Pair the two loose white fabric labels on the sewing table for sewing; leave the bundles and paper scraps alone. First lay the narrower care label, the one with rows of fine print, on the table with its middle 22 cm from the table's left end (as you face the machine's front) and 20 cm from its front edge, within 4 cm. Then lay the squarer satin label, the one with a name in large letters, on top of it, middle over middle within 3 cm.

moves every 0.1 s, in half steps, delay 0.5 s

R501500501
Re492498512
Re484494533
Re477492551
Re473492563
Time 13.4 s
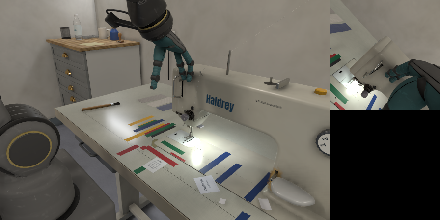C523 R500532368499600497573503568081t513490603i518589604m503590605e416489314

Re474494567
Re479496568
R503500500e481498569
Re483500570
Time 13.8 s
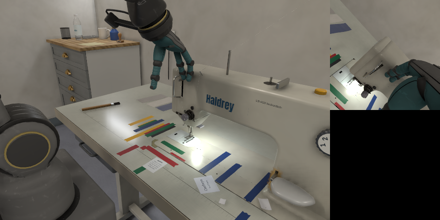C523 R500532368499600497573503568081t513490603i518589604m503590605e415489316

Re486502570
Re488504573
Re491508573
Re494510576
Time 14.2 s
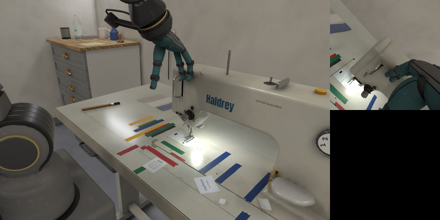C523 R500532368500600497574503568081t513490603i518589604m503590605e410488326

Re497514579
Rt500501501i500499501m500498500e501516581
R500500500t500507501i500493501m500493500e503516568
R499500499t500511501i500488501m500488500e501512548
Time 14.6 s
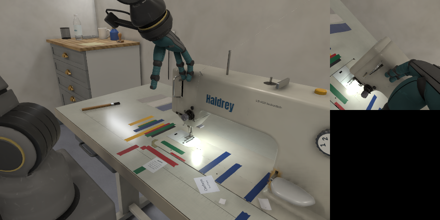C523 R500532368499600497574503568081t513490603i518589604m503590605e408488338

R494500497t500514501i500490500m500488500e497510530
R493500495500498500500t500512500i500494499m500488500e496510520
R489500494t500512500i500493499m500488500e495510518
R488500492t500512500i500490500m500488500e493512520
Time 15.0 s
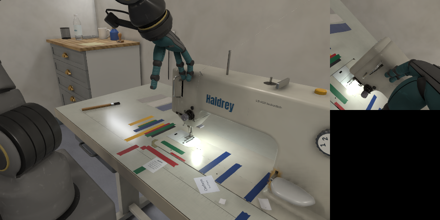C523 R500532368500600497573503568081t513491604i518588605m503588605e407490350

R485500492500498500500t500512500i500489500m500488500e492512518
R483500491499496501500t500504500i500490500m500495500e492512518
R483498491t500503500i500495500m500496500e491512514
R482498492501496501500e490510509
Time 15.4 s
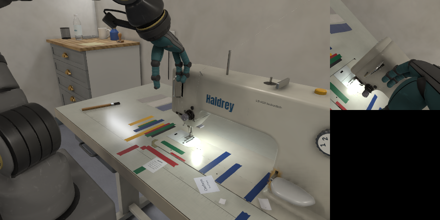C523 R499532367500600497573503568056t513506605i518575606m503573605e407492357

R483498491501496501500t501511498i500494499m500495499e490510509
R483500491t500502500i500498500m500499500e491510511
R485500492e491510511
R487500495499498501500e491508508
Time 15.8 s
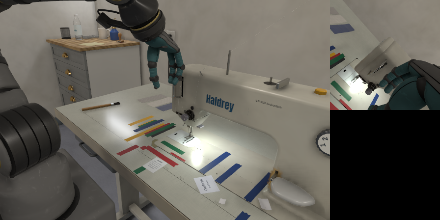C523 R496532366500600496572503569033t513516605i518562606m503562605e405494360

R490500495
R493500495
R496500496500498500500
hold
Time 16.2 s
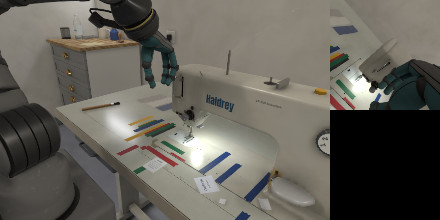C523 R493532365499600497571503571024t513522604i518559605m504559605e404496362

hold
hold
hold
hold
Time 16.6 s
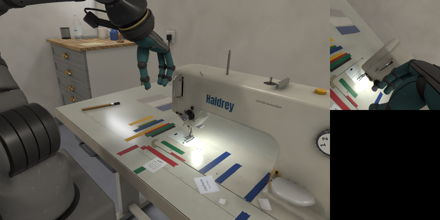C523 R491531364499600496570503571027t513519605i518559606m503559605e402497363

R504500502
hold
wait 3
R501504499
R501514499e501516501
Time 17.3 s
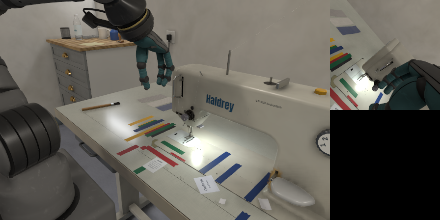C523 R491531364499600496570503572027t513519605i518559606m503559605e402497362

R501530499e501532501
R503546500e501548501
R503560500e500554500
R503566500e499556499
R503564500e499556499
R503558500e500556500
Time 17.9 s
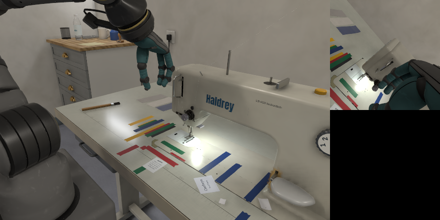C523 R491532364499600496570503572027t513519605i518559606m503559605e402497362

R503554500e500556500
R503554500e500556500
R500556500e500556500
R500556500e500556500
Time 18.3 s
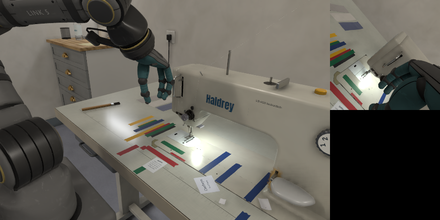C523 R492541364499600496570503572027t513519605i518559606m503559605e402505362

R500554500e500556500
R503556500e500556500
R503554500e500556500
R503556500e500556500
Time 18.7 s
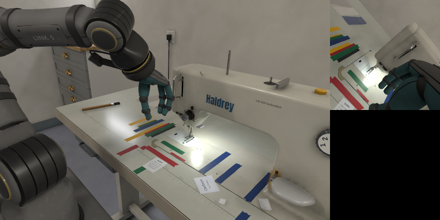C523 R492550364499600496570503572027t513519605i518559606m503559605e402514362

R503554500e500556500
R501550499e500556500
R501540499e503552500
R501524499
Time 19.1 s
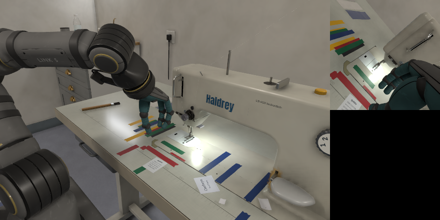C523 R491559364499600496570503572027t513519605i518559606m503559605e402524362

hold
hold
R501502501
R501502501
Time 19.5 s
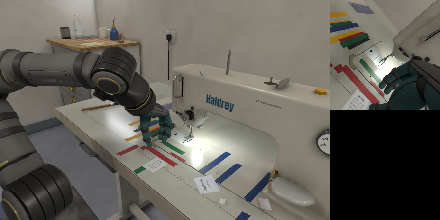C523 R492568364499600496570503572027t513519605i518559606m503559605e402533362

hold
hold
hold
R501502499
R501504499
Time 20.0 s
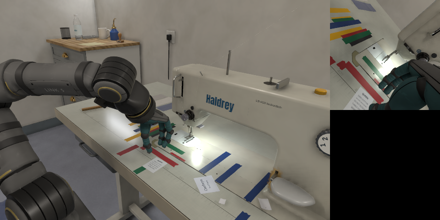C523 R492571364499600496570503572027t513519605i518559606m503559605e402537362

R501506499
R501508499
R500508500
R500510500
R501512501
R503512500
R503514500
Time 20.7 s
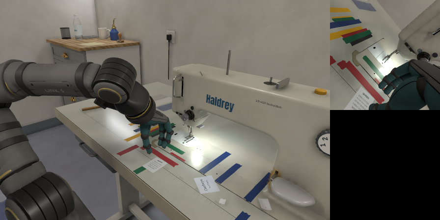C523 R492572363499600496570503572027t513519605i518559606m503559605e402537362

R501514499
R501516499
R500516500
R503516500
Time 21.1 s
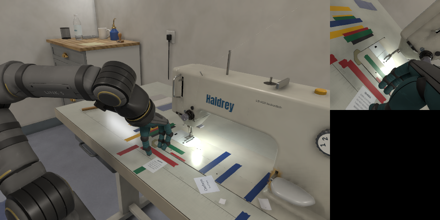C523 R491573363499600496570503572027t513519605i518559606m503559605e402537362

R503514500
R503514500
R503514500
R501516501
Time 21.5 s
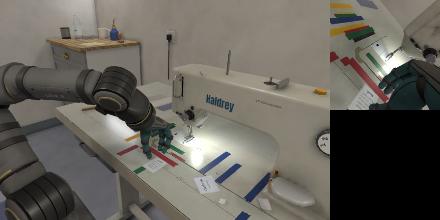C523 R491576363499600496570503572027t513519605i518559606m503559605e402537362

R503516500
R501516499e503504506
R501516499e504504513
R501516499e504506516
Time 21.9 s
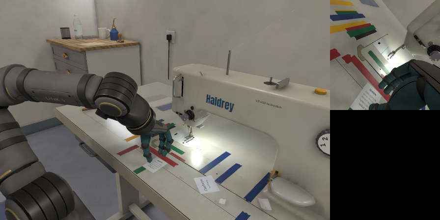C523 R492578363499600496570503572027t513519605i518559606m503559605e401537362

R501514501e502504511
R501512501e501502504
R501510501e501502501
R501500499
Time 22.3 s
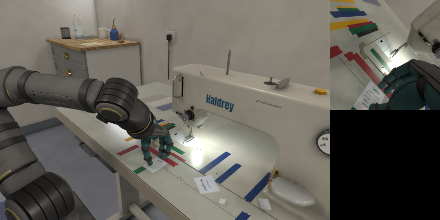C523 R492581363499600496570503572027t513519605i518559606m503559605e401537362

hold
hold
R501500501
hold
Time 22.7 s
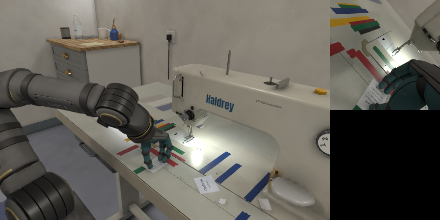C523 R492583363500600496570503572027t513519605i518559606m503559605e402538364

hold
hold
Ri500501499
R501502499
R501504499
R501506499
Ri500500501
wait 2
Ri500499500
hold
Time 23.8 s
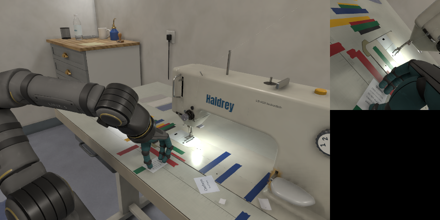C523 R492583363500600496570503572028t513519605i518560605m504559605e402538364

hold
Rt500504500i500496500m500497500
R501504501t500505500i500495500m500495500
Rt500506500i500495500m500495500
Rt500506500i500495500m500495500
Rt500506500i500495500m500495500
R503504500t500507499i500494500m500495500
R503504500t500508499i500494500m500495500
R503502500t500508499i500494500m500495500
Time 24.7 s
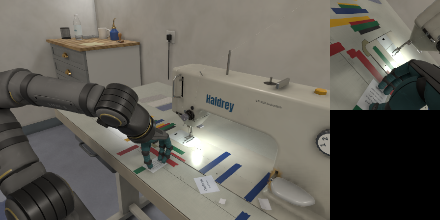C523 R492583363500600496570503572024t513520605i518557605m504557605e402538364

Ri500494500m500495500
R500504500t500505500i500494500m500495500
Rt500504500i500494499m500495500
Rt500505500i500494498m500495500
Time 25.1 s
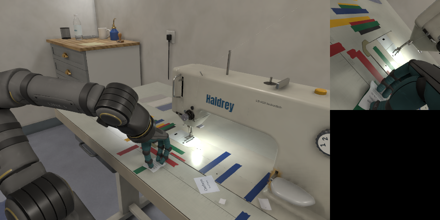C523 R491583363499600496570503572015t512524605i518551606m504551605e402538364

Rt500506500m500494500
R501504499t501508498i499494498m500497499
R501504499t503520491i498486494m501493496
Rt505531484i497479489m501490493
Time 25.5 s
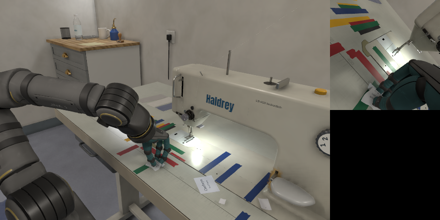C523 R492583364500600496570503572000t512532604i518544606m504545605e402538364

Rt505534482i497478488m501488493
hold
hold
hold
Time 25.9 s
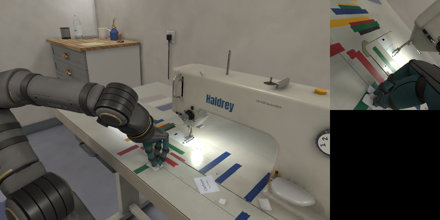C523 R492583364500600496570503572000t512532606i518542605m503541606e401538364

hold
hold
R503504500
hold
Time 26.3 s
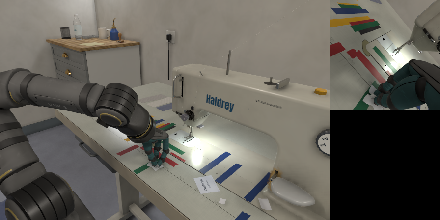C523 R492583363500600496570503572000t512534605i518540605m503540605e401538364

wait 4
R501498501
R500496500
R500488500
R500480500
R501474501
R501472501
R501470501
R501468504
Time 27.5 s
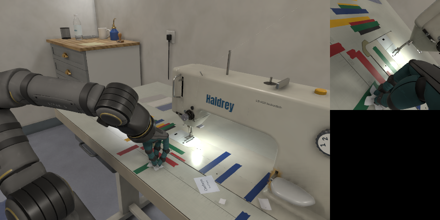C523 R492583364499600496570503572000t512535605i518540605m503540605e401538364

R498470504
R497472506
R497478506e500502506
R498484504e503502506
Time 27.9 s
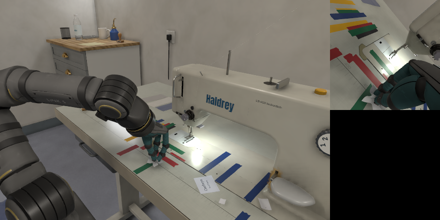C523 R491578364499600496570503572000t512535605i518540605m503540605e401538363

hold
R501496501501500501500
hold
hold
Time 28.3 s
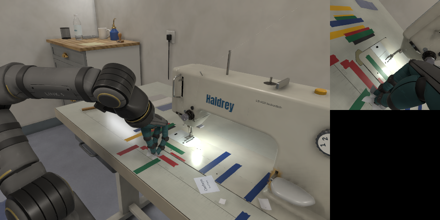C523 R491574364500600496570503572000t512535605i518540605m503540605e401538363

R501500499
hold
R500500500
R497500506
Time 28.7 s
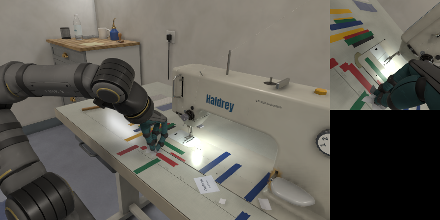C523 R491572365499600496570503572000t512535605i518540605m503540605e401538364

R492500512
R488500519
R483498526
R479496530
R477494537e477526510
R476494541
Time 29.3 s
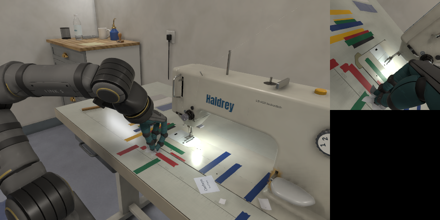C523 R490572365499600497570503572000t512535605i518540605m503540605e401538364

R474494548e477534519
R469496552500502500500e474538521
R466496558e472540520
R463498563e470540511
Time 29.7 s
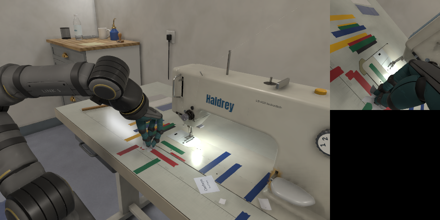C523 R487572369499600497570503572000t512535605i518540605m503540605e399541364

R463498566e470538506
R462498571e473536503
R464498573501502501500e477534505
R468500578e481530506
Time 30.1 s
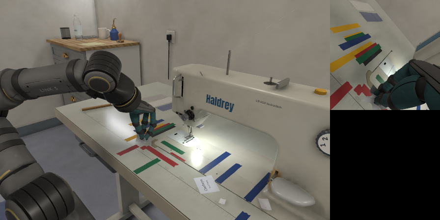C523 R482571377499600496570503571000t512535605i518540605m503540605e395546367

R471500584e485528508
R474502587
R476500590500502500500
R478498591
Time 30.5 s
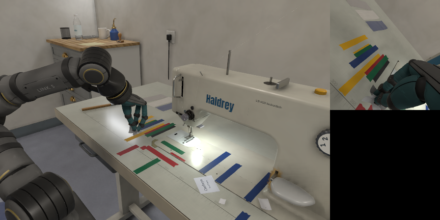C523 R476570388499600496570503571000t512535605i518540605m503540605e390552368

R479498590e502514517
R479500590e505506512
R481502588
R480506591503502500500
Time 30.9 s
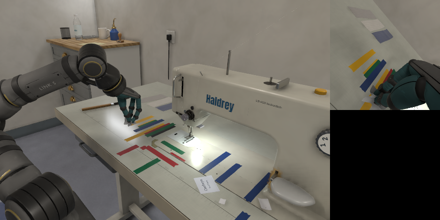C523 R471571402499600496571504570000t512535605i518540605m503540605e388557370

R482508590
R483512586
R487512580e514496515
R488512573e514492512
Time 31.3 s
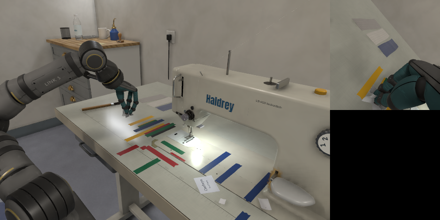C523 R467570416499600496572504570000t512535605i518540605m503540605e388559372

R490512566500502500500
R493514558
R495516548
R498518540
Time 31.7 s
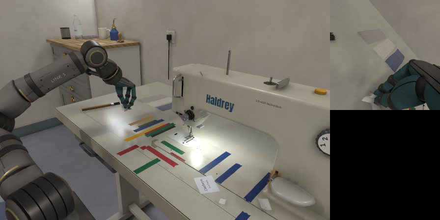C523 R464572431499600496573503569000t512535605i518540605m503540605e390559375

R499522531
R499524525
R501524518
R501522513
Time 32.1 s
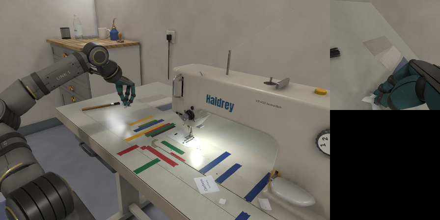C523 R462574442499600496573504568000t512535605i518540605m503540605e392559377

R500516508e497500497
hold
hold
hold
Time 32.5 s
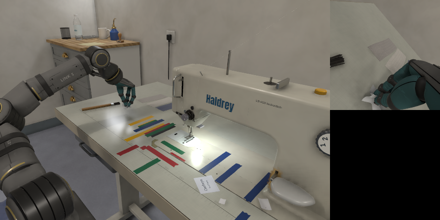C523 R461578447499600496573503568000t512535605i518540605m503540605e394560380

hold
hold
R503502500
hold
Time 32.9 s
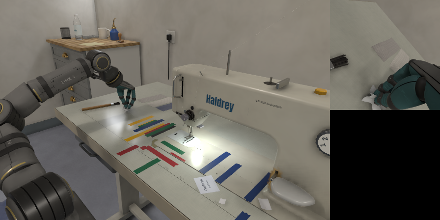C523 R461580448499600496573503568000t512535605i518540605m503540605e393560380

R501506499
R501506499500502500500
R500506500
R500506500
hold
R501504499
hold
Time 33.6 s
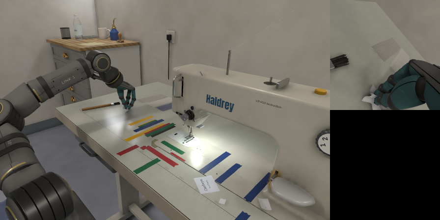C523 R461581448499600496573503568000t512535605i518540605m503540605e393560380

hold
hold
Rt505531483m502490494
Rt504521490i498488494m501497497
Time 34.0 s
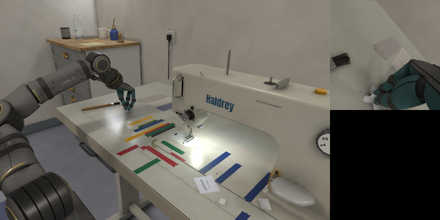C523 R461582448499600496574503568000t512535605i518540605m503540605e393561379

Rt502501498i500507501m500510500
Rt501485500i500517501m500515500
Rt501482500i500518500m501518500
Rt501483500i499516499
Rt500493500i499507499m501506500
Ri500502500
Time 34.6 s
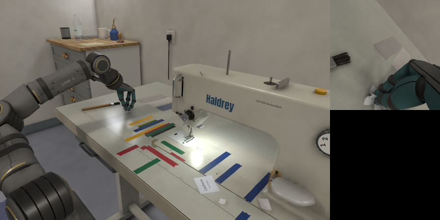C523 R461582448499600496574503567000t511535605i518540605m502540605e393561379

Rt500501500
hold
hold
hold
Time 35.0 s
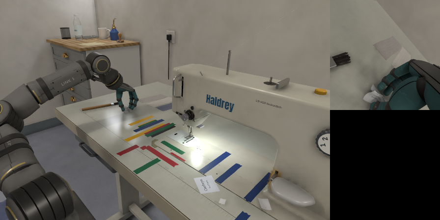C523 R461582448499600496574503567026t513520604i518558605m503559605e393561379

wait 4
R503496500
R503494500
R503490500
R501488499
R501484499503500500500
R501482499
R501480499
R501482499
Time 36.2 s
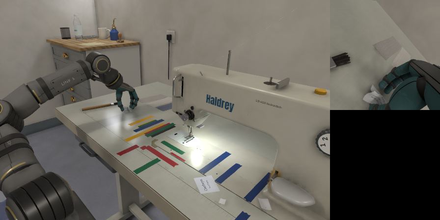C523 R461582448499600496574503568029t513519604i518560605m504560605e393561379

R501486499
R503490500
R503492500
hold
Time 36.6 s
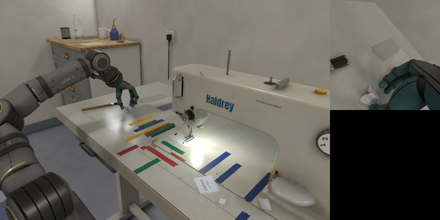C523 R461580448499600497574503568029t513519604i518560605m504560605e393560379

R501498499
hold
hold
R501502499t500502500i500497500m500498500
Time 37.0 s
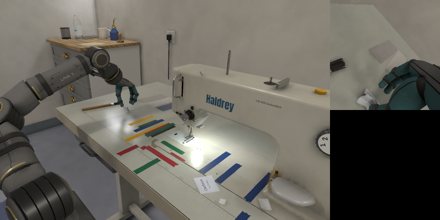C523 R461577448499600497574502568029t513519604i518560605m504560605e394559379

R503504500t500508500i500492500m500492500
R503506500t500502500i500498500m500499500
R501508501t501512497i499493498m500496499
R501510499500502500500t500502500i500496500m500496500
R500512500t500502500
R501512499499504501500t499499502i500498501m500496501
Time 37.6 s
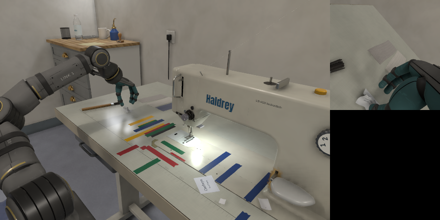C523 R461577448499600497574502568028t513519604i518560605m504560605e394559379

R501512499t500502501
R501512499t500505499i500495499m500497499
R500510497500502500500t502516494i499488496m500494497
R499508499t499500500i500501500m500500499
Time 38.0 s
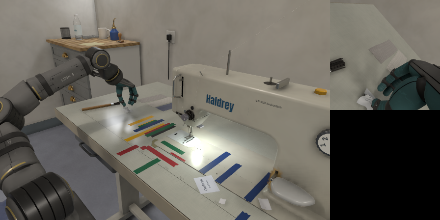C523 R461578448499600497574502567013t513528603i517552604m504554605e394559379

R500506497t499496502i500504501m500502501
R501504499t499493503i501506502
Rt500497501i500502501
hold
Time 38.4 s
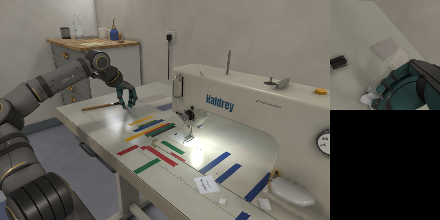C523 R461580448499600497575503566009t513528604i518550605m504550605e393560379

hold
hold
R500502500
hold
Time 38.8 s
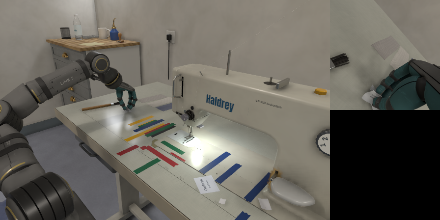C523 R461582448499600497575503566008t512529605i518550605m504550605e393561379

R501504499
hold
R501502499
hold
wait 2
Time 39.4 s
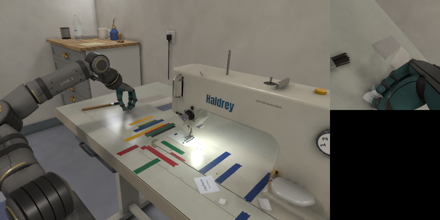C523 R460582448499600497575503566009t512528605i517550606m504550605e392561379

R503502500
R503504500
R503506500
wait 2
Rt500498500i501502500m500502500
Rt500492499i501509499m500508500
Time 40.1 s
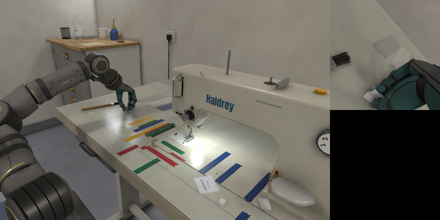C523 R460582448499600497575503566009t512528605i517550606m504550605e392561379

Rt500487499i501514499m500510500
R501504499t501486499i500514499m500509500
Rt501489499i500510499m500507500
Rt500498501m500506501
Rt500503501i500500501
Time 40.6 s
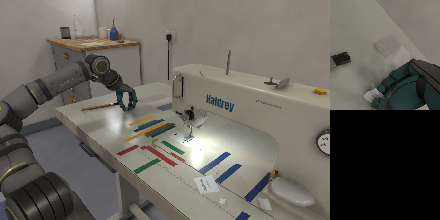C523 R461583448499600497575503566010t512528605i518550605m504551605e392561379

Ri500496501
R503504500t500505500i500495501
Rt499505500
Rt499505500m499502501
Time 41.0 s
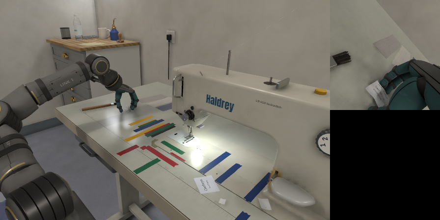C523 R461583448499600497575503566036t513514603i518565604m504560604e392561379

Ri499498500m499501501
R503504500t500504500
Ri500499500m500500501
Rt500504500
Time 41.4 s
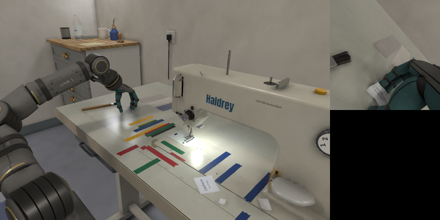C523 R460583448499600497575503566034t513516605i518562605m504562605e392561379

hold
Rt500502499
Rm500500501
hold
R501504499t500498500
Rt500497500m501500500
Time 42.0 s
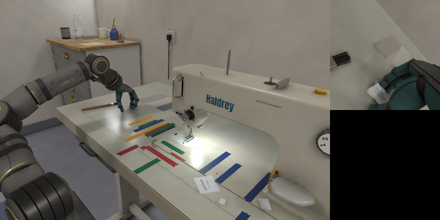C523 R461583448499600497575503566029t513520605i518560605m503562606e392561379

R501500499
R501498499
R501494499
R503490500499502501500m499500500
R503486500
R504484502
R506484503
R510484505
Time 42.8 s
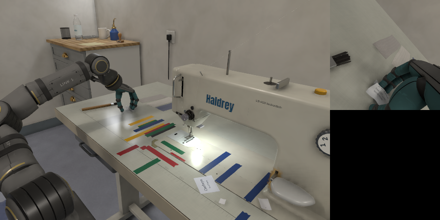C523 R461583448499600497575503566030t513518604i518560605m504561605e392561379

R511486506
R510490505
R508494503
hold
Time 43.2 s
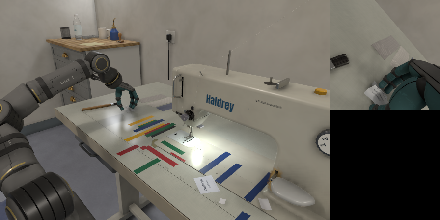C523 R461581448499600496576504565030t513518604i518560605m503561605e393560379

hold
hold
hold
Rt500504500i500496500m500495500
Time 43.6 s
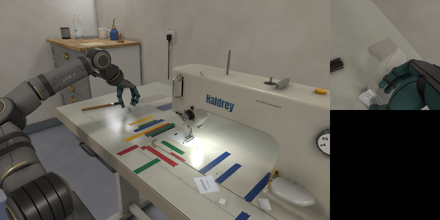C523 R462579449499600496576504565030t513518604i518560605m503561605e395559380

R501500499500502500500
R503500500500504500500i500496500m500495500
R501498501500506500500t500503500i500496500m500495500
R503498503500508500500i500496500m500495500
R501498501500508500500t500503500i500496500m500495500
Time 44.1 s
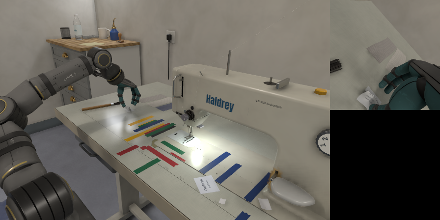C523 R462579449499600496576503565030t513518604i518560605m503561605e395559380

R503498500501508499500t500503500i500496500m500494500
R503498500t500503500i500495500m500495500
Rt500503500i500495500
R501500501500502500500t500503500
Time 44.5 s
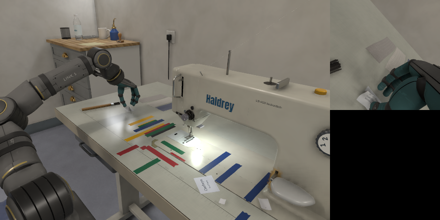C523 R462579450499600496577503563019t513523604i518555605m503554605e395559381

R501502501t500504500
R503506500
R501508499t500504500
R501512499t500502499i500498499m500499499
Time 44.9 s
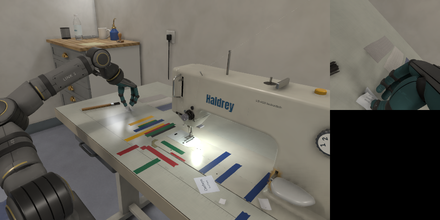C523 R462578450499600497580503560010t513526604i518549605m503548606e395560381

R500512500t500508498i499494498m500496499
R503512500t499500500i500499500m500499500
R503510500t500505499i500497499m500498499e499494496
R503510500t501507498i500496499m501498499e499488493
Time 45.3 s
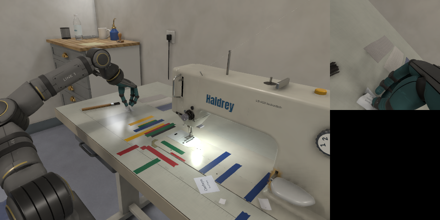C523 R463579450499600496580503560005t513530604i518547605m503547605e395561382

R501508499e498490491
R503506497t501504499e497494494
R501504499t501502499i500497499m500499500
Rt501500500i500498499
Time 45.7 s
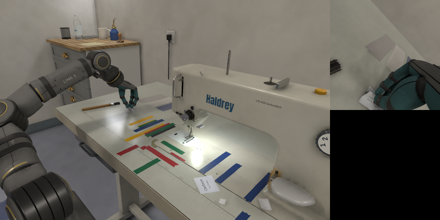C523 R462581450499600496580503560000t513533603i518544605m503545605e395561381

Rt500499501i500499500m500500501
Rt500499501i499500500m500501501
Rt500499500
hold
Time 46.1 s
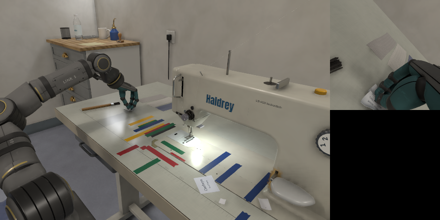C523 R463582450499600496580503560000t513536603i518543605m504543604e394560380

Rt500499500
R501502499
hold
R501504499
R501504499
Ri501500500
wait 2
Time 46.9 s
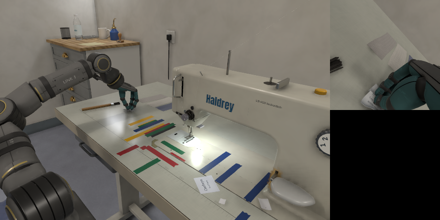C523 R463583450499600496580503560000t512533604i517544605m504544605e394560380

Rt500498501i500502501m499502501
Rt500493501i500508501m499508501
Rt500487501i500514501m500512500
R503504500t500486500i500516500m500515500
Rt500487500i500514500m500513500
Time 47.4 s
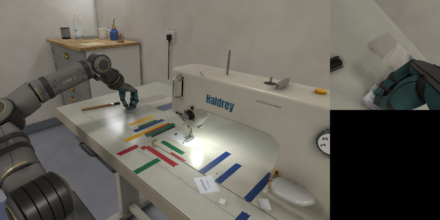C523 R463583450499600497580503560000t512533604i518544605m504544605e394560380

Rt500489500i500511500m500507500
Rt501490500i500508500
Rt501491500i500506500
Rm500502501
Rt500503500i500499500m500501500
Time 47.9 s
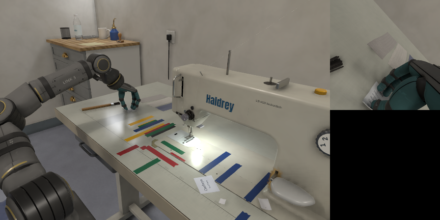C523 R463583450499600497580503560020t512524604i518555605m503556605e394560380

Rt501514499i500492500m500498500
Rt501523495i499486498m500495499
Rt502527492i499483496m500492498
Rt501515495i500489497
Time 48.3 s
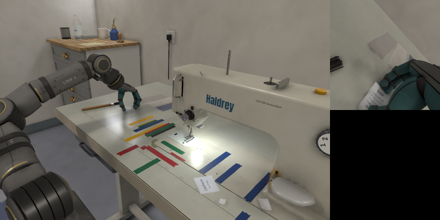C523 R463583450499600497580503560034t513516604i518564605m503560605e394560380

R501502499t500501501i500498500m500497500
Rt499495503i500501501m500499501
Rt499493503i500502501
Rt499494503i500503502
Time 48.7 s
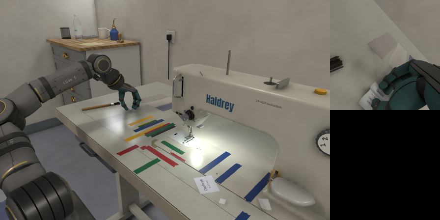C523 R463583450499600497580503560012t514531601i517555604m503557604e394560380

Rt500495502m500500501
Rt500496501i500503501
Rt500497501m500500501
Rt500497501
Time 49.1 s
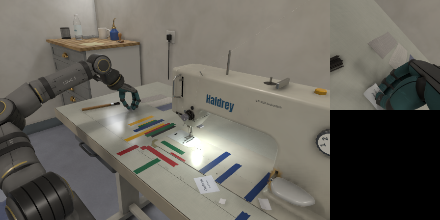C523 R463583450499600497580503560002t514536601i517550603m503552603e394560380

Ri501503501
Rt500497501
Rm500501501
Rt499493501i500505501m500505501
Rt499486501i500511501m500512501
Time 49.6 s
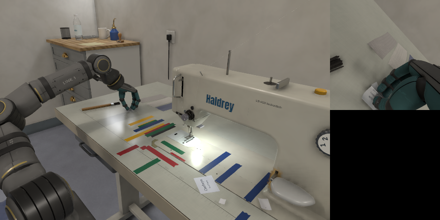C523 R463583450499600497580502560009t513530603i517552604m503552604e394560380

Rt500482501i500514501m500514501
Rt500483500i500513500m500514500
Rt500486500i500511500m500511500
Rt500489500i500508500m500509500
Rt500492500i500506500m500504500
Ri500503500
hold
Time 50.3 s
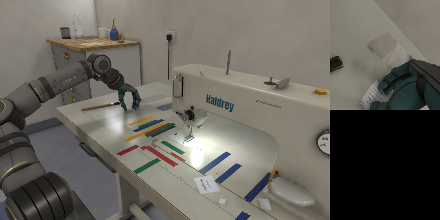C523 R463583450499600497580502560028t513520604i518561605m504561605e394560380

Rt501509500i500496500m500499500
Rt501520499i500489500m500495500
Rt502530495i499482498m500491499
Rt502529493i499482497m500490499
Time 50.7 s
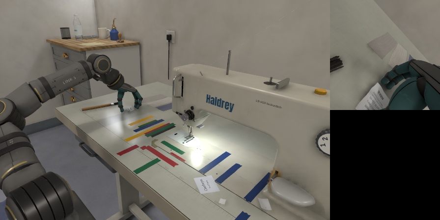C523 R463583450499600497580503560051t512507604i518571605m504571605e394560380

Rt501514497i500489498m500492499
Rt499498501i500498500m500496500
Rt498487505i501506502m500499501
Rt499486504
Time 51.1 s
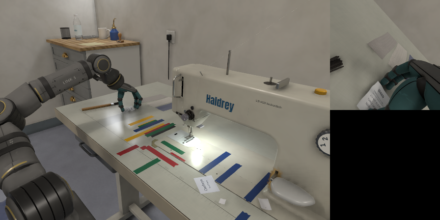C523 R463583450499600497580503560038t513516604i518565605m504568605e394560380

Rt499491503
hold
Rm500499501
hold
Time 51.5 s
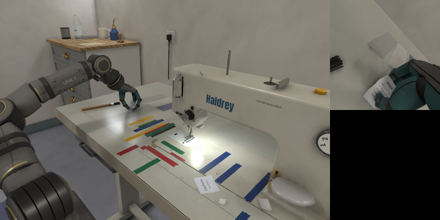C523 R463583450499600497580503560011t514533601i517553603m504560604e394560380

hold
Rt500498501i500507501m500508500
Ri500516501m500512500
Rt500497501i499516500m501512500
Rt500496502i499516500m500513500
Rt499495502i498516498
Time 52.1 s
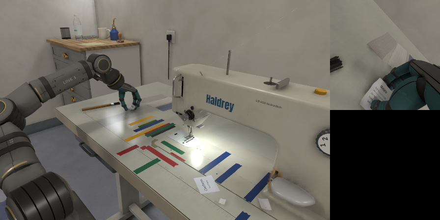C523 R463583450499600497580503560021t513525604i518558605m504560605e394560380

Rt499494501i500507499m500504500
Rt499493500i501499500
Rt499492500i501494501m500499500
Rt499491499
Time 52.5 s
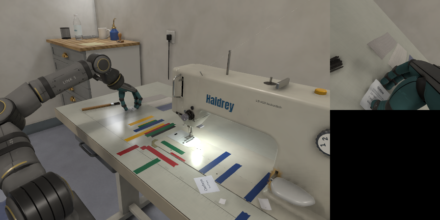C523 R463583450499600497580503560034t513525604i517572606m504571605e394560380

Rm500499500
Rt500495499m499498500
Rm499497500
Rm499496500
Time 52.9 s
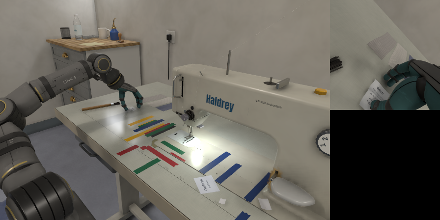C523 R463583450499600497580503560042t513525605i517580605m504577605e394560380

hold
R501498499m500496500
hold
R501492499m501497501
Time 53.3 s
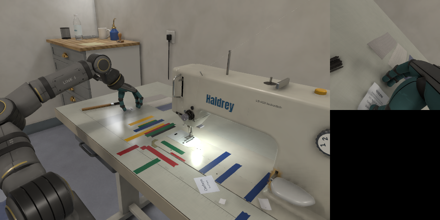C523 R463583450500600497580502560047t512518603i517577606m504577605e394560380

R501484499m501500501
R503476497m500502501
R502474496501498501500m500503500
R503472492
R502472487
R502472482499498501500
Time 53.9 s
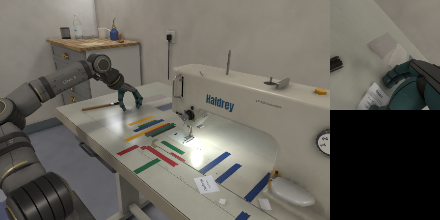C523 R463583450499600496580503560045t512518603i517577606m504573605e394560380

R502476479
R502480479
R504486480
R503490486
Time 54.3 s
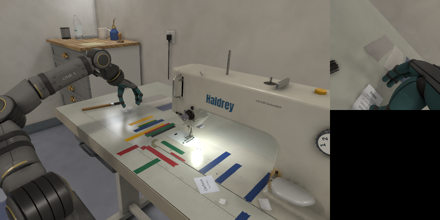C523 R463578449499600497580503560046t512517603i517577606m504576606e395558380

hold
hold
R501500499
hold
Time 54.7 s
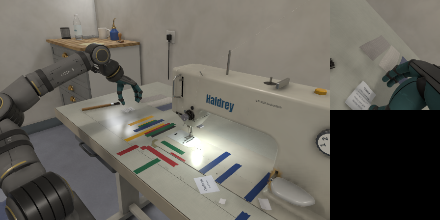C523 R463575446498600496579503561046t512517603i517577606m504576606e395556378

hold
R503498494t501501502i500496500m500495500
R503498489i500490500m500489500
R504496480t500502501i500489500m500488500
R502494476t500503500i500490500m500488500
R504492469t500504500i500488500m500494500
R506492465i500494500m500494500e488500487
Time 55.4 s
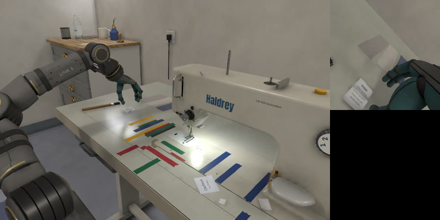C523 R463574445498600496579504561046t512517603i517577606m504576606e395555377

R506494459t500500499i500497500m500498500
R508494455t500506498i500496499m500496499
R506494451t500501500i500497500
R508492444
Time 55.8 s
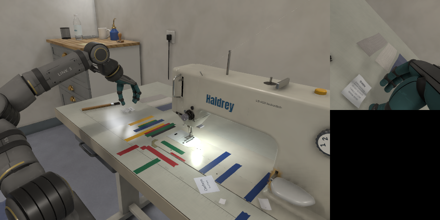C523 R463573442498600496579503561031t513520605i517564606m504562606e394555376

R508494438t500498501e483498475
R511494433e482506484
R514494430e485518495
R516494429e486522502
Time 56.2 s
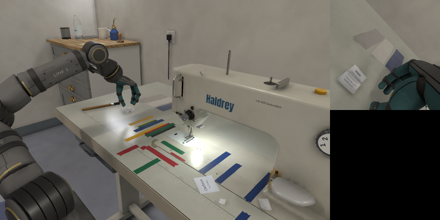C523 R464572435498600497579503561021t513524604i517557605m504558605e392554373

R519496423e490522504
R521496419500498500500e491516502
R522496415500492500500e494508500
R522496412499484501500e500500503
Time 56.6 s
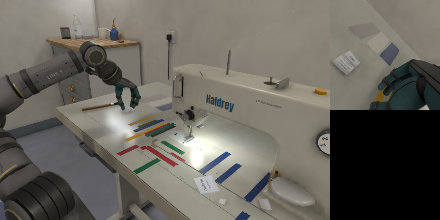C523 R465571425498600497579503561021t513522605i517556606m504556605e389554369

R522498409499476501500e507492502
R524498408499470501500e514482503
R528498406500466500500e522464494
R534498407500464500500e531452496
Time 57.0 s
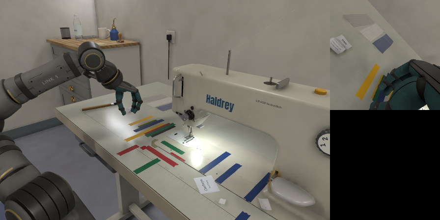C523 R468571413499600497579503561021t513522605i517556606m504556605e387557369

R541500411500462500500e543440491
R548500416500462500500e553430484
R552500420500462500500e562424476
R554500423499462499500e569422466
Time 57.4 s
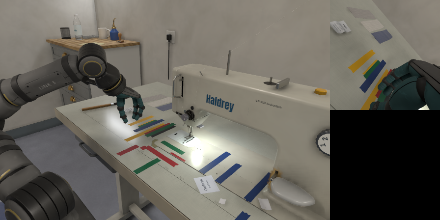C523 R472570398499600497570503571021t513522605i517556606m504556605e387556369

R557502423499462499500e575424461
R559502425499462499500e581426455
R561502425500464500500e588432452
R563500426500466500500e590440447
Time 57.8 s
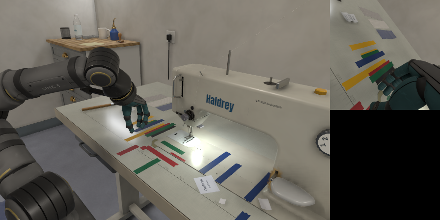C523 R479570384499600497553503585021t513522605i517556606m504556605e393548368

R563500429500466500500e590450445
R562500435499466499500
R562502440499468499500
R563504448499470499500
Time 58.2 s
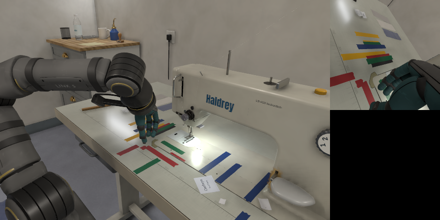C523 R488570371501600497534503594021t513522605i517556606m504556605e405535362

R563506453500472500500
R560508459500472500500
R558508463500474500500
R554510467499476499500
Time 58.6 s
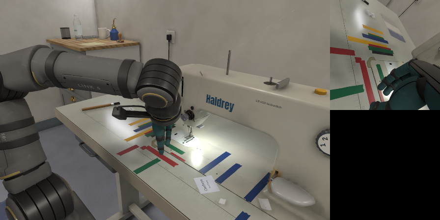C523 R499570360501600497515503599021t513522605i517556606m504556605e420526353

R548510472499478499500
R543512479500480500500
R537514485500484500500
R533518489
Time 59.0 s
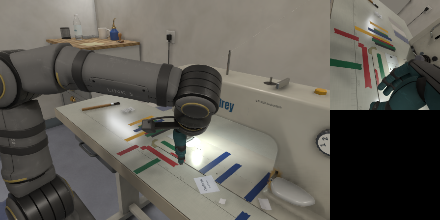C523 R509571352501600498499502600021t513522605i517556606m504556605e434522343

R527518491
R523520493
R519518497
R513516496
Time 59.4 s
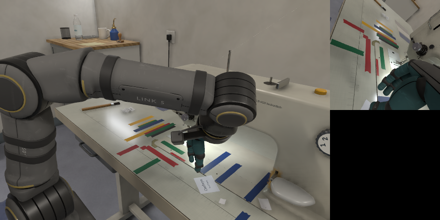C523 R517573348502600498486503599021t513522605i517556606m504556605e445523335

hold
R504504499
hold
hold
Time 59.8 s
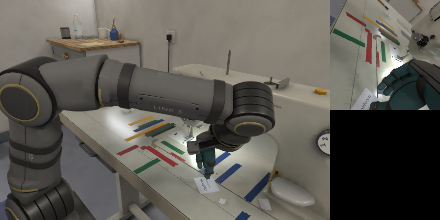C523 R522576346502600498483503599021t513522605i517556606m504556605e451524331

hold
hold
R500502503
R500506503
R500508503
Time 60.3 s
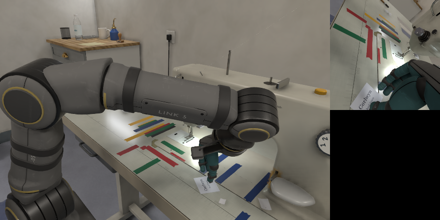C523 R523578346502600498483503599021t513522605i517556606m504556605e452525330

R500510503
R499512501500498500500
R499512501
R500514500
R501512501
R500512503
R500508503
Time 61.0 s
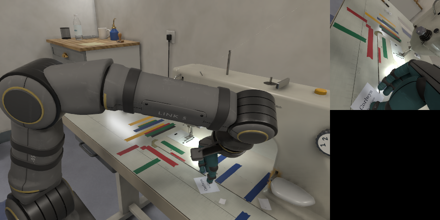C523 R523579346502600498483503599021t513522605i517556606m504556605e452524330

R500508503
hold
hold
hold
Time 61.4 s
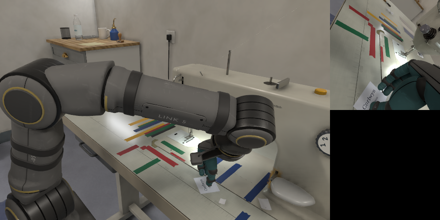C523 R523581346502600498482503598021t513522605i517556606m504556605e453525330

hold
hold
R500502500
R500504500
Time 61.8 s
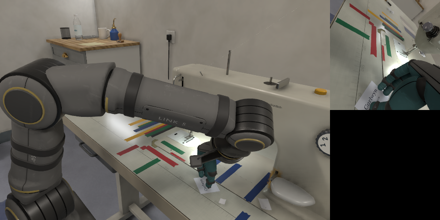C523 R523582347502600498482503598021t513522605i517556606m504556605e453525330

hold
R501504499
R501506499
hold
Ri501501499
hold
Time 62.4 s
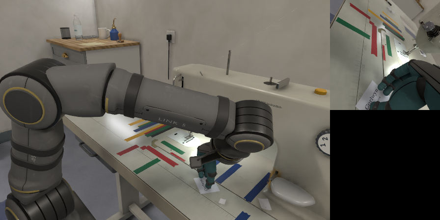C523 R523583347502600498482503598021t513522605i517556606m504556605e453525330

Rt500499500
hold
Rt500498500
R501504501t500502500i499499500m500498500
Rt500504500i499497500m500496500
hold
Rt500504500i500497500m500496500
Rt500505500i500497500m500496500
Ri500497501m500496501
Rt500505500i500497501m500496501
R501502501t500506500i500496500m500497500
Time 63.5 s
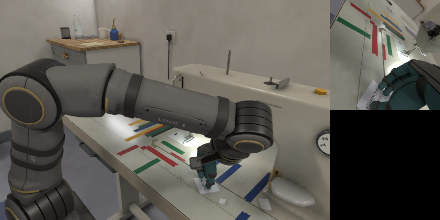C523 R523583346502600497482503598019t513523604i518556605m504555605e453525330

Rt500506498i500496499m500498499
R501504501t502517494i500489496m500494497
Rt503524489i499484493m500491496
Rt502518492i499488495m500493497
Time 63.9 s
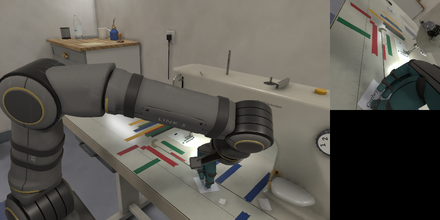C523 R523583346502600497483503598012t513526605i517553605m504550605e453525330

R500502500t502515493i499490495m500496498
Rt502512495i500491497m500497499
Rt502510496i501492497m500498499
R501504501t502508497i501493498m500499500
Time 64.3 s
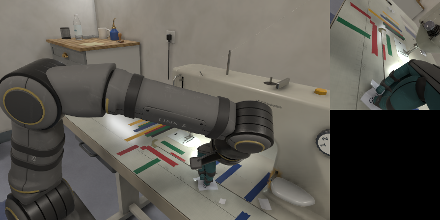C523 R523583346502600497482503598000t513535603i518546604m504545604e453525330

Rt501506498i500495498
Rt501504499i499496499m500500501
R501504499t501503499i500497499m500501501
Rt501502500i500498500
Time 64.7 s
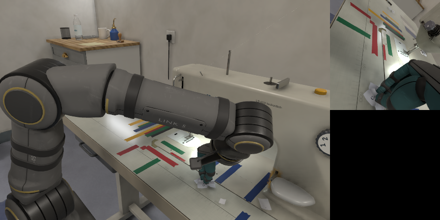C523 R523583347502600498482503598000t512537603i516546604m504542603e453525330

Rt501501500
Rt501500500i500499500m500501501
Rt501500500
Rt501499500
Ri499500500
R501500501i500501500
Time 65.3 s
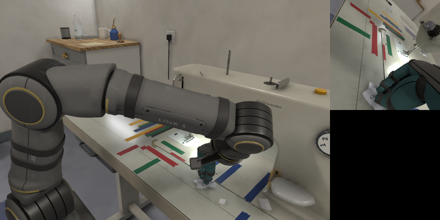C523 R523583347502600498482503598000t512536603i518546605m503542604e453525330

R503498500m500501500
R503494500t500499501
R500490500
R499482501
R497478500t500499500m500503500
R497476500499502499500t500499500m500503501
R499482499
R500490500
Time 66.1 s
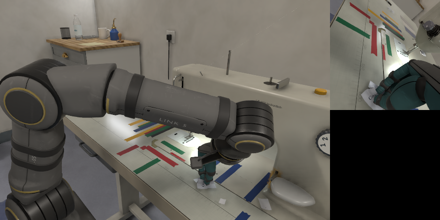C523 R523583347502600498482503598000t513534604i518546605m504543605e453525330

hold
hold
Rt500497500i500502501m500503500
R500502500
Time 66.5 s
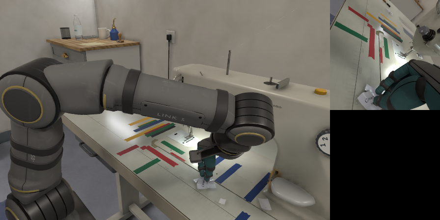C523 R522579346503600497483503598001t512533604i518547605m503546605e452524330

R500504500i500502500m500502500
R500506500
R501508501
R501508501
R501510501
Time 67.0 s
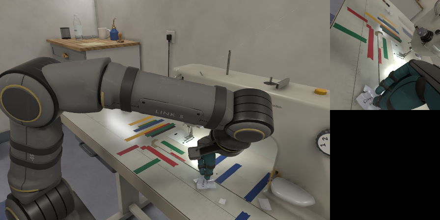C523 R522578346503600497483503599004t512531604i518548605m503548605e451524331

R500510500
R500510500
R500510500
R500508500
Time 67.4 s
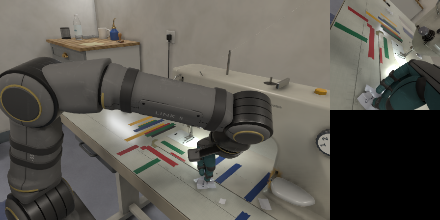C523 R522580346503600497483503599007t512529604i518549605m503549605e451524331

R500506500
R500504500
hold
hold
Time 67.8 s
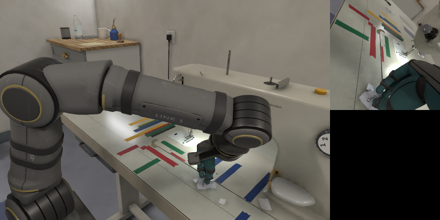C523 R522581346503600497483503599007t512529604i518549605m503549605e452524331

R501500501
hold
hold
hold
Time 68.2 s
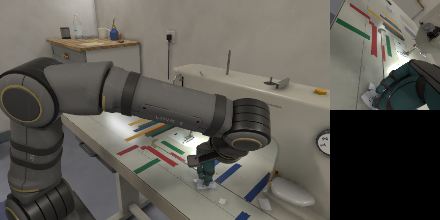C523 R522582346503600497483503599007t512529604i518549605m503549605e452524331

hold
hold
hold
R500500500
hold
R500502500
R500504500
hold
R501502501501500501500
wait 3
R500502500t500504500i500497500m500496500
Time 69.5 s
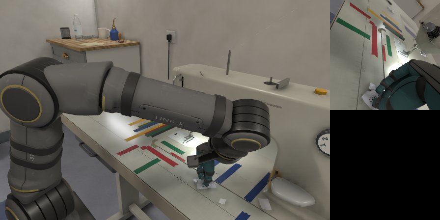C523 R522583346503600497483503599007t512529604i518549605m503549605e452524331

Rt500505500i500496500m500495500
Rt500505500i500496500m500495500
Rt500505500i500495500m500495500
Rt500505500i500495500m500495500
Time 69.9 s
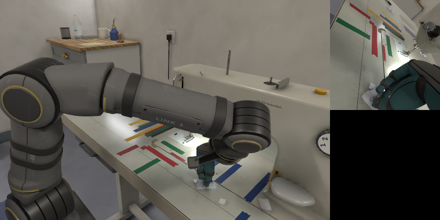C523 R522583347502600498483503599007t512529604i518549605m503549605e452524331

Rt501506500i500494499m500495500
Rm500497499
Rt502517494i498489496m501494497
Rt504531487i497481491m501489494
Rt505537481i496476487m501486492
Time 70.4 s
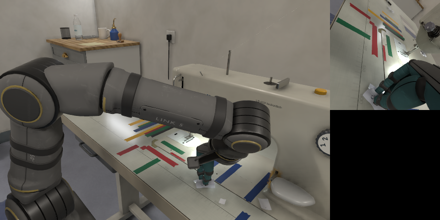C523 R522583347502600498483503599000t512534605i518545606m503543606e452524331

hold
hold
R500502500
hold
hold
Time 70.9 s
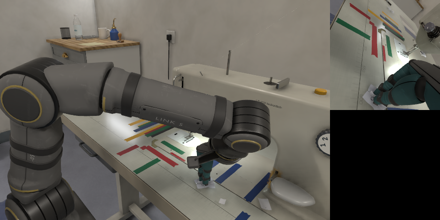C523 R522583347502600498483503599000t512534606i518543606m504541606e452524331

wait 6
R501498501
R501496501
R500492500
R500486500
R500480500
R500476500
R499476501500502500500
R496476504
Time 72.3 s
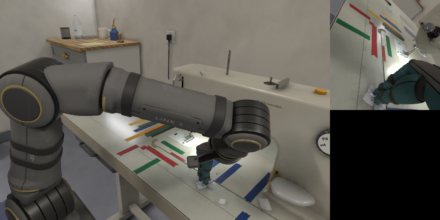C523 R522582347502600498483503599000t512536605i519542606m504541606e452524331

R491478505
R488478505i496478488
R487480507
R487484507
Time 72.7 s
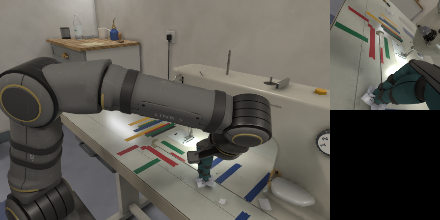C523 R522580347502600498483503599000t512536605i519542606m504541606e451524331

R488488505
R491492502
R496494501
R499498501
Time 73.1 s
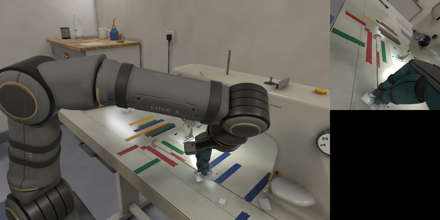C523 R521576347503600498484503599000t511536605i519542606m504541606e450524332

hold
hold
R497498503
R493498507
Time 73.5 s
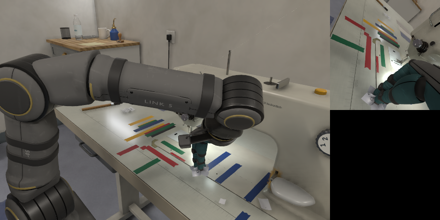C523 R519574348503600498484503599000t511536605i519542606m504541606e447523333

R487496509
R481496512500502500500
R477494513500504500500
R471492516499508499500
R468492518500510500500
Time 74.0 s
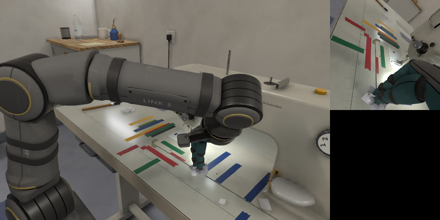C523 R518573348502600498484503599000t511536605i519542606m504541606e447523334

R465492521500514500500
R461492525500516500500
R458492528500516500500
R455490533500518500500
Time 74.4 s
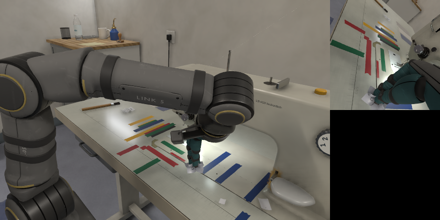C523 R515573350503600498485503599000t511536605i519542606m504541607e444522336

R455490536501520501500
R451492542501522501500
R450496546500522503500e431520549
R450498552499524501500
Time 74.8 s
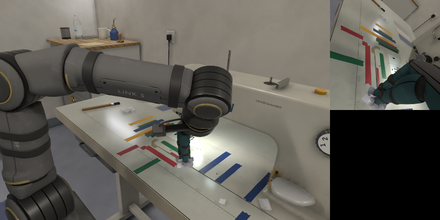C523 R510571353503600497492503600000t511536605i519542606m504541607e437522340

R451498556500524500500
R451498562500526500500
R448498564500526500500
R448500567501528501500e424552548
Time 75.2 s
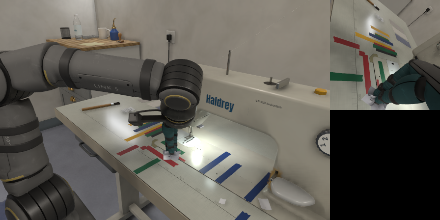C523 R502570358503600497503503600000t511536605i519542606m504541607e426523347

R445500570501528501500e427562556
R449500571501530501500e432570562
R450500573500530500500e437572552
R454502574500530500500e442572540
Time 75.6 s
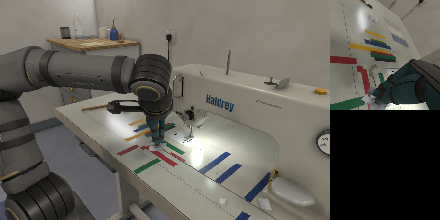C523 R493570367502600496516503599000t511536605i519542606m503542607e414528355

R460502578500530500500
R465504581501530501500
R469502585501530501500
R472504588501530501500
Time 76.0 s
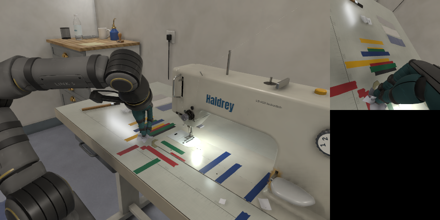C523 R483569378501600496532503595000t511537605i519541605m503542607e402537363

R475504588500528500500
R478506588501528499500
R481504588501528499500
R482504587503528500500e492526512
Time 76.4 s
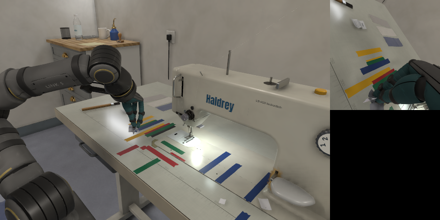C523 R476570391501600495548504588000t511537605i518541605m503543607e393548369

R482502584501528501500e498508504
R485504581501528501500e501500501
R485504581500526500500e506494503
R489506580501520499500e511498512
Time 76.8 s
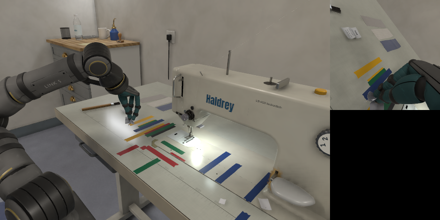C523 R470570405500600495562504579000t511537605i518541605m503543608e389556371

R491506579501512499500
R491506573
R493504566
R493506561
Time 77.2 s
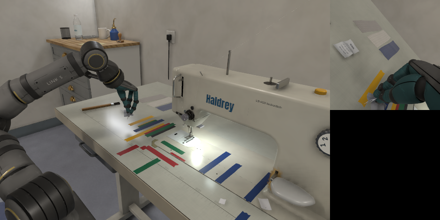C523 R467571419499600496573504568000t511538605i518541605m503543608e388559373

R496508555
R498510548
R498510542
R497512535
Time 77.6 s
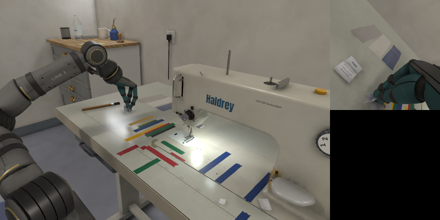C523 R465572433499600495579503561000t510538605i518541605m503543608e391558375

R497518530
R499520523
R501522518
R499518514e500500500
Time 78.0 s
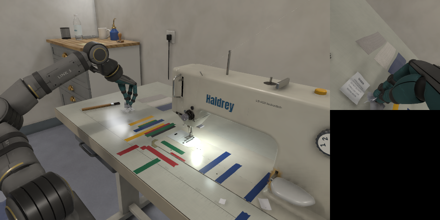C523 R463573442499600496579503561000t510538605i518541605m503543608e394559379

R500514511e500494497
Re500492494
hold
hold
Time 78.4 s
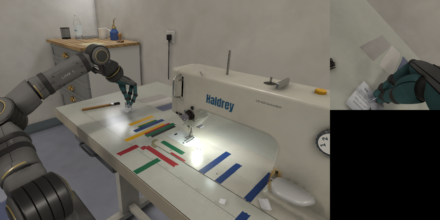C523 R463576447499600496579503561000t510538605i518541605m503543608e395560381

R501500499
hold
hold
hold
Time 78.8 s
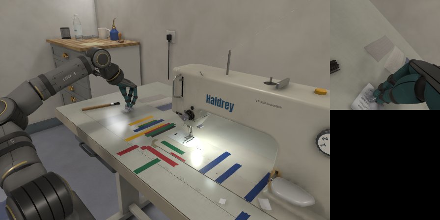C523 R462579450499600496579503561000t510538605i518541605m503543608e395560381

hold
hold
hold
hold
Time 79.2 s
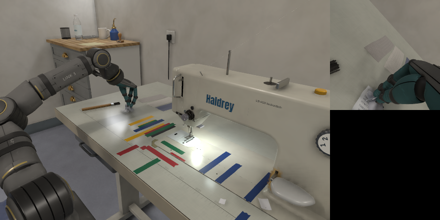C523 R462579450499600496579503561000t510538605i518541605m503543608e395559381

hold
hold
hold
hold
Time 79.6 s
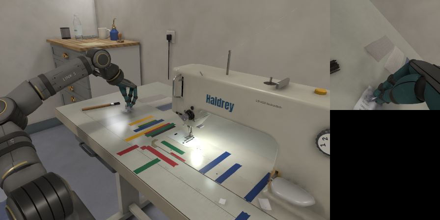C523 R462579450499600496579503561000t510538605i518541605m503543608e395559381

Rt506527487i497484492m501489493
Rt503505498i499501499m500504499
Rt502485500i500517501m500514498
Rt503479500i500520500m500517498
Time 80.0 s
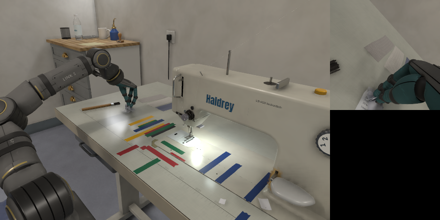C523 R462579450499600496579503561000t510538605i518541605m503543608e395559381

Rt503476499i499520499m501515498
Rt501488499i499509499m500507499
Ri499502500
hold
Rt499501500
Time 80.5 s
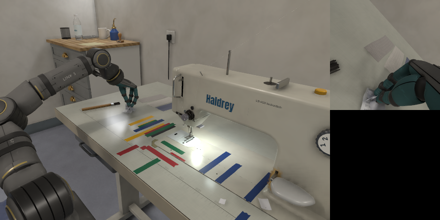C523 R462579450499600496579503561000t510536605i518546606m503549607e395559381

hold
hold
hold
hold
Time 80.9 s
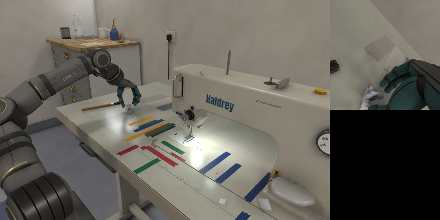C523 R462579450499600496579503561033t513516604i517562605m503562605e395559381

hold
hold
hold
R501496501
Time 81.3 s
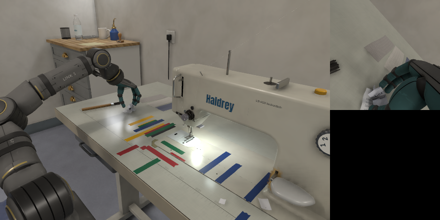C523 R462579450499600496579503561032t512517604i517562605m503562605e395559381

R501490501
R504484502501500501500
R504480502
R504482502
R503484500
R504490499500504500500
R504492499500508500500
R504496499500514500500
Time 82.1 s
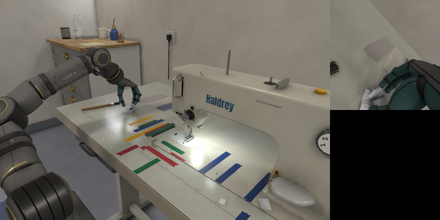C523 R462578450499600496579503561032t512517604i517562605m503562605e396559381

R501496499500518500500
R501494499500524500500
R503492500500530500500
R504492499500536500500
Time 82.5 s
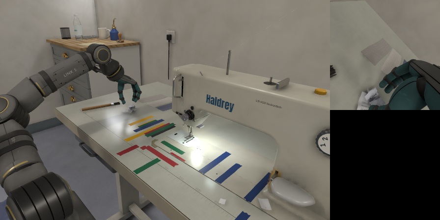C523 R463575450499600497579503561032t512517604i517562605m503562605e397558381

R504492499501538501500
R504494499500542500500
R504494499500544500500
R504494499500544500500e522502518
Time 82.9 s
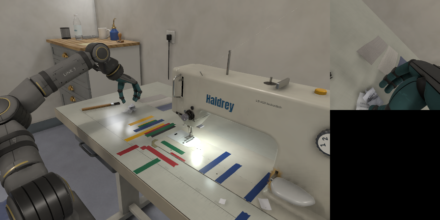C523 R463574450498600497585503553032t512517604i517562605m503562605e397559382

R504492499500544500500
R504492499500544500500
R506492497500542500500e532494517
R506492497500540500500e533488513
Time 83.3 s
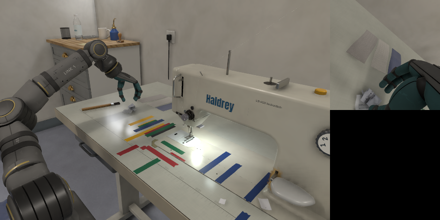C523 R463573451498600497594503535032t512517604i517562605m503562605e399561385

R504492499500536500500
R503492497500532500500
R503494497500526500500
R503496497500520500500
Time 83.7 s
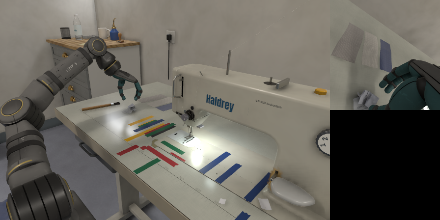C523 R463572451497600498599503510032t512517604i517562605m503562605e403562388

R503496500501514501500
hold
Re506492500
R500500500499502501500
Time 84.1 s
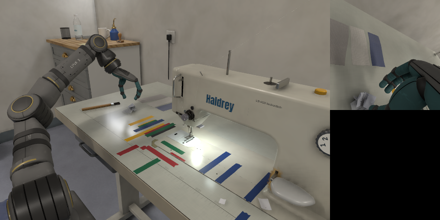C523 R463571452497600499599503489032t512517604i517562605m503562605e408561390

hold
R501500499
R501498499500500500500
R503498497501498499500t500504500i500495500m500496500
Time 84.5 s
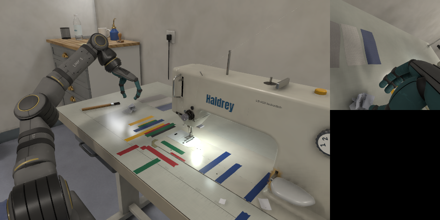C523 R464571452497600499598503479032t512517604i517562605m503562605e411560392

R501500499501496499500
R501500499500492497500t501500500i500499500m501500500
R500500500500488494500t501507499i500495499m500498500
R503500500502484493500t500501500i500499500
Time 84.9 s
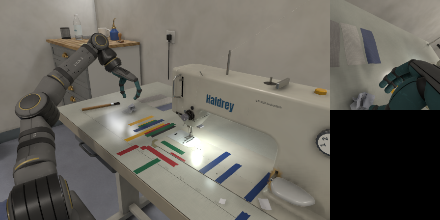C523 R463571452496600499598503478032t512517604i517562605m503562605e412560392

R501500501502482490500t500504499i500496499
R501502501502478490500t501512497i500492498m500495499
R501502501500474489500t500501500i500499500m500499500
R503500500502472487500t499496501i500504501m500501500
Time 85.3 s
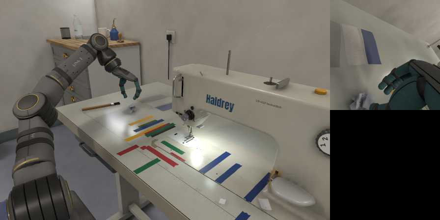C523 R463571452497600499598503481027t513520604i517558605m504559605e411560391

R503500500501470486500t499493502m500502501
R503500500502468485500
R503502500502468485500
R504502502502466485500
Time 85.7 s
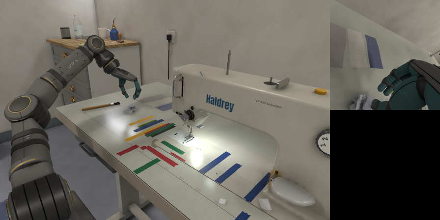C523 R464571452502600500600498491013t514528602i517551604m503555605e406561389

R504502502502468485500
R504502502502468485500
R503502500503470486500
R504504499502470487500
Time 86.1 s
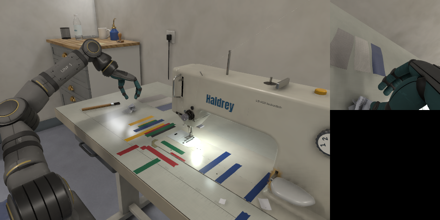C523 R464572452510599502599490509022t513522604i517557605m503557605e400562386

R504504499502474487500
R504504499502476490500
R503502500502480490500
R503500500502484493500
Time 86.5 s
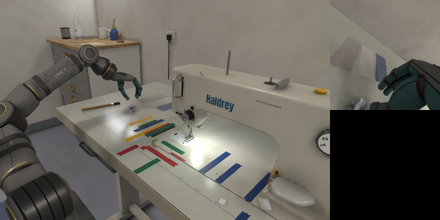C523 R465572452518598505595481526023t512522604i517557605m503557605e394562381

R501500499500488494500
R501500499500492497500
hold
hold
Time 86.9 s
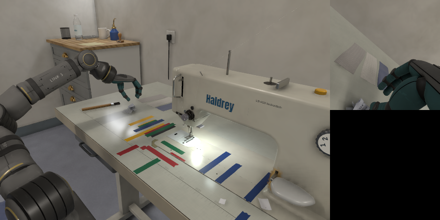C523 R466573451523597509588475540023t512522604i517557605m503557605e390562377

hold
hold
hold
hold
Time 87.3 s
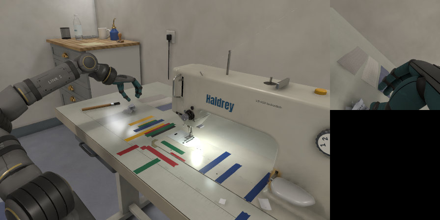C523 R466573451525596512584472546023t512522604i517557605m503557605e388560374

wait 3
R503500500
R504502502500502500500
R506504500500504500500
R506506500500506500500
R504506502500508500500
R506508503500508500500e503506506
R506508503500510500500e504504507
R506510503500510500500e504504507
R506510503500512500500e502508509
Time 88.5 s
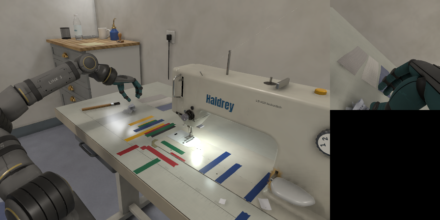C523 R467574451526596511585472545023t512522604i517557605m503557605e388561374

R504514502500512500500e502510509
R504514502500514500500e502510509
R503514500500512500500e501506504
R503512500e500500500
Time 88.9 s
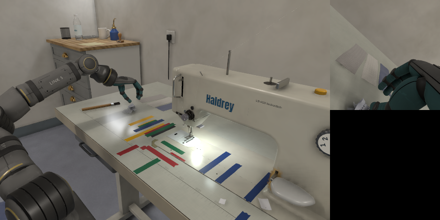C523 R467575452526596510587472541023t512522604i517557605m503557605e389562376

R500512500e499496496
R500514500
R500512500
R501512501
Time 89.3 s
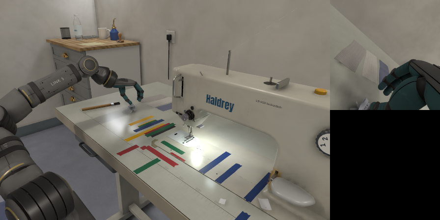C523 R467577452527596508590472534023t512522604i517557605m503557605e389563377

R501512501
R503512500
R501510499e499490493
R501508499e499486490
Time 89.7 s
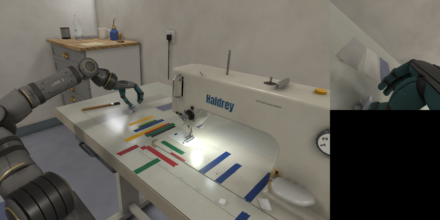C523 R467579453527596508590472532023t512522604i517557605m503557605e389563377

R501506499
hold
R501502499
hold
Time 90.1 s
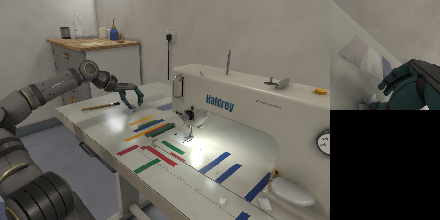C523 R467581453527596507590472532023t512522604i517557605m503557605e389564377

Rt500499500
hold
hold
R504500499498500504500t500504500i500495500m500495500
R504500499497500508500t501507499i500496499m500497499
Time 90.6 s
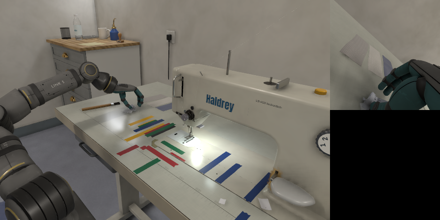C523 R467582453527596508590472532022t513522604i517557605m503557605e389562376

R506502500497500514500t500501500i500499500m500498500
R503502500495500518500t500502500i500498500m500498500
R503502500495500518500t501511496i500491497m500495498
R503502500495498515500t500499500i500499500m500499500
Rt500508498i500495499m500497499
Rt501509498i500495499m500497499
R501498499500500503500t501511497m500496499
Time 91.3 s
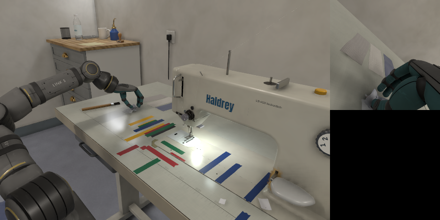C523 R467582452524597506591475533014t513527604i517553605m503554605e390560376

Rt499492502i500505501m500503501
Ri500506502
hold
hold
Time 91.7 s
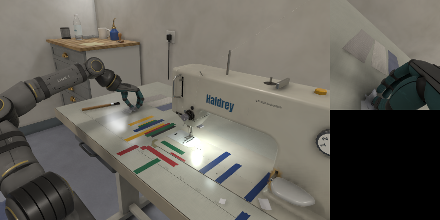C523 R467583452515599504593484534007t513530603i517550604m503551605e393557377

Rt500498501
hold
hold
hold
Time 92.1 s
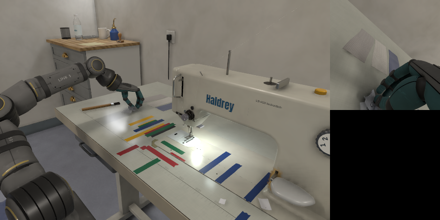C523 R467583452514599504593485534007t513531603i517550604m503551605e394556377

hold
R501498499499500501500
R501496499
R501492499
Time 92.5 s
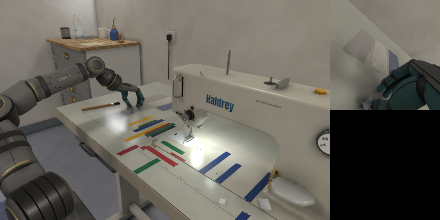C523 R467583452514599504593485534013t513527604i517552605m503552605e394556377

R503486500498500504500
R503482500
R503480500497500506500
R500480500497500506500
R501480499497502506500
R501480499498502507500
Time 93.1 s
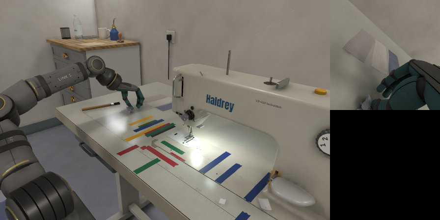C523 R467582452514599503593486534013t513526605i517552605m503552605e394556377

R501482499
R499486499498500504500
R499490499
hold
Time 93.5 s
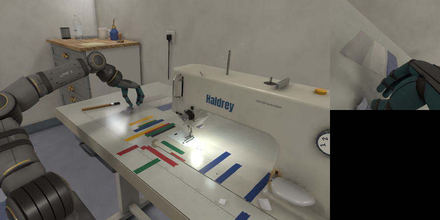C523 R467579452511599502593489534013t513526605i517552605m503552605e396554378

hold
hold
hold
R503498500499502499500
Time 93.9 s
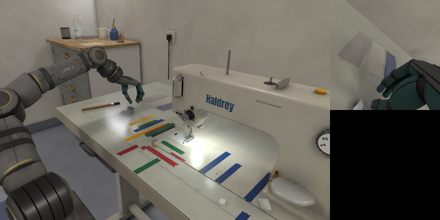C523 R467576452508600501594492533013t513526605i517552605m503552605e398552378

R501498499497504497500
R501498499495508494500
R500498497493510493500
R500496497491514490500
R500496497486516488500
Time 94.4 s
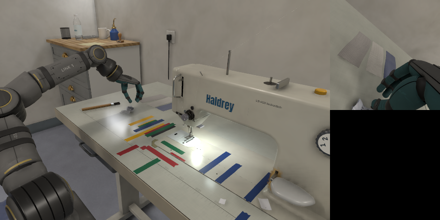C523 R466576452508600500594493533013t513526605i517552605m503552605e398552378

R500496497484520485500
R501496499482522484500
R501496499482524481500
R500498497482524481500
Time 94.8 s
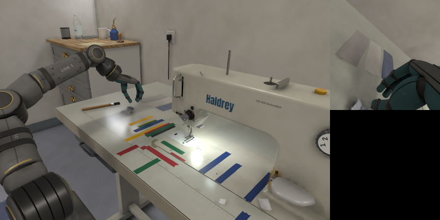C523 R466575452511599497595490530013t513526605i517552605m503552605e398554379

R502500496482524481500
R502500496481524479500
R503500494480524481500
R502502496481524482500
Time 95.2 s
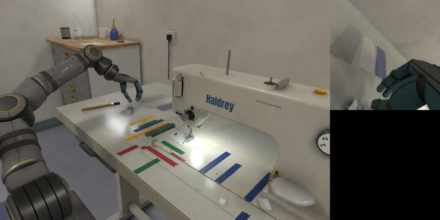C523 R466575452518597487597484520013t513526605i517552605m503552605e400558383

R503502494482522484500e536514527
R503500494485520484500
R503500494488518487500
R502500496489516488500
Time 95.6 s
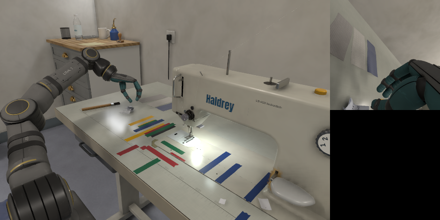C523 R467575451527593474596475509013t513526605i517552605m503552605e403563389

R503500497492512491500e526502511
R503500497492508494500
hold
hold
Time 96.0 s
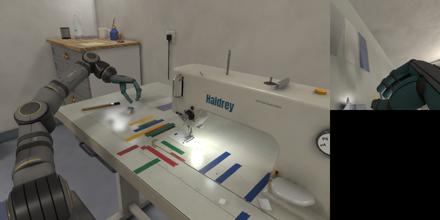C523 R467575450532587462594466500013t513526605i517552605m503552605e408566393

hold
hold
Rt500505500i500508500m500510500
hold
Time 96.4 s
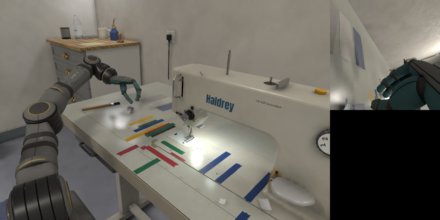C523 R467575449533583455592461496013t513526605i517552605m503552605e412568395

Ri500509500m500510500
Ri500510500m500508500
Ri500508500
hold
hold
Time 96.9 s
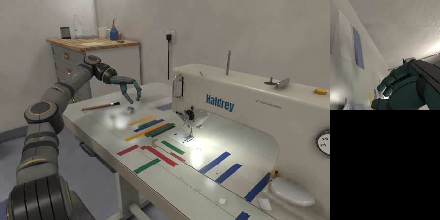C523 R467575449533583454592461496015t513528605i517555605m503557605e413568395

hold
hold
R500498500503498500500
R500498500506496503500
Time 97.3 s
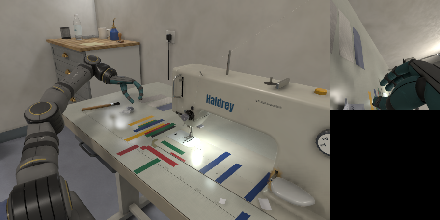C523 R467575449533583454592461496023t513531605i517566605m503567605e413568395

R499496501508492506500
R497496503509488510500
R496496504512484513500
R493496504515482516500
R493496504519480518500
R493496504520478519500
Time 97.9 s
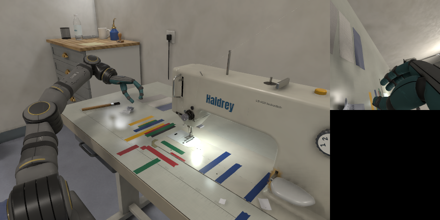C523 R467575449533584456592461496024t513531605i517567605m503567605e412567395

R496496504522476521500
R496496504522474521500
R496498504522474521500
R496498504522474521500
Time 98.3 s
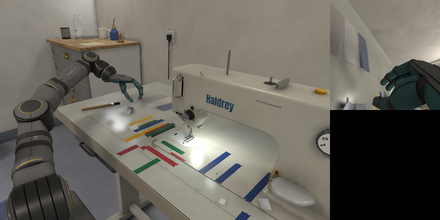C523 R466574450530589465595469502024t513531605i517567605m503567605e409564392

R497500503522476521500
R497502503520478519500
R499504501518480516500
R497506500515484513500
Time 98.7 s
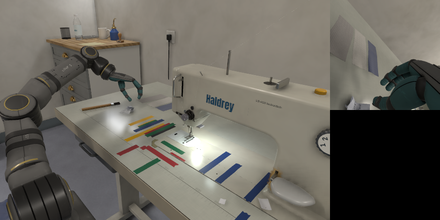C523 R465574451523595479597479512024t513531605i517567605m503567605e403559386

R499506499509488510500
R500504500507490507500
R500502500504494504500
hold
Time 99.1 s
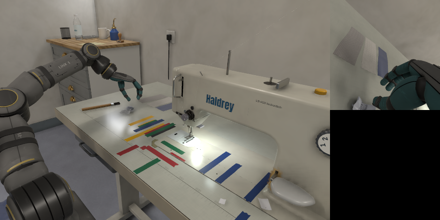C523 R464574452514599493597488523024t513531605i517567605m503567605e400553380

hold
hold
hold
R503500500
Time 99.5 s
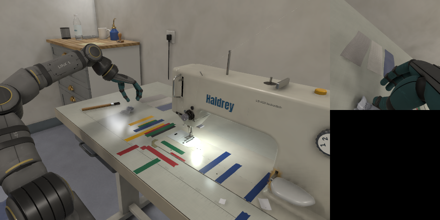C523 R463575452509600500595492529024t513531605i517567605m503567605e399549376

R503502500
R503506500
R501508499
R501508499
R503508500
R503510500
R503512500
R500512500
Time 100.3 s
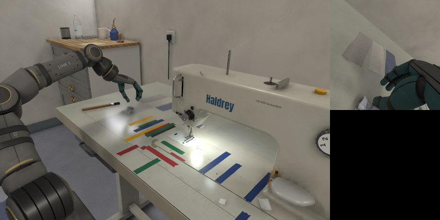C523 R463575453508600500595492530024t513531605i517567605m503567605e399549375

R500512500
R500512500
R500512500
R500512500501498501500
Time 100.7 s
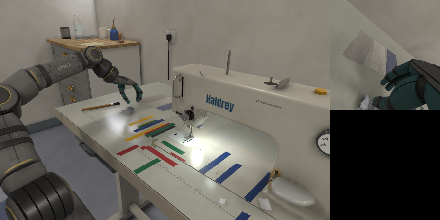C523 R463577453508600500595492530024t513531605i517567605m503567605e399549375

R500512500
R500512500
R500512500
hold
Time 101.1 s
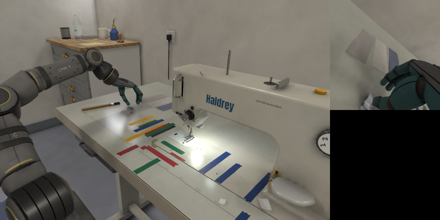C523 R463579453508600500595492530024t513531605i517567605m503567605e398550375

R503508500
hold
R504506499
hold
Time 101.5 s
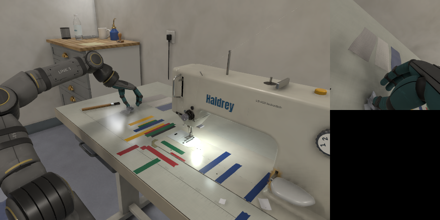C523 R463581453508600501595492531024t513531605i517567605m503567605e398550375

hold
R500500500
hold
hold
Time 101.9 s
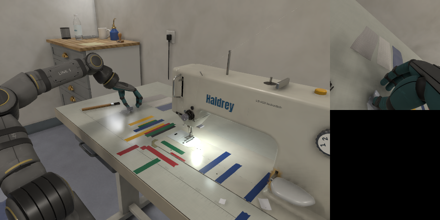C523 R463583453508600501595492531024t513531605i517567605m503567605e397550375

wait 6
R503502500
hold
hold
hold
hold
R503502500499500501500
R503502500497500506500
R504502499497500511500
R506502500497500514500
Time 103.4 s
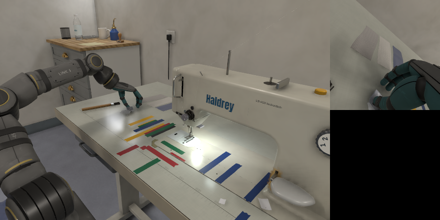C523 R463583453508600501595492531023t512532604i517567605m503567605e397550375

R506502500497500514500
R506502500497500514500
R506502500495500513500
hold
R503500500
hold
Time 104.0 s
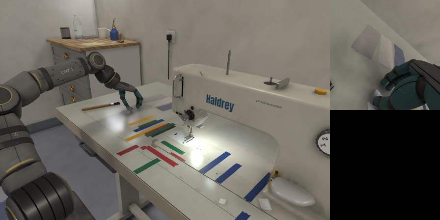C523 R463583453503600499595497531023t513532604i517567605m503567605e399549376

hold
Ri500495500
Ri501492501
Ri501492501
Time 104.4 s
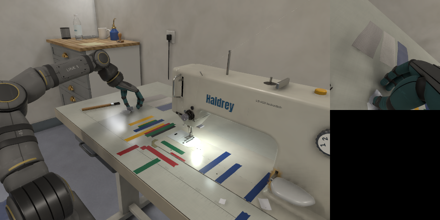C523 R463583453496600497595504531023t513532604i517567605m503567605e403548377

Ri501493501
Ri501492500
Ri500490499
Ri500491499
Ri499493499
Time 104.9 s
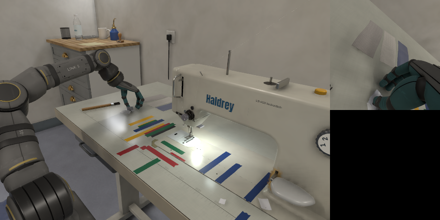C523 R463583453496600497595505531021t513532604i518563606m503567605e403547377

Ri500495499
Ri500495499
hold
hold
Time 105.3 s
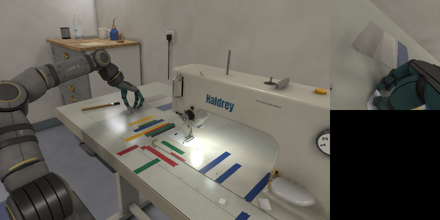C523 R463583453496600497595505531016t513531605i519553606m503567605e403547377

hold
hold
R501500499502500496500
R499500499505500490500
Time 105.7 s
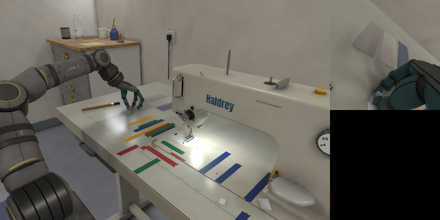C523 R463583453496600497595505531013t513532604i519547605m503567605e403547377

R497500497506500483500
R496500498507500478500
R496502498507500478500
R496502498508500476500
R497502497508500476500
R497502497508500476500
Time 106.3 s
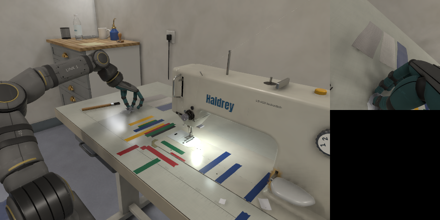C523 R463583453499600498595502531012t513532604i519545605m503567605e402548377

R497502497507502475500
R497502497505502476500
R496504498508500476500
R497504497508500476500
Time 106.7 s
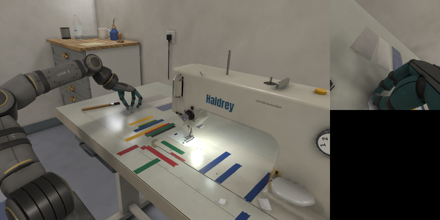C523 R463583453511599502595489531012t512532604i519545605m503567605e396551375

R496504498508500476500
R499504499507500475500
R499504499505500479500
hold
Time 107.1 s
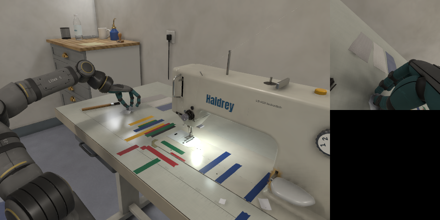C523 R462583453525597506592475529011t512533604i519545605m503567605e391556373

hold
hold
hold
Rt501498501
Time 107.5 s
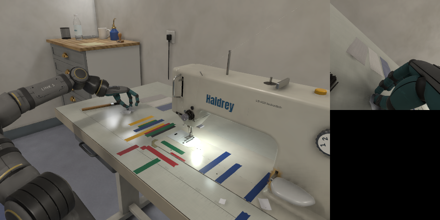C523 R462583453537592510588461528010t512534604i519545605m503567605e385562371

hold
hold
hold
Ri499496498
hold
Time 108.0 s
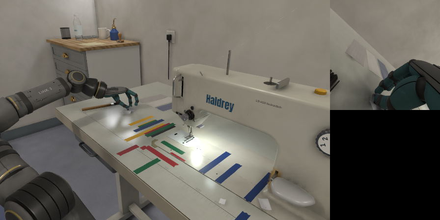C523 R462584453541590511586457528009t513534604i518545604m503567605e384565370

hold
Ri499496498
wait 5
R503500500
R503498500
R504496499
R504492499i500496498
R506490500
R504488502i500497498
R506488503i500497498
R507488502i500497498
R510490502i499496498
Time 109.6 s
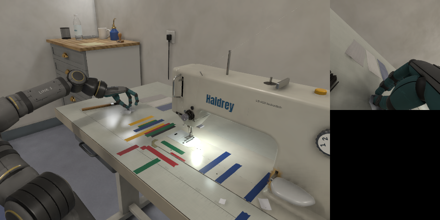C523 R462583453541590511586457528011t513532605i517543603m503567605e384565371

R510492502
R510494502
R508494503
hold
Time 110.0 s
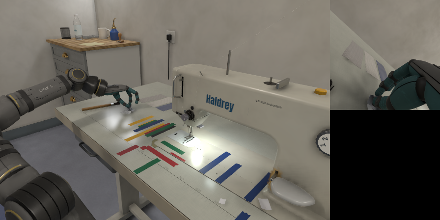C523 R462581453541591511586458528011t513531605i518541602m503567605e384564371

hold
hold
hold
R503498500
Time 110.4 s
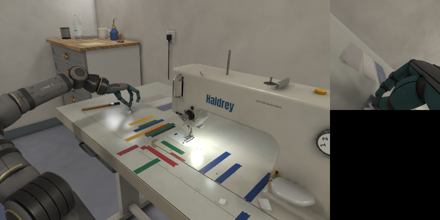C523 R464580453541591511586458528011t513530605i517540601m503567605e385563372

R504496499
R506492500
R506490500
R507488502
R508486500500502500500
R511488500500506500500
R513492499500514500500
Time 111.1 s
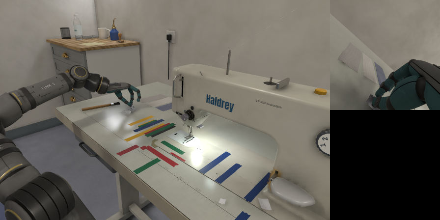C523 R464580454541591511586458528011t513530605i517540601m503567605e386563372

R514496498500520500500
R516498496500522500500
R519500494500524500500
R522500491500526500500e519506523
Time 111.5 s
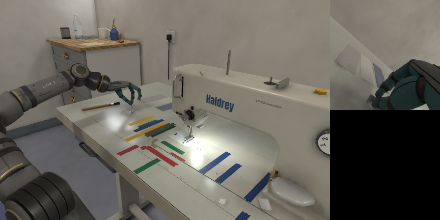C523 R465578454541591511586458528011t513530605i517540601m503567605e386562373

R523500490500528500500e523502525
R526498487500528500500e526498525
R528498486500528500500
R528498483500530500500
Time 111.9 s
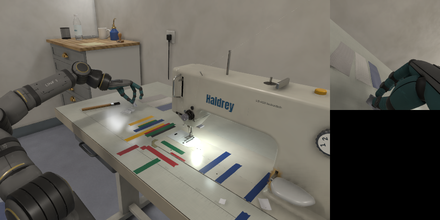C523 R467577454542590507588457520011t513530605i517540601m503567605e388563376

R529500481500530500500
R529500481500530500500e530504527
R529500481501530501500e533492521
R526500481500530500500
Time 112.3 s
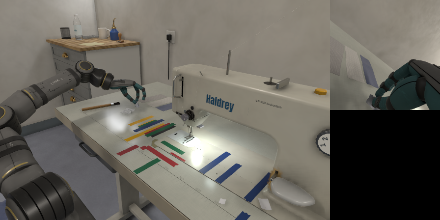C523 R470577452543590501590457506011t513530605i517540601m503567605e392564380

R525500483500530500500
R522500483500528500500
R522502483500526500500
R522502483500526500500
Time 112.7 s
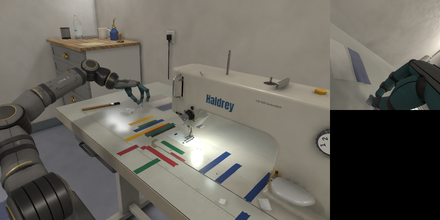C523 R474577450542590494590457491011t513530605i517540601m503567605e396565385

R520504487500524500500
R517506489500522500500
R515508489500518500500
R512508489500516500500
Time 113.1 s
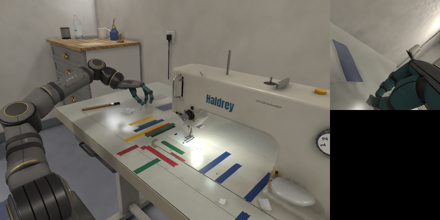C523 R478577447541590487587457476011t513530605i517540601m503567605e402565389

R512508489501512501500
R509506492e508494503
R509506492e503488497
Re500486494
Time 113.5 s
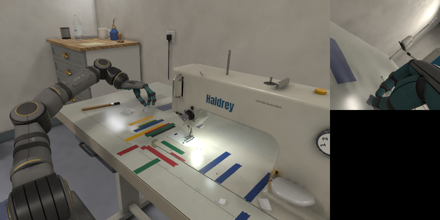C523 R481578445539590482583457465011t513530605i517540601m503567605e407566392

R504502496
hold
hold
hold
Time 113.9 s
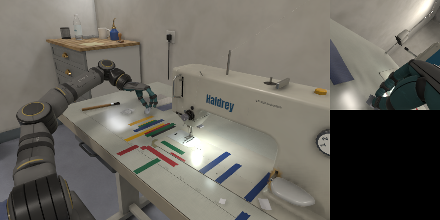C523 R483579444537591479580458458011t513530605i517540601m503567605e409567393

hold
R500502500
hold
R499506501
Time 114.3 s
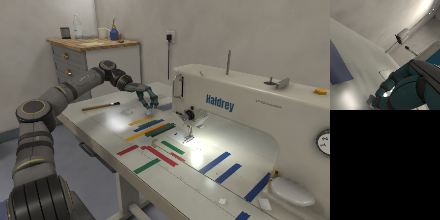C523 R484580443537591479580458458011t513530605i517540601m503567605e409565393

R497506503497500500500
R496508504
R496508504
R496508501
R496506501
R497506500
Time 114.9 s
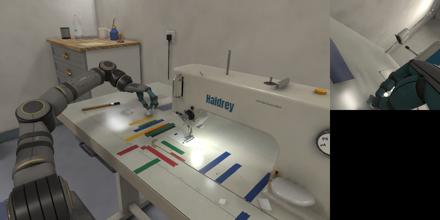C523 R483580443537591479580458458011t513530605i517540601m503567605e409565393

R499504501
hold
hold
hold
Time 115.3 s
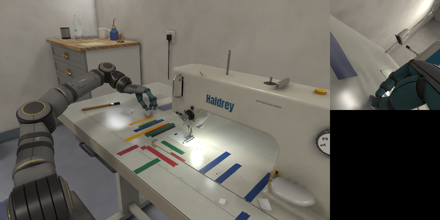C523 R482582444537590478580457458011t513530605i517540601m503567605e409566393

Ri501504502
Ri500504502
hold
Ri500503501
hold
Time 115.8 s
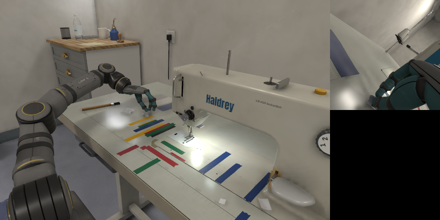C523 R482582444537590478580457458011t513530605i517540601m503567605e409567393

Ri500502500
Ri500502500
Ri500503501
Ri500504501
hold
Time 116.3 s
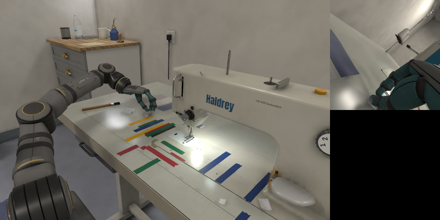C523 R482582444537590478580457458012t513531605i517544603m503567605e409567393

Ri500503501
Ri501503501
hold
Ri500502500
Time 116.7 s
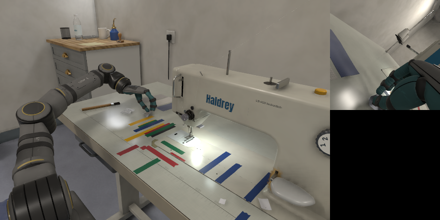C523 R482582444537590478580457458013t513532605i517547604m503567605e409567393

Ri500502500
R500500500i500502500
R499500501
R494498503
R493498504
R493498504
R491500505
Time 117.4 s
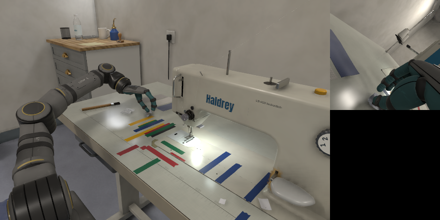C523 R482582444537590478580457458016t513532605i518553605m503567605e409567393

R491500505
R490498504500498500500
R490498504
R493498504
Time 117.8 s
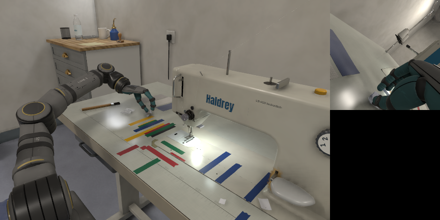C523 R481582444537590478580457458016t513532605i518554605m503567605e409567393

R494498503
R497500503
hold
hold
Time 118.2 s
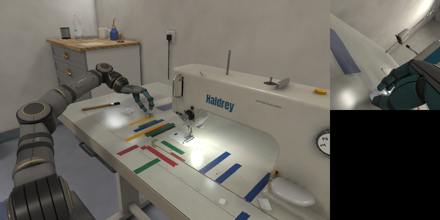C523 R479582445537590478580457459016t513532605i518554605m503567605e409567393

hold
R501496499503500503500
R501494499504500504500
R503492497505500509500
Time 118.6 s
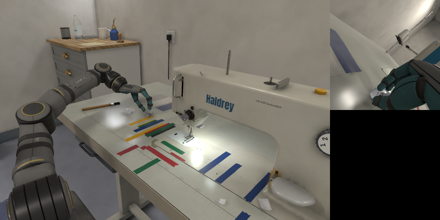C523 R478582446537590478581457459016t513532605i518554605m503567605e408567393

R503490497507500513500
R503486497508498517500
R503484497509498519500
R504484496512498522500
R504484496513500523500
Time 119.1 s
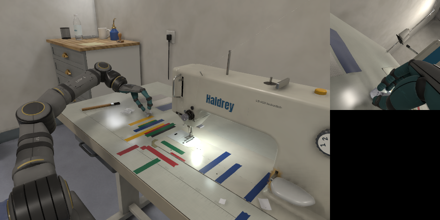C523 R478582446536591480581459459016t513532605i518554605m503567605e409567393

R506484495513500526500
R506484495514498528500
R510486493514498528500
R512486492513498526500
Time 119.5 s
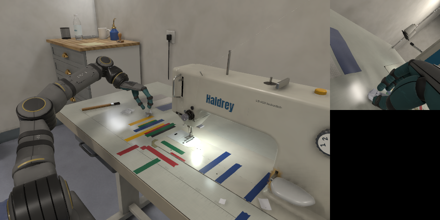C523 R478580446528595484585468458016t513532605i518554605m503567605e410563392

R513488491512498525500
R512488489510498523500
R512490489510498520500
R512492489511498517500
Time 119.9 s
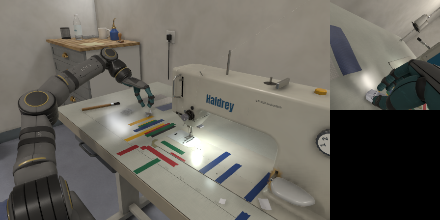C523 R478577446514599491589484456016t513532605i518554605m503567605e413558391

R512494492508500515500
R510496493505500512500
R507496496
hold
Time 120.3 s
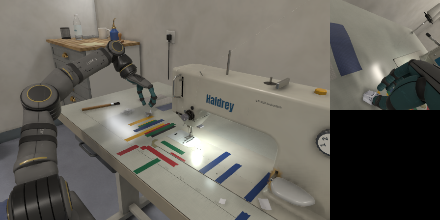C523 R479575445500600498590499457016t513532605i518554605m503567605e417553389

hold
hold
R501500499501498499500t499491500i500501500m500488500
R501500499501494499500
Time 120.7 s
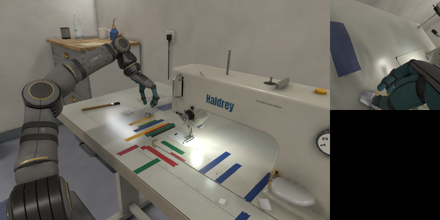C523 R480574444492600502590508457016t513532605i518554605m503567605e419550388

R501500499501490499500i500501500
R503500497500486497500
R502500496502484496500
R502500496502480496500
R500498494502478496500
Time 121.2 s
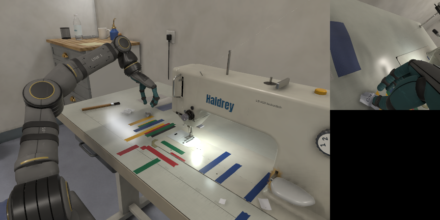C523 R480573444492600502590509457017t513530605i518554605m503565605e420550388

R500498494503474494500
R500498494502470493500
R500500494503466492500
R500500494502464493500
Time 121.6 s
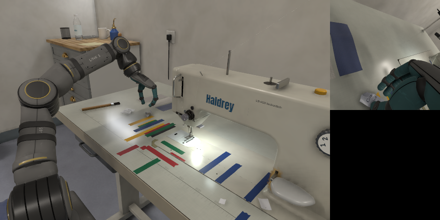C523 R480574443493600502593507464020t512523605i518555605m503556605e417549386

R500500494503462492500
R500500494503462492500
R500500494503460492500
R500500494503458492500
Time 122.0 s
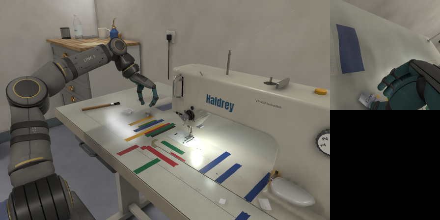C523 R480574442495600503597505477020t512523605i518555605m503555605e413546382

R500498492503456492500
R500498492505454490500
R500498492505454490500
R500500494505454490500
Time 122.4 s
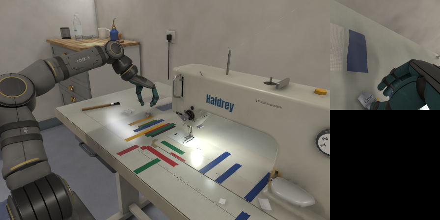C523 R480574441499600503600501498020t512523605i518555605m503555605e408543376

R500500494505454490500
R500500494503454492500
R502500493503454492500
R502500493502454490500
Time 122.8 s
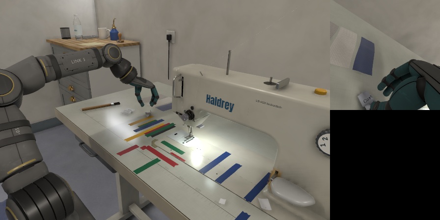C523 R480574439503600506597496522020t512523605i518555605m503555605e406538368

R502502493502456490500
R502502493503458492500
R502502493503460492500
R502502493505462493500
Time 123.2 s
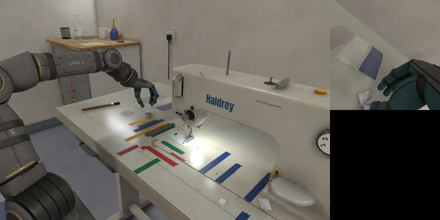C523 R480574438507599509588490546020t512523605i518555605m503555605e408532358

R503500494503464492500
R503502494503468494500
R502500496503470494500
R502502496502472496500
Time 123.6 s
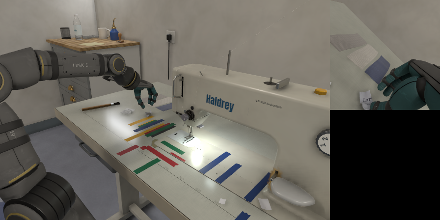C523 R481574436509599513573484567020t512523605i518555605m503555605e414527349

R500500497502474496500
R503500497502478496500
R501500499502482496500
R501500499502486496500
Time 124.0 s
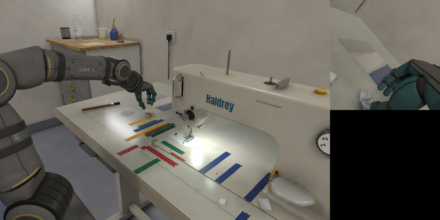C523 R482574435511598517557480580020t512523605i518555605m503555605e421524342

R501498499501490499500
hold
R501498499
R501500499500498500500
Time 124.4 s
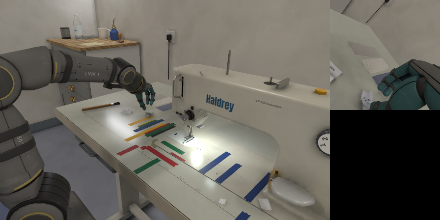C523 R482575435511598519544478587020t512523605i518555605m503555605e425523339

hold
hold
hold
Rt500496500i500498500m500502500
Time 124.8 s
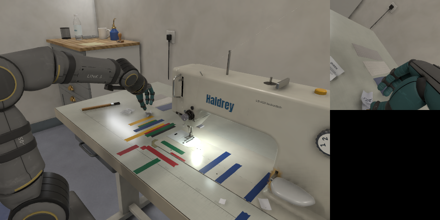C523 R482575435511597521537477590020t512523605i518555605m503555605e426523338

hold
Rt500496500
Rt500496500i500498500m500502500
Rt500496500m500502500
Rm500503500
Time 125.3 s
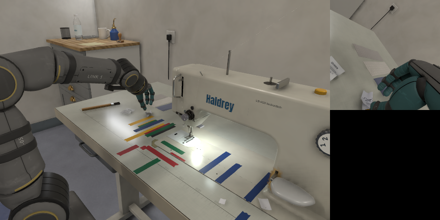C523 R482575434511597521537477590020t512523605i518555605m503555605e426523338

hold
Rm500503500
Rm500503500
Rm500503500
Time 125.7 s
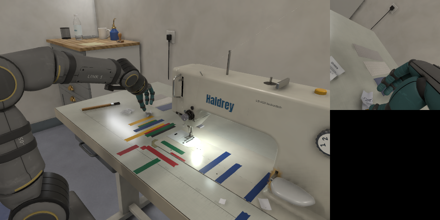C523 R482575434511597521537477590025t512518605i518553605m503558605e426523338

Rm500503500
Rm500503500
Rm500503500
Rm500503500
Rm500503500
R503500500499496499500m500503500
R503500500497492500500
R503500500496488498500
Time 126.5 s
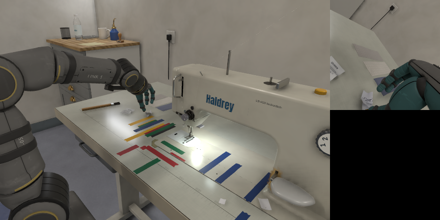C523 R482575434511597521537477590030t512516605i518552605m503565605e426523338

R501500501494484500500
R501500501493482498500
R503500500493478498500
R503500500493474498500
R501500501493470498500
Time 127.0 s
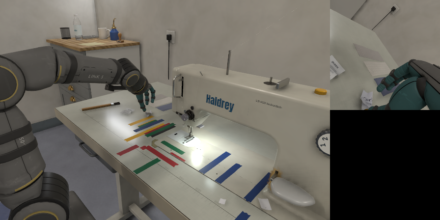C523 R483575434511597520534477591033t512515605i518552605m503569605e427523338

R503500503490468498500
R503500503489464497500
R504502502489462497500
R503502500489460497500
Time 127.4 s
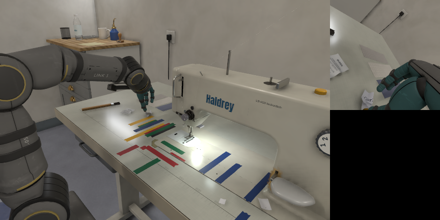C523 R483575434510598518524480595033t512515605i518552605m503569605e429523339

R503502500489458497500
R503500500486458497500
R503500503486456497500
R503500503486456497500
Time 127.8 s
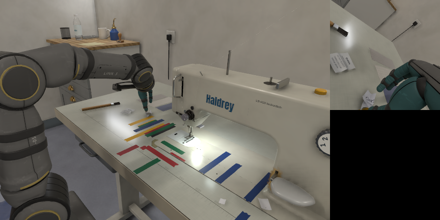C523 R484575435508599514506485599033t512515605i518552605m503569605e434522341

R503502503486456497500
R503502503486456497500
R503502503486456497500
R503500503487458495500
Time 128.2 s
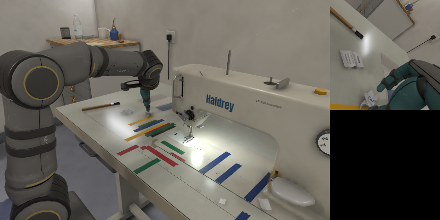C523 R484575435508599509483492598033t512515605i518552605m503569605e441523344

R503500503487458495500
R501500501489460497500
R501502501487462498500
R501502501489464497500
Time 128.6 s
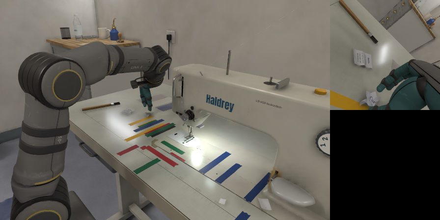C523 R485575435508600503459501591033t512515605i518552605m503569605e449525348

R501502501489466497500
R501502501492470497500
R501500501492472497500
R501500501493476498500
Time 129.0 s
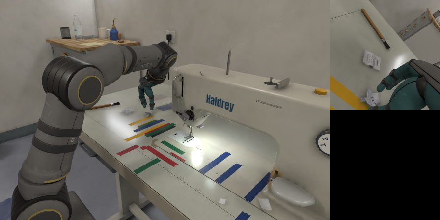C523 R486575436511599499439508579033t512515605i518552605m503569605e456528353

R500500500493480498500
R500500500494484500500
R501498499496488498500
R501500501497490500500
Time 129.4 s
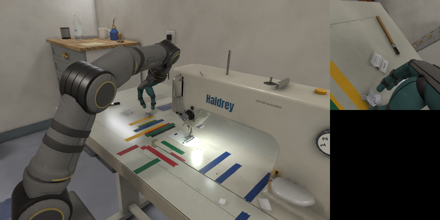C523 R486575437513599495425513565033t512515605i518552605m503569605e461531358

hold
hold
hold
hold
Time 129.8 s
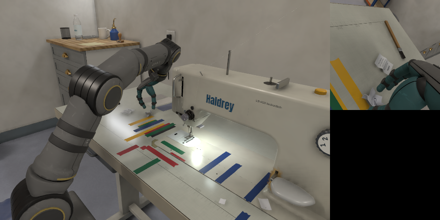C523 R487575437515599493419516556033t512515605i518552605m503569605e463534362

hold
hold
R501500499501500501500
R501504499501498501500
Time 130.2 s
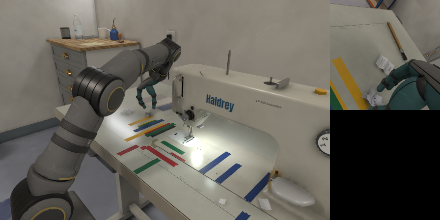C523 R487575437515599492417517553033t512515605i518552605m503569605e464535363

R501506499503498503500
R500508500503496503500
R501508501504496504500
R501510501504496504500
R501510501503496506500
R500512500504494507500
R501512499
R501512499
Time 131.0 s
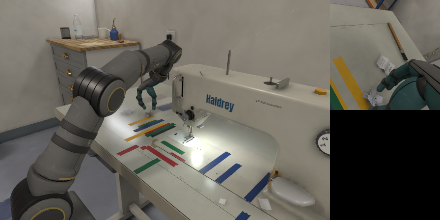C523 R487576437514599494416515552033t512515605i518552605m503569605e465535363

R501512499
R500512500
R501512499
R500512500
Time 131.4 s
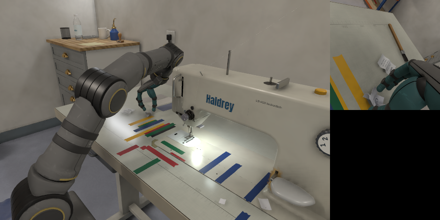C523 R487578438511599496414512550033t512515605i518552605m503569605e466536363

R500512500
R500510500
hold
R501504499
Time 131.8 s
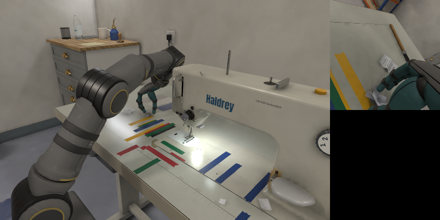C523 R487580438510599497413510549033t512515605i518552605m503569605e466536363

Rm501501500
R501500499m501502501
hold
Rm501501501
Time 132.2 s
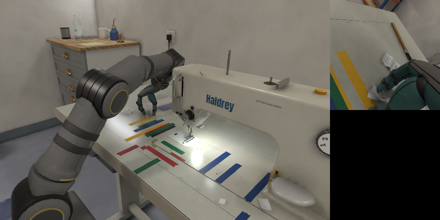C523 R487582438510599497413510549033t512515605i518552605m503569605e466536363

R500500500m501501501
Rm501501500
hold
Rt503500500m501504500
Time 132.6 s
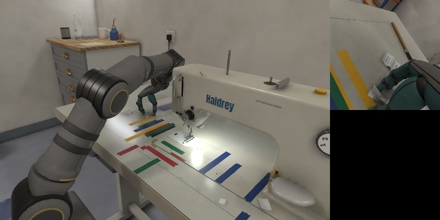C523 R487582438510599497413510549033t512515605i518552605m504570605e466536362

hold
Rt503500500m500504500
Rt503499500m500504500
Rm499504500
Rt503500500m499504500
Rt502500500m499504500
Rt502500500m500504500
Rt502500500m501504500
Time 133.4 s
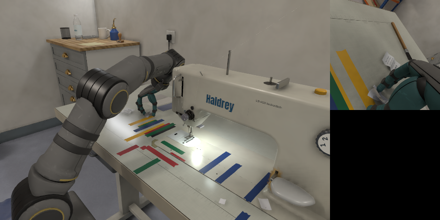C523 R487582438510599497413510549034t515515605i518552605m505572605e466536363

Rm502504500
Rt502500500m502504500
Rm501504500
Rt502500500m500504500
Rm499504500
Rm498504500
Rt501500500m498504500
Rt501500500m498504500
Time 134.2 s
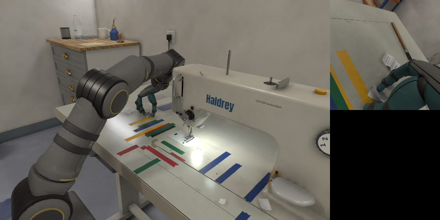C523 R487582438510599497413510549038t520515605i518552605m506579605e466536363

Rt501500500m499504500
R501502499t501500500m500504500
Rm502504500
Rt501500500m502504500
Rm502504500
Rm502504499
Rm502504499
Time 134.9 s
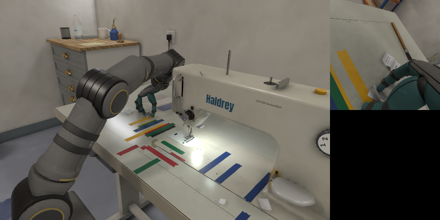C523 R487582438510599497413510549041t522514605i518552605m503584604e466536363

Rt501500500m501504499
R500500500m500504499
Rm498504499
Rm498504499
Rt501500500m498504499
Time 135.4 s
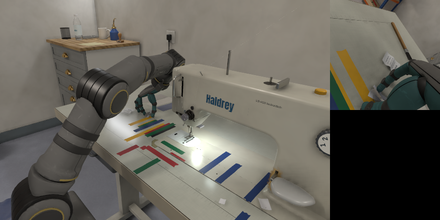C523 R487582438510599497413510549043t523514605i518552605m506588604e466536362

Rt500502500m499504499
Rt501506500m500504499
Rt501506500m500504499
Rt501506500m500504499
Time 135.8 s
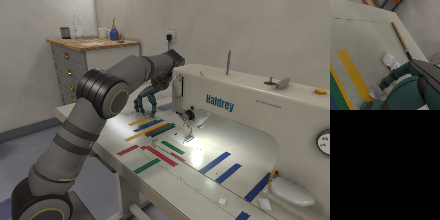C523 R487582438510599497413510549046t524514605i518552605m505593603e466536363

Rm500504498
Rm500504498
Rt501501500m500504498
hold
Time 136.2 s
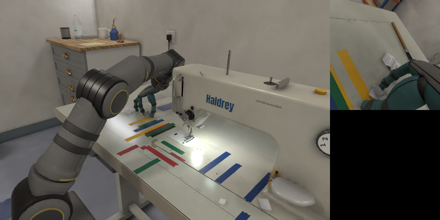C523 R487582438510599497413510549045t525517605i518552605m504597601e466536363

hold
Rm500501500
hold
Rm500501500
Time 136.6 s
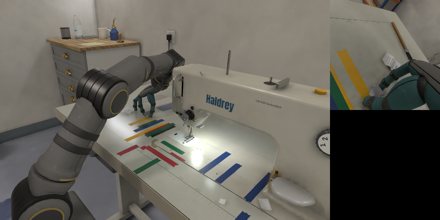C523 R487582438510599497413510549043t525522605i518552605m504602599e466536363

Rt501499500m500501500
hold
Rm500501500
Rm500500501
Rm500504498
hold
Rm500504498
Rm500504498
Rm500504498
Rm500504498
hold
Rm500502499
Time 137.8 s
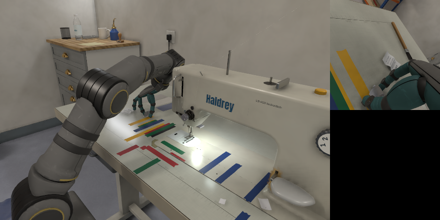C523 R487582438510599497413510549046t527521605i518552605m504609597e466536363

Rm500502499
hold
Rm500502499
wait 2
R500498500497500494500t503501499m500503499
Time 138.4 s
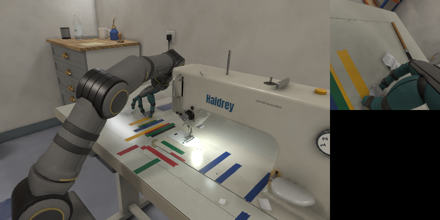C523 R487582438510599497413510549050t527521605i518552605m504616594e466536363

R499498501495500488500
R499496501492500485500t503501499m500503498
R499496501491500484500t503500500m500503498
Rm500503498
Rt502500500
Rt502500499m500502498
Rt502500499m500502498
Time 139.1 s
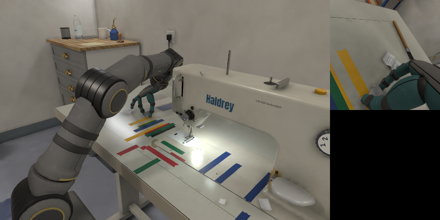C523 R487582438513599495414514549051t529522604i518552605m504620592e466536363

Rt502500499
hold
Rm500501500
hold
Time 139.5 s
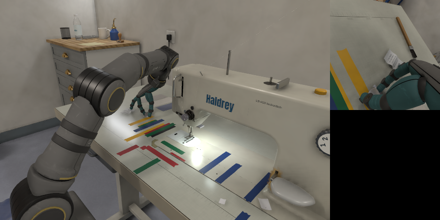C523 R487582438519598492415521548053t532522604i518552605m504623590e464536364

R499500499m500501499
Rm500502498
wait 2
Rt496494501m500501499
Rt494508500m500501499
Rt495510500
Rt497510500
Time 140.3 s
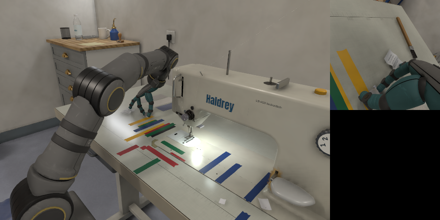C523 R486582438519598492415521548055t534522603i518552605m504627587e464536364

Rt499509499
Rt500507499
hold
hold
hold
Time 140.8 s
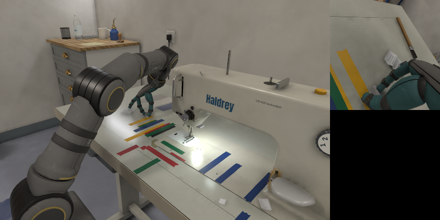C523 R486582438519598492415521548051t529526603i518552605m504628586e464535364

Rt493506498
hold
hold
hold
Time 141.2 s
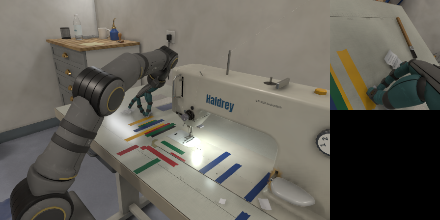C523 R486582438519598492415521548042t528535603i518552605m504628586e464535364

Rt500502500
hold
hold
hold
hold
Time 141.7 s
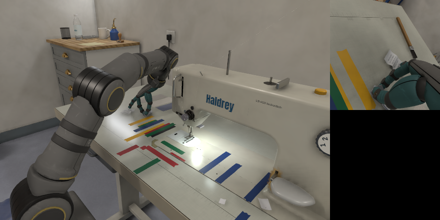C523 R486582438519598492415521548037t522541601i518552605m504628586e464535364

R501500499504500507500
R503500497508500515500
R506502497512500522500
R506502497513500523500
R506502497514500525500
R504502496514500525500
R506502495514500525500
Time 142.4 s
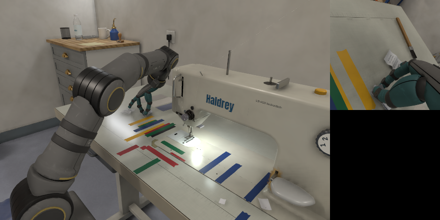C523 R486582438518598493414519548036t522542601i518553605m504628586e464536364

R504502496513500523500
R504502499509500516500
hold
hold
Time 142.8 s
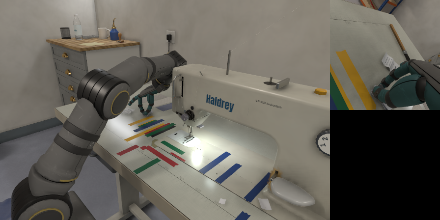C523 R487583438505600500413504549036t522542601i518553605m504629586e467536362

R507502496
hold
hold
Ri500498500
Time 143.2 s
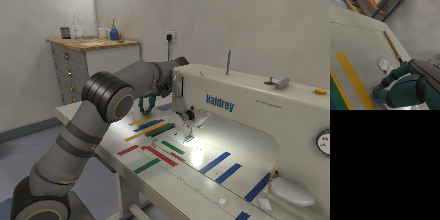C523 R486583438494600507413491549036t522542601i518553605m504629586e470537360

hold
hold
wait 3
R510502496
hold
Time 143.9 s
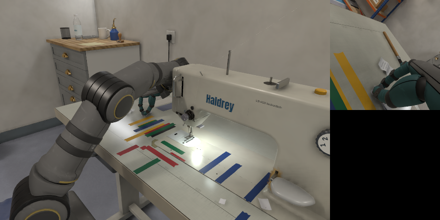C523 R486583438493600507413490548036t522542601i518552606m504629586e470538360

hold
R507500499
R507500502
R504498507
R502496514
R502496523
R499496528
R497498530
R497498530
R502498528
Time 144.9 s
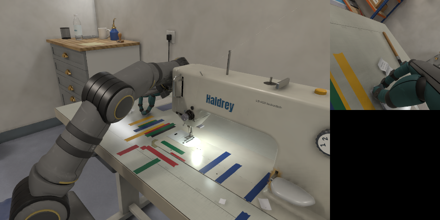C523 R485583438493599507413490549036t522542601i518552606m504629586e470538361

R502498528
R502498523
R502498517
R502498509501504501500
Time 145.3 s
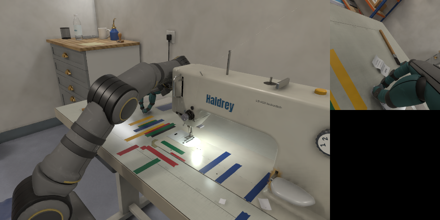C523 R486582442493600507413490549036t522542601i518552606m504629586e471540364

R501498504500506500500
R500500500500510500500
R500500500500514500500
R501500499500518500500
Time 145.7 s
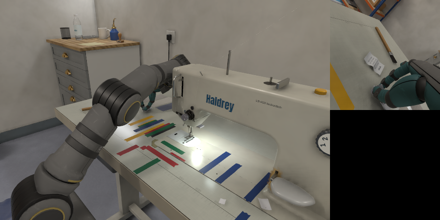C523 R486582447493600507413490549036t522542601i518552606m504629586e472544368

R501500499500520500500
R501500499500522500500
R500500497500526500500
R501500499500528500500
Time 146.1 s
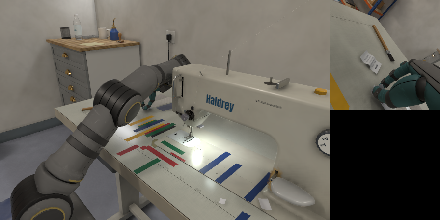C523 R486582448493599507415490551036t522542601i518552606m504629586e472544368

R501500499500532500500
R501498499500534500500
R501498499501536501500
R501498499501538501500
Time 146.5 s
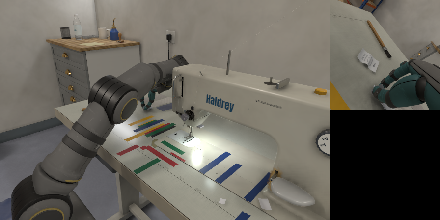C523 R485582448493600507420490560036t522542601i518552606m504629586e471541365

R501500499501540501500
R500500497501542501500
R501500499500542500500
R501500499501544501500
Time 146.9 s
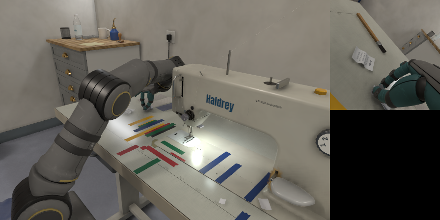C523 R485582447495600508432490572036t522542601i518552606m504629586e467536361

R501500499503544500500
R502500496504546502500
R502498496503544500500
R502500496504544502500
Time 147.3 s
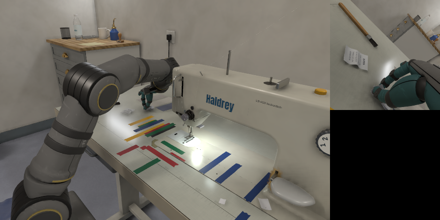C523 R485582447496599510449489586036t522542601i518552606m504629586e462531357

R501500499506544500500
R503500497506544500500
R503498500507542499500
R503498500507540499500
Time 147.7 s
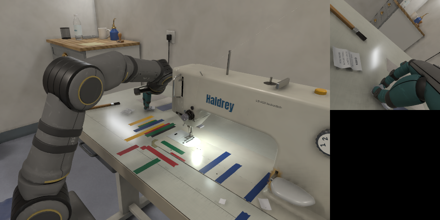C523 R485582446498599512472488595036t522542601i518552606m504629586e455527353

R501498499507538499500
R503498497507536499500
R503498497507536499500
R503500497506532497500
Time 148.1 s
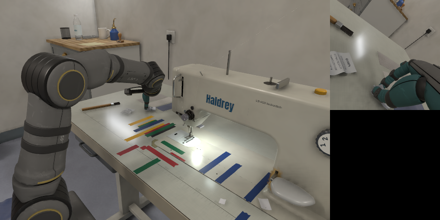C523 R484583446501599515497485599036t522542601i518552606m504629586e448525349

R503500497506530497500
R503502497506528497500
R501500499506524497500
R501500499506520497500
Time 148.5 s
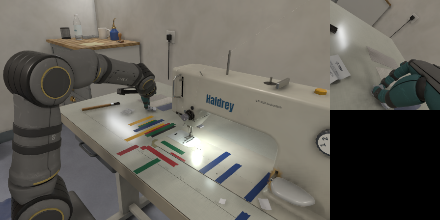C523 R484582446505598518519482597036t522542601i518552606m504629586e443524347

R500500500506516497500
R500498500506514497500
R500500500504510499500
hold
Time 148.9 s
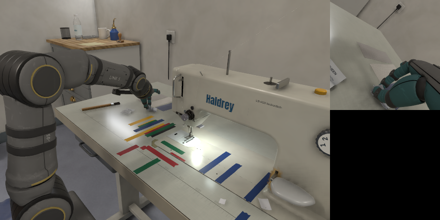C523 R484583446509598520535478591036t522542601i518552606m504629586e440523345

R501500499500504500500
hold
hold
hold
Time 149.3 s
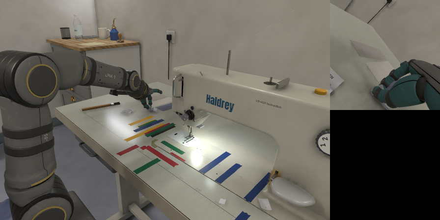C523 R484583446513597522544475586036t522542601i518552606m504629586e439523344

hold
hold
hold
R503500500
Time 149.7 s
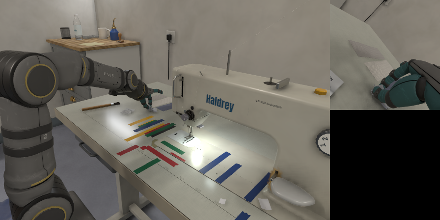C523 R484583446514597522546474585036t522542601i518552606m504629586e438523344

R503502500
hold
R501504499
hold
R500504497
R500504500
R500504500
R501504501
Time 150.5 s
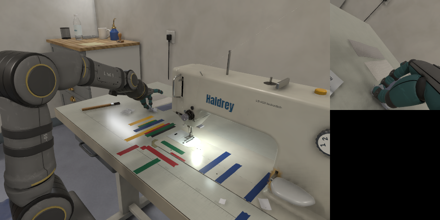C523 R484583446514597522547474585036t522542601i518552606m504629586e438523344

R501504499
R501504499
hold
R500502500
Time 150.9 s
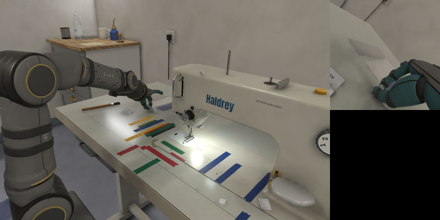C523 R484584446514597522547474585036t522542601i518552606m504629586e438523344

hold
hold
R500502500
hold
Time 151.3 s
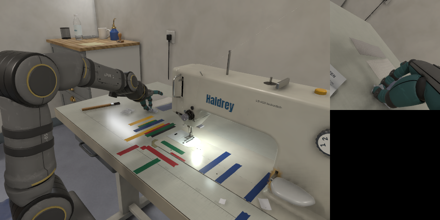C523 R484585446514597522546474585036t522542601i518552606m504629586e438523344

hold
R501500499
hold
hold
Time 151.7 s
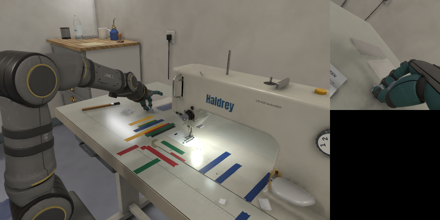C523 R484585446514597522547474585036t522542601i518552606m504629586e438523344

hold
hold
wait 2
R501502501
R501506501
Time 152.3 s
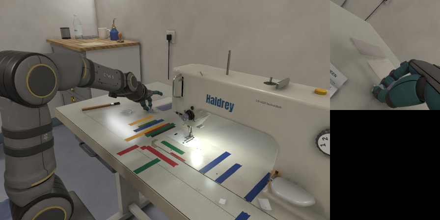C523 R484585446514597522546474585036t522542601i518552606m504629586e438523344

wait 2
R501506499i500498499
Ri500497499
Ri500496498
Ri499494498
Ri499493498
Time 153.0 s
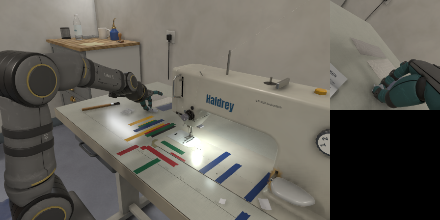C523 R484585446514596522546474585036t522542601i518552606m504629586e439523345

Rt500499500i499494499
Ri500495499
Ri501495499
R503508500496500501500i501495499
R503508500491498502500i501495499
R501510501490498504500t499501500
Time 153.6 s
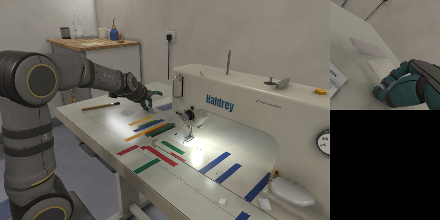C523 R484585446514596523546473585035t522543601i517552605m504629586e438523344

R501512501488498505500i500495499
R501512501487500507500
R501512501485500508500i499495499
hold
Ri499496499
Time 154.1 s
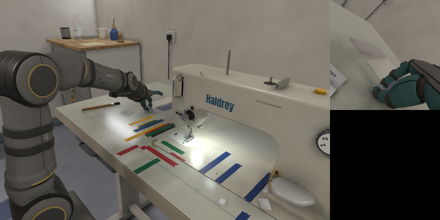C523 R484585446514597521546475585036t523541601i518551605m504629586e439523345

hold
R501512499
hold
hold
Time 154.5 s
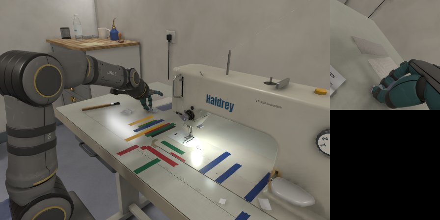C523 R484584446511598516547481586036t523541601i518551606m504629586e440523346

Ri500498499
Ri499504500
hold
Ri498504500
Ri499504500
Ri499505500
Ri501507501
Ri502508502
Ri503508502
Ri503508501
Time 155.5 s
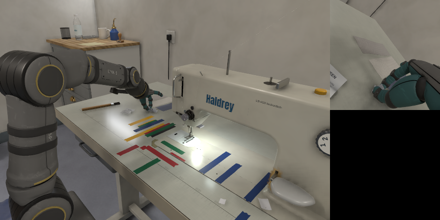C523 R483584446510598514546483587036t522542601i516553605m504629586e441523346

Ri502508501
Ri501509501
Ri498506501
Ri497502501
Ri497497500
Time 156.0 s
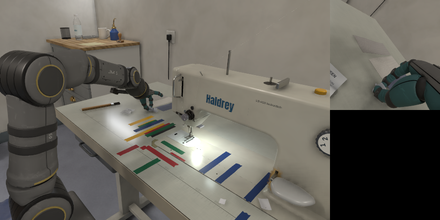C523 R484585446510598514547483587037t522543601i518557605m504629586e441523347

Ri499495500
Rt500494502
Rt498495502i501493499
Rt497495502i502491499
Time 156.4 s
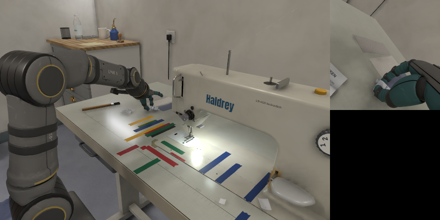C523 R484585446510599514547483587041t522544600i519567606m504629586e441523347

Ri502491499
Ri501492499
Rt498495502
Rt499495502i499496499
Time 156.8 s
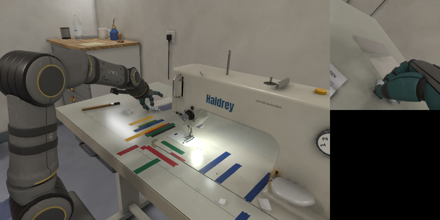C523 R484585446510598514546483587040t522544600i516566606m504629586e441523347

hold
hold
hold
R501510499496500501500t499501499i499506501
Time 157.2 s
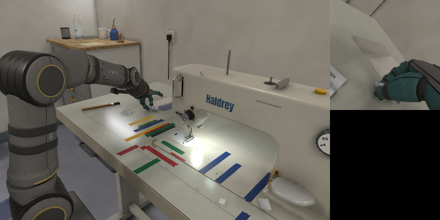C523 R484585446510598514547483587038t520543601i519560606m504629586e441523347

R503510500493500504500t497500500i498508501
R503508500488500505500i498509501
R504510502485500508500t499500500i498509501
R504510502485500508500t501500500i499508501
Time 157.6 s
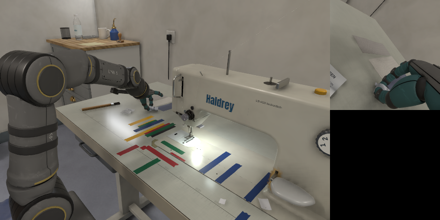C523 R484585446510598514547483587038t520543601i518558605m504629586e441523347

Ri501505501
R504512502493500504500i501504500
hold
hold
R503512500
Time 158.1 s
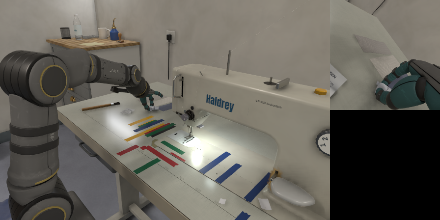C523 R484584446508599510547487587040t517543600i516563606m504629586e442524348

Ri500506501
Ri499509500
hold
Ri498509500
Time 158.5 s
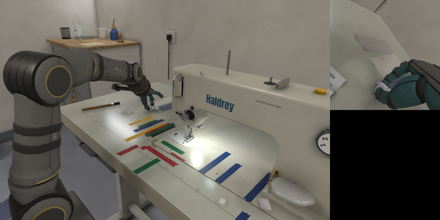C523 R484584446506600507547491588041t518543600i516564605m504629586e443524349

Ri499509500
Rt500501499i500509499
Rt499499499i501509499
Rt498498500i503506500
Rt497497500i502501501
Rt498498501i501495501
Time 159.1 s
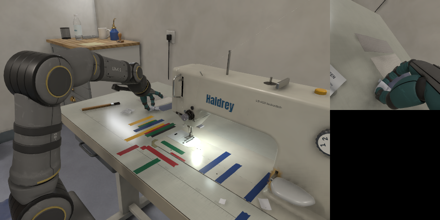C523 R484584446506600507547491588043t518543600i515570605m504629586e443524349

Rt502497501i499494501
Rt502498502i499494501
Rt501499502
Rt500499503
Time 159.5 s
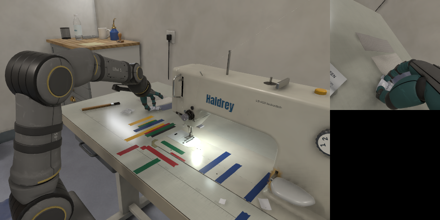C523 R484585446506600506547492588047t518545598i516581604m504629586e444524349

Ri500496500
Rt499496503
Rt499494503
Rt498493503
Rt496495501
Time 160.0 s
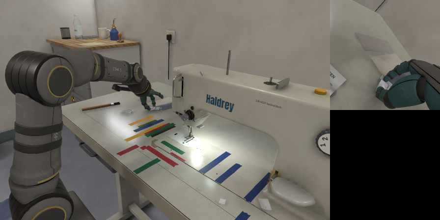C523 R484585446506600506547491588046t518544599i516578605m504629586e444524349

R502510496t494496501
R500508494t493496501
R499506490
R498506489497500503500t495496501
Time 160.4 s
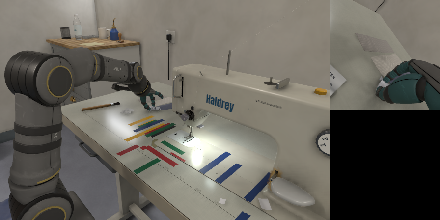C523 R484584446506600506547492588044t518545600i516575605m504629586e444524349

R496506484
R494506481t498495502
R492506480496500501500t500495502i500497501
R491508478t502494502i500495501
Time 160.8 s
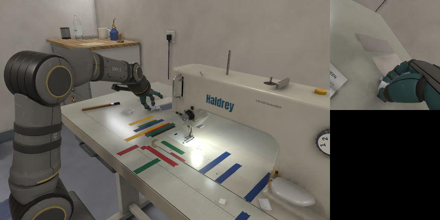C523 R483585446506600506547492588044t513546599i516576605m504629586e443524349

R491506478t505493503i501493501
R490508480494502503500t508493502i501491500
R491508481t508495501
R494508484t508497500
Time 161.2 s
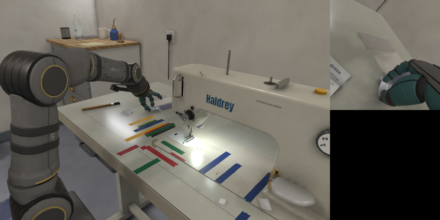C523 R482585444505600506547492588045t509545599i516577605m504629586e442523347

R495508486t505502499i500495500
Rt500503500i499495500
R499508493i499496501
Rt497501501
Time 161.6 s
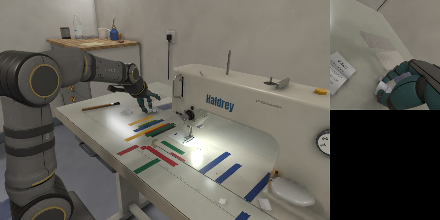C523 R481584441505600505547493588047t516541600i516574605m504629586e439523345

hold
hold
hold
R503502500499500501500t502501500i500497500
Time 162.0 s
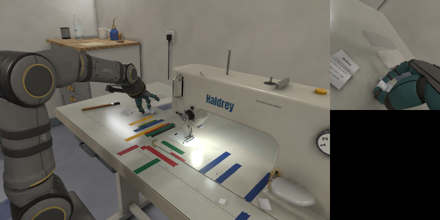C523 R480584439505600504547494588047t521542600i516575605m504629586e438523344

R503502500497500503500t502502499i500498500
R503498500t503501499i501499499
R503494500494500503500t500499500i501500499
R504488502t498499501
R504482504497500503500i501501500
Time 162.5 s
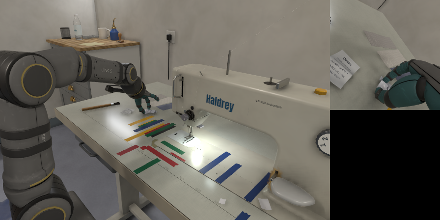C523 R480584439505600504547494588047t519543600i516575606m504629586e437523344

R507482505497500503500t498499501
R506486503
Rt497500500
R503496500t496500500
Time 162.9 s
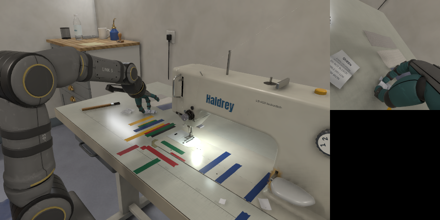C523 R480584439504600503547495588045t521544600i516574605m504629586e438523344

Rt497500500
Rt502500500
Rt499494502m500493507
Rt500493502
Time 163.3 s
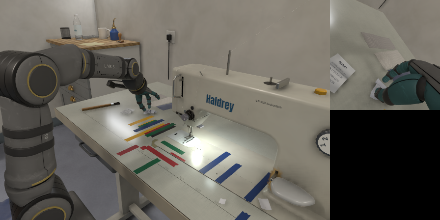C523 R480581439503600501547498588047t518542601i517575605m504629586e439523345

Rt500490503m499493507
Rt501483504m499492506
Rt500483504m499492506
Rt499484502m500492505
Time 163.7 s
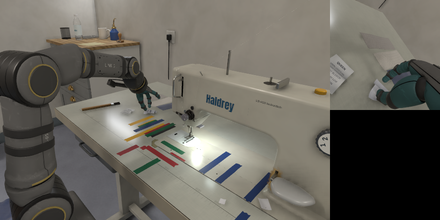C523 R480581439503600501547498588047t515542601i517575605m504629586e439523345

Rt499487500m500492505
Rt499489500m500492505
Rt499488499m500491504
Rt498488499m500491504
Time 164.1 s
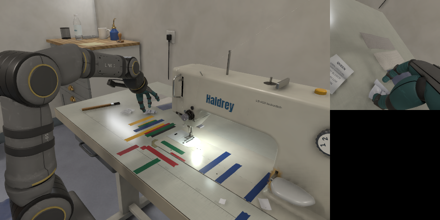C523 R480581439503600501547498588053t516531604i517575605m503620594e439523345

Rt498489499m500491504
Rt499491498m500491503
Rm500491503
Rt500497499m500491502
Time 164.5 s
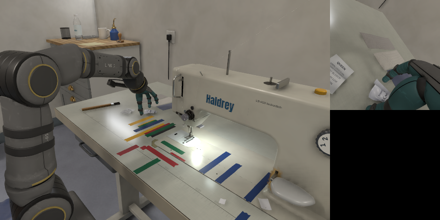C523 R480581439503600501547498588066t515514606i517575605m503609601e439523345

Rt500501500i501497501m500493500
R500498500t500507500i501491500m500491498
R501496501499498501500t500512500i500487500m500488498
R503494503t500512500i500488500
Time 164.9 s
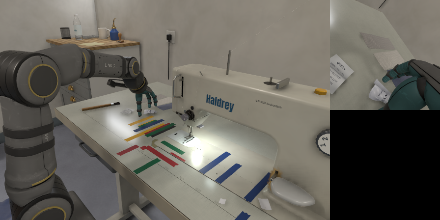C523 R480581439503600501547498588073t513501605i517575605m503598606e439523345

R504492504497496503500t500512500i500488500m500490499
R507492507496496501500t500511500i500489500m500488500
R507494510494496503500t500510500i500495500m500488500
R507498510494496503500t500510500i500496500m500488500
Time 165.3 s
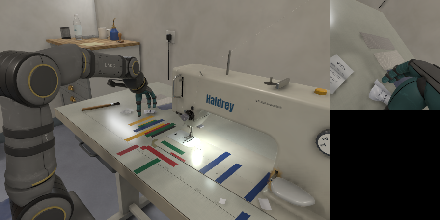C523 R480581439503600501547498588067t513500604i518572605m503587607e439523345

R507498513494494503500t500509500m500488500
R508500512494494503500t500503500i500498500m500488500
R509500513494494503500t500503500m500495500
R508500512t500502500m500494500
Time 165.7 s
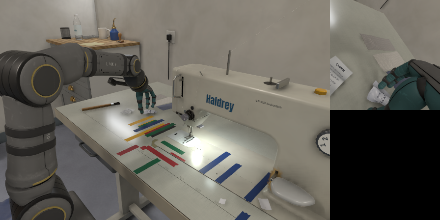C523 R481580440502600500546499589037t513515605i518556605m503573605e440523346

R505500509497498503500t500504499i500497499m500499499
Rt500501500i500499500m500499500
Ri500501500m500499500
Ri500501500m500498500
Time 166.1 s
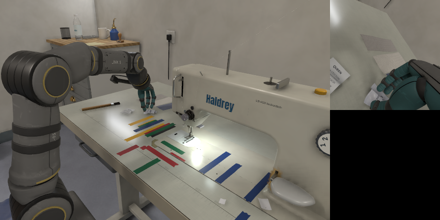C523 R482579442501600496543503590018t513525605i518553605m503558606e443524348

hold
R503500500
hold
hold
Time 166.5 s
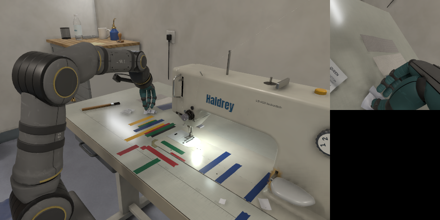C523 R483579443500600494541506591013t513527604i518551605m503554605e445524350

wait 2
R500500500
hold
R500502503
R500504503
R500506503
R500508503
R501508501500498500500
R501508501
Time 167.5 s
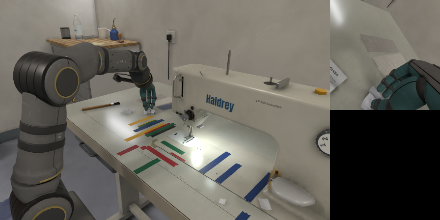C523 R483579443499600494541506591013t513526605i518552605m503552605e446525350

R503508500
R501508499
R501508499
R501506499
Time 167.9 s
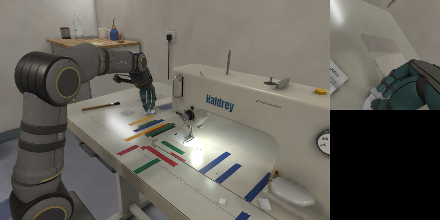C523 R482581444499600494541506591013t513526605i518552605m503552605e446525351

hold
R500504500
hold
hold
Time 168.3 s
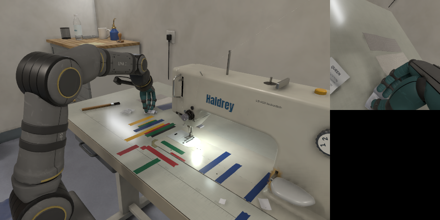C523 R483582444499600494541506591013t513526605i518552605m503552605e446525351

hold
R503502500i500501501
R503504500t500501500
Rm500500501
R501506499
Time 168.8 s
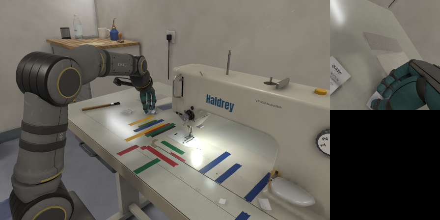C523 R483583444500600494541506591012t513526605i518551605m503552605e446525351

hold
Rm500501500
Ri500502501
Ri500503501
hold
Ri500503500
hold
Ri500503500
Rt500499500i500503501
Rt500498500i500505501m500502501
Rt500493500i500509501m500507501
R501508499t500492500i500510501m500508501
Rt500495500i500510501
Rt500499500m500506501
hold
Rt500501500
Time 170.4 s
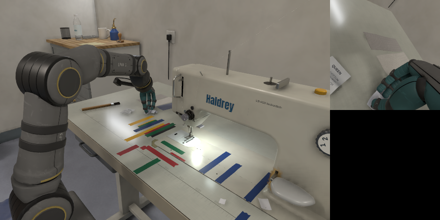C523 R483583444500600494541505591012t513527605i518552605m503552605e446525351

hold
Ri501505501m500502501
hold
Ri501504501m500501501
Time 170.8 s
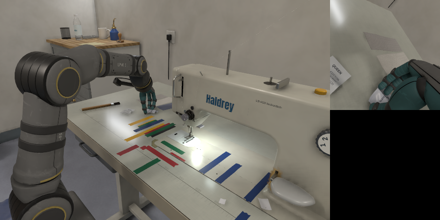C523 R482583444500600495541505591025t513521605i517558605m503558605e446525351

R501508501
hold
Rm500501501
Ri500503501m500501501
Rm500500501
hold
R501502501500500500500i500503500
hold
R501502499501500499500
R501498499504500499500i500501500m500501500
R501492499506500497500
R501488499507500499500i500498500
R501486499507500496500i500497500
R501488499m500499500
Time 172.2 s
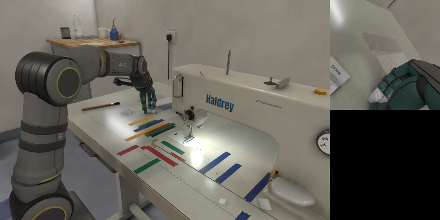C523 R483583444500600495541505591024t513521605i518559606m504557605e446525351

R501492499506500497500
R501494499
hold
R501498499500502500500
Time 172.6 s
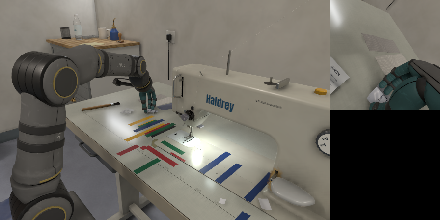C523 R483582444501600497541502591025t513521605i518560606m504558606e445524350

hold
hold
hold
Rt500502500i500498500m500498500
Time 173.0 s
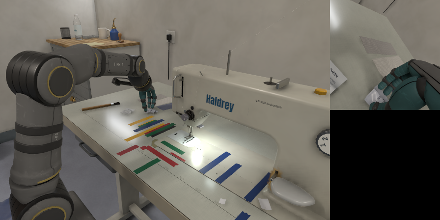C523 R483581444503600501541498591024t513521605i518557605m504557605e444524349

R503496500t500505500i500494500m500494500
R504494502t500505500
R504492502t500505500i500494500m500494500
R504494504t500505500i500496500
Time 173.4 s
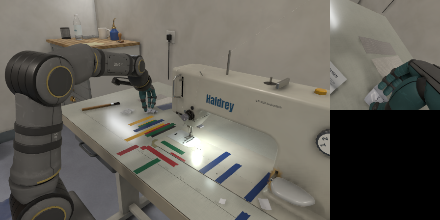C523 R483580444503600501542498591023t513521605i518557605m504557605e444524349

R504494504500498500500t500503499i500497499m500498499
R504496504t500509498i500494498m500496499
R504498504t500501500i500499500m500499500
R504500504
R504500504i500502501
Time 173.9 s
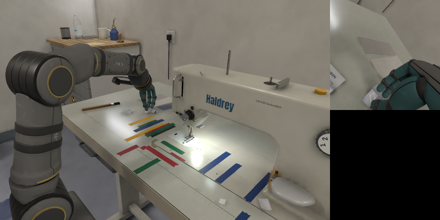C523 R483580444503600501542498591013t513526605i518551606m504551606e444524349

Rm500501500
hold
hold
hold
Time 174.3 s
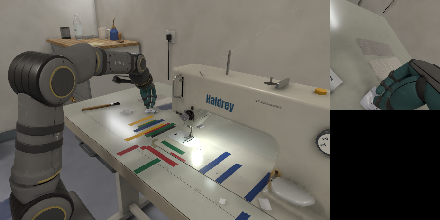C523 R484579445503600501541498591002t513533604i518546604m504547605e445524349

R501500499500502500500
R501500501500506500500
R501502501501510501500
R501504504503512500500
R500508503503516500500
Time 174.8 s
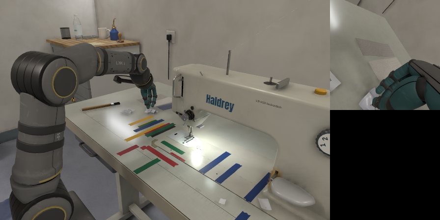C523 R484579446503600501541498591006t513530604i518548605m504549605e445524350

R500508503501518499500
R500510503500518500500
R501510501500514500500
R501512499500510500500
R501512499
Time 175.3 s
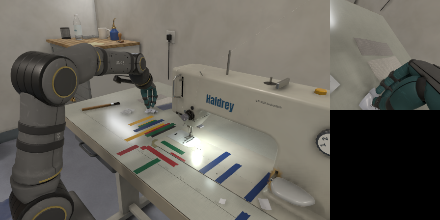C523 R484579446503600501545498589006t513530604i518548605m504549605e445524350

R501510499
R500508500
R500506500
hold
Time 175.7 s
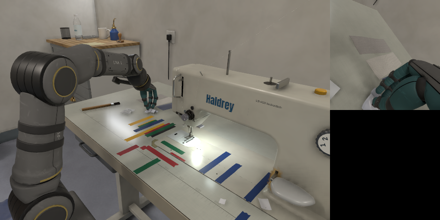C523 R483581447503600501553497585006t513530604i518548605m504549605e445524351

R501500499
hold
hold
hold
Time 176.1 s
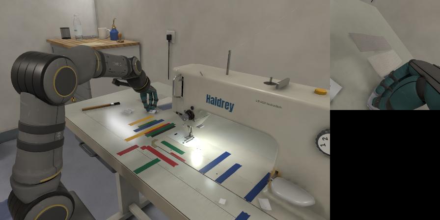C523 R483583447503600501555497584006t513530604i518548605m504549605e445524351

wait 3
R501502501
R501504501
R501506501
R500508500
hold
Rt500499501
hold
hold
R503508500
hold
Rt501497500
hold
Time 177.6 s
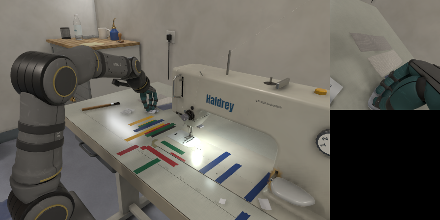C523 R483583447503600501555497584005t512531605i518548605m504549605e445524351

R503508500497500503500
R501506501496500504500
R503508503491500505500
R503508503491500505500
R501508501491500505500
hold
Ri500501500
hold
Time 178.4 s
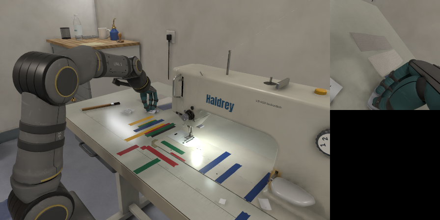C523 R483583447502600500555499584006t513530604i518548605m504549605e445525351

hold
Rt501492501i500508500m500507500
R500508497i500509500m500508500
R499508496t501491501i500509500m500508500
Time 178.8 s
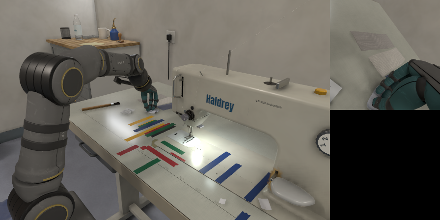C523 R483583447500600496555503584006t513529604i518548605m504548605e447525353

R497508494t500491501m500505501
R496508493t500491501i500504501
R496508493t500496501i500504501m500503501
Rt500505499i500498500m500499500
R499508496t501513497i500493499m500497499
Rt501516495i500490498m500495499
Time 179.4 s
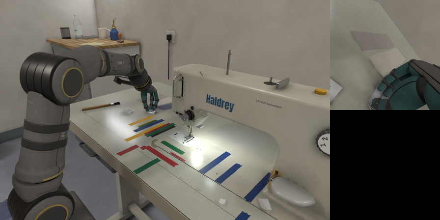C523 R483583447499600496555504584014t513528604i518554605m504555605e447525353

hold
Rt500505499i500497499
Rt500499501i500501500
Rt500496502i500502501m500501501
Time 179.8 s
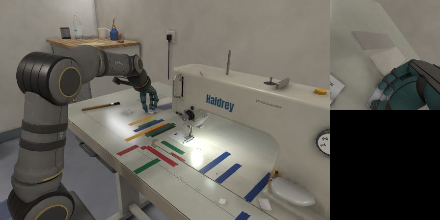C523 R483583446500600496555503584019t513526604i518557605m504557605e446525352

Rt500495502i500502501
Ri500503501
Rt499496501i500503501
Rt499490502i500504500m500499502
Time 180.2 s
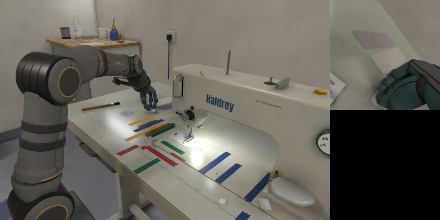C523 R483583446500600496555504584000t514538601i518550603m504552604e446525352

Rt500487502m500499501
Rt500486502
Rt501486502
Rt500488501
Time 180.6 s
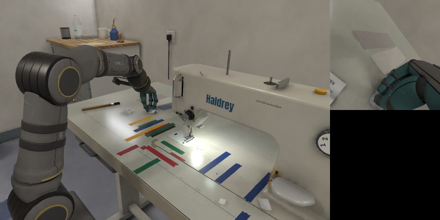C523 R483583446500600496555504584004t513535603i518550604m504552604e446525352

Rt500491501i500499500
Rt499495501
Rt499502501
Rt499505501
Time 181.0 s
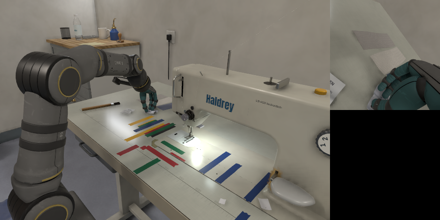C523 R483583446500600496555504584014t513526604i518554604m504550605e446525352

Rt498506500
Rt498508499
Rt499510498
Rt499510497
Rt500507497
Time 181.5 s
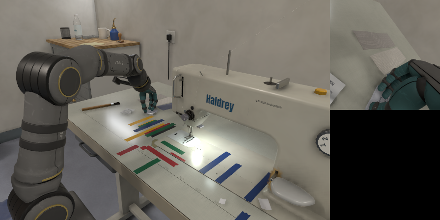C523 R483583446499600496555504584018t513522605i518553604m504551605e446525352

Rt501501498
Rt503493500
Rt501492502i500500501
Ri500498500
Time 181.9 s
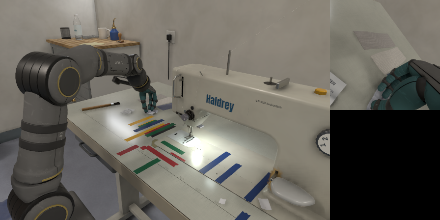C523 R482583445499600495555504584013t512527605i518553604m504551605e446525352

hold
Rt499497502i500499501
R501506499499500501500
R503508500497500503500
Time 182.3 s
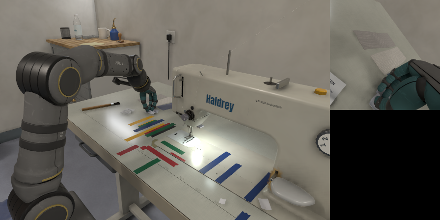C523 R483583446500600496555504584008t513531602i518552604m504549604e446525352

R503508500494500505500t499494502
R503508500491500505500t498492501i500501500
R503508500491500505500t498490501
Rt498490500
Rt499494500i500502501
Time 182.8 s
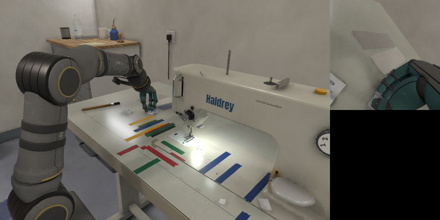C523 R483583446499600496555504584010t513528604i518551605m504550605e446525352

Rt501503499i501503501
Rt501506499
Rt501506500
Rt501504500
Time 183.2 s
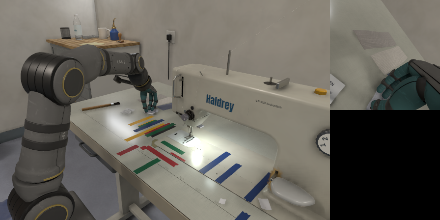C523 R483583446497600492555508583014t512523605i517550604m504550604e447526354

Rt500495500i500506501m500503501
Rt500492500i500504500
Rt500493500
Ri500504500
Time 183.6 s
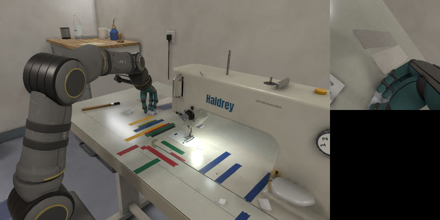C523 R483583446496600492555509583016t512521605i518550604m504550604e448526354

Ri500503500
Ri500502501
Ri500500501
Ri500499501
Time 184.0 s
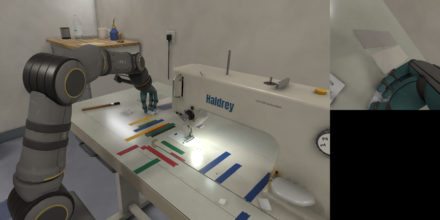C523 R483583446496600492555509583018t512520605i518551604m504551604e448526354

Ri500499501
Ri500498501
Ri500499501
Ri500502501
Ri500505501
Ri500507501
hold
R503500500500500500500i500507501
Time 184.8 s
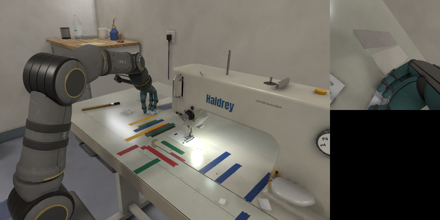C523 R483583446497600492555509583022t512517605i518551604m504551604e448526354

R501502499i501508502
R501502499499500501500
R501498499499502501500
R501492499i501502501
R501488499500502500500i500498500
R501482499501502499500i499496499
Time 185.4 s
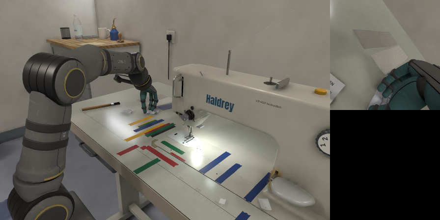C523 R483583446497600492555509583024t512517605i518554605m504552605e447526354

R503482497i499496499
R504488499501502499500
hold
hold
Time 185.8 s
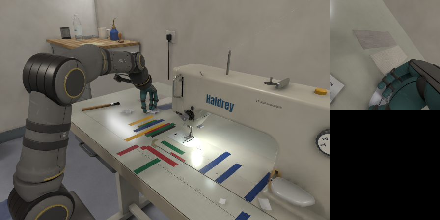C523 R483582446496600491555509583026t512517605i519558606m504553605e447526354

Rt500499500
Rt501487500
Rt502489501
Rt502490501
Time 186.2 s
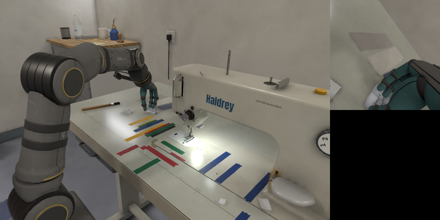C523 R483580445497600492556508582024t512517605i518554605m504553605e447525353

Rt501492500
Rt500492500
Rt500491499
Rt499491499
Rt499491498
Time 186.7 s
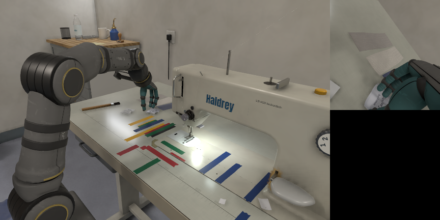C523 R483580445497600492556508582033t513508605i518554605m504553605e447525353

Rt499493498
hold
Rt500498499
hold
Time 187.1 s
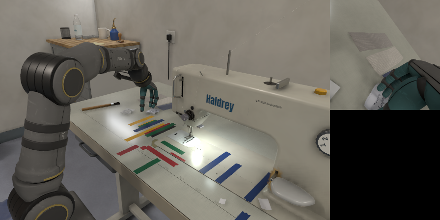C523 R483580445497600492556508582043t514498605i518554605m504553605e447525353

hold
hold
R504500499t500521502i500516500m500517500
hold
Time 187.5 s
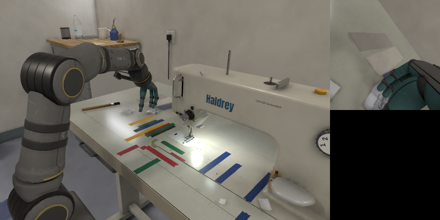C523 R483580445497600492556508582052t513489603i518554605m504553605e447525353

R509498498501498499500
R510498499
R511498498503496497500
R511500498
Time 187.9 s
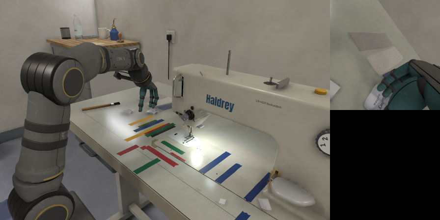C523 R483580445497600492556508582052t513489603i518554606m504554605e447525353

R511502498503496497500
R511504498
R509504498503496500500
R507504499
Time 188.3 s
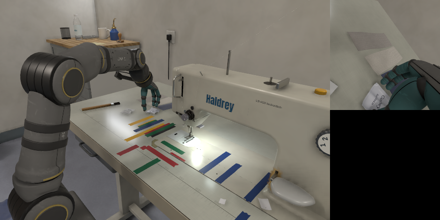C523 R484579445498600493556507583048t513509605i518569605m504570605e447525353

hold
hold
hold
hold
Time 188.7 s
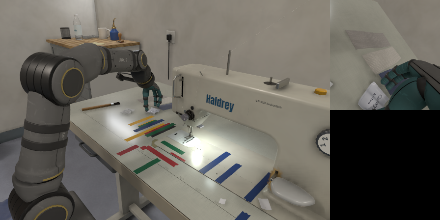C523 R486580445499600494554505584048t513509605i518570605m504570605e447525353

hold
R501502499
R501504499
R501506499
R503508500
R503510500
R503510500
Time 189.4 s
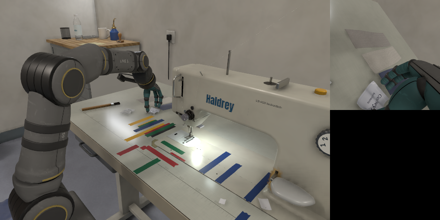C523 R487580445499600495553505585048t513509605i518570605m504570605e447525353

R503508497499502499500
R504506499
hold
R500500500500500500500
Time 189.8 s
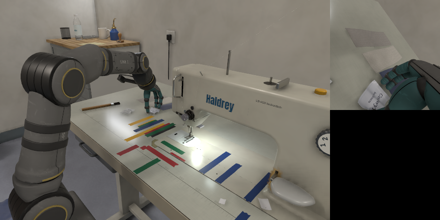C523 R487581445499600495553505585048t513509605i518570605m504570605e447525353

hold
hold
hold
hold
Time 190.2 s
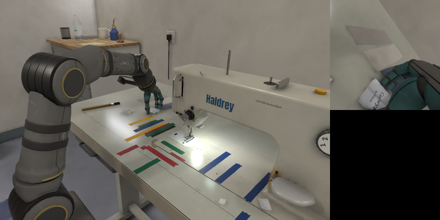C523 R487583445499600494554505584048t513509605i518570605m504570605e448525353

hold
R503500500t500507500i500499500m500499500
Ri500492500m500494500
hold
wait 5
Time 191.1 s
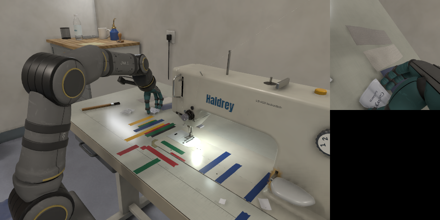C523 R487583445499600494554505584042t513514605i518568605m504568605e448525353

hold
R499498499
R499496499
R499492499
R500490500
R500488500
R500488500
R499486499
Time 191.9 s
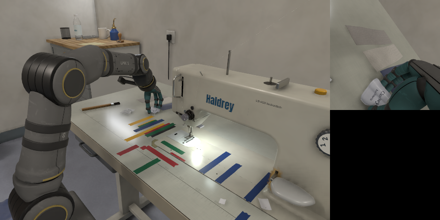C523 R487583445499600494554505584035t513516605i518562605m504564605e448525353

R499486499
hold
hold
hold
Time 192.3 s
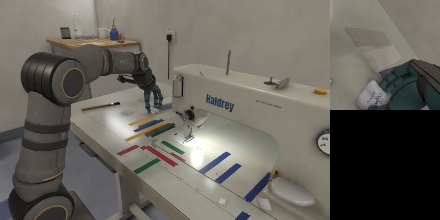C523 R487581445499600494554505584034t513516605i518562605m504564605e447525353

Rt502499500i500495499
Rt507507500i500495500m500508501
Rt507507500i500496500m500509501
Rt507506500i500496500m500509501
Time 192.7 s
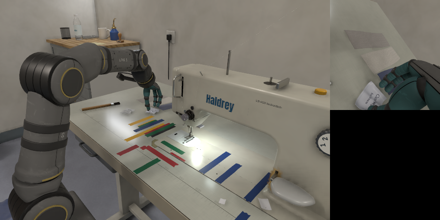C523 R486579445499600494554505584034t513516605i518562605m504564605e447525352

Rt505503500i500497500m500509501
Rt505501500m500509500
Rt504500500m500509500
Rt504500499m500509499
Rt504500499m500509499
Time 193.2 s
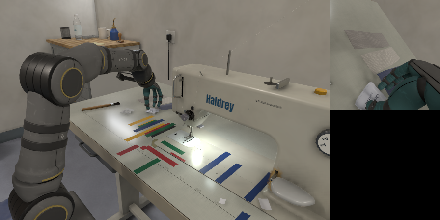C523 R486579445499600494554505584031t519521605i518557605m504571606e447525352

Rm500509499
Rt503500500m500509498
Rt503500500m500509498
Rt503500500m500509497
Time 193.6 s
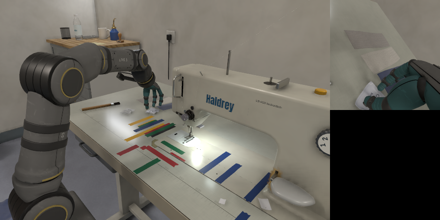C523 R486579445499600494554505584033t525522605i518555605m504582607e447525352

Rt503500500m500509497
Rt503502499i500496500m500509496
Rm500509496
Rt503502500i500496500m500508496
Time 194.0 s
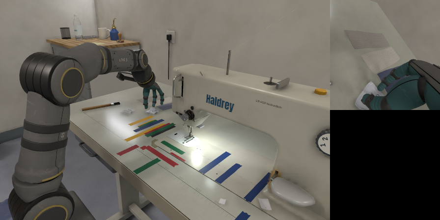C523 R486579445499600494554505584039t529523604i518555605m503593605e447525352

Rt502501500m500508495
Rt502500500m500508495
Rt502500499m500508495
Rt502500499
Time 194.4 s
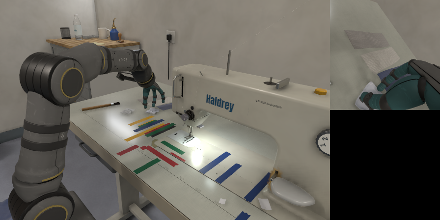C523 R486579445499600494554505584043t533523603i518553605m503605601e447525352

Rt502500499m500504497
Rt502500500m500503498
Rt502500500
Rt502500500m501502499
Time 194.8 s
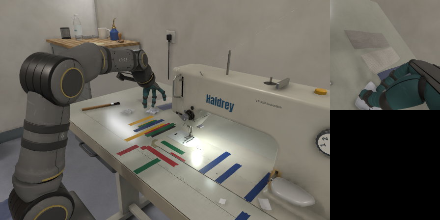C523 R486579445499600494554505584046t535524603i518550605m503615595e447525352

Rt502500499m501502499
Rt502500499m500502499
Rt502500499m500502499
Rt502501499m500502498
Rm500502498
R504500499500498500500t502501499m500502498
R507500499500496500500m500501499
R509500498500494500500t502500500m500501500
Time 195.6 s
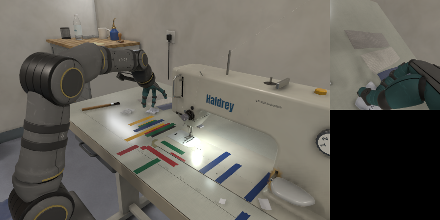C523 R486579445499600494554505584050t540524602i518550605m504624590e447525352

R511500498500492500500t502500500m500501500
R513502496499490501500m500501499
R513502496499488501500m500502498
R511502498499488501500
R511502498499486501500
R511504498500488503500
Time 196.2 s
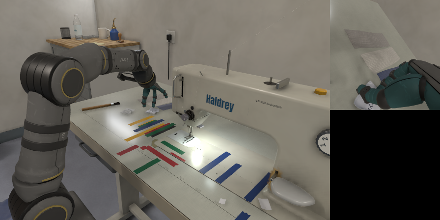C523 R487579445500600494552505585050t543525601i518550605m504626588e447525352

R510508496501490501500
R507510496
R504512496500496500500
R503510497
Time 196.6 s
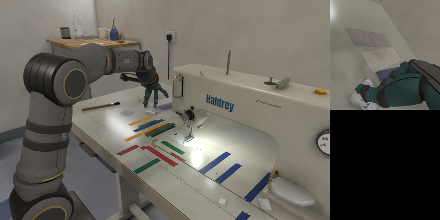C523 R489580444499600494547506588051t544525601i518550605m504628586e449526353

R501510499
R500508500
R500506500
hold
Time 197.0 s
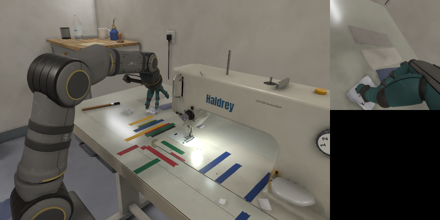C523 R491581444499600494542506591051t545525601i518550605m504629586e450526353

hold
Rt490492503
Rt490497503
Rt490498502
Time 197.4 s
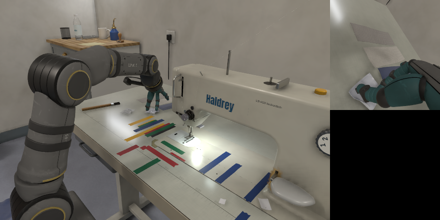C523 R491582444499600493541507591051t545525601i518550605m504629586e450526353

Rt491501501
Rt491501501
Rt491501501
Rt491501501
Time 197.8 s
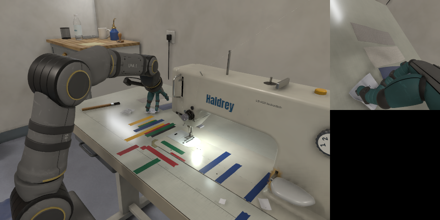C523 R491583444499600493541506591055t540522602i518550605m504629586e450526353

Rt491501500
Rt492501500
hold
hold
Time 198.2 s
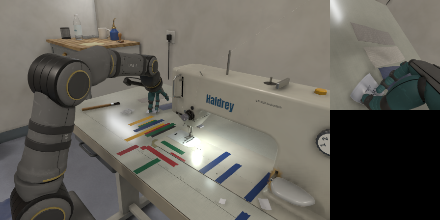C523 R491583444499600493541506591054t528522604i518550605m504629586e450526353

hold
hold
Rt500491500
hold
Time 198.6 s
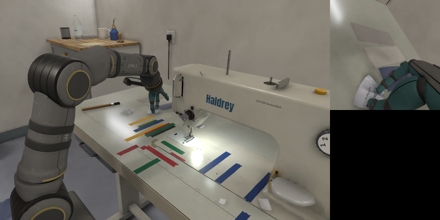C523 R491583444499600493541506591053t517523605i518549605m504629586e450526353

Rt500490500
hold
hold
hold
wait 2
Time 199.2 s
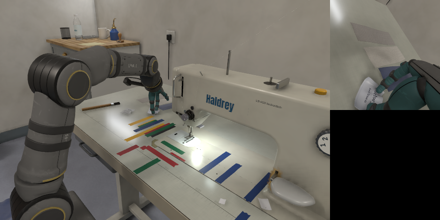C523 R491583444499600493541506591060t516516605i518549605m504629586e450526353

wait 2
R500498500
R501494499
R501490499
R501486499
R501484499500502500500
R500486500500504500500
R501490501
R501494501500504500500
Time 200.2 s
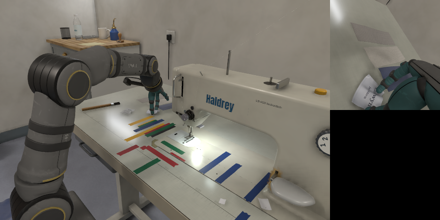C523 R491583444499600493541507591064t516512605i518550605m504629586e450526353

hold
hold
hold
Rt501503500i500503500
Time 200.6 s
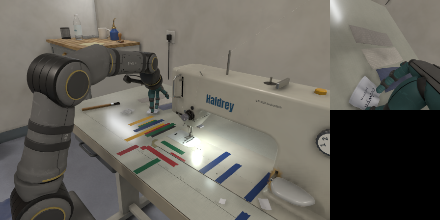C523 R491580443499600493541506591064t516512605i518550605m504629586e450526353

Rt500509501i500504500
Rt499507501i500504500
Rt499508501i500504500
Rt500509500i500505500
Rt501510499
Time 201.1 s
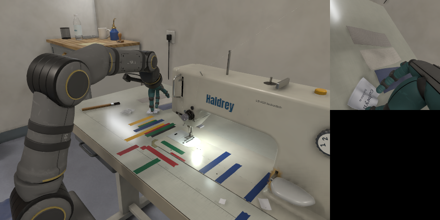C523 R491580444499600493543506590064t516512605i518550605m504629586e450526353

Rt501511498i500502500
Rt501508499
Rt501505499
hold
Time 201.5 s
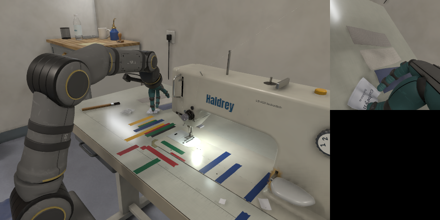C523 R491580444499600493543506590059t515520606i518554605m504629586e450526353

hold
Rt500501500
hold
hold
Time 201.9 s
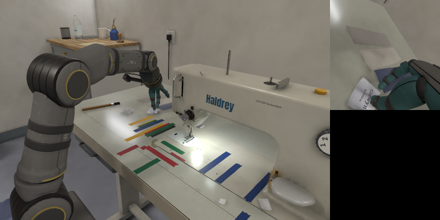C523 R491580444499600493543506590049t517531604i518558605m504629586e450526353

hold
R501500501
R498500504500498500500
R498500507
R497500508501496499500
R495500510503494500500
R495500510503494500500
R495500510503494500500
R495502510501494499500
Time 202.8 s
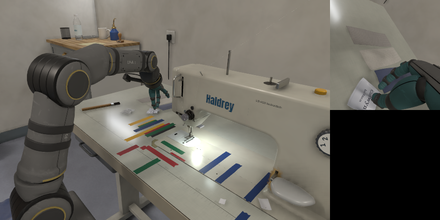C523 R491580444499600493543506590046t517534604i518558605m504629586e450526353

R497502508501492499500
R497504506
R500508503503496500500
R500510500
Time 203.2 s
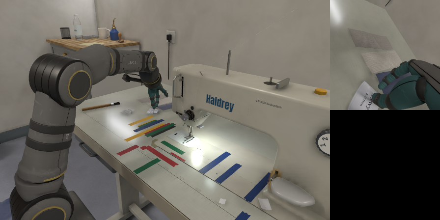C523 R490580446499600494540506591046t517534604i518558605m504629586e450526353

R503512500
R503510500
R501508501
R500506500
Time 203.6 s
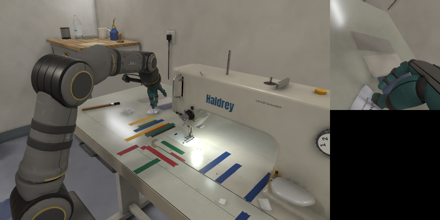C523 R489580447500600495537505593046t517534604i518558605m504629586e451527354

R500506497
hold
hold
R500500500
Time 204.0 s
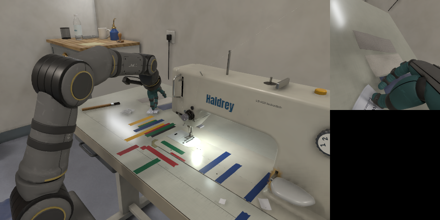C523 R489582447500600496536504593046t517534604i518558605m504629586e451527354

Ri500499500
hold
Ri500498500
hold
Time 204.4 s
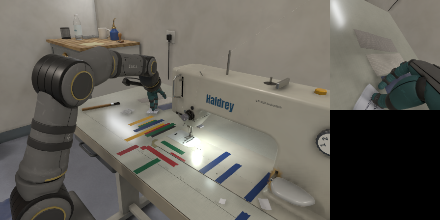C523 R489583447500600496536503593046t517534604i518558605m504629586e451527354

Ri501499500
Ri501500500
R501500499501500499500i501501500
R501502499506500497500i500502500
R500502497507500496500i499503500
R500502497509500498500i498503500
Rt500499500i499500500
Rt500497500i500499500
Rt500494501
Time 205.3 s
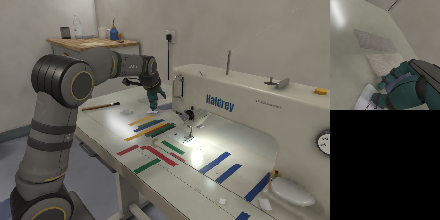C523 R489583447501600496536503593046t517534604i519557605m504629586e451527354

Rt500494501
Rt501495500i500499500
Rt501497500
Rt500502499i500496500
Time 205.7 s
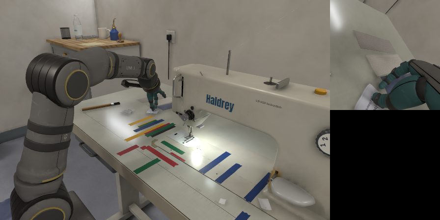C523 R489583447502600500536499593046t517535604i517559605m504629586e450526352

Rt500503500
Rt500503500i501496500
Ri501496500
Ri501496500
Ri501496500
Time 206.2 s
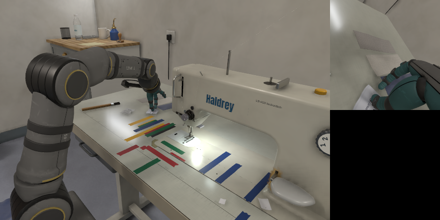C523 R489583447502600501536499593049t518531603i517558605m504629586e450526352

Ri500496500
Ri500496500
Ri499496500
Ri498495499
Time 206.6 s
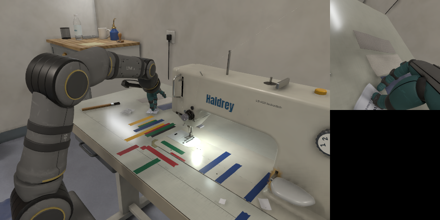C523 R489583447502600501536499593044t518534603i518553606m504629586e450526352

Ri498494498
hold
Ri499500499
Ri500503500
hold
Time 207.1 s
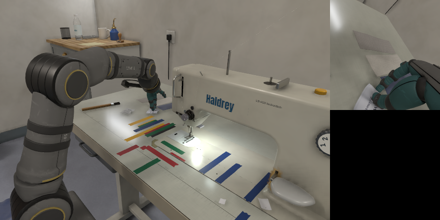C523 R489583447502600501536498593042t518534603i519550606m504629586e450526352

Ri501502501
hold
Ri501496500
hold
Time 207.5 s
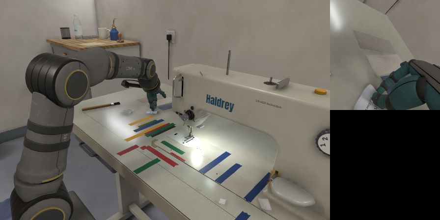C523 R489583447502600501536499593040t518535603i517547605m504629586e450526352

hold
Ri501496500
hold
Ri500498499
Ri499504501
hold
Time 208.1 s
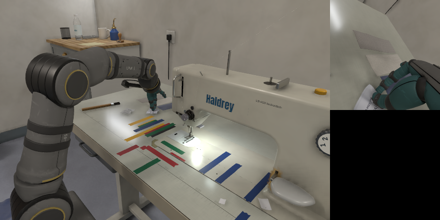C523 R489583447502600501536499593041t518535603i518547605m504629586e450526352

Rt500501500i499504500
Ri499504500
Ri499504500
R503502500
Ri500502500
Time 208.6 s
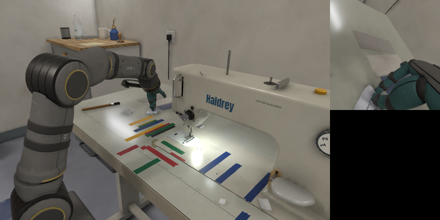C523 R489583447502600501536499593041t517534603i518546606m504629586e450526352

Ri501500501
R501500499i501499501
Ri501496500
R500500500i501497499
R500496500
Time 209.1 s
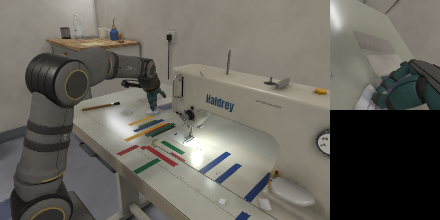C523 R489583447502600501536499593041t518535603i517548605m504629586e450526352

R500492500i501501500
R500488500499500499500i500501500
R500486500i499501500
R500484500497500500500
R500484500
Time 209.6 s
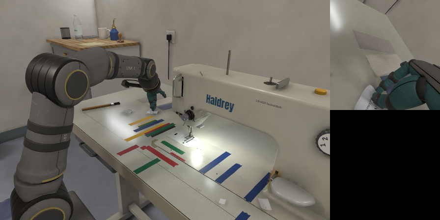C523 R489583447502600501536499593040t518535603i518546606m504629586e450526352

R497484500
R494486500499500501500
R493486498
R494488500
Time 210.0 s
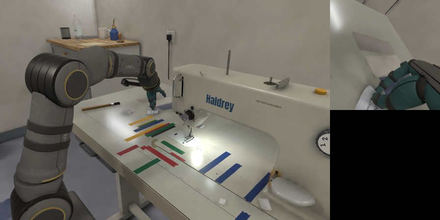C523 R489582447502600500536499593041t518534604i519547606m504629586e449526352

R496490498
R497494500497500500500
R497496500
hold
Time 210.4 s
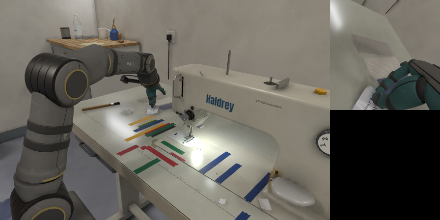C523 R488579447502600499536500593041t518534604i518547605m504629586e449526352

hold
hold
R501496499
R501494499
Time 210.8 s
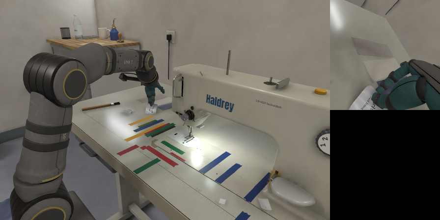C523 R487578447502600499536501593041t518534604i518547605m504629586e449526352

R500488500
R499486499
R496484498
R494482500
R493482498
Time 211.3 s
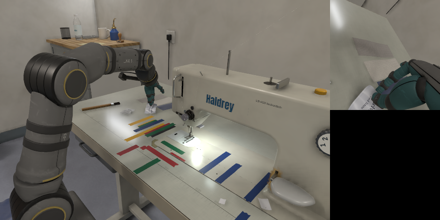C523 R487577447502600498536502593041t518534604i518547605m504629586e449526352

R490482498
R486484497500502500500
R482486498499506501500
R476488498499508501500
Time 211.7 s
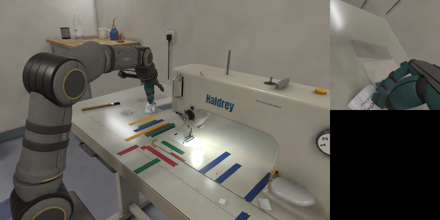C523 R487575447502600498536502593041t518534604i518547605m504629586e448525352

R470488497499510501500
R465490497497510503500
R463492498497510503500
R463496498497510503500
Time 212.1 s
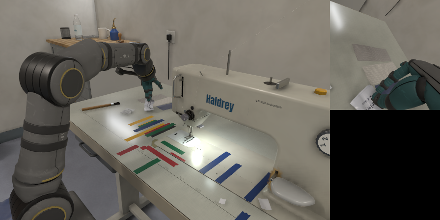C523 R485572447502600498537501593041t518534604i518547605m504629586e447525352

R465500497497510503500
R465500497497510503500
R468500497499510501500
R469500499499510501500
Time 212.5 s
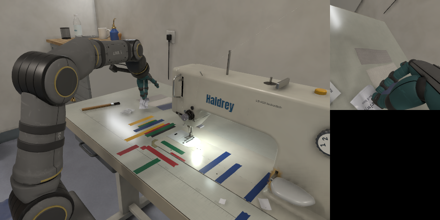C523 R480571446501600496542503591041t518534604i518547605m504629586e445524351

R472502499499510501500
R475502499497508503500
R475502499497508503500
R477502499
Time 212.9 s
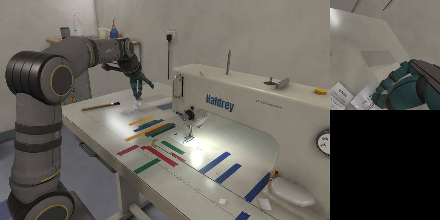C523 R473570446499600495547505588041t518534604i518547605m504629586e443524350

R479502498499506501500
R482502498499506501500
R485502498
R490502498
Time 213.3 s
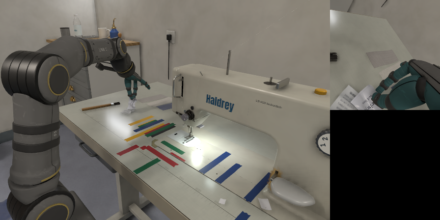C523 R468571446498600494551506586041t518534604i518547605m504629586e441524349

R493502498
hold
hold
hold
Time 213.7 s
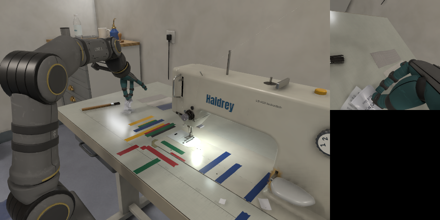C523 R465571446497600493554508584041t518534604i518547605m504629586e441524349

hold
hold
hold
hold
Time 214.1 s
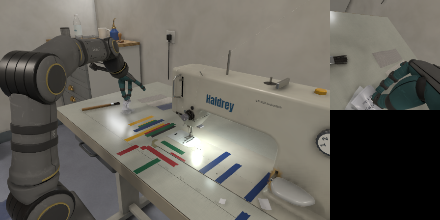C523 R463571445497600493555508583041t518534604i518547605m504629586e440524349

R501500499500498500500
R500502497
R500504497500496500500
R502504496500494500500
R500504494500492500500
R500506494500490500500
R497508494500488500500
R499508496500486500500
R499510496500486500500
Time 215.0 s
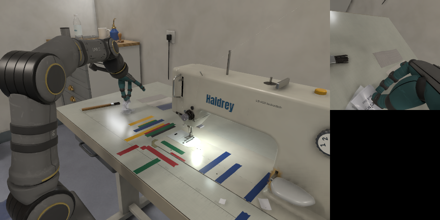C523 R463572445497600493554508584041t518534604i518547605m504629586e440524349

R500510497499486501500
R501512501499490501500
R503512503
R505512506
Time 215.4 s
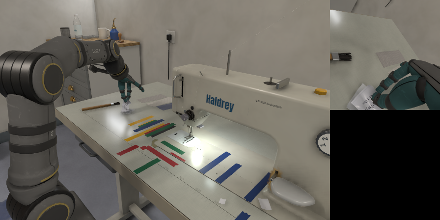C523 R463573444498600492549508587041t518534604i518547605m504629586e439523348

R505510509500498500500
R508508512
R508508512
R508508512
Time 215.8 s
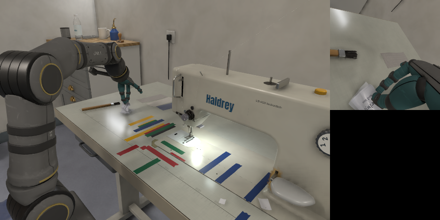C523 R463575444498600492543508590041t518534604i518547605m504629586e439523348

R507508510
R505508509
R505510509
R505510509
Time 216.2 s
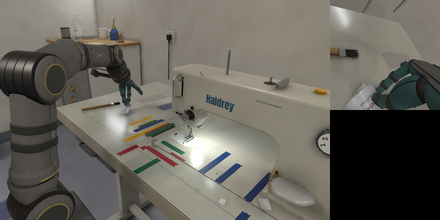C523 R464576445498600491541508591041t518534604i518547605m504629586e440524349

R505510509
R503508506
R503508503
R503506503
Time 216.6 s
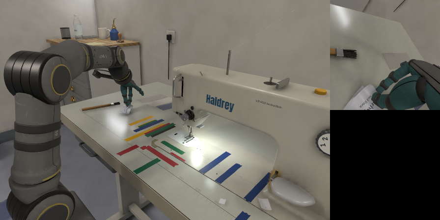C523 R465578447498600491541508591041t518534604i518547605m504629586e442524351

R504506502
R503506503
hold
hold
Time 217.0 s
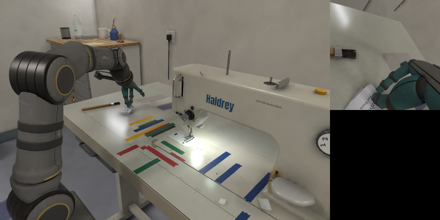C523 R465580448498600492541508591041t518534604i518547605m504629586e443525352

hold
R501500499
hold
hold
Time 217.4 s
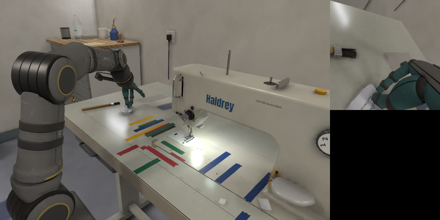C523 R465581449498600491541508591041t518534604i518547605m504629586e444525353

Ri500504500
Ri499504500
Ri499504500
Ri499504500
Ri500504500
Ri500504500
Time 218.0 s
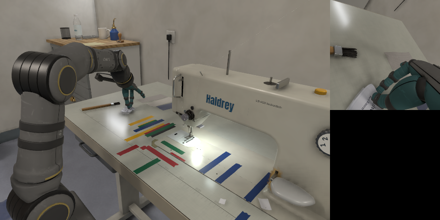C523 R465581449498600492541508591041t518534604i518547605m504629586e444525353

Ri500504500
Ri500505500
Ri500505500
Ri501506500
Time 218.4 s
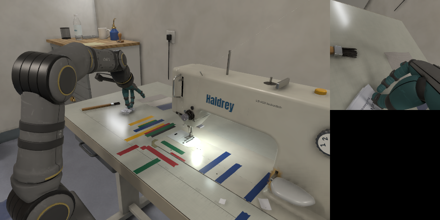C523 R465581449498600492541508591043t518535603i517552605m504629586e444525353

Ri501506500
Ri501506500
Ri500507500
hold
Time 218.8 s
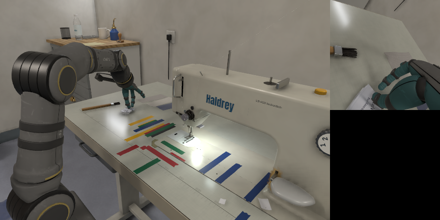C523 R465581449498600492541508591046t518535603i517558605m504629586e444525353

hold
R501496499
R500492500i500501500
R501484501
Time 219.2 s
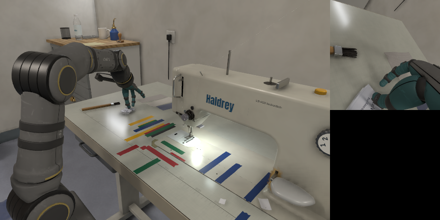C523 R465581449498600492541508591050t517535603i518565605m504629586e444525353

R501480501
R501478501
R501476501
R501476499
R501476499500502500500
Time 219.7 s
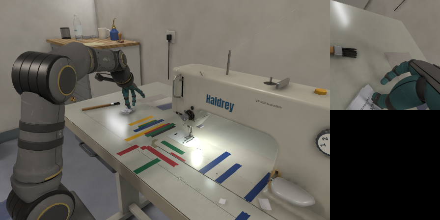C523 R465581449498600492541508591052t517535603i518569605m504629586e443525353

R501478499
R503480500
R503486500
R503490500
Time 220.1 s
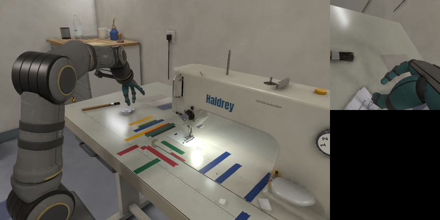C523 R465578449498600492541508591052t517535603i518570605m504629586e444525353

hold
hold
hold
R501494499t497487502i500498500m500479516
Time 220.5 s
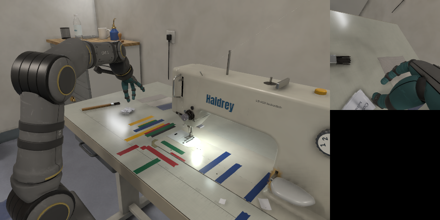C523 R465574449498600492542508590052t517535603i518570605m504629586e443525352

R502486496t495470501i500504500m500449520
R500478492501502499500t496467501i500510500m500461515
R502472487t498471499i500515500m500481504
R504464483501504499500t499479498i500515499m500502500
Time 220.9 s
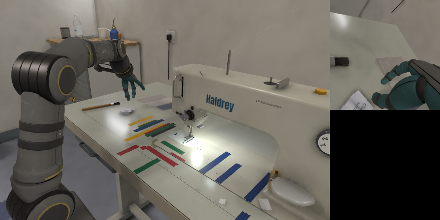C523 R465573449498600492542508590052t517535603i518570605m504629586e443525353

R507458480t500487498
R507450475501504499500i500504499
R506448471501504499500
R504448463501506499500
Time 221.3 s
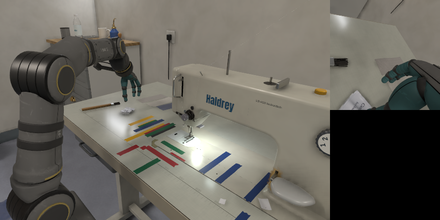C523 R465571449499600492542508590062t513506606i518576606m504586605e443525352

R505448458501506499500
R506450454501506499500
R508448449501506499500
R509450445503506500500
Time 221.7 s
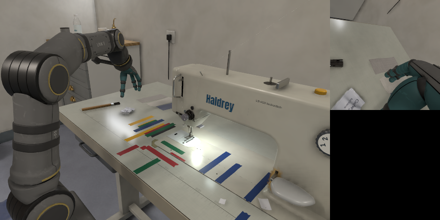C523 R466564445499600493544507589081t513490603i518589604m504590606e441524350

R510454442503506500500
R508460441501506499500
R507464442
R505470444500504500500
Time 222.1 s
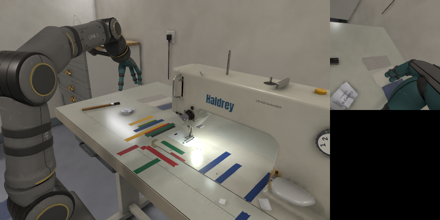C523 R467556439500600494547505588081t513490603i518589604m504590606e437523345

R508474447500504500500
R508480452500504500500
R507482461501504499500
R506486468
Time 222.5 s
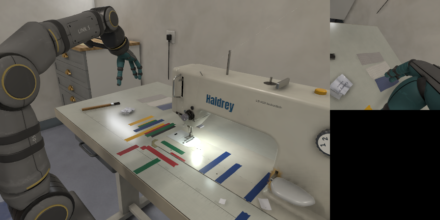C523 R468549430500600496550504586081t513490603i518589604m504590606e432522339

R505490476500502500500
R505494485
hold
hold
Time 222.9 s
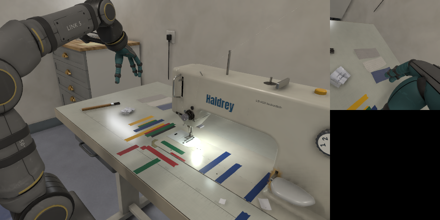C523 R469544421500600496552503585081t513490603i518589604m504590606e428523334

R501500499
hold
hold
hold
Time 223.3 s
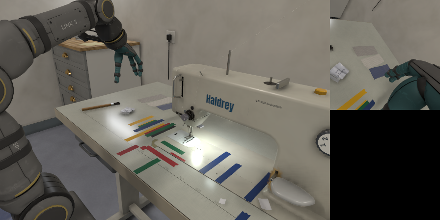C523 R469543418501600496553503585081t513490603i518589604m504590606e425523332

hold
hold
hold
hold
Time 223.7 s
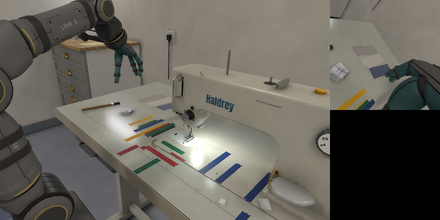C523 R469543417501600496553503585081t513490603i518589604m504590606e425523331

hold
hold
hold
hold
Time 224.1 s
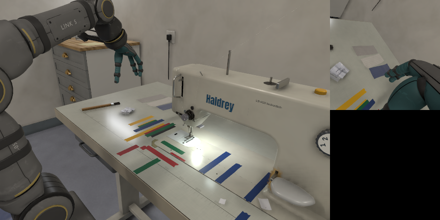C523 R469543417501600496553503585081t513490603i518589604m504590606e425523331

done
